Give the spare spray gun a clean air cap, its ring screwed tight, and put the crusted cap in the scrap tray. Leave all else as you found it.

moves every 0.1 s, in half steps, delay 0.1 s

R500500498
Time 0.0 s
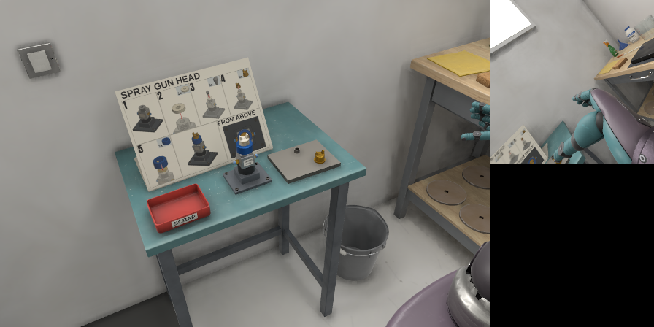C538 R623625440416508554553486584096t515488623i521606624m504606625r487607622l472604602e624549364

hold
Ri501500500r500489501l500498501
Ri502500500m501500500r500458494l502476507
Rm502500500r502436467l506446496
Rm502500500r503448447l507438468
Ri501500500r502476456l504462454
Rl502488462
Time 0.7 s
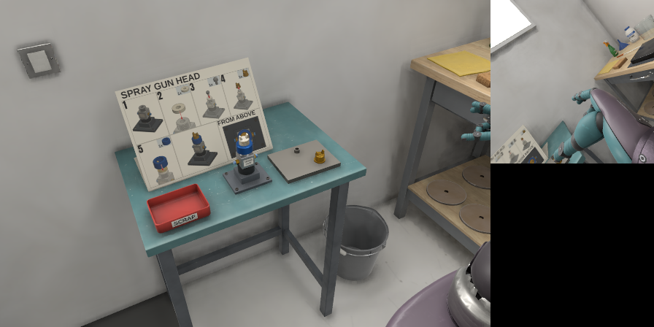C538 R623625440416508554553487584096t515488623i523606624m506606625r490540581l478541587e624549364

Rl500500484
Rr500501495l501500494
Rr500500498l500500498 B505501500
Rr500500498 B517504500
Rr500500498 B532507499
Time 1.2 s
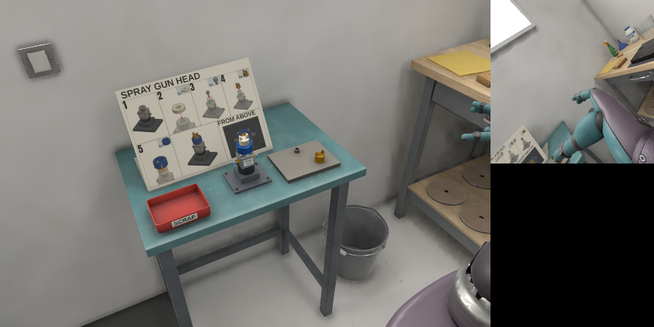C538 R623625440416507554553486584096t515488623i524605624m506606625r490540568l479539560e622549366

R493500506r500500498 B546510499
B554512499
B556512499
B551511499
B540509499
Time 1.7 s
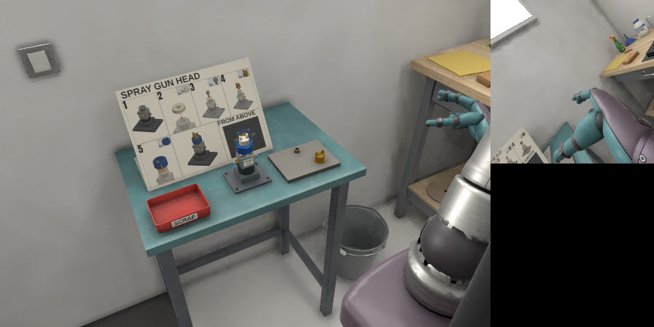C538 R606625460416508554553487584096t515488623i524605624m506606625r490540566l478539560e604549386

B525506499
hold
hold
hold
hold
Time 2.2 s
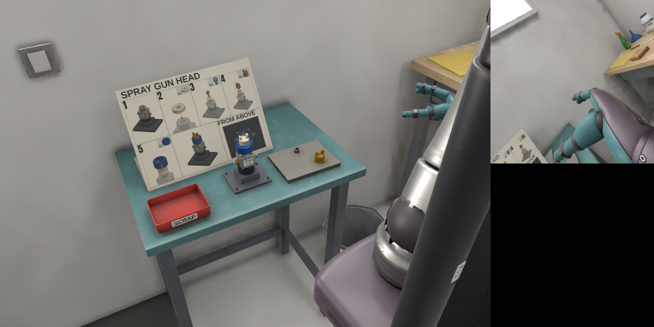C538 R601625466417507555553486584096t515488623i524605624m506606625r490540566l478539560e600549390

hold
hold
hold
hold
hold
Re487500516
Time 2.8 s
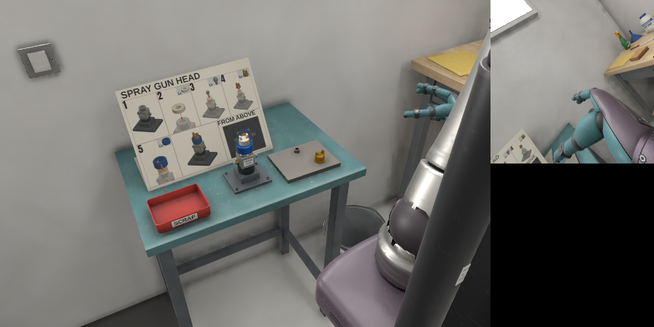C538 R600625466416508554553487584096t515488623i524605624m506606625r490540566l478539560e600549390

Re474502529
Re465502540
Re463504542
Re462506545
Re462508545
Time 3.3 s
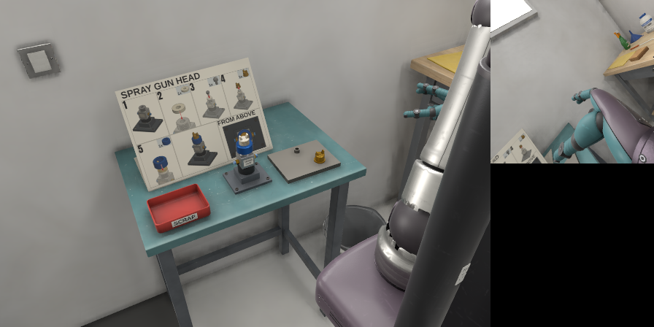C538 R600625466417508554553487584096t515488623i524605624m506606625r490540566l478539560e594550397

Re460510547
Re458514548
Re457516550
R490500501496500499500t500510501i500486501m500489500e453508533
R468500502484502496500t500512501i500485501m500488500e442486492
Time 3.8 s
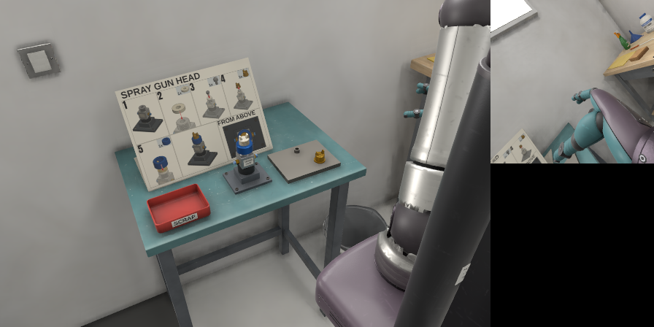C538 R600625467416508554553487584096t515490624i524602625m506604625r490540566l478539560e586552407

R436502502471504493500t500513501i500487500m500488500e428460434
R403502502456506488500t500505500i500496500m500495500
R381502501445508485500t500505500m500495500
R369502502440510484500t500506500i500497500m500498500
R368502500442514482500t500502500i500499500
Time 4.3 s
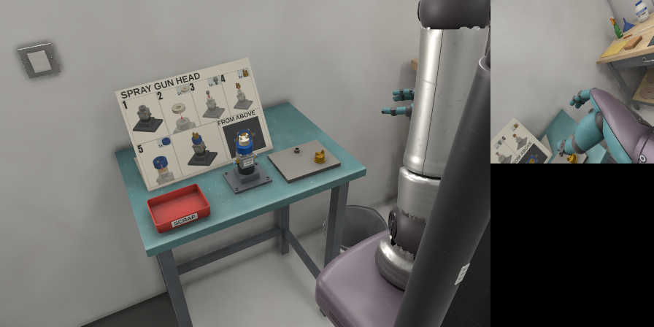C538 R582626468419529552556508583071t515504624i524589626m506591625r490540566l478539560e571542382

R393502500450514484500m500498500
R423500499466512486500t500499500i500501500
R451500500477510489500i500501500
R461500502482508492500
R464500503484506494500
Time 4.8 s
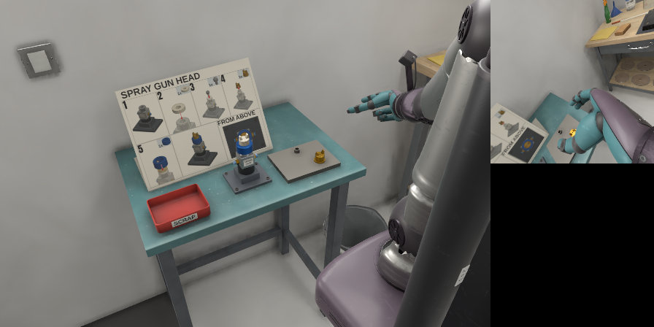C538 R565627468426548548563523574070t515504624i524589626m506589625r490540566l478539560e573541357

R464500503484506494500
R464500503484506494500
R463500501484506494500
R464498503486506493500
R464498503486508495500
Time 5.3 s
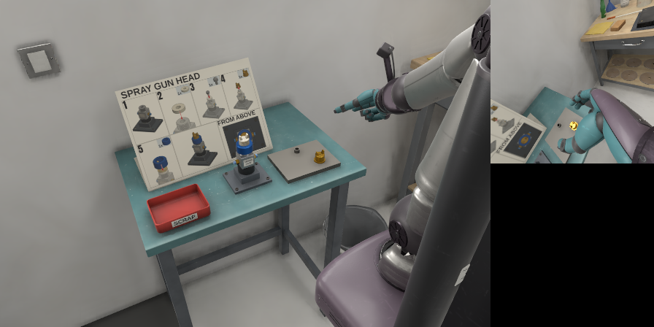C538 R558628468430556545567529568070t515504624i524589626m506589625r490540566l478539560e574541353

R464498505486508495500
R466500503486508495500
R466502503486508495500
R465502501486508493500
R465502501484508494500
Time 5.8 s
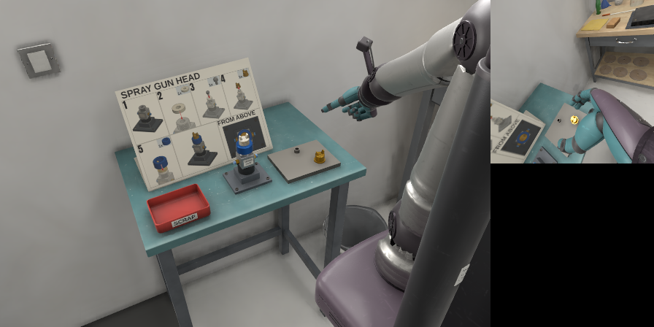C538 R551628469435563543572532562070t515504624i524589626m506589625r490540566l478539560e568541354

R466500503484508494500
R466500503484508496500e495498514
R455502503482510494500
R435504502475514490500
R415504505467520486500
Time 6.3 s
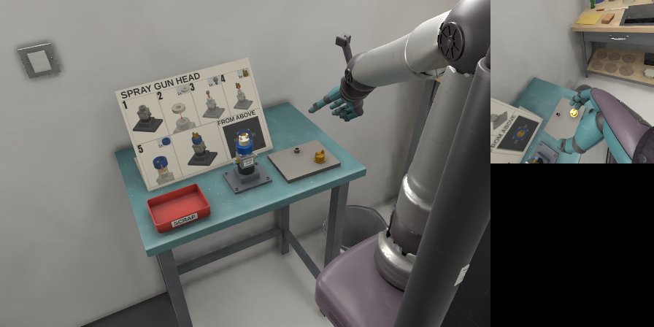C538 R542629469440571538577536553070t515504624i524589626m506589625r490540566l478539560e567541357

R397502508462526481500
R383500511459534475500
R371500514456540472500
R364508516454546466500
R359516513451552463500
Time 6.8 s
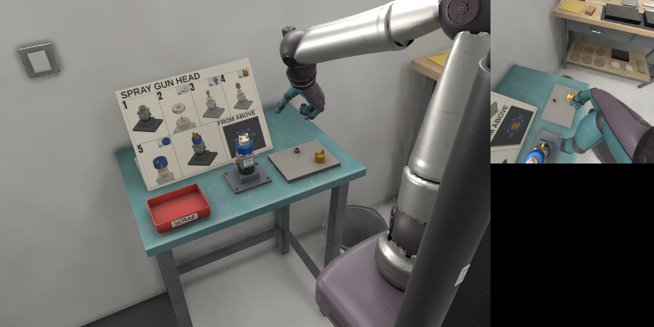C538 R519630471460588526591535523070t515504624i524589626m506589625r490540566l478539560e576545393

R364526510452554456500
R373534505453556454500
R395534502461550458500e317626602
R425530496471538466500e345598549
R451524496481528474500e366562499
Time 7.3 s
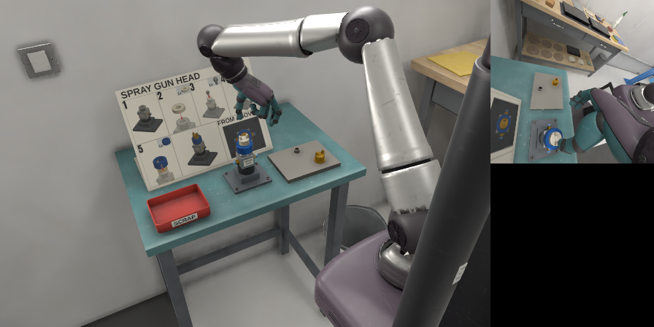C538 R497636473493600505598508481070t515504624i524589626m506589625r490540566l478539560e546568425

R472514497488518485500e395534475
R485506498
R494498500
hold
hold
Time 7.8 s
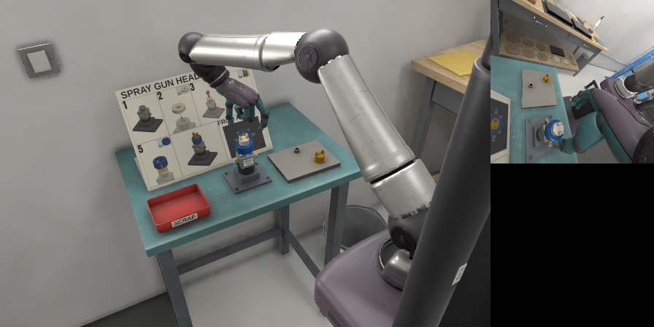C538 R493637472500600500596500473070t515504624i524589626m506589625r490540566l478539560e532572421

hold
hold
hold
hold
R506498499
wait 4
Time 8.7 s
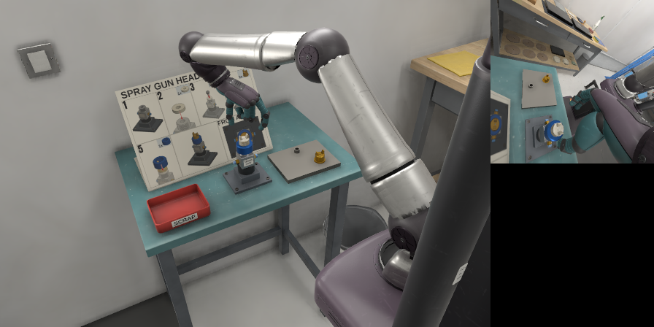C538 R493637473500600500596500473070t515504624i524589626m506589625r490540566l478539560e533572421

R498514500500504500500e485510500
R492530502500508500500e473518499
R488548503500512500500e463528499
R486558503500516500500t500505500i500496500m500495500e461532500
R490560501502516500500e463532501
R494558500500516500500t500505500i500496500m500495500e467528500
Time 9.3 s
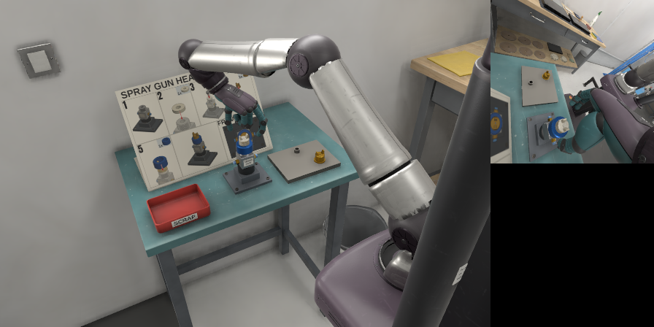C538 R491645473500600500594500467066t515506624i524587626m506587625r490540566l478539560e527577421

R500552500502514500500t500501500i500500499m500499500
R502544500500512500500t500510500i500495500m500495499r500501499l501501499
R504528499t500504500m500495500r500501500l501500500
R502514500t500511500i500487500m500488500
R504504499500502500500t500510500i500488500m500489500
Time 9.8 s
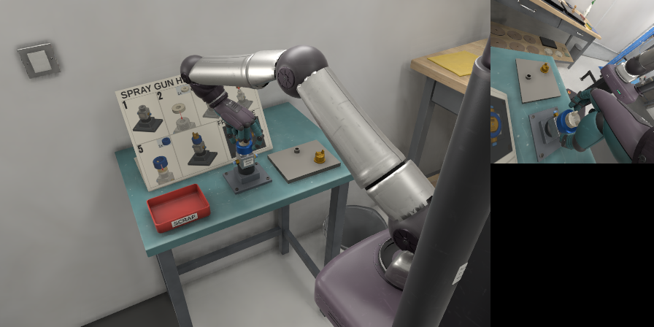C538 R490654473501600500591500459051t515515624i524581625m506580625r490540566l479539559e524580422

Rt500509499i500496500m500497499
Rt502522494i499492498m500491496r500500497l500500498
Rt504538487i498485496m500483494
Rt504539485i498482495m500481493r500500497l501500497
R504498499500492500500t504541484i498478494m499477492r500500497l501501497
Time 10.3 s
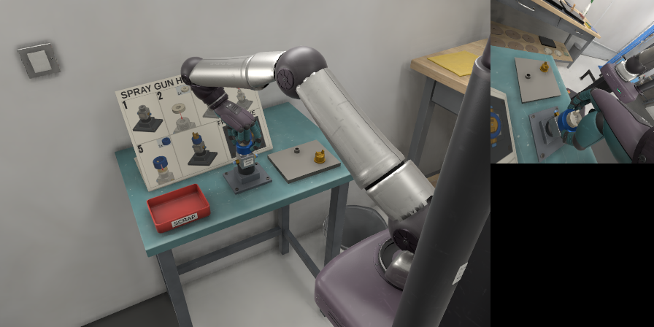C538 R490655473501600500591499458040t515521624i524575625m506576625r490540564l479539558e523580422

R504498499500454500500r500500497
R502498500500408500500r500500497l500500498
R502498500500372500500m501478493r500500497l500500498e527422442
R502498500500354500500
R500498502500346500500t497541483r500501497l500501498
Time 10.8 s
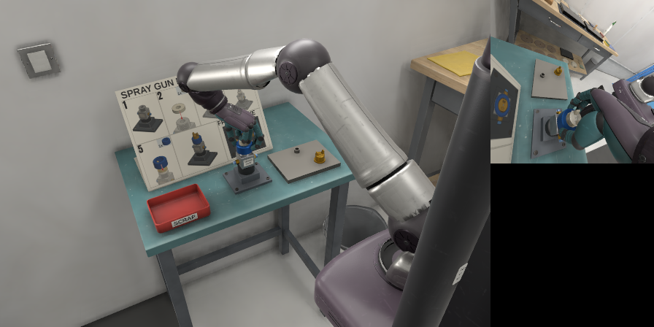C538 R490655473500600500600500505039t521521624i524575625m504574625r490540560l479539554e527570414

R500498500500344500500e578412441
R501498498500346500500
R503498497502348500500t502541484i497481495r500501498l500501499
R503498495502348500500
R505498495500350500500t503540485i497483496m500480493r500501499l500501499e601452475
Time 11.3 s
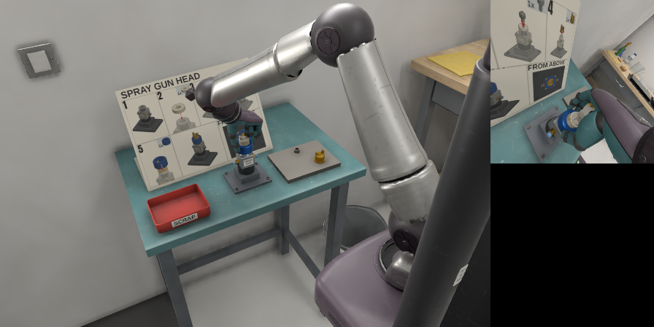C538 R490655473500600500544500590039t514519624i525572625m505575625r490542557l478541552e543554403

R505498497500360500500t503539486i497484496m500481494r499501499
R507498496500372502500t503538486
R507500496500382502500t502537487
R506500499500390502500m501481494r500501500e624526574
R506502499500396502500
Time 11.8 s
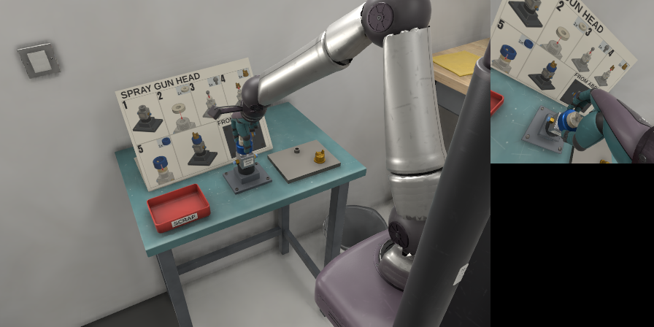C538 R490655472502600500453501588039t515520624i524573625m505575625r490543556l478542551e563551406

R506502500499396502500t503538486
R506500500497390503500
R507498502497382503500t503539485i497482495m500480493
R507498502497370503500e617708644
R507498504496360501500
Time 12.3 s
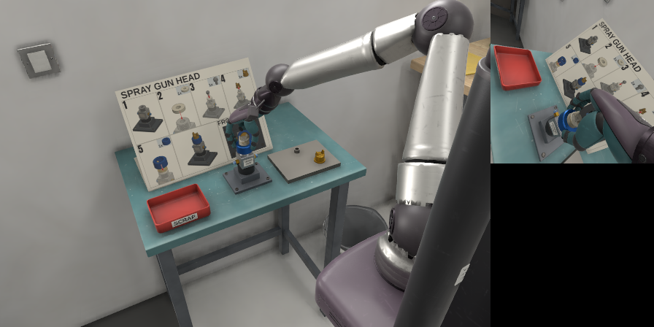C538 R490655472502600501405501531039t515520624i524573625m506575625r490543556l478542551e593576432

R505498505496352501500t504540485m500480493
R505498505494348501500
R505498503494346501500t502541484i497481495m500479493e385614566
R503498503496346499500
R503498503496346499500t500541484i497479495
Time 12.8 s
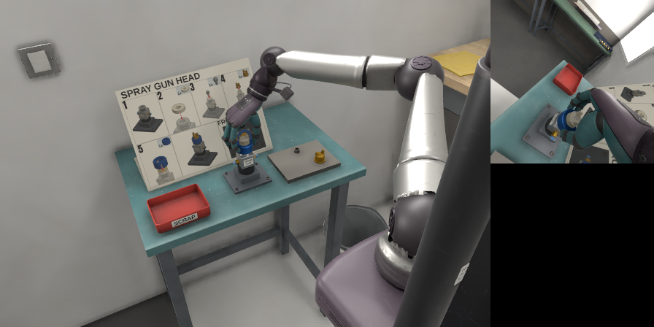C538 R491655473500600502424501435039t517520624i524574625m505575625r490543556l478542551e583604449

R503498503497352497500t500534489i498483497m501483495
R502498501495388497500t499513497i499493499m501493498
R502498500497432497500t500498500i500500499m500500499e414500493
Rt500496500i499502500m499502500
Rt500495500i499504500m499504500
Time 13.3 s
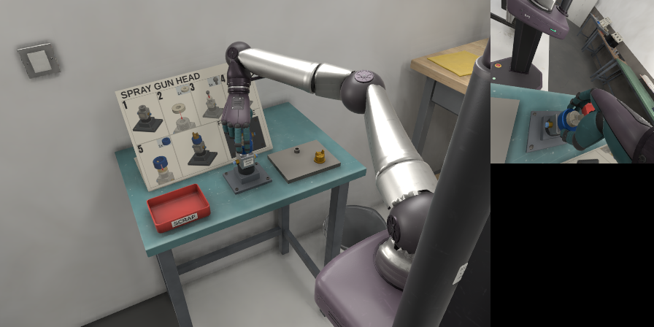C538 R491655473500600500495500400043t518519624i525576625m505577625r490543556l478542551e560607450

Rt499489499i499509500m501509500r500500503l500499503
Rt498492500i499509500m502509500r500498506
Rt498496500i500503500m501503500r500499504l501498506
Ri500498500m501498500r500498505
Rm500496500r500499504l500500503
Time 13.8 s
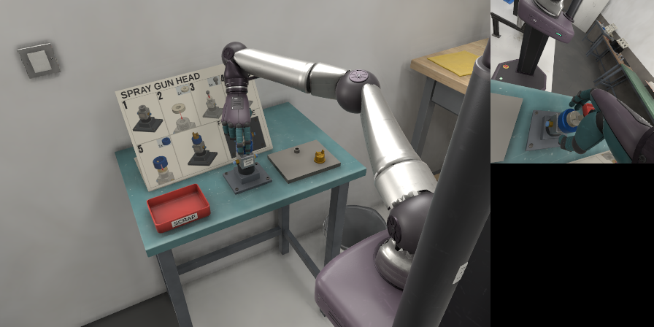C538 R491654473500600500497500400060t516510624i524585625m506586625r490542561l478540556e559607450

Rr500498503l500500502
Rt500501500r500500502l500500502
R501498498r500500502
hold
hold
R501500498500550500500
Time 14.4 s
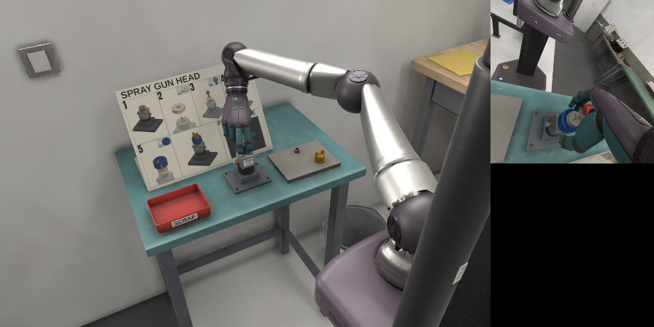C538 R491654473501600500497500400056t515511624i524582625m506582625r490540566l478539559e559607450

R501500496500600500500
R505498497500640502500
R505496495500656502500e665448477
R503496495500660502500
R500496494499662504500
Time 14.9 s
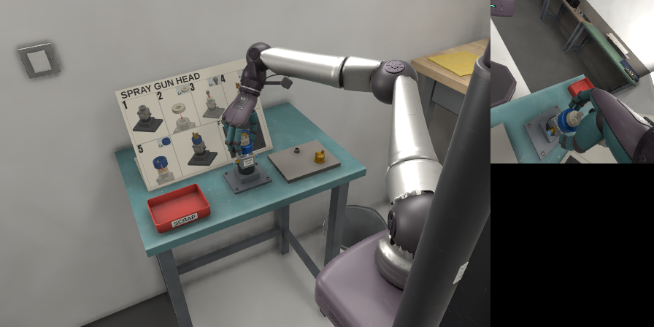C538 R491655473502600501423502436056t515511624i524582625m506582625r490540566l478539559e584599447

R499496494501660504500
R500498494501656504500
R500500494501644504500
R501502496501632504500
R500500498503620503500
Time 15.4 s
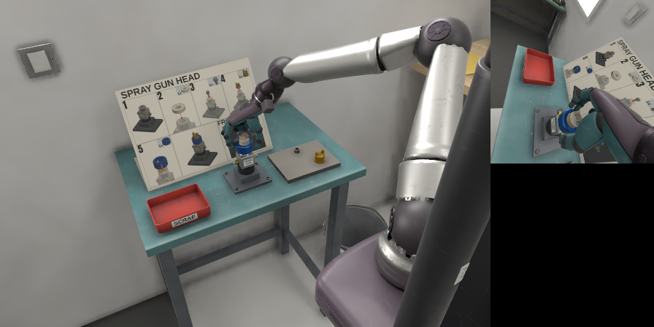C538 R491655472502600499406503534056t515511624i524582625m506582625r490540566l478539559e587567427

R500496500503610503500e349378359
R500490502505600503500e357414375
R502488501505594503500e372446394
R500488502504598501500e382468410
R500490502504606501500
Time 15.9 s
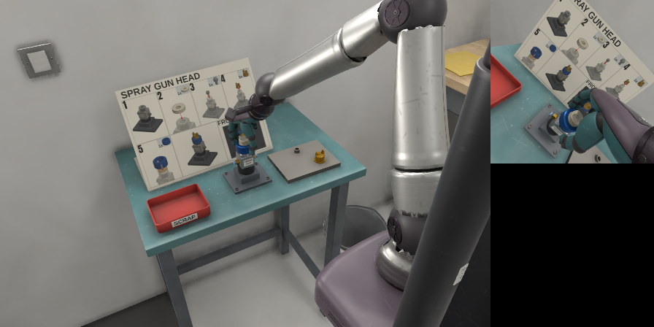C538 R491656472501600498451502587056t515511624i524582625m506582625r490540566l478539559e560550404

R499490502504618501500
R499492504504632501500
R501494504504646499500
R501496504503656497500
R500496500503660497500
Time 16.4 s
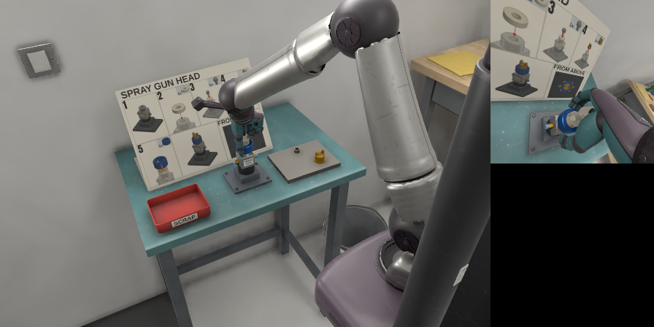C538 R490655473499600499539501592056t515511624i524582625m506582625r490540566l478539559e539554399

R501498498501662498500
R501498498501662498500t500505500i500495500m500495500
R503498497500662498500t500503500i500498500m500498500
R501498498500656498500t500516499i499492500m500493499r500500498l501500499
R501498498498616499500t500504500i500495500m500495500r500499500l501500500
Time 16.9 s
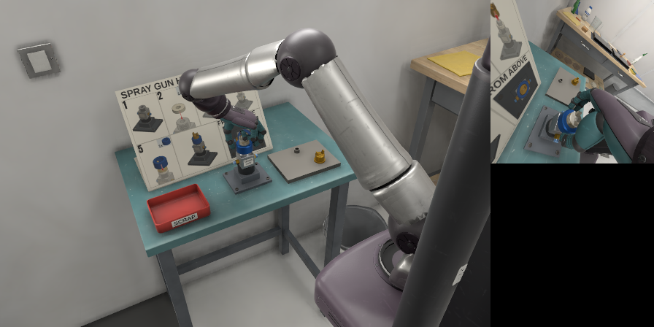C538 R490655473500600501600500505047t515517624i524579625m506579625r490540566l478539559e521571410

R501498498498564499500t500504500i500495500r500500501
R503498497498486500500t501506500m500496500r500500501e504494499
R501498496500418500500t502524495i499489498m500489497r500501498l500500498
R499498496500370500500t504539487i498482496m499482494r500500497
R501498496500348500500t503541484i498479495m499480493r500500497l501500497e561406433
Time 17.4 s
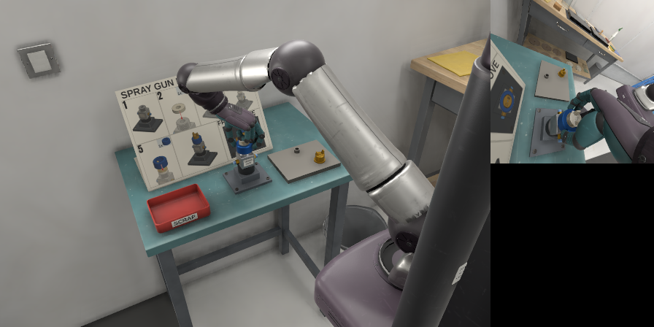C538 R490655473500600500599500512040t516521624i524575625m506577625r490540564l479539558e522570409

R501498496500340498500t503542483i498477494m500478492r500500497l501500497
R503496495500338498500r500500497
R503498495502338500500t503540484i498478495m500479493r500500497l500500498
R503498495500338500500t502536487i497481496m499481494r500500497l500500498
R503498495500350500500t502531490i497485497m499484496l500500498
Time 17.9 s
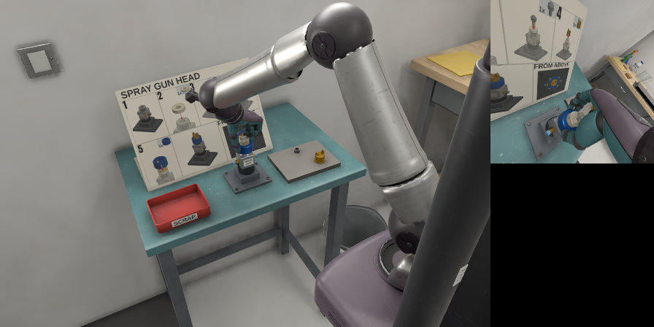C538 R490654472500600499533501594039t516521624i524574625m506576625r490540560l479540554e539553398

R505498495502364500500t501526493i498488498m500487497r500501497l500501498e597468500
R505498495502378501500t500521495i499489498m500489498l500501498
R505500497500392502500t500519495i499491498m501490497
R505500497500402502500t500517496m501491497r500501499l500501499
R506500499500408502500t500518496i499490498m500490497
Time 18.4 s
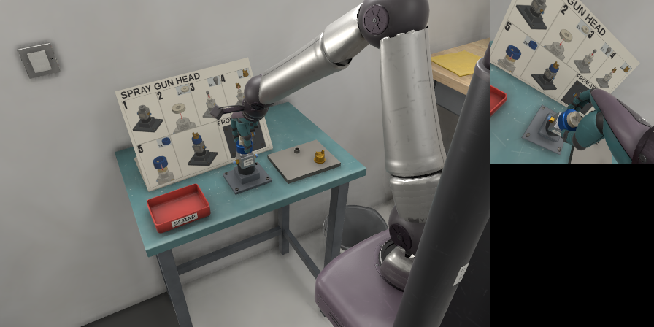C538 R490655472501600499451501587041t515520624i524575625m506577625r490541557l478541552e558549402

R504500499500408500500t502528492i499485497m500484496r499502499
R504500499498402500500t504540485i498478495m499478493e659588633
R504498499499396502500t504542483i498478494
R506496500497386503500t505542483m500478492
R507496502499372504500t505541484i497480495m500479493
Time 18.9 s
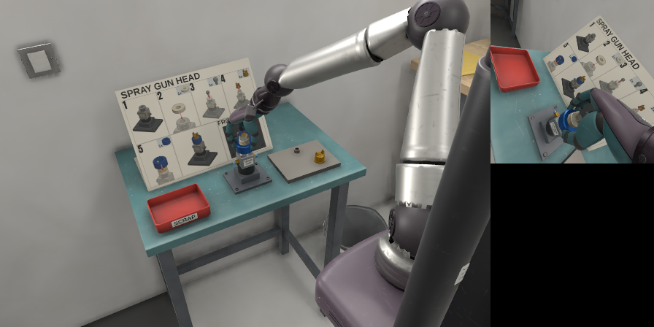C538 R491655472502600500407502537039t514521624i524573625m506576625r490543556l478541551e587566425

R505496503499360502500t504537487i497482496m500481494
R505496503497350503500t504533489i498485496m500483495
R503498503496344501500t502528492i499487497m500486496
R503498503496340501500t500523494i499489498m500488497e384622571
R502498501496338501500t499521495i498490499m500490498
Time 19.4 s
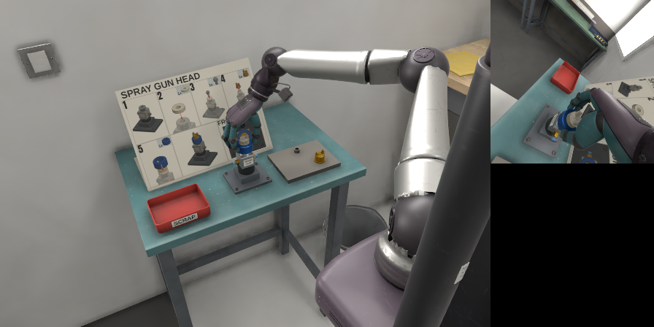C538 R491654472501600502420502440040t517520624i524574625m506576625r490543556l478541551e586598446

R502498501496338501500t499520496
R500498500496356499500t499512498i499494499m500494499
R500498498498400499500t500502500i500498500m500498500
R500498498498444499500t500498500i501501500m500501500
Rt499497500i500503500m500504500
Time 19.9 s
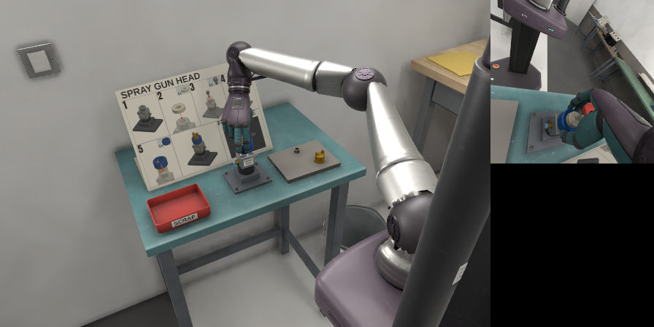C538 R491654473500600500493500400043t518518625i524576626m506577626r490543556l478541551e561606450

R504498499500492498500t499491499i500508499m500508499r500499501l500499501
Rt498490499i500509499m500508499r500498504l500499504
Rt498494500i500504500m500502500r500499503l500499503
Rt498499500r500499507l501499506
R501500498500504500500t499502500
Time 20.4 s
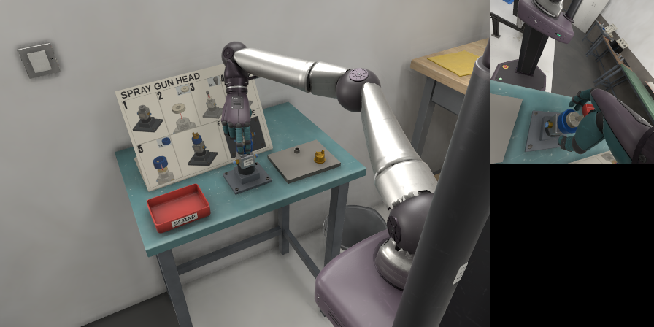C538 R491654473500600500497500400059t515509624i524583625m506583625r490541561l478540555e559606449

R501500498500540500500l501499504
R501500498500588500500r500500502
R503498497500630500500t500501500r500500502
R503496497500652502500
R503496495500660502500e657428458
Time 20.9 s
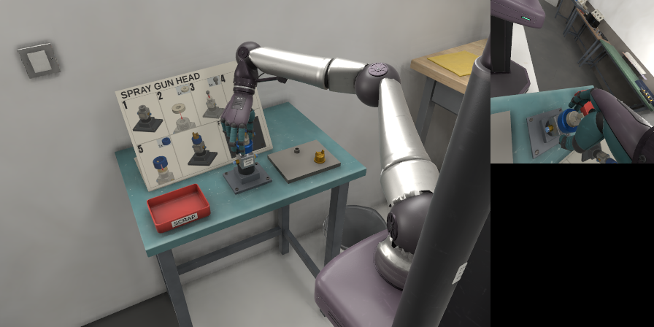C538 R491654473502600501443502418057t515511624i524583626m506582625r490540566l479539559e576601449

R500496494501662504500
R500498494501660504500
R500498494501658504500
R500500494501646504500
R499502496501632504500
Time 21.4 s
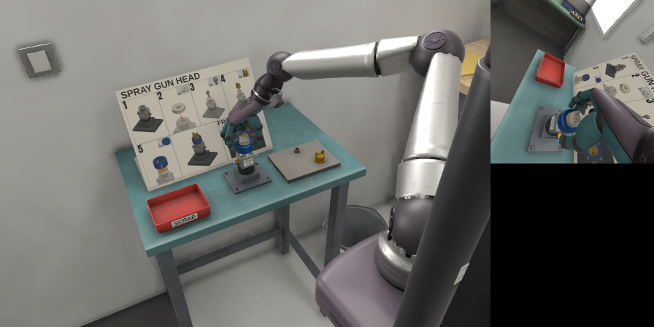C538 R491654472503600500401503513056t515511624i524583626m506582625r490540566l479539559e591575432

R500500498503620503500
R500498500503610503500
R502492501505600503500e358410371
R502488501505592503500e371440390
R500488502505590503500e384464408
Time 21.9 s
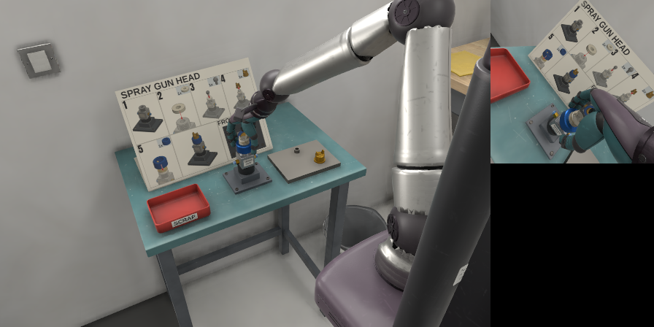C538 R491655472502600499437502577056t515511624i524583626m506582625r490540566l479539559e565551407

R500490502502598501500
R499492502504606501500
R499492502504618501500
R501494504504634499500
R501494504504648499500
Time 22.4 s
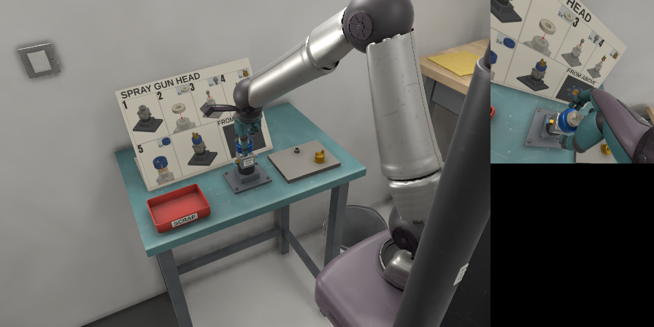C538 R490655472500600499506501600056t515511624i524583626m506582625r490540566l479539559e544550396

R500496502503658497500
R500498500501660498500
R501498498501662498500
R503498497500662498500t500510500i500491500m500490500
R503498497500660498500t500508500i499496500m500496500r500500499
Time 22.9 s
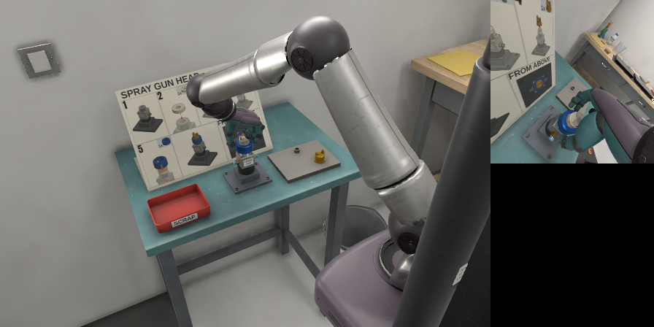C538 R490654473499600501592500539053t515513624i524581626m506581625r490540566l479539559e524564404

R501500498500642498500t500502500r500499500
R501500498500598498500i500494500m500499500
R501500496498534499500i500495500m500499500e494528526
R501498496498458500500i500495500m500499500r500501500
R499498496498396500500t501515498i499494499m500493498r500501499l500500499
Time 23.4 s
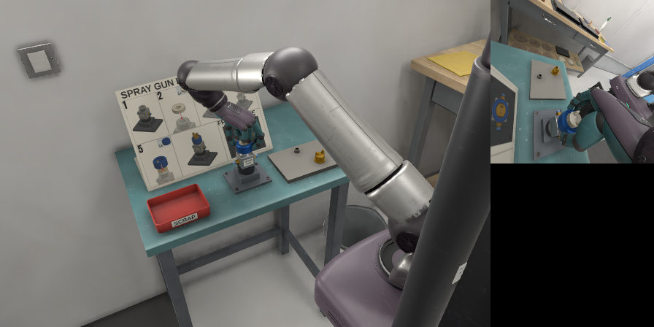C538 R491654473501600500599499485046t515515624i524575626m506578626r490540566l479539559e518575412

R499496496500358500500t502532492i498486496m500485495r500500497l500500498
R499496496500342500500t504542485i498478494m499479493r500500497l501500497
R501496496500338500500i498478494r500500497e587406437
R501496496500336500500t504541485i498476494m500478493r500500497l501501497
R503496495500338500500r500500497
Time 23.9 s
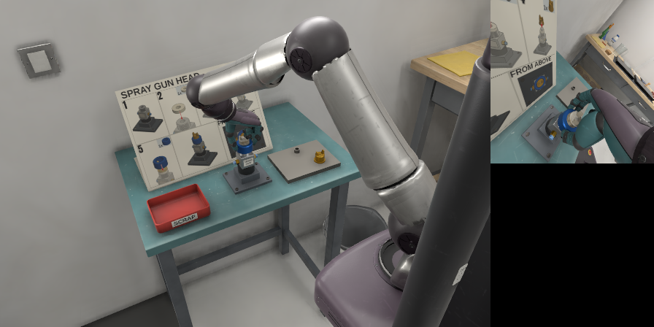C538 R490654473500600500564501577040t516520624i524574625m505575625r490540562l479539556e531557399

R502496493502342500500t503539486i498479494m501481494r500500497l500500498
R502496493502356500500t502535489i498483496m500484495r500501497l500500498
R502498493502370500500t501528493i498487497m500488497l500500498
R502498493500384500500t500521495i498490498m500490497r500501497l500501498
R505498495500396502500t500517496i498491498m500492498
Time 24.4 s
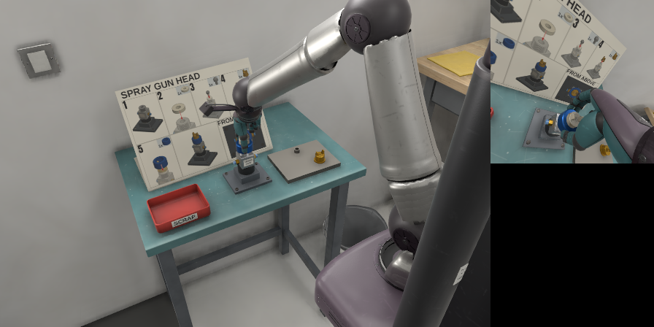C538 R490654472501600499472501596040t515520624i524574626m506576625r490541558l479540552e550549397

R505498497500406502500t500514497i499491498m500492498r500501498l500501499e614516576
R503500497500412502500t501518496i499488498m500489497l500501499
R503500497500408502500t502529492i498482496m500484495r500502499
R503498497499402502500t504538486i497477494m500479493
R504498499499394502500t504540485m499479493
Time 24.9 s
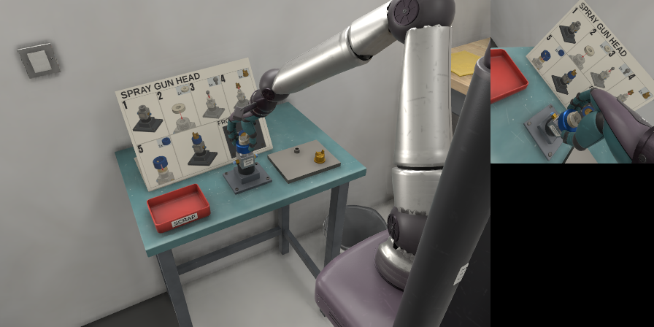C538 R490654472502600501419501559040t514520624i524574625m506576625r490543556l478541551e575556415

R504496501499382502500e642666646
R504496501497368503500t505538486i498479494
R505496503497356503500t504536487i498481495m501482494
R505496503497348503500t503531490i498484496m501485495
R504496501496342501500t501527493i498486497m501487497
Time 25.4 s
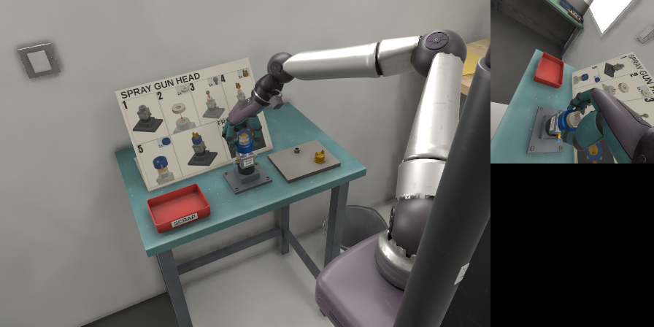C538 R491654472501600501404502474040t517519624i524574625m506575625r490543556l478541551e592589441

R504496501496338501500t500523494i498488497m500489497
R502496501496338501500t499521495i498488498m500490498
R502498501498338499500t499518496i499489498m500491498e326562523
R502496500498368499500t499509499i499494499m500495499
R502496500498414499500t500499500i500499500m500499500
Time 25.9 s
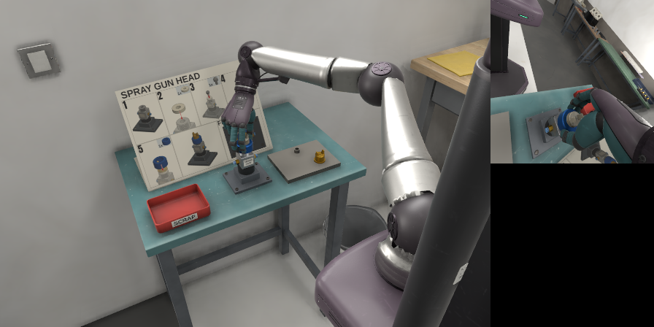C538 R491654473500600501479501402041t517519624i524575626m506576626r490543556l478541551e565605450

R502496500498458499500t500498500i500502500m500502500
Rt500496500i500504500m500504500
Rt499490500i500509500m501509500r500499502l500499501
Rt498492500r500499504l500499503
Rt498496500i500503500m501503500r500497505l501497504
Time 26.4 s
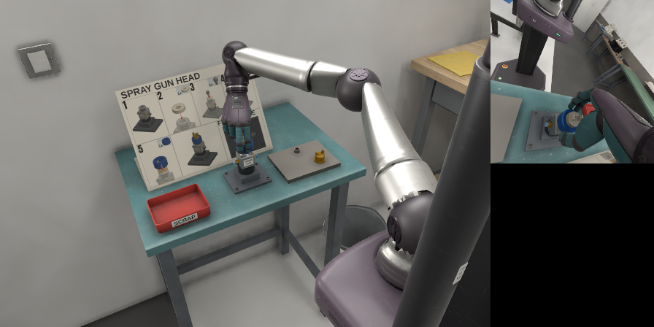C538 R491654473500600500497500400058t516510625i524584626m506584626r490542558l478541552e559606449

R501500498m500499500r500499506l501499506
R501500498500512500500t499501500l500500504
R503500497500554500500t500501500r499501503l500500502
R503498497500602500500t500501500r500500502l500500502
R505498497500638500500r500500502e648464491
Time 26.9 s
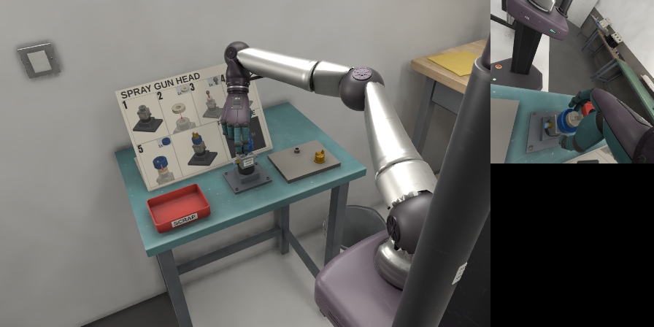C538 R491654473501600501475501403058t515511625i524583626m506583626r490541564l478539558e566604450

R503496495500656502500
R503496495500660502500r500499501e651426454
R500496494501662504500
R500498494499660504500
R499500494501654504500
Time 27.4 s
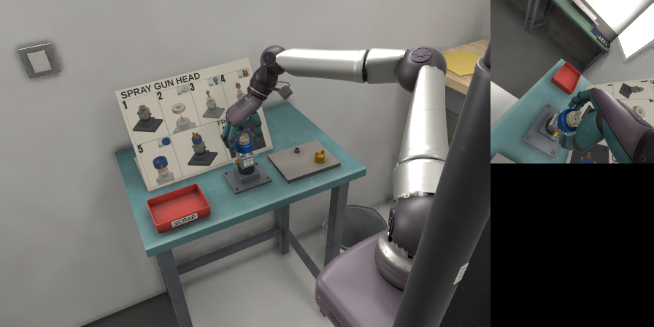C538 R491654472502600501403502478057t515511625i524583626m506583626r490540566l478539559e592587440

R499502496501642504500
R499502496503630503500
R501500498503620503500
R502494500503608503500e349382359
R502490501505600503500e360420377
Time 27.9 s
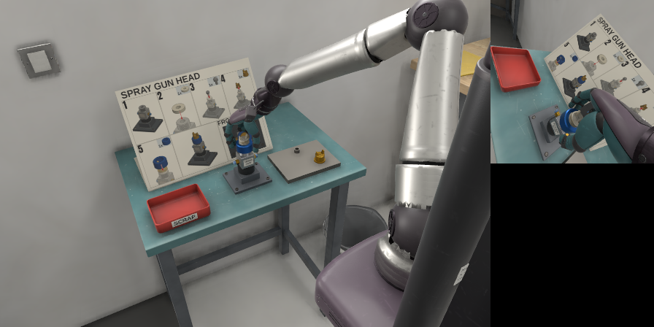C538 R491656471502600499422503563057t515511625i524583626m506583626r490540566l478539559e574555414

R500488502505594503500
R500490502504598501500
R500490502504606501500
R499490502504614501500
R499492504504630501500
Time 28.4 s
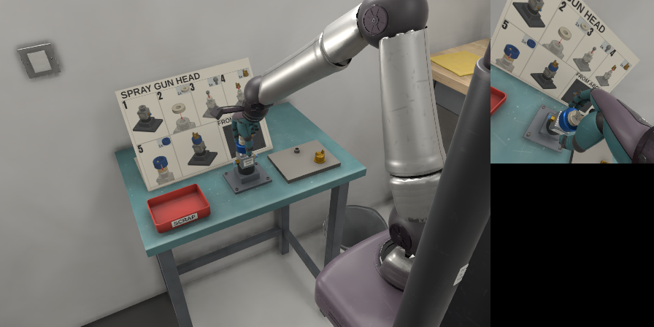C538 R490655472500600499481502598057t515511625i524583626m506583626r490540566l478539559e550549398

R499494504504644499500
R501496504503654497500
R500498500501660498500
R501498498501662498500
R501498498501662498500t500504500i500496500m500495500e409596564
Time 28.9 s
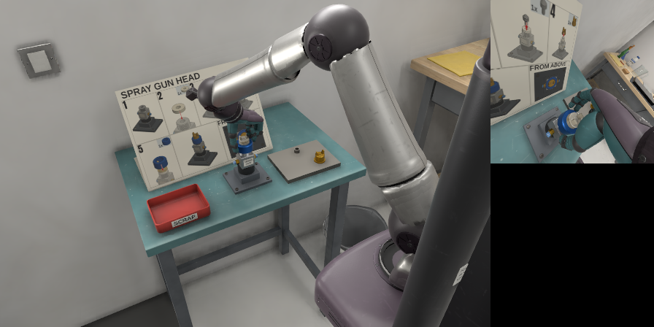C538 R490654473499600500575501566057t515511625i524583626m506583626r490540566l478539559e530559401

R503498497500660498500t500503500i500498500m500497500
R503500497500654498500t501516498i499493499m500492498r500500498l501500499
R503500497498618499500t500504500i500494500m500494500r500501500l500500501
R501498498498566499500t500504500i500495500m500495500r500500501
R501498498498488500500i500499500m500499500r500500501l500500501
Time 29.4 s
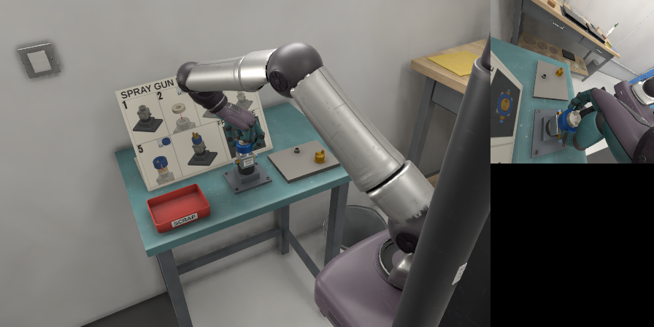C538 R490654473500600501598500479044t515518624i524576626m506577626r490540566l478539559e519576413

R501498496500422500500t502519496i499492498m500491497r500500499l501500499
R499496496500376500500t503535489i498484496m500484494r500500497l501500497e536422439
R501496496500356500500t504542484i498479495m500479493
R501494498500348498500t503540484r500500497l501500497
R501494498500346498500t503541484i497478495m499478493r500500497
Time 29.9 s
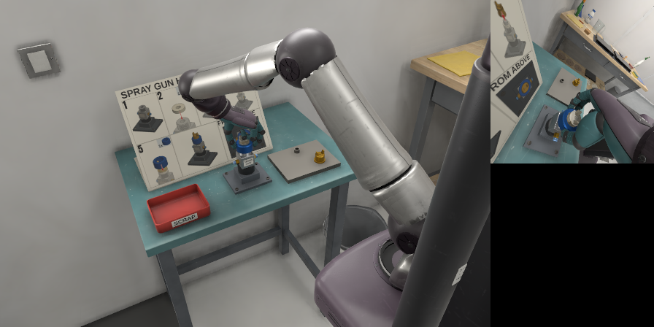C538 R490654473500600500587500550040t516521624i524575625m506576625r490540563l479539557e526563403

R501494498502346500500i497479495l500500498
R503494495500346500500t503538486i498481496m500480494r500500497l500500498
R503494495500350500500t502534488i499484496m501483494l500500498
R503494495500356500500t501528492i499487497m501486496r500500497l500501498e605462498
R503494495500370502500t500522494i498490498m500489497l500501498
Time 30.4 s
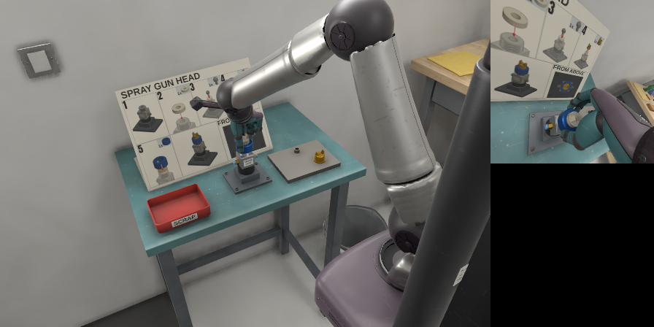C538 R490654472501600499499501600040t516520624i524574625m506576625r491540559l479540553e545550396

R503494495500388502500t500519496i498492499m500490498r499501498l500501498
R503496497500402502500t500517496m500491498
R503496497500410502500t500520495i499489498m500488497l500501499
R504496499500412502500t501525493i499486497m500486495r500501499e633542602
R504496499499412502500t502531490i498483496m500482494l500501499
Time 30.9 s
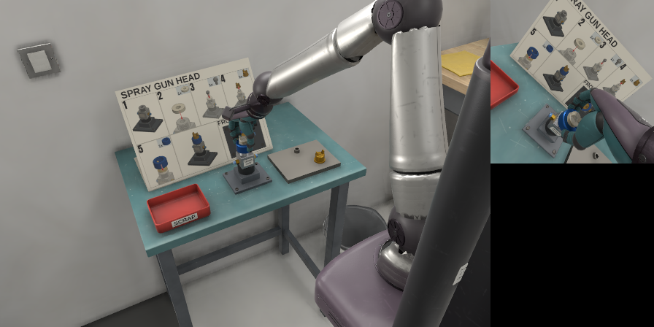C538 R490654472502600500433501575040t515521624i524575625m506577625r490541557l478541551e566551407

R504494499499410502500t503536487i498481495m500480493r500502499
R504492499497398503500t503537486
R502492501497382503500
R502490501497368503500t504537487i498482496
R503490503497356503500t504535488i498483496m500482494
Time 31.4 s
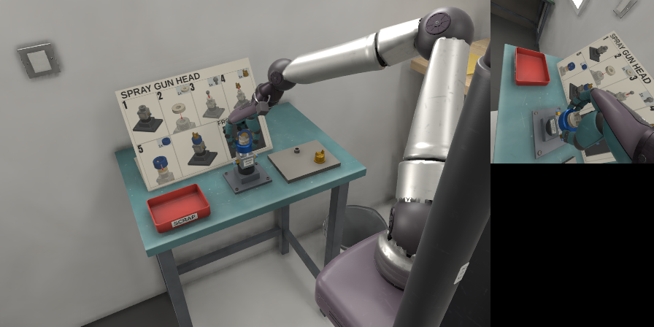C538 R491654472502600500401502510040t514521624i524574625m505576625r490543556l478542551e593576433

R502490501499350502500t504532490i498485497m500483495
R502490501499346502500t502527492i498487498m501486496
R502490500498346500500t501524494i498489498m501488497
R500490500496346501500t500521494i498489498m501489497e345574539
R500490500498366499500t500519495i498490498e349550522
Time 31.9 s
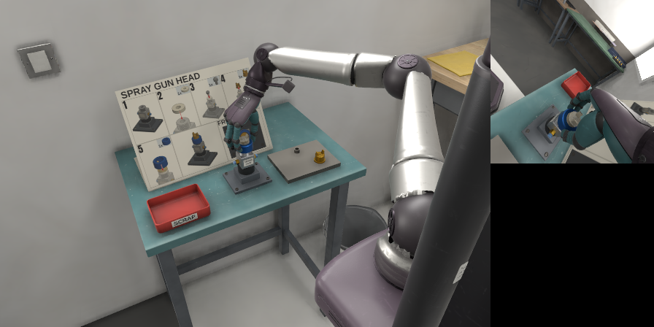C538 R491654473500600501441501419041t516520624i524575626m506577626r490543556l478542551e578601449

R500490498498394499500m500489497e374536509
R500490498500420498500t500522494i498488498m500487496e401516498
R500490498500436498500t500529492i498485497m500484495e418502492
R499490496500440498500t501532490i498484496m500483494e422482485
R500492498501448498500t502533489i498483496m500482494e428460475
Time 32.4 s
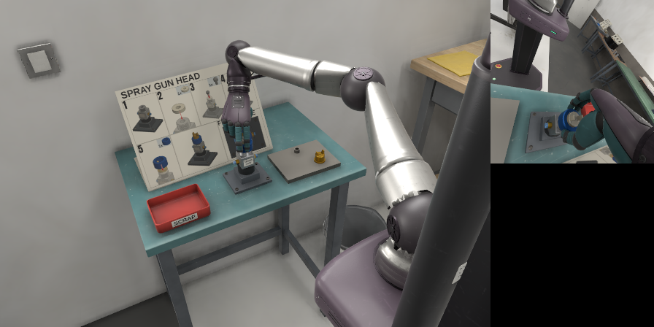C538 R491653473499600500498500400040t514521624i524575625m506577625r490543556l478542551e559605449

R500498498501464498500i498484496e447462478
Rm500483495
Rt503532490
Rt503531491i498485497m499484495
Rt503529491i498486497
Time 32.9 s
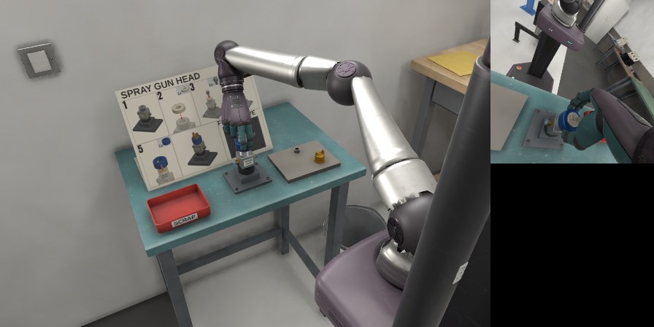C538 R491653473500600500514500401040t514520624i524574625m506576625r490543556l478542551e553600447

Rt503527493i498488498m500486496
R504490499t502525493e492488494
R504476499m500487496e486472485
R504458499500512500500t502524494i498488498e491460482
R503442497500528500500t502525493
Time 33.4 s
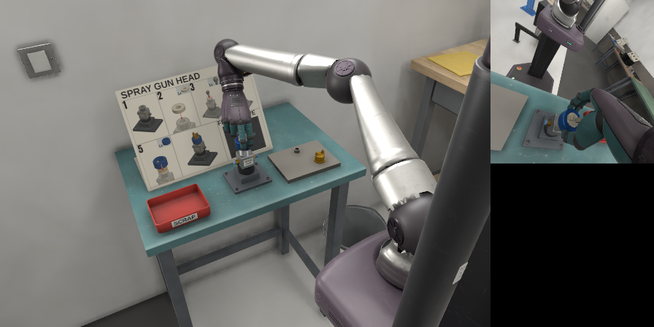C538 R491650473500600500513500401040t515520624i524575626m506576625r490543556l478542551e552596445

R506430499500558500500t502527492i498487497m500486496
R512424499500586500500
R532434502500608500500t503529491i498485496m500484495
R557452506500620502500t503531491
R588476513500624502500t503532490i498484497m500483495
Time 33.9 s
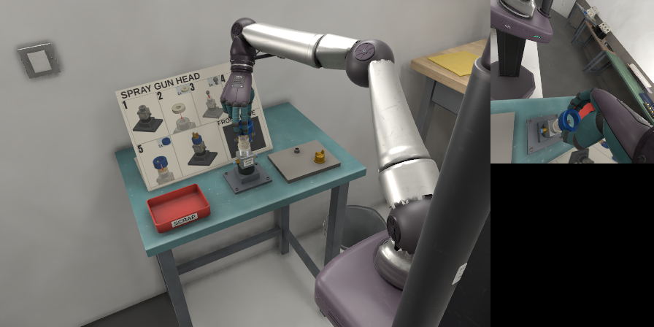C538 R494637473501600501458501409040t515520624i524575625m506576625r490543556l478542551e568583441

R610494518500624502500
R618510520499624502500e654418407
R616522520499624502500t503530491i498485497m500484495
R605538517500624502500t503529491m500485495
R590554514500624502500t502528492i498486497
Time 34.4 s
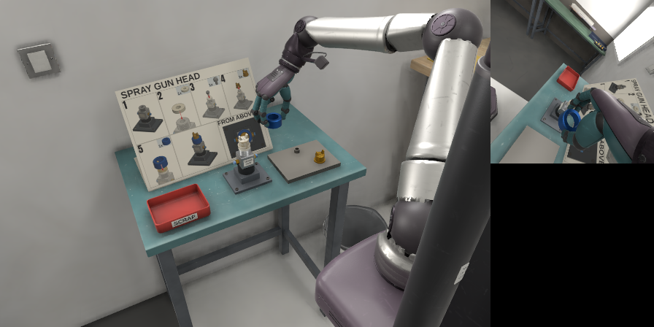C538 R516639477501600500404501473040t515520624i524575626m506576625r490543556l478542551e596566422

R568576510502624500500t502527492i498487497m500486496
R549594506502624500500
R530610503502622500500
R516620500502618500500t502529492i498486497m501485496
R508614498502606500500
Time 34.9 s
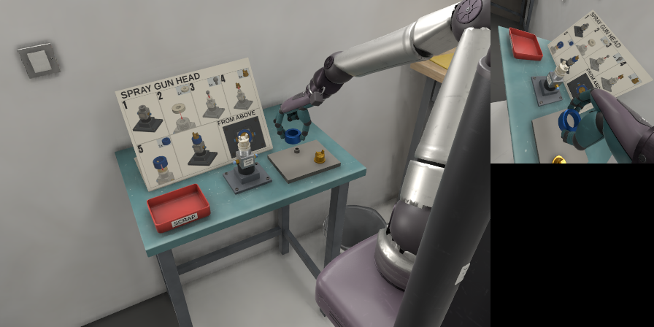C538 R526658479501600499417501556040t515520624i524575625m506576625r490543556l478542551e592554409

R503600497504590499500
R502576500504566501500
R502556500504544499500
R502544500504524499500
R501538498
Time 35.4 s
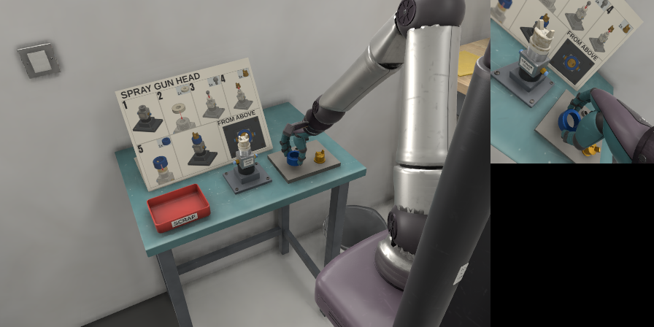C538 R526675479500600499451500587040t515520624i524575625m506576625r490543556l478542551e570553410

R500528498
R500518498t503527493i498487498m500486496
Rt501513497i499494499m500493498
Rt500499500i500501500m500501500
R501498498t500498500i500502500m500502500
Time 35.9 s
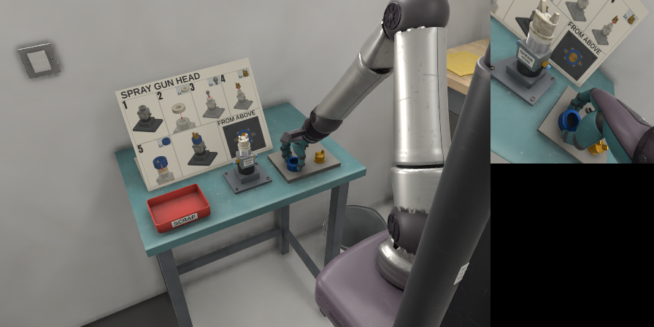C538 R526678479500600500452500588042t515519624i524575626m506577625r490543556l478542551e568554413

Rt500496500i500504500m500504500
Rt500488500i500511500m500511500r500499502l500499502
Ri500511500m500511500r500499504l500499503
Rt500493500i500506500m500504500r500497505l501497504
Rr500499506l501499505
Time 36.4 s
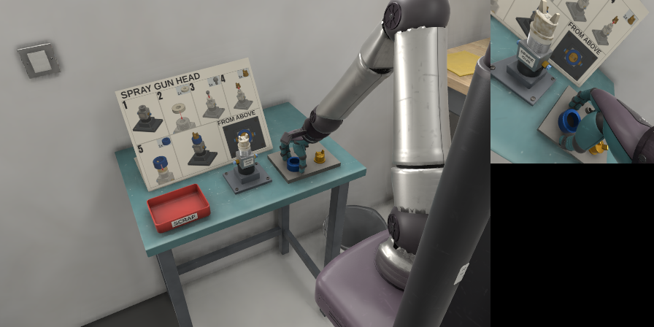C538 R526678479500600500452500588065t515507624i524587626m506588625r490541560l478540554e568554413

Rt500501500i500498500m500497500
Rr500501503l500500503
Rr500500502
Rr500500502l500500502
hold
Rr500500501
R500494500
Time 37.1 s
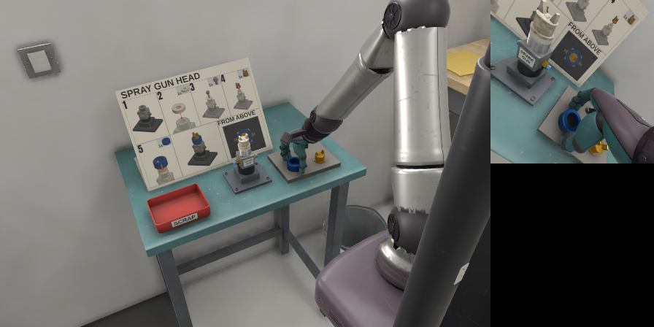C538 R526678479500600500452500588062t515508624i524585626m506586626r490541566l478540559e568554413

R500476500
R502452500500502502500
R501420498504508507500
R503394495506518515500t500505500i500496500m500495500
R503370495511534526500
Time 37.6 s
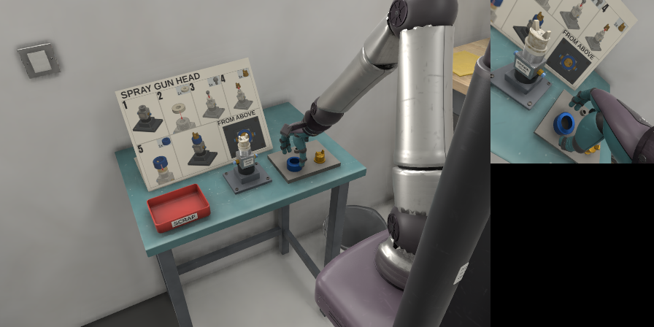C538 R526668479497600502455497589060t515509624i524584626m506585626r490541566l478540559e569549404

R502360491512548540500i500496500m500495500
R489370482513560550500t500501500i500499500m500499500
R475392473511564559500t501513499i499494500m500494499r500500499l501500499
R453424462506566564500t500501500i500499500m500499500r500499500l501499500
R441450455503566567500t501513498i500492499m500492498r500500499l500500499
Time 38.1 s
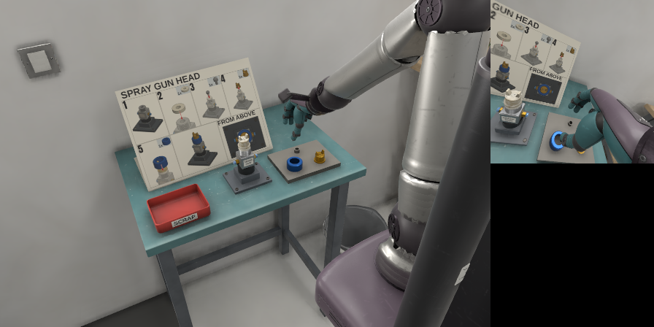C538 R521644476468593517497481598043t515519624i523578626m506577625r490540565l479539559e570542382

R431474449497564571500t500495500i500501499m500502500r500500501l500500501
R427490448493560570500i500501500m500502500
R423506458489552565500
R424520470489540554500
R434530490493526537500
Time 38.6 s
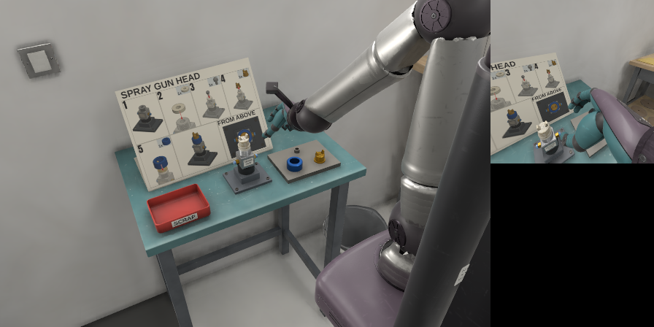C538 R505641468439572533542494591049t515515624i523579625m506579625r490540566l479539560e566542381

R447532503
R468522506498504509500
R486512503
hold
hold
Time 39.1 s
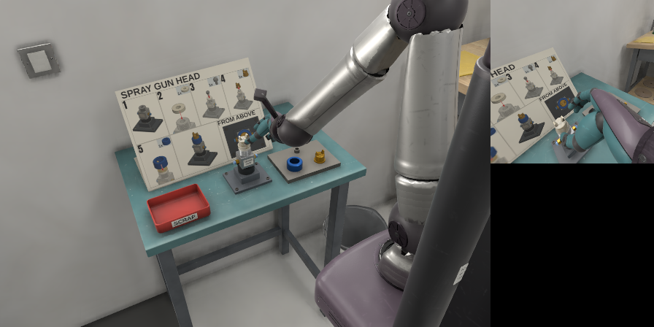C538 R498645468434567535547500588049t515515624i523579626m506579625r490540566l479539560e562544390

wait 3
R502498500
hold
hold
R493508504
R484516508
R476524512
R472528513t500505500i500495500m500496500
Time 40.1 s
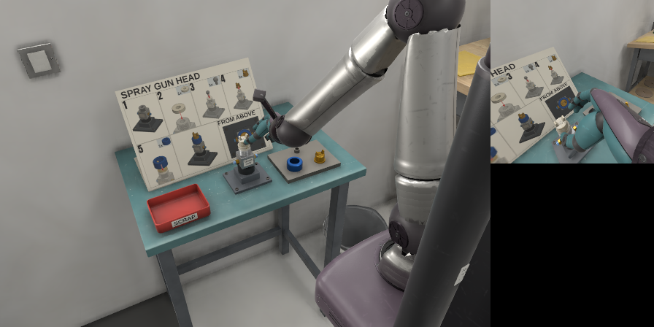C538 R496646469434567535547500588049t515515624i523579626m506579625r490540566l479539560e561545393

R474526513
R478524512t500510500i500490500m500490500
Rt500511500i500488500m500489500
R495506503t500510500i500489500m500489500
Rt500505500i500494500m500495500
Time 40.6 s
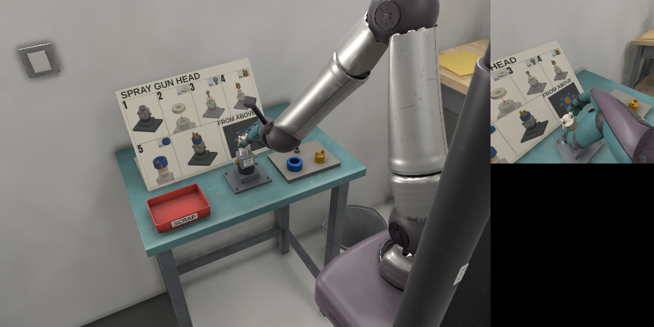C538 R492651472434567535547500588027t515525624i524567626m506568625r490540566l479539560e557548400

Rt500500499i500498499m500501500
Rt500505499i499496499m500499499r500500499l500500499
Rt501509497i499494498m500497498r500500497l500500497
Rt501511497m500495498l501500497
R501498498i499494498r500500497
R502486500t501511498i499493498m500495499r500500497l501501498
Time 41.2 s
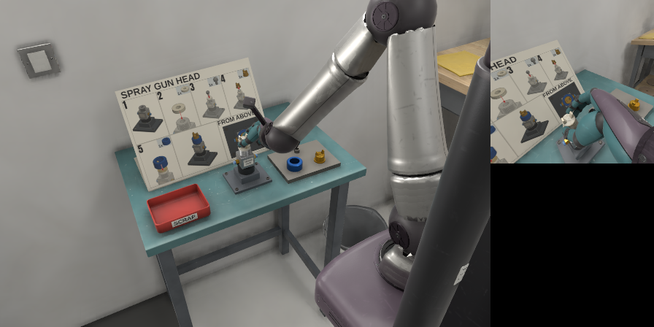C538 R492651472434567535547500588024t515527624i524565626m506566625r490540564l479539557e557548400

R502472500l500500498
R502456500r500500497l500500498
R499444496r500500497l500500498
R488432486499498494500
R472426472497494486500r500501497l500501498
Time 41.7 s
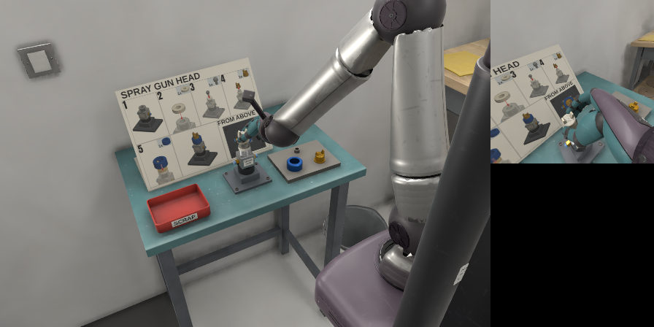C538 R491645472435567535547500588024t515527624i524565625m507566625r490540560l479540554e559545392

R438446450493488479500
R408478430489484474500
R387512419489482472500r499501499l500501499
R378532417489482474500
R379546419490484478500
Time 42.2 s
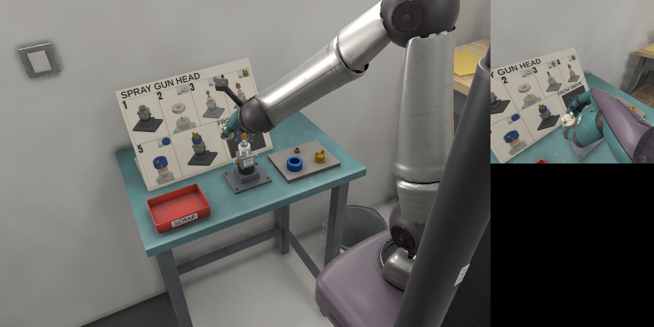C538 R476639461443578526539498592024t515527624i524565625m507566625r490541557l478541552e555545390

R381554421491486480500r500501499l500500499
R384564424491486482500
R387570429494488485500
R397576437495490489500
R414578447496492491500
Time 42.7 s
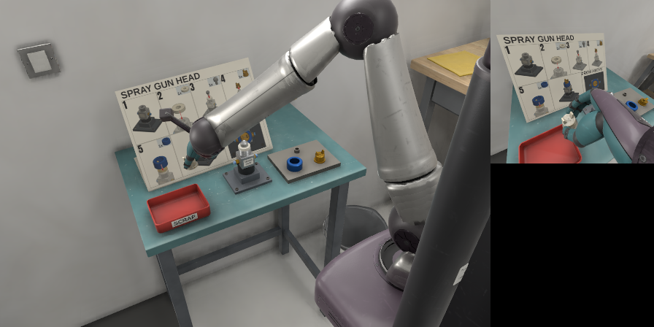C538 R452651446452586516530499595024t515527624i524565625m507566625r490542556l478541551e537555400

R441572463
R468562479
R489540490
hold
hold
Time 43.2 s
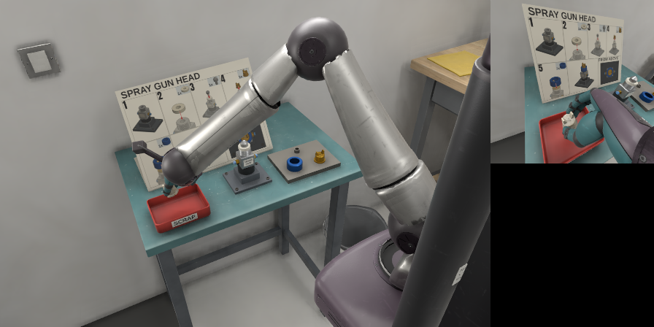C538 R442664440455588513527500596024t515527624i524565625m507566625r490542556l478541551e526562403

hold
hold
R501512498
R503526495
R503546495
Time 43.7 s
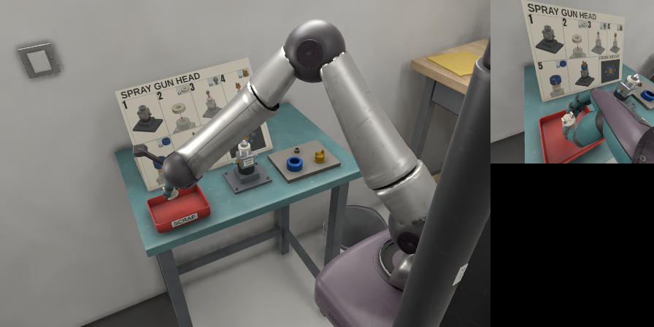C538 R442666440455588513527500596024t515527624i524565625m507566625r490542556l478541551e526563403

R503558495
R504556499
R504550499
R504538499500500500500
R504530499
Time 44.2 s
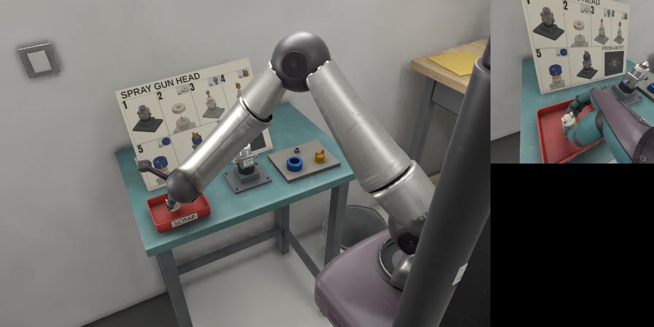C538 R442677439455588513527500596024t515527624i524565625m507566625r490542556l478541551e520568405

hold
R502508500t501508498i500495499
Rt500503500i500498500m500499500
R502498500t500499500i500501500m500501500
Rt500497500i499503500m500503500
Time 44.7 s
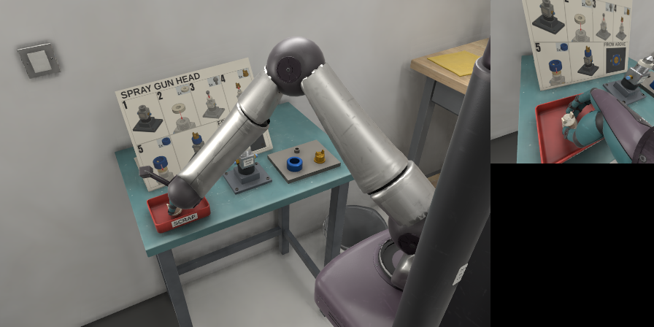C538 R442680439455588513527500596025t515526624i524565626m507566625r490542556l478541551e519570406

Rt500495500i500505500m500506500
Rt500491500i500510500m500509500r500500503l500500503
Rt500494500i500508500r500499504l500499503
Rt500497500r500498507l501498506
Rr500500504l501499504
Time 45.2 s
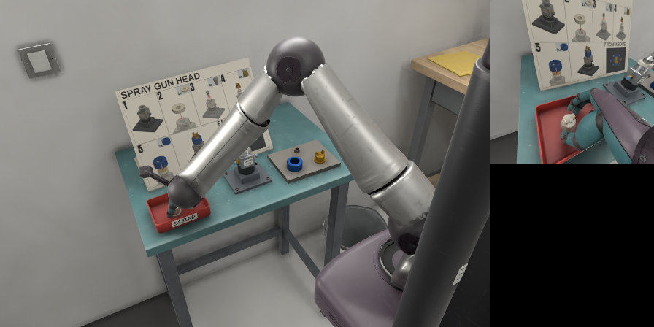C538 R442680439455588513527500596043t515518624i524575626m507575625r490541560l478540554e519570406

Rr500500504l500500503
Rr500500502l500500502
Rr500500502
Rr500500502
Rr500499501l501500501
Rr500499501
hold
Rl500499501
R504488499
R504470499
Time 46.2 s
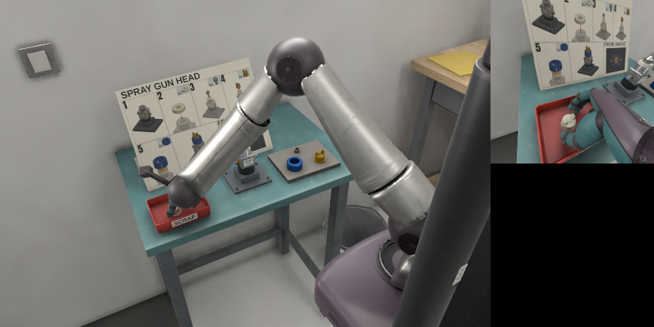C538 R442679439455588513527500596043t515518624i524576626m507576625r490540566l479539560e519570406

R508444500
R516420500500502500500
R544416501500506502500t500497500i500503500m500503500
R585430503503510503500
R622452508505514505500
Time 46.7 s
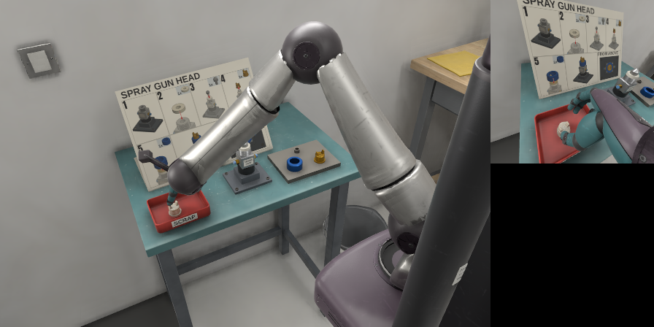C538 R448666439454588515530499596047t515516624i524578626m507578625r490540566l479539560e528561402

R645466511506516507500
R655476517506518507500
R657482524506520509500
R656488529506520509500
R655492533506520509500
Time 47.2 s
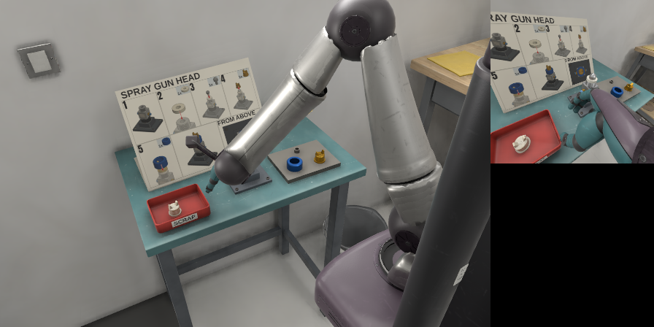C538 R477661443452584524541497591048t515515624i524579626m507579625r490540566l479539560e544549394

R656494537506520509500
R656496539506520509500
R655498543507520511500
R654500546507520511500
R652502548507520513500
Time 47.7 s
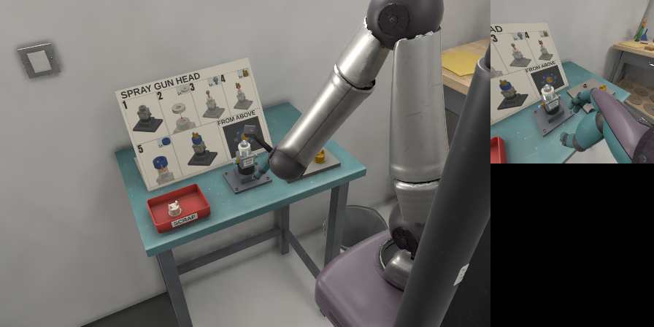C538 R508660452450580535553496585048t515515624i524579626m507579625r490540566l479539560e556545388

R650504549507520513500
R650506553507518513500
R647510558507518513500
R644514563505518513500
R641520568505518513500
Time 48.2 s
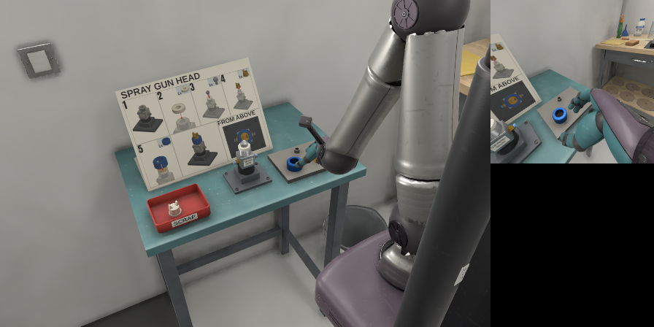C538 R538661463449573545564497577048t515515624i524579626m507579625r490540566l479539560e564544391

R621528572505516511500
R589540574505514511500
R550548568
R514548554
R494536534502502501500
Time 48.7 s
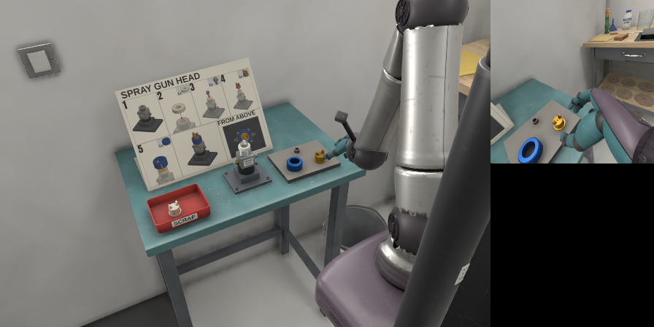C538 R554669477448568551570500571049t515515624i524579626m507579625r490540566l479539560e571551408

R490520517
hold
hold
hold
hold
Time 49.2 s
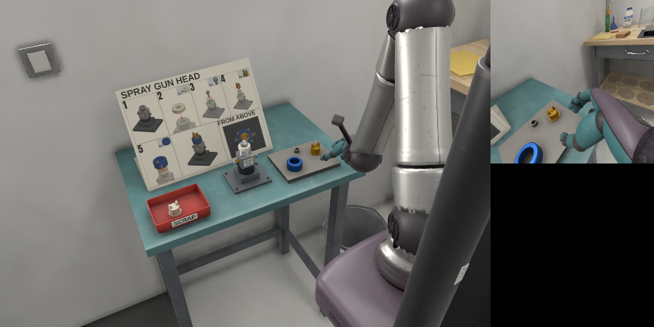C538 R553672480448568552571500571049t515515624i524579626m507579625r490540566l479539560e570554413

hold
hold
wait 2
R496490516500502500500
R492482535502504501500
R487482563
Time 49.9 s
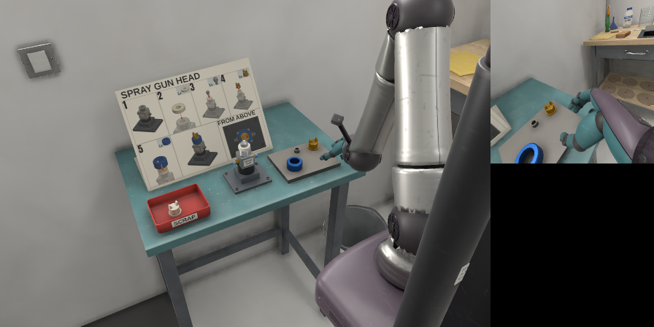C538 R553671482448568552571500570049t515515624i524579626m507579625r490540566l479539560e569554412

R483492581503504503500
R485508580503506503500
R488518565
R493518539
R497510519
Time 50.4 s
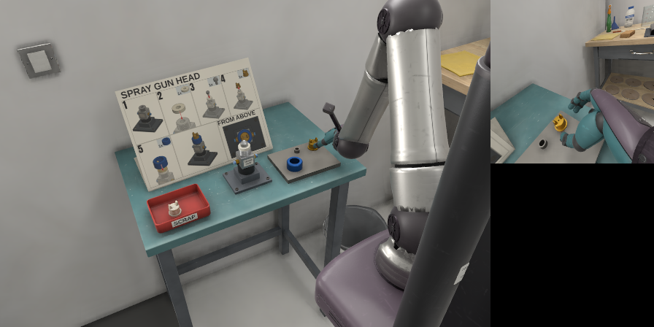C538 R550672496449566555573500568049t515515624i524579626m507579625r490540566l479539560e567558418

hold
hold
hold
R493508506
R487518514500498502500t500505500i500495500m500495500
R482524519i500497500m499498500l500500499
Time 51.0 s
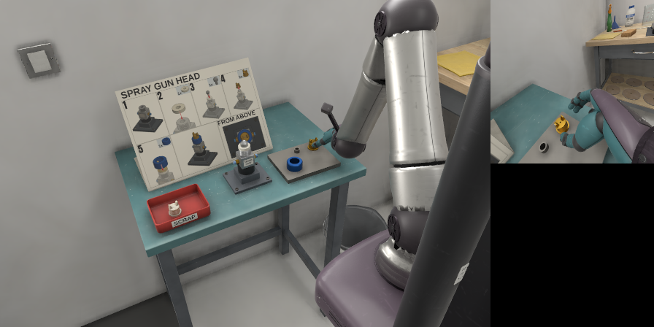C538 R549673498449566555573500568048t515515624i524579626m507579625r490540566l479539560e567560420

R481526521t500504500i500496500m500496500l500501500
R480524519t500504499i500498499
R482522517t500499500m500499500
R486516512t500499500m500499500
Rt500499500
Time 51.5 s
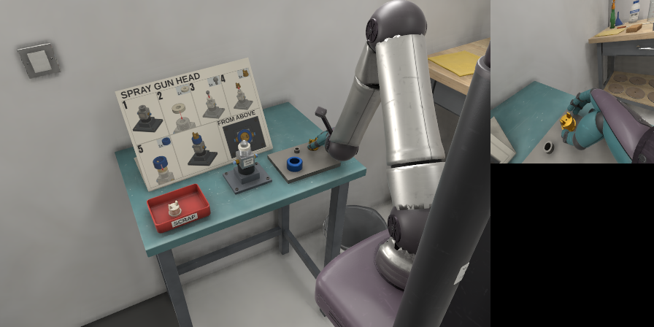C538 R545678502448565555573500569039t515520624i524573625m507574625r490540566l478540560e565564426

hold
Rt500506500i500496501m500494500
Rt500511500i500490500m500489500
Rt500508500i500492500m500493500
Rt500503499i500499499m500498499l501500499
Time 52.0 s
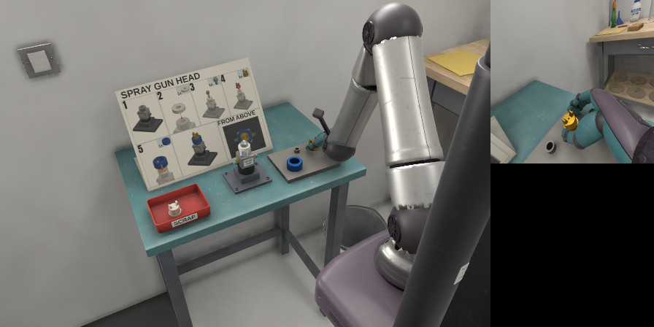C538 R545679502448565555573500569026t515526624i524567625m507567626r490540566l478540560e564565426

Rt501506498i500501499m499498498r500500497l501500497
Rt501507498i500500499
R501496498t500509499i499496500m500495499r500500497
R501482498t500508499r500500497l500500498
R500462498l500500498
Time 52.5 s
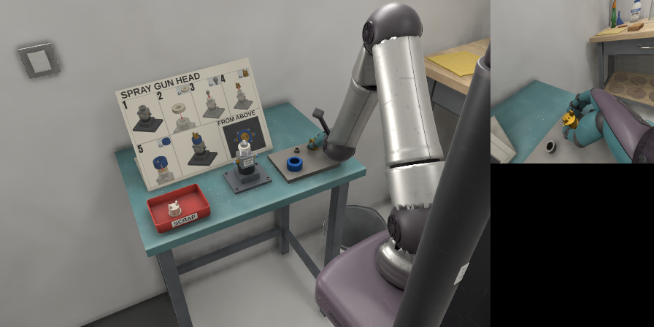C538 R545679502448565555573500569024t515528624i523568625m506567625r490540563l479540557e564564426

R490434494i500495499m500495498r500500497l501500498
R478410485500498498500t500506499i500496499r500500497l501501498
R453396471499496496500m499495499l500501498
R431392457499496496500t500507498r500501498l500500498
R412398446499494494500i500497499m500496499r500501498l500500498
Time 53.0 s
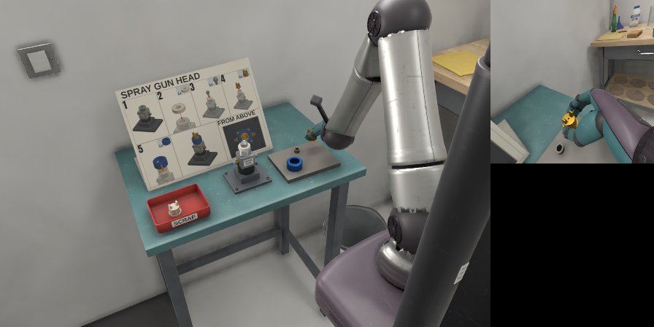C538 R540664500448566554572500569024t515527624i524566625m506566625r490540559l479541553e561553410

R400406441499494494500
R393416436499494494500
R388424433497494495500r499501499l500501499
R384432432497494495500
R381438431497492495500t500508498r500502499
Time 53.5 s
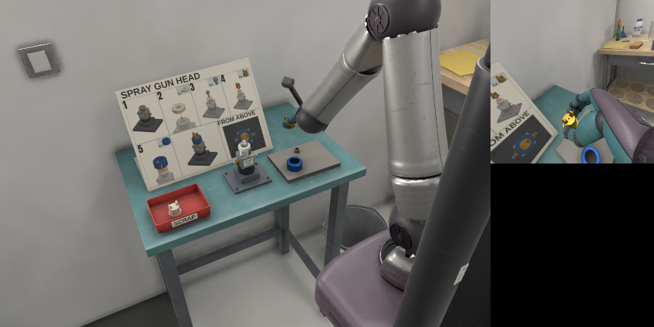C538 R520646488449569551569497572024t515527624i524566625m507566626r490541557l478541551e555545390

R383448429497492495500t500509498i499496499m499495498
R385460430497492495500t500508498r500501499
R399486437497494495500t501507499i499497500m500496499
R419510450i500497499
R449534468
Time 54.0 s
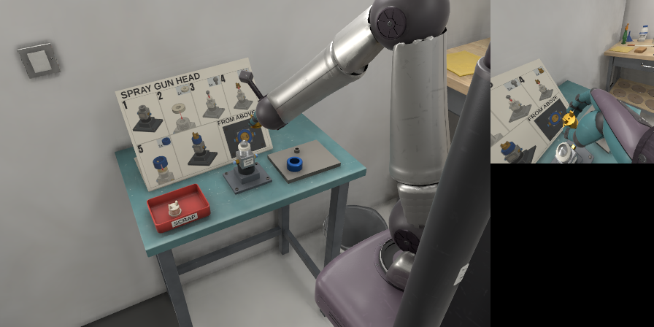C538 R496638475450572548566496575024t515527624i523567625m506566626r490543556l478541551e552544385

R473540482500498500500
R492532492
hold
hold
hold
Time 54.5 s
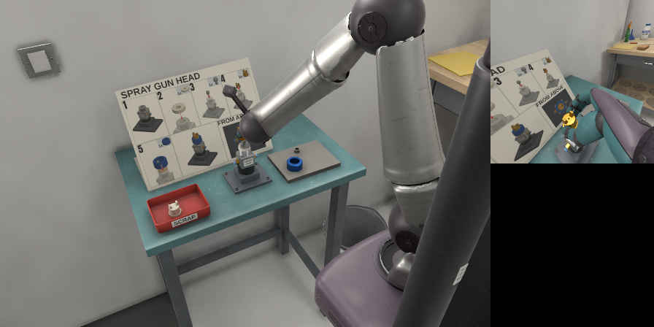C538 R491645472450573547565496576024t515527624i524567625m507566626r490543556l478541551e548546388

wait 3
R504498501
hold
hold
R506508499499502502500
R506518499499506504500
R506526499
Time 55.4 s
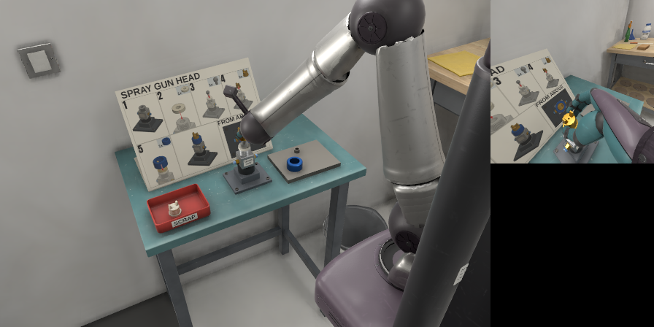C538 R491645472449572547565497576024t515527624i524567625m507566626r490543556l478541551e548547389

R504528499
R504526499
R504524499
hold
R502508500t500505499i499498500m500497499
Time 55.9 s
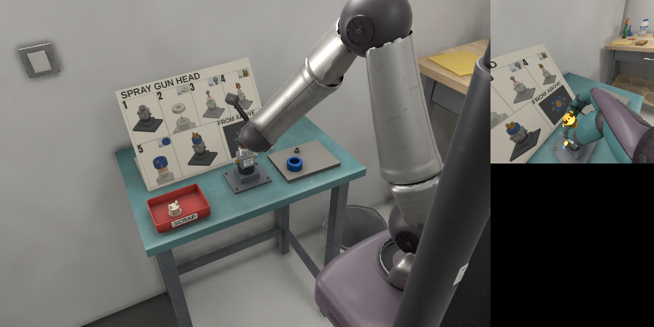C538 R492651472449572548567498574024t515527624i524567625m507566626r490543556l478541551e544548391

Rt500502500i500499500m500499500
Rt500499500i500501500m500501500
Rt500497500i500503500m500503500
Rt500495500i500505500m500505500
Rt500490499i500510500m500511499r500500503l500500503
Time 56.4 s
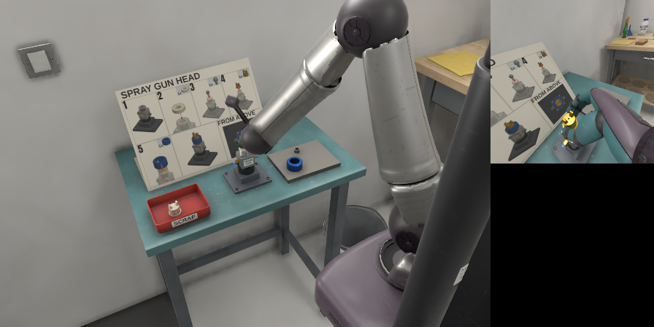C538 R492651472449572548567498574029t515525625i524569625m507568626r490543556l478541551e544549392

Rt500492500i500507501m500508500r500499504l500499503
Rt500495500i500504500r500498507l501498506
Rr500499504l500499504
Rr500501504l500500503
Rr500500502l500500502
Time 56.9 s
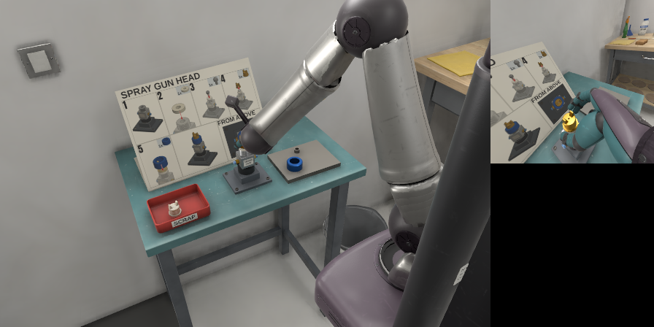C538 R492651472449572548567498574045t515516624i524576625m507577626r490541562l478540557e544549392

Rr500500502
hold
Rr500499501l500500501
Rr500499501
Rr500499501
hold
R509490494r500500501l501499501
R519476485
R534458473t500490500i500511500m499510499
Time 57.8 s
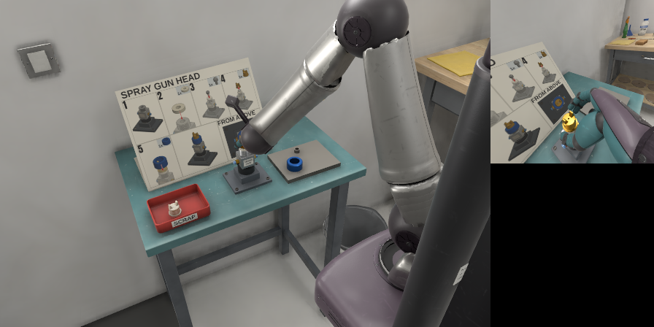C538 R492650471449572548567498574045t515516624i524576625m507577626r490540566l479539560e545548391

R550442463499496496500
R567440471501482481500
R583454493504462460500i500503500m500503500
R592478520506442441500
R593500541505428431500
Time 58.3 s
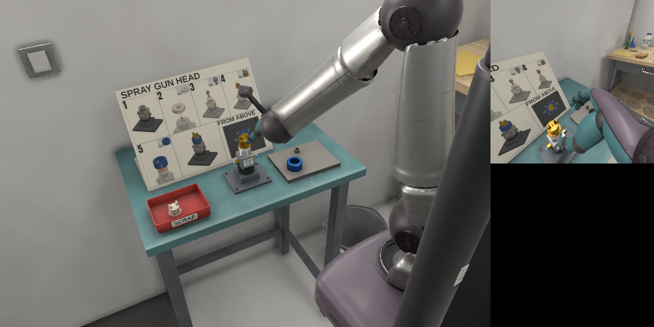C538 R505641468455579541552486584066t515506624i524587625m506587625r490540566l479539560e559542379

R586516546503422431500
R575526543499422438500
R565532537496426445500
R553538530493434454500
R543544524490442461500
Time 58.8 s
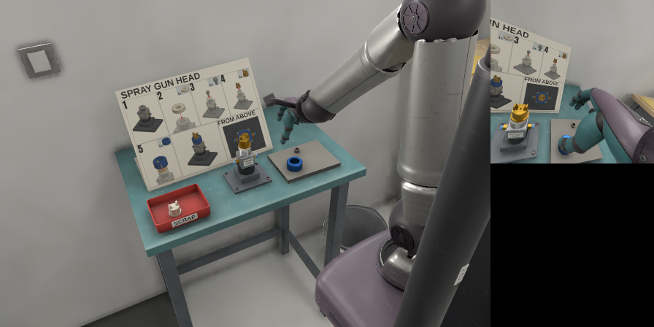C538 R520646475476595522494476597066t515506624i524587625m506587625r490540566l479539560e564542382

R536548520489446466500
R529554517488446470500
R523572517486440470500
R516584515484438471500
R509580510486446477500
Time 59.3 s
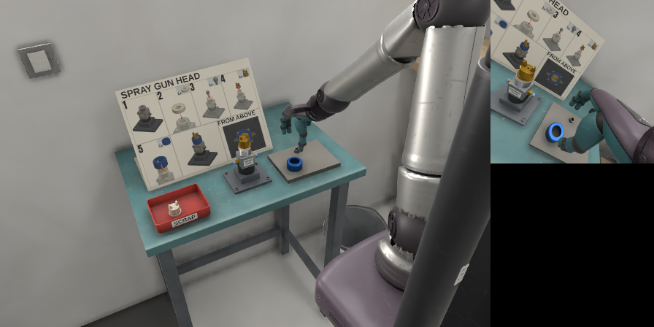C538 R526660478493600506452492588066t515506624i524587625m506587625r490540566l479539560e577547400

R505564505490460484500
R502538500494478491500
hold
hold
hold
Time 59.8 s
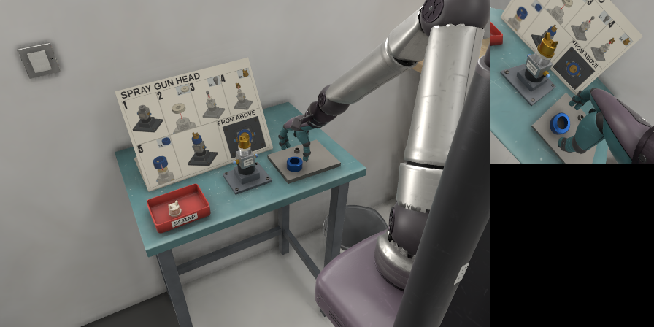C538 R527668479500600500437500578066t515506624i524587625m506587625r490540566l479539560e582553409

hold
hold
hold
R500500498
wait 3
R500512498
R500526498t500505500i500495500m500495500
R500538498t501511500i499494500r500500499l500500499
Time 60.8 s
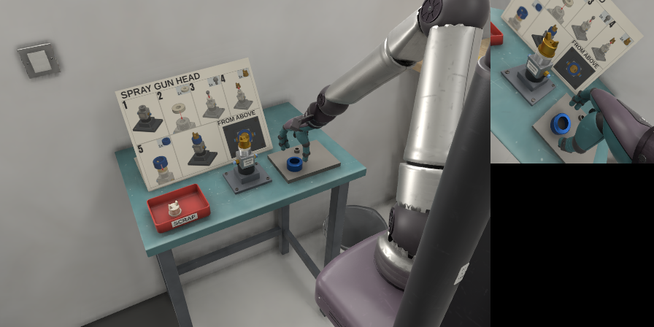C538 R527669479500600500438500578066t515506624i524587625m506587625r490540566l479539560e581553410

R501542498t500504500i500496500r499500500
R501538498500498500500t501514499i499492500m500493499r500500499
R501536498t500503500i500495500m500496500r500500501
R501524498t500501500i500499500m500498500r501500500
Rt500513498i500493499m500493499r500500499l500501499
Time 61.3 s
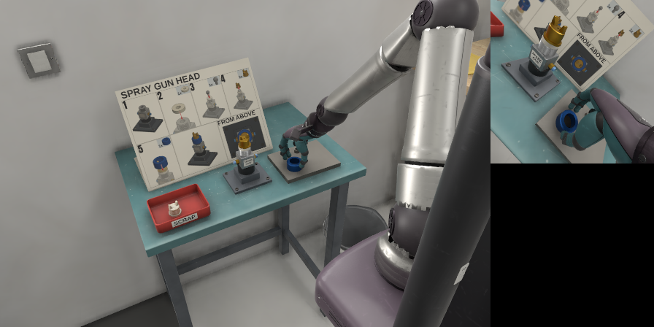C538 R527677479500600500437500578045t516518624i523578625m506579625r490540566l479539559e581557416

Rt502530491i499484497m500484496r500500497l501500498
Rt504541484i498478495m499479493l501500497
Rt504539485r500500497l501500497
R500496498t504539485i498477495m499477493r500500497
R500480500r500500497l500500498
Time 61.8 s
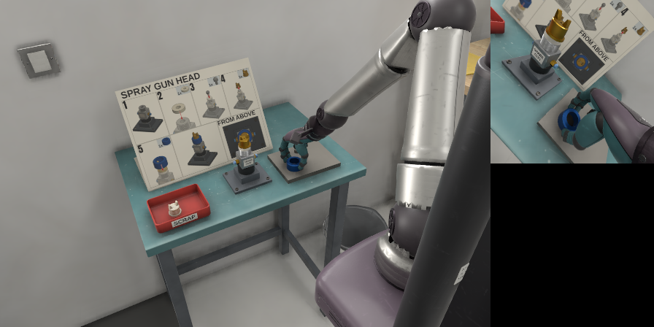C538 R527678479500600500437500578040t516522624i523577625m505577625r490540562l479539556e581557416

R500460498500494500500r500500497l500500498
R500436498500474500500t503537486i498480495m501481494r500500497l500501498
R501416498500450500500t502532489i498483496m501483495l500501498
R502392500500424500500t501528491i498485497m501485496r500501498l500501498
R502374501500404500500t501525492i499486497m500487496
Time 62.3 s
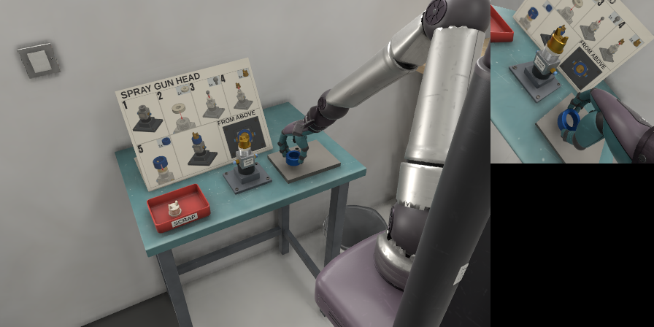C538 R526668478501600500425501567040t516521624i524576625m506576625r491540559l479540553e594558413

R500364502500390502500t501524494i499487498m500487497r499501498l500501499
R494366500500384502500t501524494i499488498m500488497r499501499l500501499
R478380495499382502500t501526493i498487497m500487496
R459400492499382502500t502527492r500502499
R435426488498382500500t502529492i498486497m499485496
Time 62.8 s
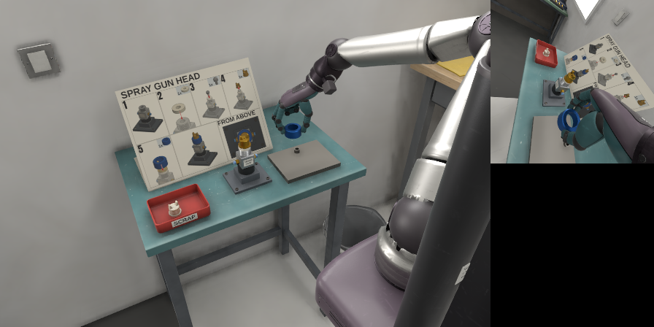C538 R524643478501600501400501497041t515520624i524575625m507576625r490541557l478541551e608571421

R415448482498382500500t503534489i498483497m499483495
R396468479498382500500t504537487i498481496m499481494
R383484476498382500500
R383496476498390500500m500482494
R391504476500398498500t503535488i498482495m500483494
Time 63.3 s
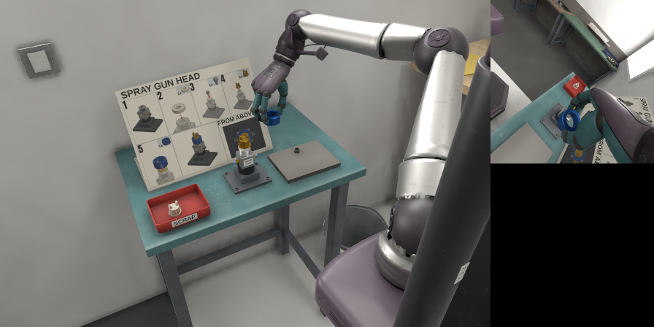C538 R506634476499600500434500425040t515520624i524575625m506576625r490543556l478541551e583584441

R417514480500416498500t503533489i498484496m500484495
R442522484500430498500t503530491i498485497m500485496
R468530489500446500500t503529492i498486497m500486496
R484532494500458500500t503528492
R495524497500474500500t502527492i499486497m500487496
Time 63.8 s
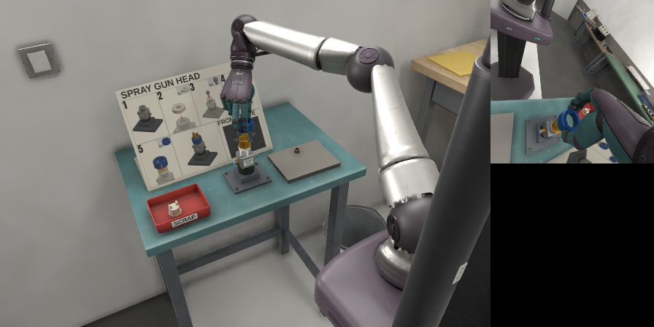C538 R491638473500600500481500402040t516520624i523575625m506576625r490543556l478541551e560593445

Ri499487497
hold
Rt502529492i498485497m500485496
Rt502531490m500485495
Rt502532490i498484496m500484495
R502506500502496500500
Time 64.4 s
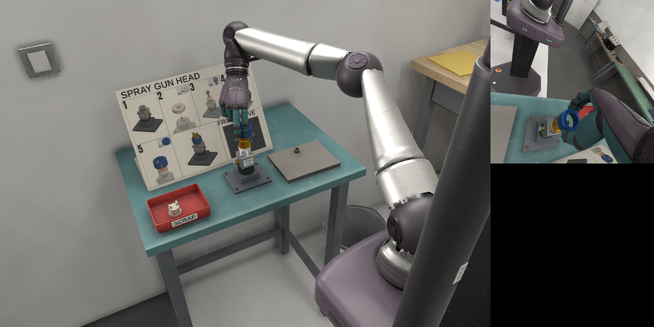C538 R491641473500600500490500401040t516520624i523575625m506576625r490543556l478541551e558594445

R502518500502490500500
R502530500500486500500
R502540500500488500500
R502540500
R501536498
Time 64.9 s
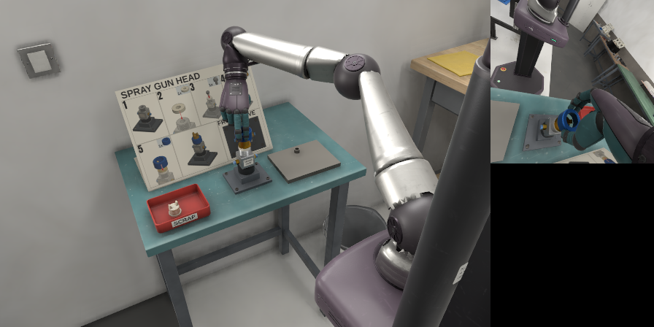C538 R491646473500600500496500400040t516520624i523575625m506576625r490543556l478541551e556597446

R501530498
R501526498
R503524497
R504524499
R502520500
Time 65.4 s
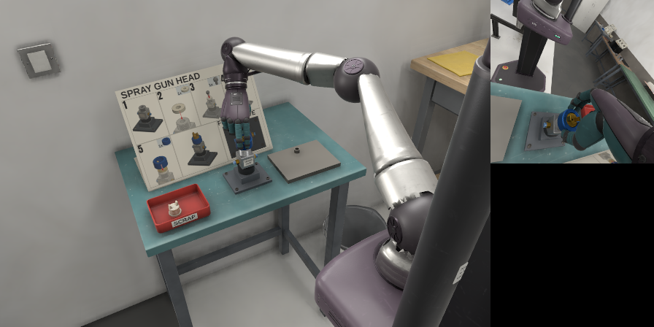C538 R491652473500600500497500400040t516520624i523575625m506576625r490543556l478541551e557599447

hold
hold
hold
R502504500500548502500t502533490i499483497m500483495e551496506
R501504498500598502500
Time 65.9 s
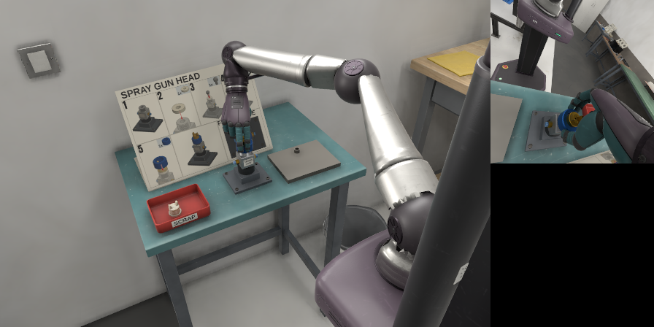C538 R491654473500600500496500400040t516520624i523575625m506576625r490543556l478541551e558599447

R503502497500640502500
R503502497500656500500
R501502498498662500500t502531490i497484496m500484495e637410447
R501502496499664502500t503530491i497485497m500485496
R499502496500664502500
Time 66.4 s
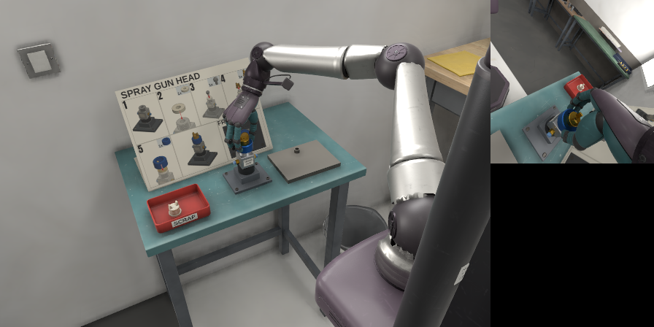C538 R491654473501600500417501444040t515520624i524575625m507576625r490543556l478541551e585584440

R499504496500660502500
R499504496500642502500
R501504498500624502500
R501504498502608501500
R501504498502598501500
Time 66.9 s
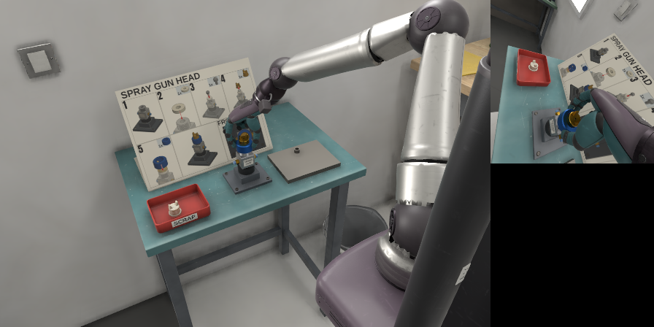C538 R491654472501600499408501540040t515520624i523574625m507575625r490543556l478541551e576557417

R502502500502588501500e377442391
R502502500502582501500e388464407
R502502500500580500500
R500502500500580500500
R500502500500586500500
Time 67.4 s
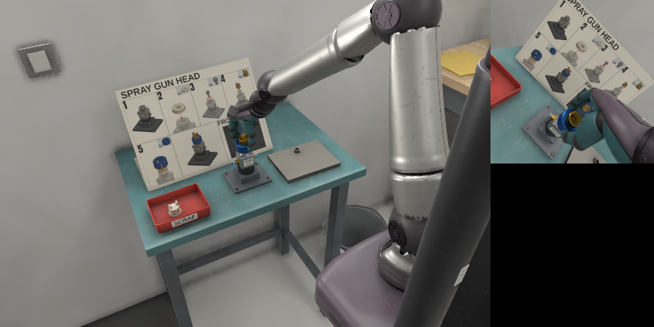C538 R490654472500600499447501585040t515520624i523575625m507576625r490543556l478541551e554548398

R500502500502590500500e402508440
R500502500502596500500
R500502502501614498500
R500502502501634498500
R500502502501652498500
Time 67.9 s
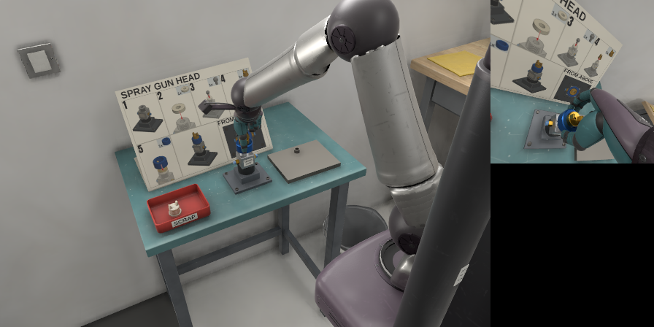C538 R490654472499600499511501599040t515520624i523574625m507575625r490543556l478541551e535552389

R502502501501660498500
R502502501502662500500t504530491i499487497m499486496
R502502501500662500500e410602570
R502502501500662500500
R504502499498654499500t504523495i499490498m500489497
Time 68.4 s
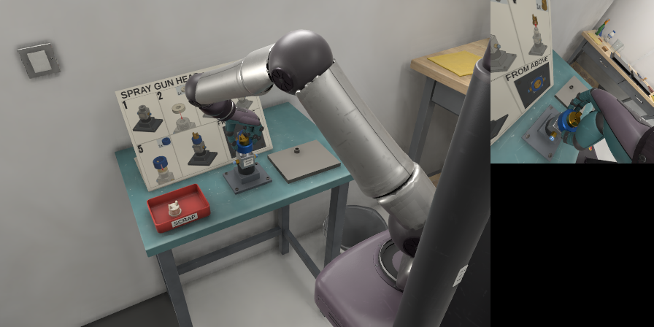C538 R490654473499600501593501536040t514520624i524574625m506575625r490543556l478541551e515569399

R502502500498612499500t501508499i500497500m500496499
R501502498498558499500t500499500i500501500m500501500
R501502498498478500500t500497500i500503500m500503500
R501502498498412500500t501495500i500505500m500504500
R501498496500366500500t501491500i500508500m500508500r500500503l500500503
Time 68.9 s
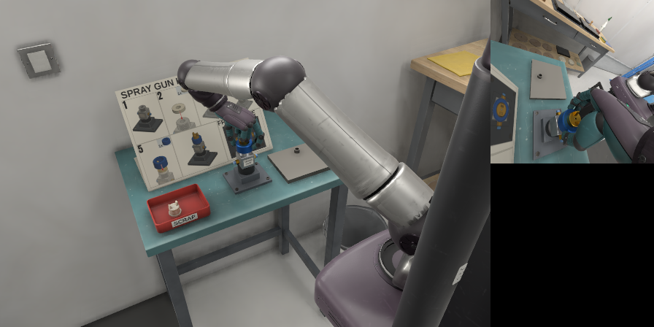C538 R490655473500600500599500488046t514517624i524577625m506578625r490543556l478541551e512575404

R501496496500348500500t501493500i500505500m500506500r500499504l500499503e560398421
R501496496502340500500t501497500i500502500m500501500r500498507l501498506
R501496496500338500500r500499504
R500498494502338500500r500501503l500500503
R500498492502340500500r500500502l500500502
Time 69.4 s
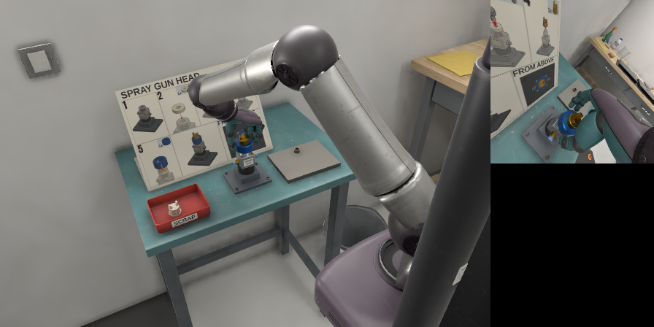C538 R490654473500600499560501580057t515511624i524582625m506583625r490541563l479539557e527556391

R502498491502358501500r500500502l500500502
R502496491500376502500
R503496495500392502500r500499501
R503496497500402502500r500499501
R504496499502408501500
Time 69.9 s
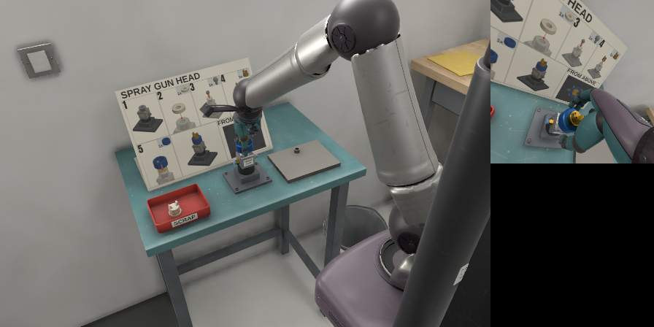C538 R490655472501600499473502596057t515511624i524582625m506582625r490541565l478539559e547548394

R504496501502412501500e608508576
R504494501501414504500r500500501e612520585
R505494503501412504500
R502494501499406504500e626556606
R502492501499402504500
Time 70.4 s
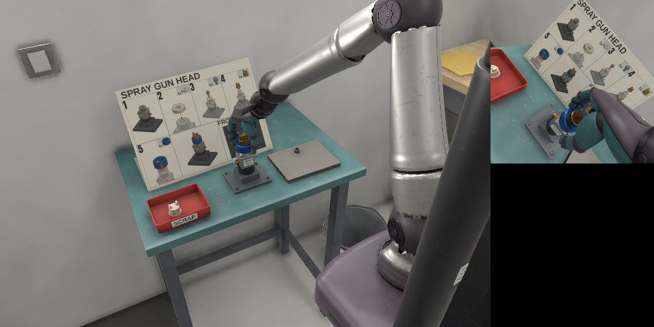C538 R491655472502600500422502563057t515511624i524582625m506582625r490540566l479540559e569553411

R503492503499386504500
R503492503499368504500
R505492505499352504500
R505494505499342504500
R507496504499340502500
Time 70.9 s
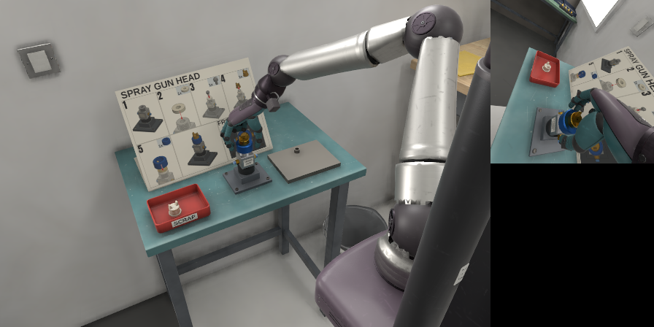C538 R490654472501600501402501482057t515511624i524582625m506582625r490540566l479540559e585576435

R505498503498338500500
R505500503498338499500
R502500501498340499500t500503500i500498500m500498500
R502500500498372499500t500508500i500492500m500492500
R501498498497420497500t501513499i499494500m500494499r500500498l500500499
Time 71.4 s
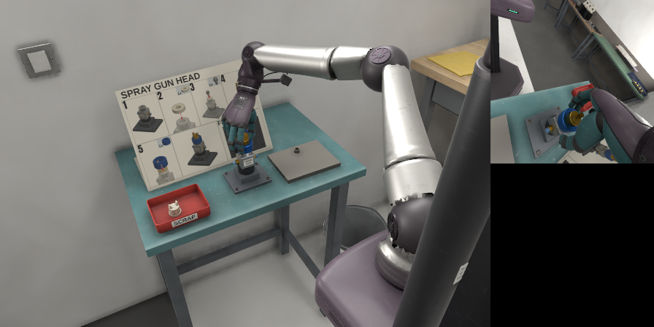C538 R491654473499600502472501404054t515512624i524581625m506581625r490540566l479540559e562596446

R503498497497462497500t500504500i500495500m500495500r499500500l500499500
Rt500499500i500501500m501501500
R504498499t500514498i500491499m500492499r500500499l501500500
Rt502531492i499484497m500485496r500500497l501501498
Rt504542485i498478495m499478493
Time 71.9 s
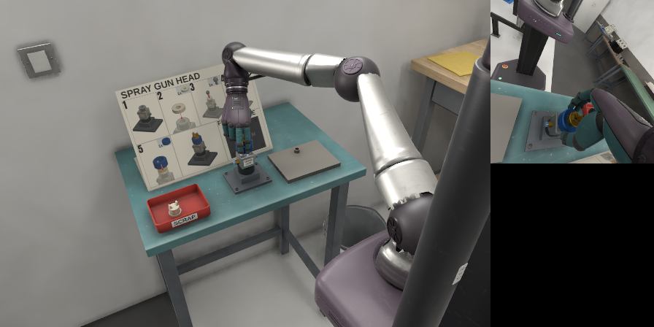C538 R491654473500600500497500400042t515519624i524576625m506577625r490540565l479539559e557598446

Rr500500497l501500497
Rt504542483i497477494m500477492r500500497l501500498
Rt504540484i497478494l500500498
Rt503537486i497479495m500479493r500500497l500500498
Rt503533489i498482496m500482495l500500498
Rt502528492i498484497m500484496r500501497l500501498
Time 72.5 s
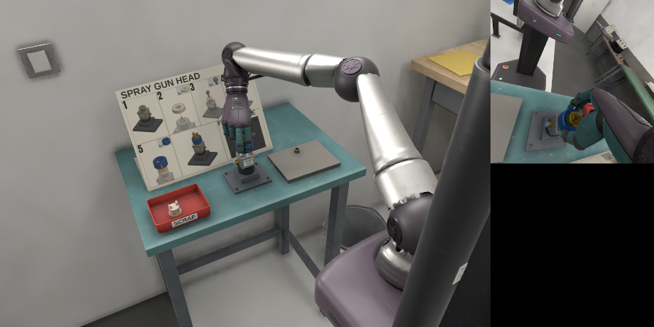C538 R491654473500600500497500400040t515521624i524575625m505576625r490540560l479540554e557598446

Rt502525493i498486497m501486496r500501497l500501498
Rt501521495i498488498m501488497l500501498
Rt501518496i499489498m501489497r500501498
R504498499l500501499
R504498499500514500500t501522495i498488498m500487497r500502499
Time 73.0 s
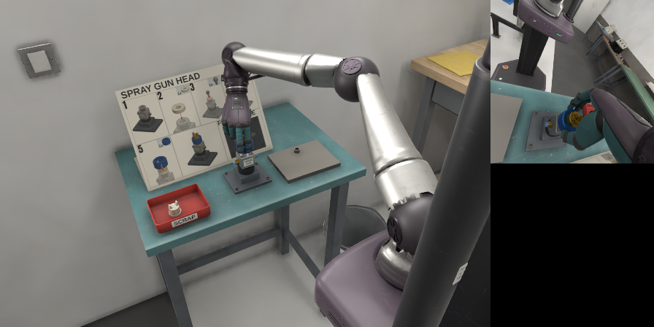C538 R491654473500600500497500400041t515520624i524575626m506576625r490541557l478541552e557598446

R504498499502560500500t502527493i498486497m500485496
R503498497502606501500t503532490i498484496m499483494e610460495
R503498497500642502500
R503498497500656502500
R503498497499662502500i497484496m500483495
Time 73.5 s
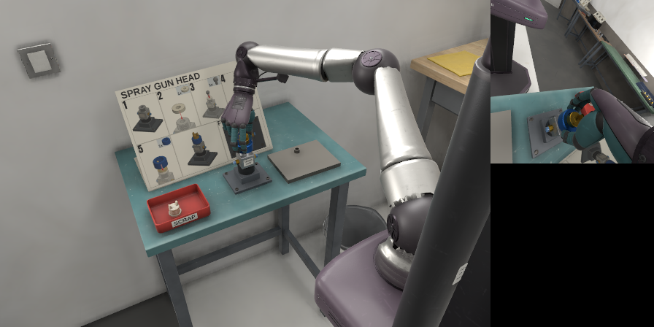C538 R491654473501600501445501417040t515520624i525574625m506576625r490543556l478542551e575589444

R501498496499662502500
R501498496500662502500t503530491
R501498498500656502500t503529492i498485497m500484496
R501500498502640501500
R501500498502622501500t503527492i498487497m500486496
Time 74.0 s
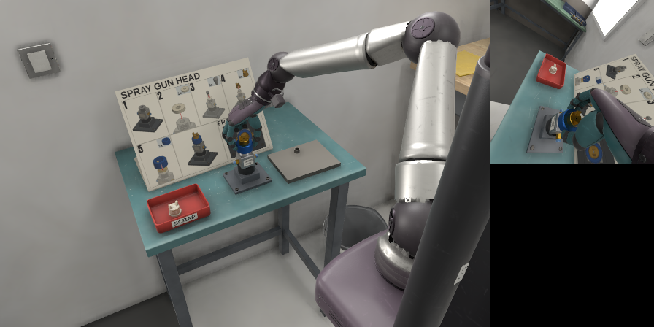C538 R491654472502600499401502511040t515520624i524574625m506576625r490543556l478542551e581563423

R503500497502610501500t503526493
R504500499502600501500t503525493e380432386
R504498499502592501500t503526493e383452396
R504498499502588501500t504529492i498485497m500484496e390470406
R502498500500586500500t503532490i498483496m500483495
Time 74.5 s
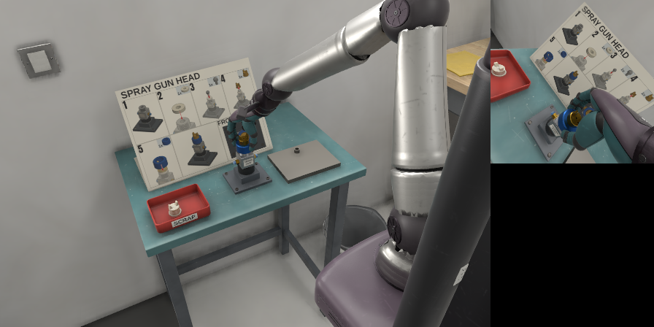C538 R490655472500600499433501575040t515520624i524574625m506576625r490543556l478542551e559549402

R502498500500588500500t503532490e396496423
R502498500502590500500
R502498500504594499500t503531490
R502498500503608497500
R502498501501630498500
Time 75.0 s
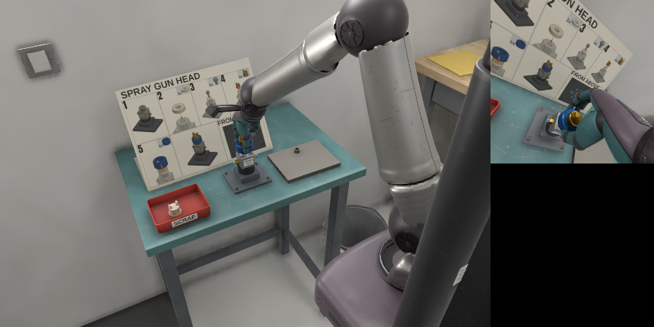C538 R490655472499600499489501599040t516520624i524574625m506576625r490543556l478542551e539550389

R502498501501648498500t503530491i497484497m500484495
R502498501502656500500
R502498501502660500500t502529492i498486497m500486496
R504498501500660500500t502528492i498487497
R504498499498660499500t502526493i498488497m501488496
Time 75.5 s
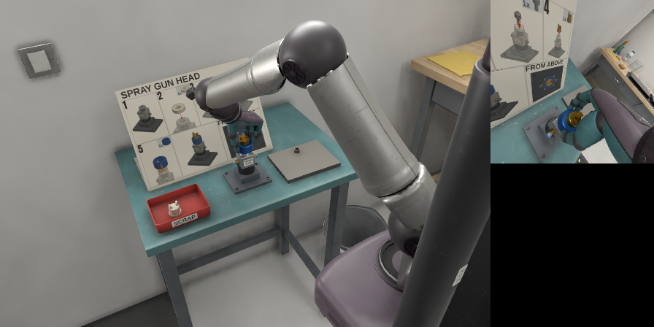C538 R490655473499600501579500561040t516519624i524574625m506575625r490543556l478542551e518564393

R504498499498658499500t502523495i498489498m501489497
R504498499498626499500t501510498i499495499m500495499
R502498500498578499500t500499500i500501500m499500500
R501498498498502500500t501498500i500503500m499502500
R501498498498428500500t501496500i500504500m500504500e514454459
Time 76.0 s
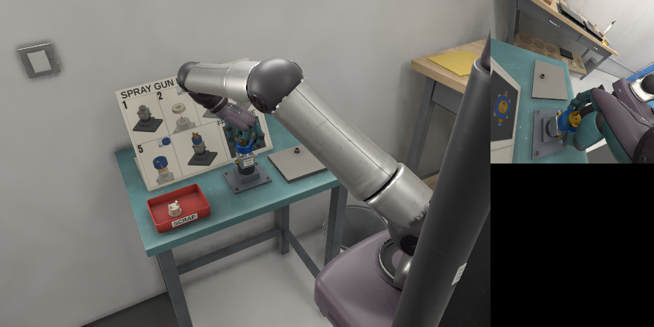C538 R491655473501600501598499478043t514517624i524575625m505576625r490543556l478542551e510579406

R501498496500376502500t501491500i500509500m500509500r500498502l500499501
R501498496500350500500t500492500i500506500m501507500r500497504l501498505
R501498496500340500500t500496500m501502500r500498506l500499503
R499498496500338498500t500501500l501498504
R501498496500336500500l501499504
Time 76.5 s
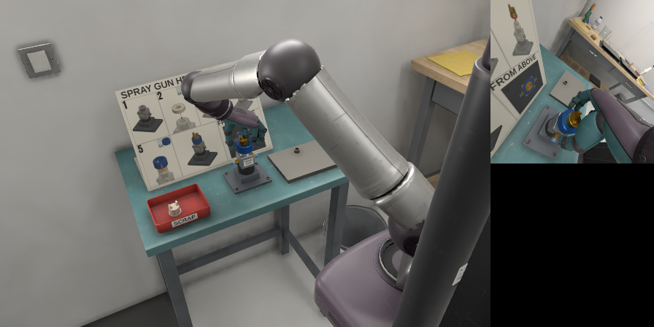C538 R491655473500600500581500559059t515509624i524583626m506584625r490540561l478540555e521561391

R500498494502338500500r500500502
R502498493502352501500r500500502
R502498491502372501500r500500502l500500502
R502498493502388501500r500500502
R503498495502400501500r500500502
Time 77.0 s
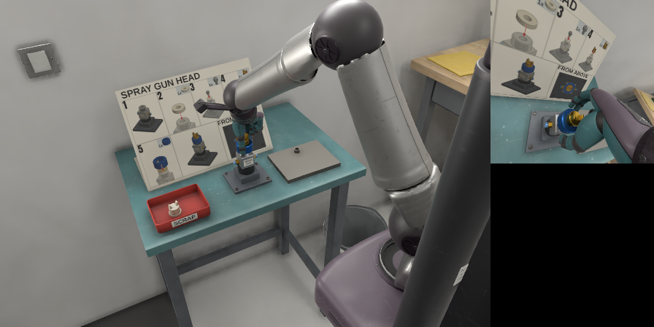C538 R490655472500600499492501600056t515511624i524583625m506582626r490540564l479539559e540549390

R504496499502408501500
R504496501500412502500e605502574
R504494501500416502500
R502494501500414502500e614526591
R502494501501410504500
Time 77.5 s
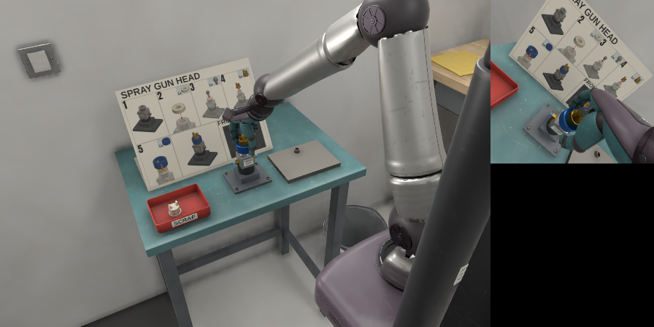C538 R491656472502600499435502576056t515511624i524583625m506582626r490540566l479539560e561550404

R502492501501404504500
R503492503499394504500
R503490503499376504500e611614629
R505492505499358504500
R505492505499346504500
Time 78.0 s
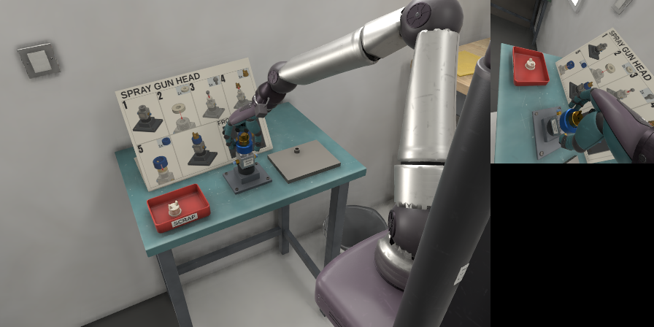C538 R491655472502600500401502514056t515511624i524583625m506582626r490540566l479539560e583567427

R505494505499340504500
R505496505499338502500
R505500503498338500500
R503500503498338500500
R502500501498352499500t499508500i500492500m500491500
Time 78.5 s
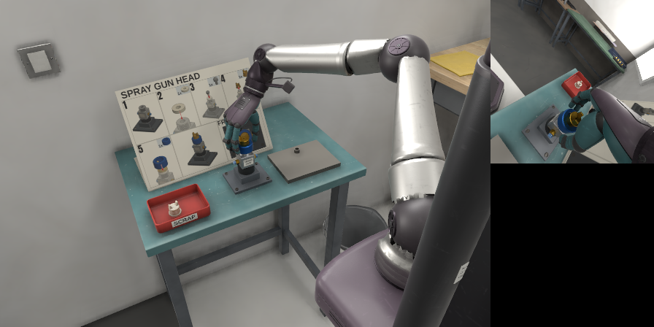C538 R491654473500600502443501418056t516511624i524583625m506582626r490540566l479539560e571591445

R502498500498396499500t500506500i500497500m500497500
R501498498498442499500t500501500i500499500
Rt500504500i500495500m500501500
Ri500495500
Ri500495500m500499500
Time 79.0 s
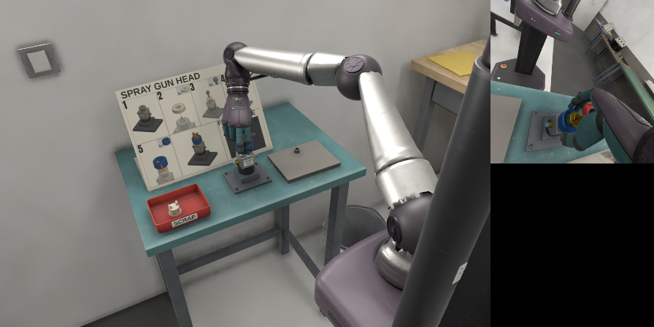C538 R491654473500600500497500400046t515517625i524577626m506579626r490540566l479539560e557597446

Rt500506499i500496499m500496499
Rt502522495i499488498m500488497r500500498l500500498
Rt503537487i498480495m499481494r500500497l501500497
R501498498500534500500t504542484i497478494m499480493
R503498497500584500500t504542483i497476493m499479492r500500497l501501497
R503498495500628500500m500479493r500500497e625450487
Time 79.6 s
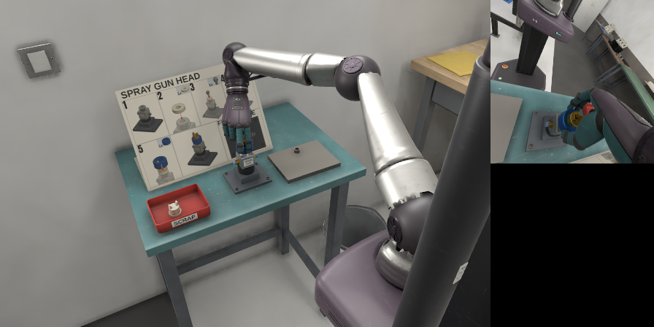C538 R491655473500600500489500401040t515521624i524574625m506576625r490540563l479539557e561595446

R501498496500650502500t503537486i498479494m500481494l500500498
R501498496500658502500t503529491i498483496m500485496r500500497l500500498
R501498496500662502500t503527493i498485497m500486497l500500498
R500498498500662502500t503526493m500487497r500501497l500501498
R500500498500662502500t502524494i497486497m500488497l500501498
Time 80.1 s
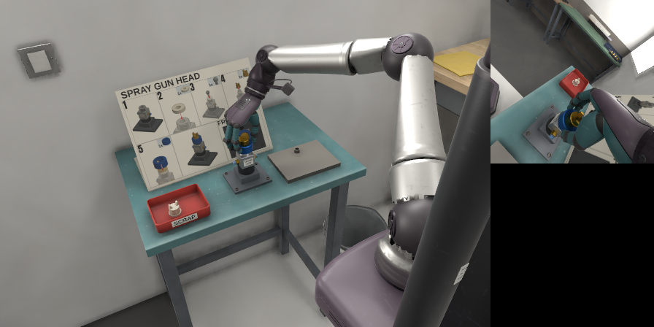C538 R491655472501600500409501458040t515520624i525574625m507576625r491540559l479540554e584576435

R501500498500648502500t502522495i498488498m499490498l500501498
R501500498503630503500r499501498
R502500500502614501500t503525493i498487497m500489497l500501499
R504500499502602501500t504529492i498485497m500487496r499501499e382422385
R504498499502592501500t504532490i497483496m500485495r500502499e383444396
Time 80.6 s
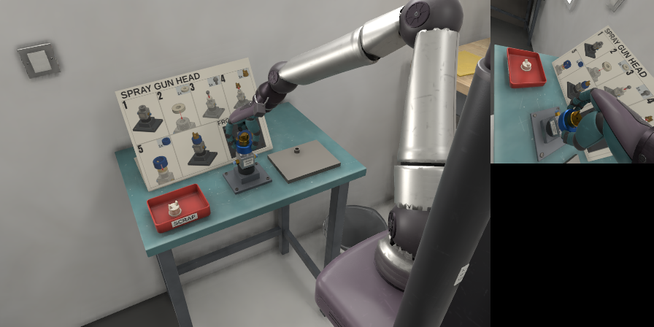C538 R490655472501600499413501550040t514520624i524574625m506576625r490542556l478541551e569553411

R504498499502584500500t505536488i497481495m499483495e389462404
R504498499502580500500e391478412
R504498499502580500500
R504498499502582500500t504535488
R502498500501584498500t503533490i498482496m500484496
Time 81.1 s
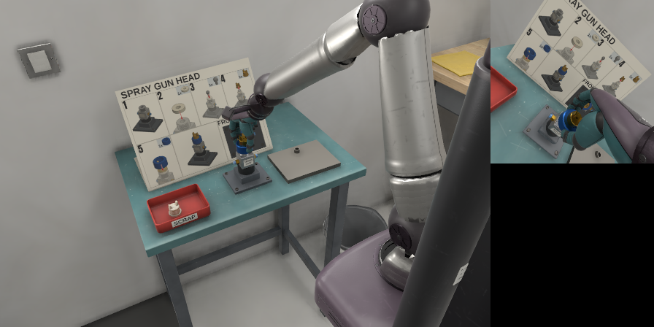C538 R490655472499600499456500590040t516520624i524574625m505576625r490543556l478542551e548548394

R502498501501588498500t502530491i498483496m501485496
R502498501501604498500t502528492m501486496e406528462
R502498501501626498500t502526493i498485497m500487497
R502498501501646498500t502525494m500488497
R502498501501656498500t502524494i497486497m500489497
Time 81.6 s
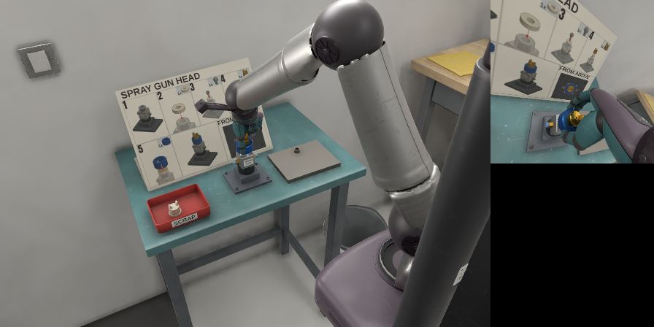C538 R490655473499600499525501597040t516520624i525574625m506576625r490543556l478542551e528554387

R504498501500660498500t501524494i498487497m500490497
R504498499500660498500t502524494i498488497
R504498499500660498500t502527493i498487497m500489497
R504498499498658499500t502526493
R504498499498626500500t501512498i499494499m500495499
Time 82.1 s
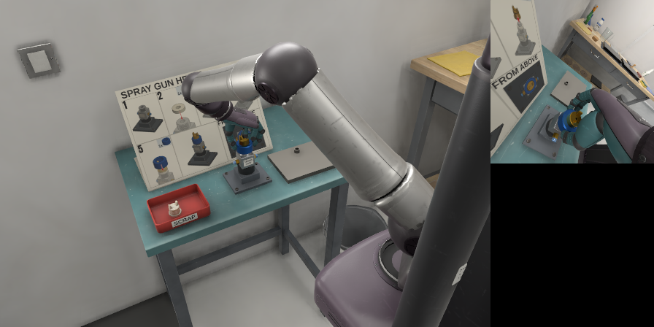C538 R490655473500600501598500520040t515519624i524573625m507575625r490543556l478542551e510574398

R503498497498576500500t500499500i500501500m500501500
R501498498498500500500t500497500i500502500m500502500
R501498498498428500500t500495500i500504500m500504500e514456459
R500498498500376500500t500492500i500508500m500508500r500499502l500499501
R501498498500350500500t500494500i499507500r500498506l500499503
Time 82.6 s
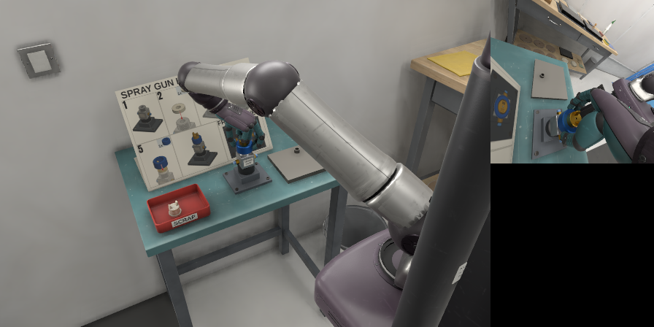C538 R490655473500600500600500499048t515515624i524577625m507579625r490543556l478542551e511574399

R501498496500340500500t500497500i499504500m500502500r500498504l500499503
R501498496500338500500r500497504l501499506
R500498494502336500500t500501500r500498504l500500503
R500498494502338500500l500500503
R500498492502352500500l500500502
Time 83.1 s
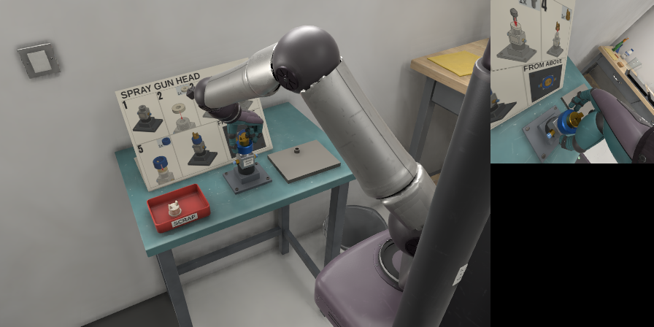C538 R490655473500600499547501588057t515511624i523583625m507583625r490539563l478540557e527555387

R502496493502374501500r500500502
R503498495502392501500
R503496497502402501500r500501501
R504496499502410501500r500501501l501499501
R504496499500414502500e605498574
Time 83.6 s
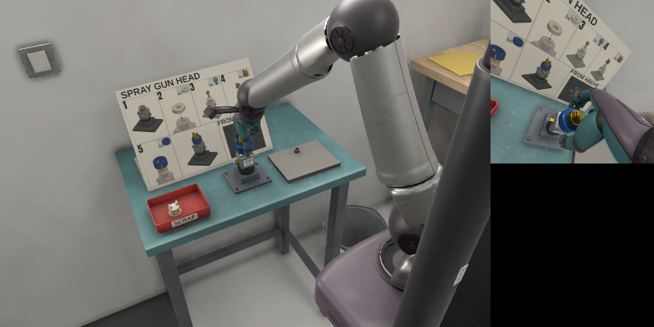C538 R490656472501600499467501594056t515511624i523583625m507583625r490540565l478540559e547549393

R504494501501418504500
R502494501501416504500e613522587
R502494501501410504500
R502494501501404504500
R502492501501398504500
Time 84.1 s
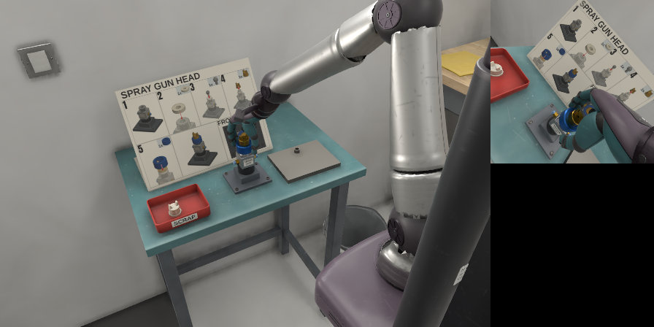C538 R491656471502600499420502560056t515511624i523583625m507583625r490540566l479539560e569553411

R503490505501380504500
R505490505499362504500
R506492507499348504500
R508494506499342504500
R505496505499340502500
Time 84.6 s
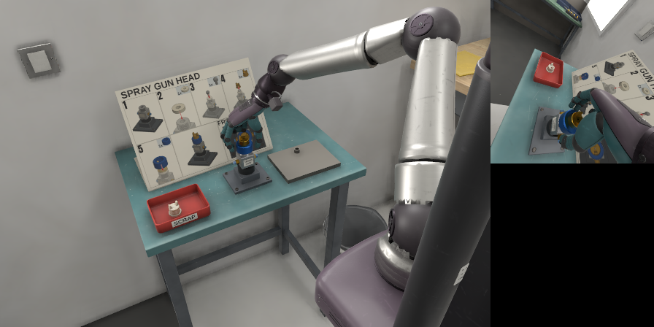C538 R491655472501600500403501476056t515511624i523583625m507583625r490540566l479539560e584577436

R505498503499338502500
R503500503498338500500
R502500501498346500500t500506500i500494500m500494500
R500500500498386499500t500504500i500498500m500498500
R501498498500432498500t501518498i500492499m499492498r500500498l500500498
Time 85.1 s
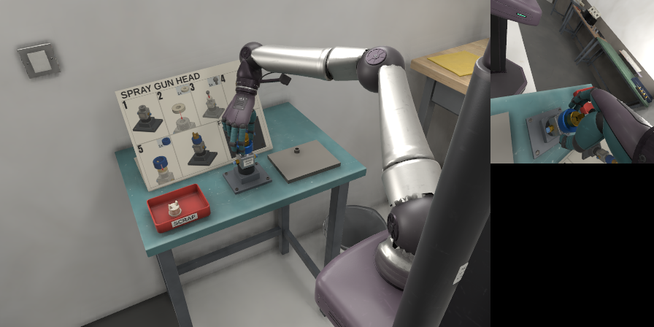C538 R491655473499600501477501403051t515514624i524580626m507580625r490540566l479539560e561595446

Rt500504500i500495500m500495500r499500500l499500500
Rt500498500i500495500r500500501l500500501
Rt500509499m500497500r500500501l500500501
Rt502528493i499490498m500490497r500501498l501501498
Rt504542485i498483496m499483494r500500497
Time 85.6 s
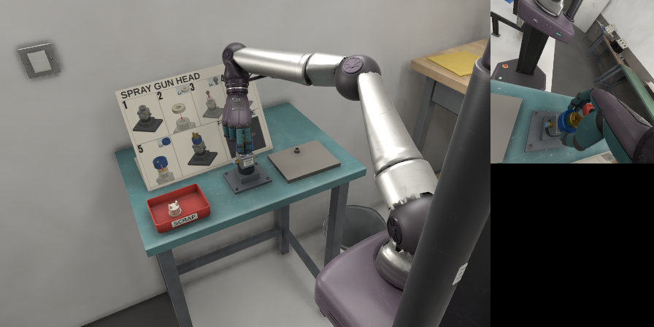C538 R491655473500600501497501400043t515518624i524575625m506576625r490540566l479539560e557597446

Rt504542484i498481495m499480493r500500497l501500497
R501498498500524500500t504543483i498478494m499478492r500500497l501500498
R501498498500570500500m500478492r500500497l500500498
R501498498500614500500r500500497l500500498
R501498496500640502500r500500497l500500498
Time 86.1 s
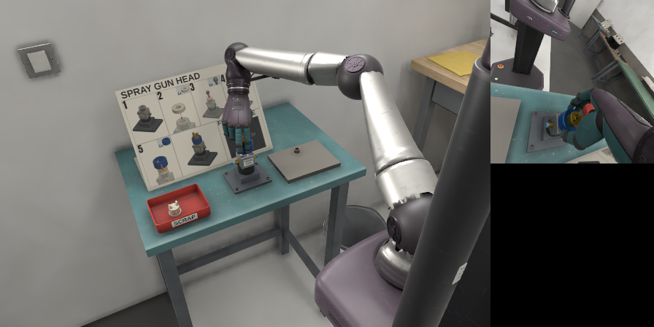C538 R491655473500600501478501403039t516521624i524574625m506576625r490540561l479540556e565593446

R501498496499650502500
R501498496499652502500r500501497l500501498
R499498496499652502500
R499498496500652502500t503541484i497479495l500501498
R500500498500648502500
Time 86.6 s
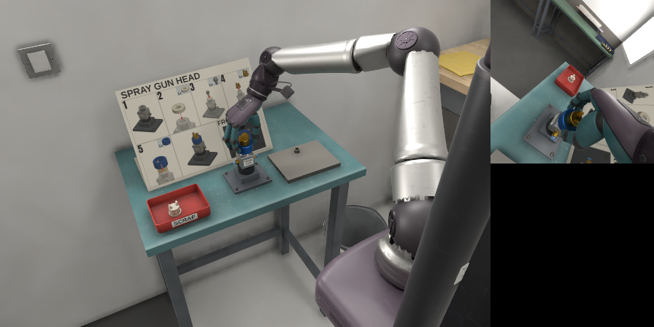C538 R491655472501600500405501469039t516521624i524574625m506576625r490541557l478541553e583573432

R500500498502642501500t504541484i498481495m499480493r500501499l500501498
R500502500502630501500t504540485
R502500500502614501500e384410377
R502500500502598501500t505539485r499501499e383438389
R502500500502588501500e386458401
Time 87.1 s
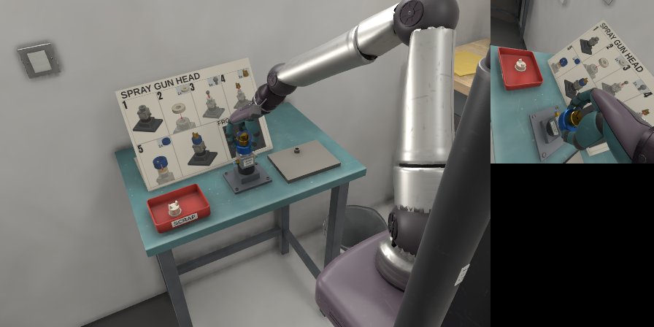C538 R490655472501600499418501557039t514521624i524574625m506576625r490542556l478542551e566552408

R502500500502584500500r499501499e388474409
R502500500502584500500r500501500e393486418
R502500500502584500500
R502498501502586500500
R502498501501602498500
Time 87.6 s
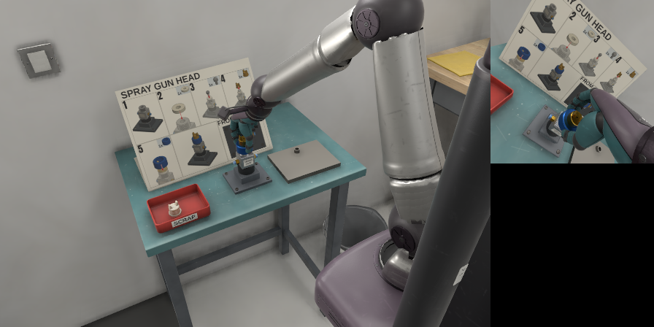C538 R490655472499600499463501593039t515521624i524574625m506576625r490543556l478542551e546548393

R502498501501622496500
R501498504501640496500e385548477
R503498503503648497500
R503498503501652498500
R502498501501652498500
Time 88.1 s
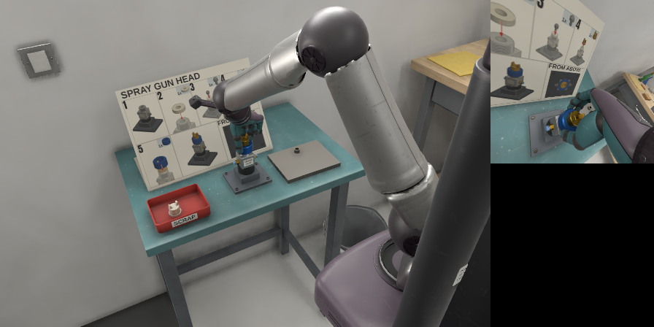C538 R490655473499600500548501587039t516520624i524574625m506576625r490543556l478542551e524557388

R504498501500640498500
R504498499500626498500
R504498499498606499500
R505498497498588499500
R505498497498570499500t511538486
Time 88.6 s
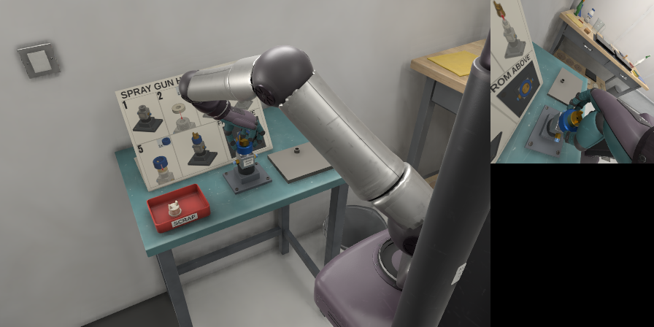C538 R490655474500600501599500517039t509521624i526573625m506577625r490543556l478542551e511573399

R505498495498554499500t514537487i495484496
R504498493498538500500t518535489i495486497m499480494
Rt522533490i495488497m499481494
Rt523531491m499483495
Rt522529491m499484495
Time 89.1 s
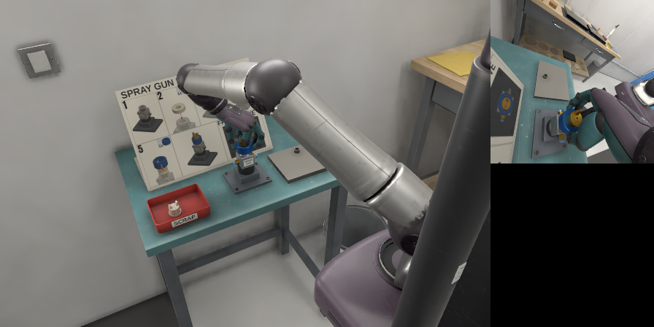C538 R490655473500600501599500488038t505521623i526573625m507576625r490543556l478542551e510578403

Rt523528492i495486497m498485496
R502498501t522530490i495484496m498485495
Rt513519496i497490498m499491497
Rt501503500i500498500m501499500
Rt498498500i501501500m501503500
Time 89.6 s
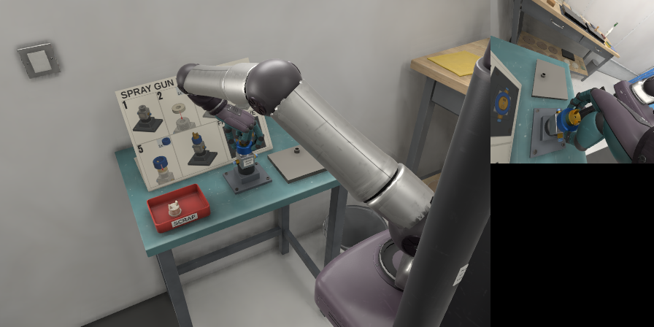C538 R490655472500600500599500487040t509521624i525576626m506575625r490543556l478542551e510578403

Rt499496500i501503500m501504500
Rt501490500i500507500m501508500r500499501l500499501
Rt505481500i499516500m500518500r500499502l501497503
Rt506486500i499511499m500513500r500498506l500499504
Rt505493500i499505499m499504500r500499504l500499503
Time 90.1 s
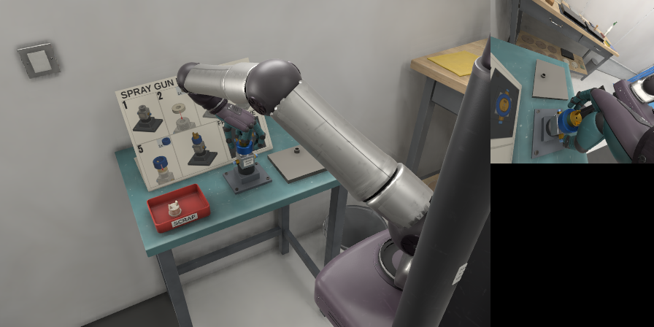C538 R490655473500600500599500486067t510506624i525588626m507590625r490542558l478540552e510578404

Rt503500500i499500500r500497504l501500506
Rt502501500r500498503l501499504
Rr500499503l501500504
Rl500500502
R504490499r500501502
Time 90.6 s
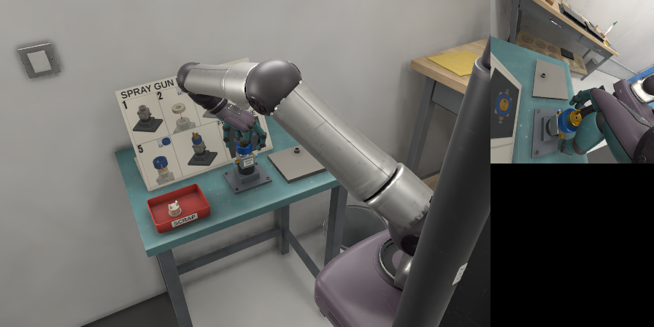C538 R490655473500600500599500486071t514504624i524590626m506590625r490539564l479539559e510578404

R504472499
R504452499500498502500
R504432499501492504500
R506418499506482509500r500500501
R510408498513462519500
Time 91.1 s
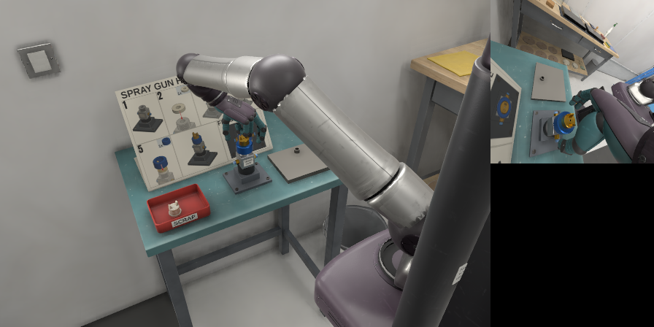C538 R490646473498600501599502489071t514504624i524590626m506590625r490540566l479539560e512574402

R518408498521444528500
R528414497529432534500e609378410
R539426498535428534500
R546438501541426533500
R552446501545426530500
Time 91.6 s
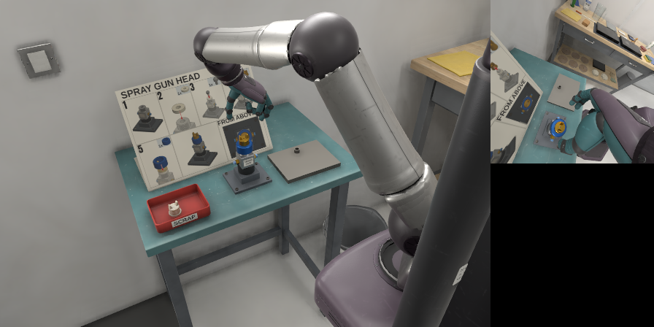C538 R495629474474595515592520534071t514504624i524590626m506590625r490540566l479539560e533551384

R556454500551428528500
R558458502554432526500
R558462502558434525500
R554466501557442521500
R545472499550452516500
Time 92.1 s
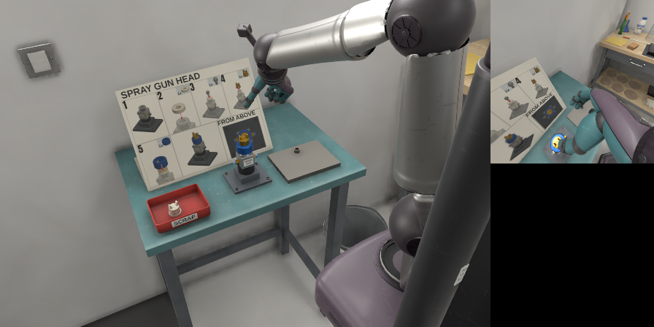C538 R505620475448580529561511578071t514504624i524590626m506590625r490540566l479539560e561541370

R532480496538464513500
hold
hold
hold
hold
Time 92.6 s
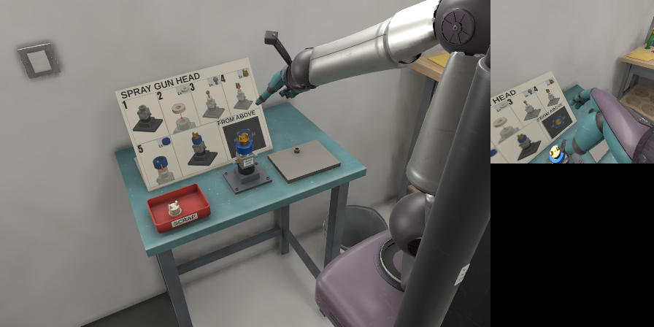C538 R508618475439572533547500588071t514504624i524590626m506590625r490540566l479539560e569540366

hold
hold
hold
hold
hold
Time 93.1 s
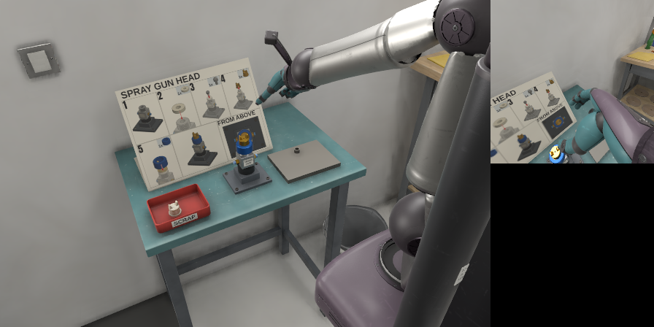C538 R508618475439572533548500588071t514504624i524590626m506590625r490540566l479539560e569540366

hold
hold
hold
hold
hold
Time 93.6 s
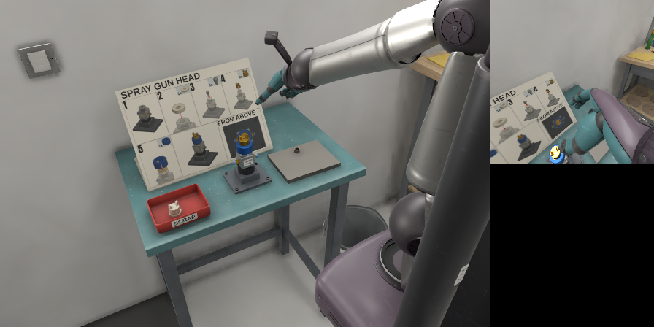C538 R508618475439572533548500588071t514504624i524590626m506590625r490540566l479539560e569540366

done
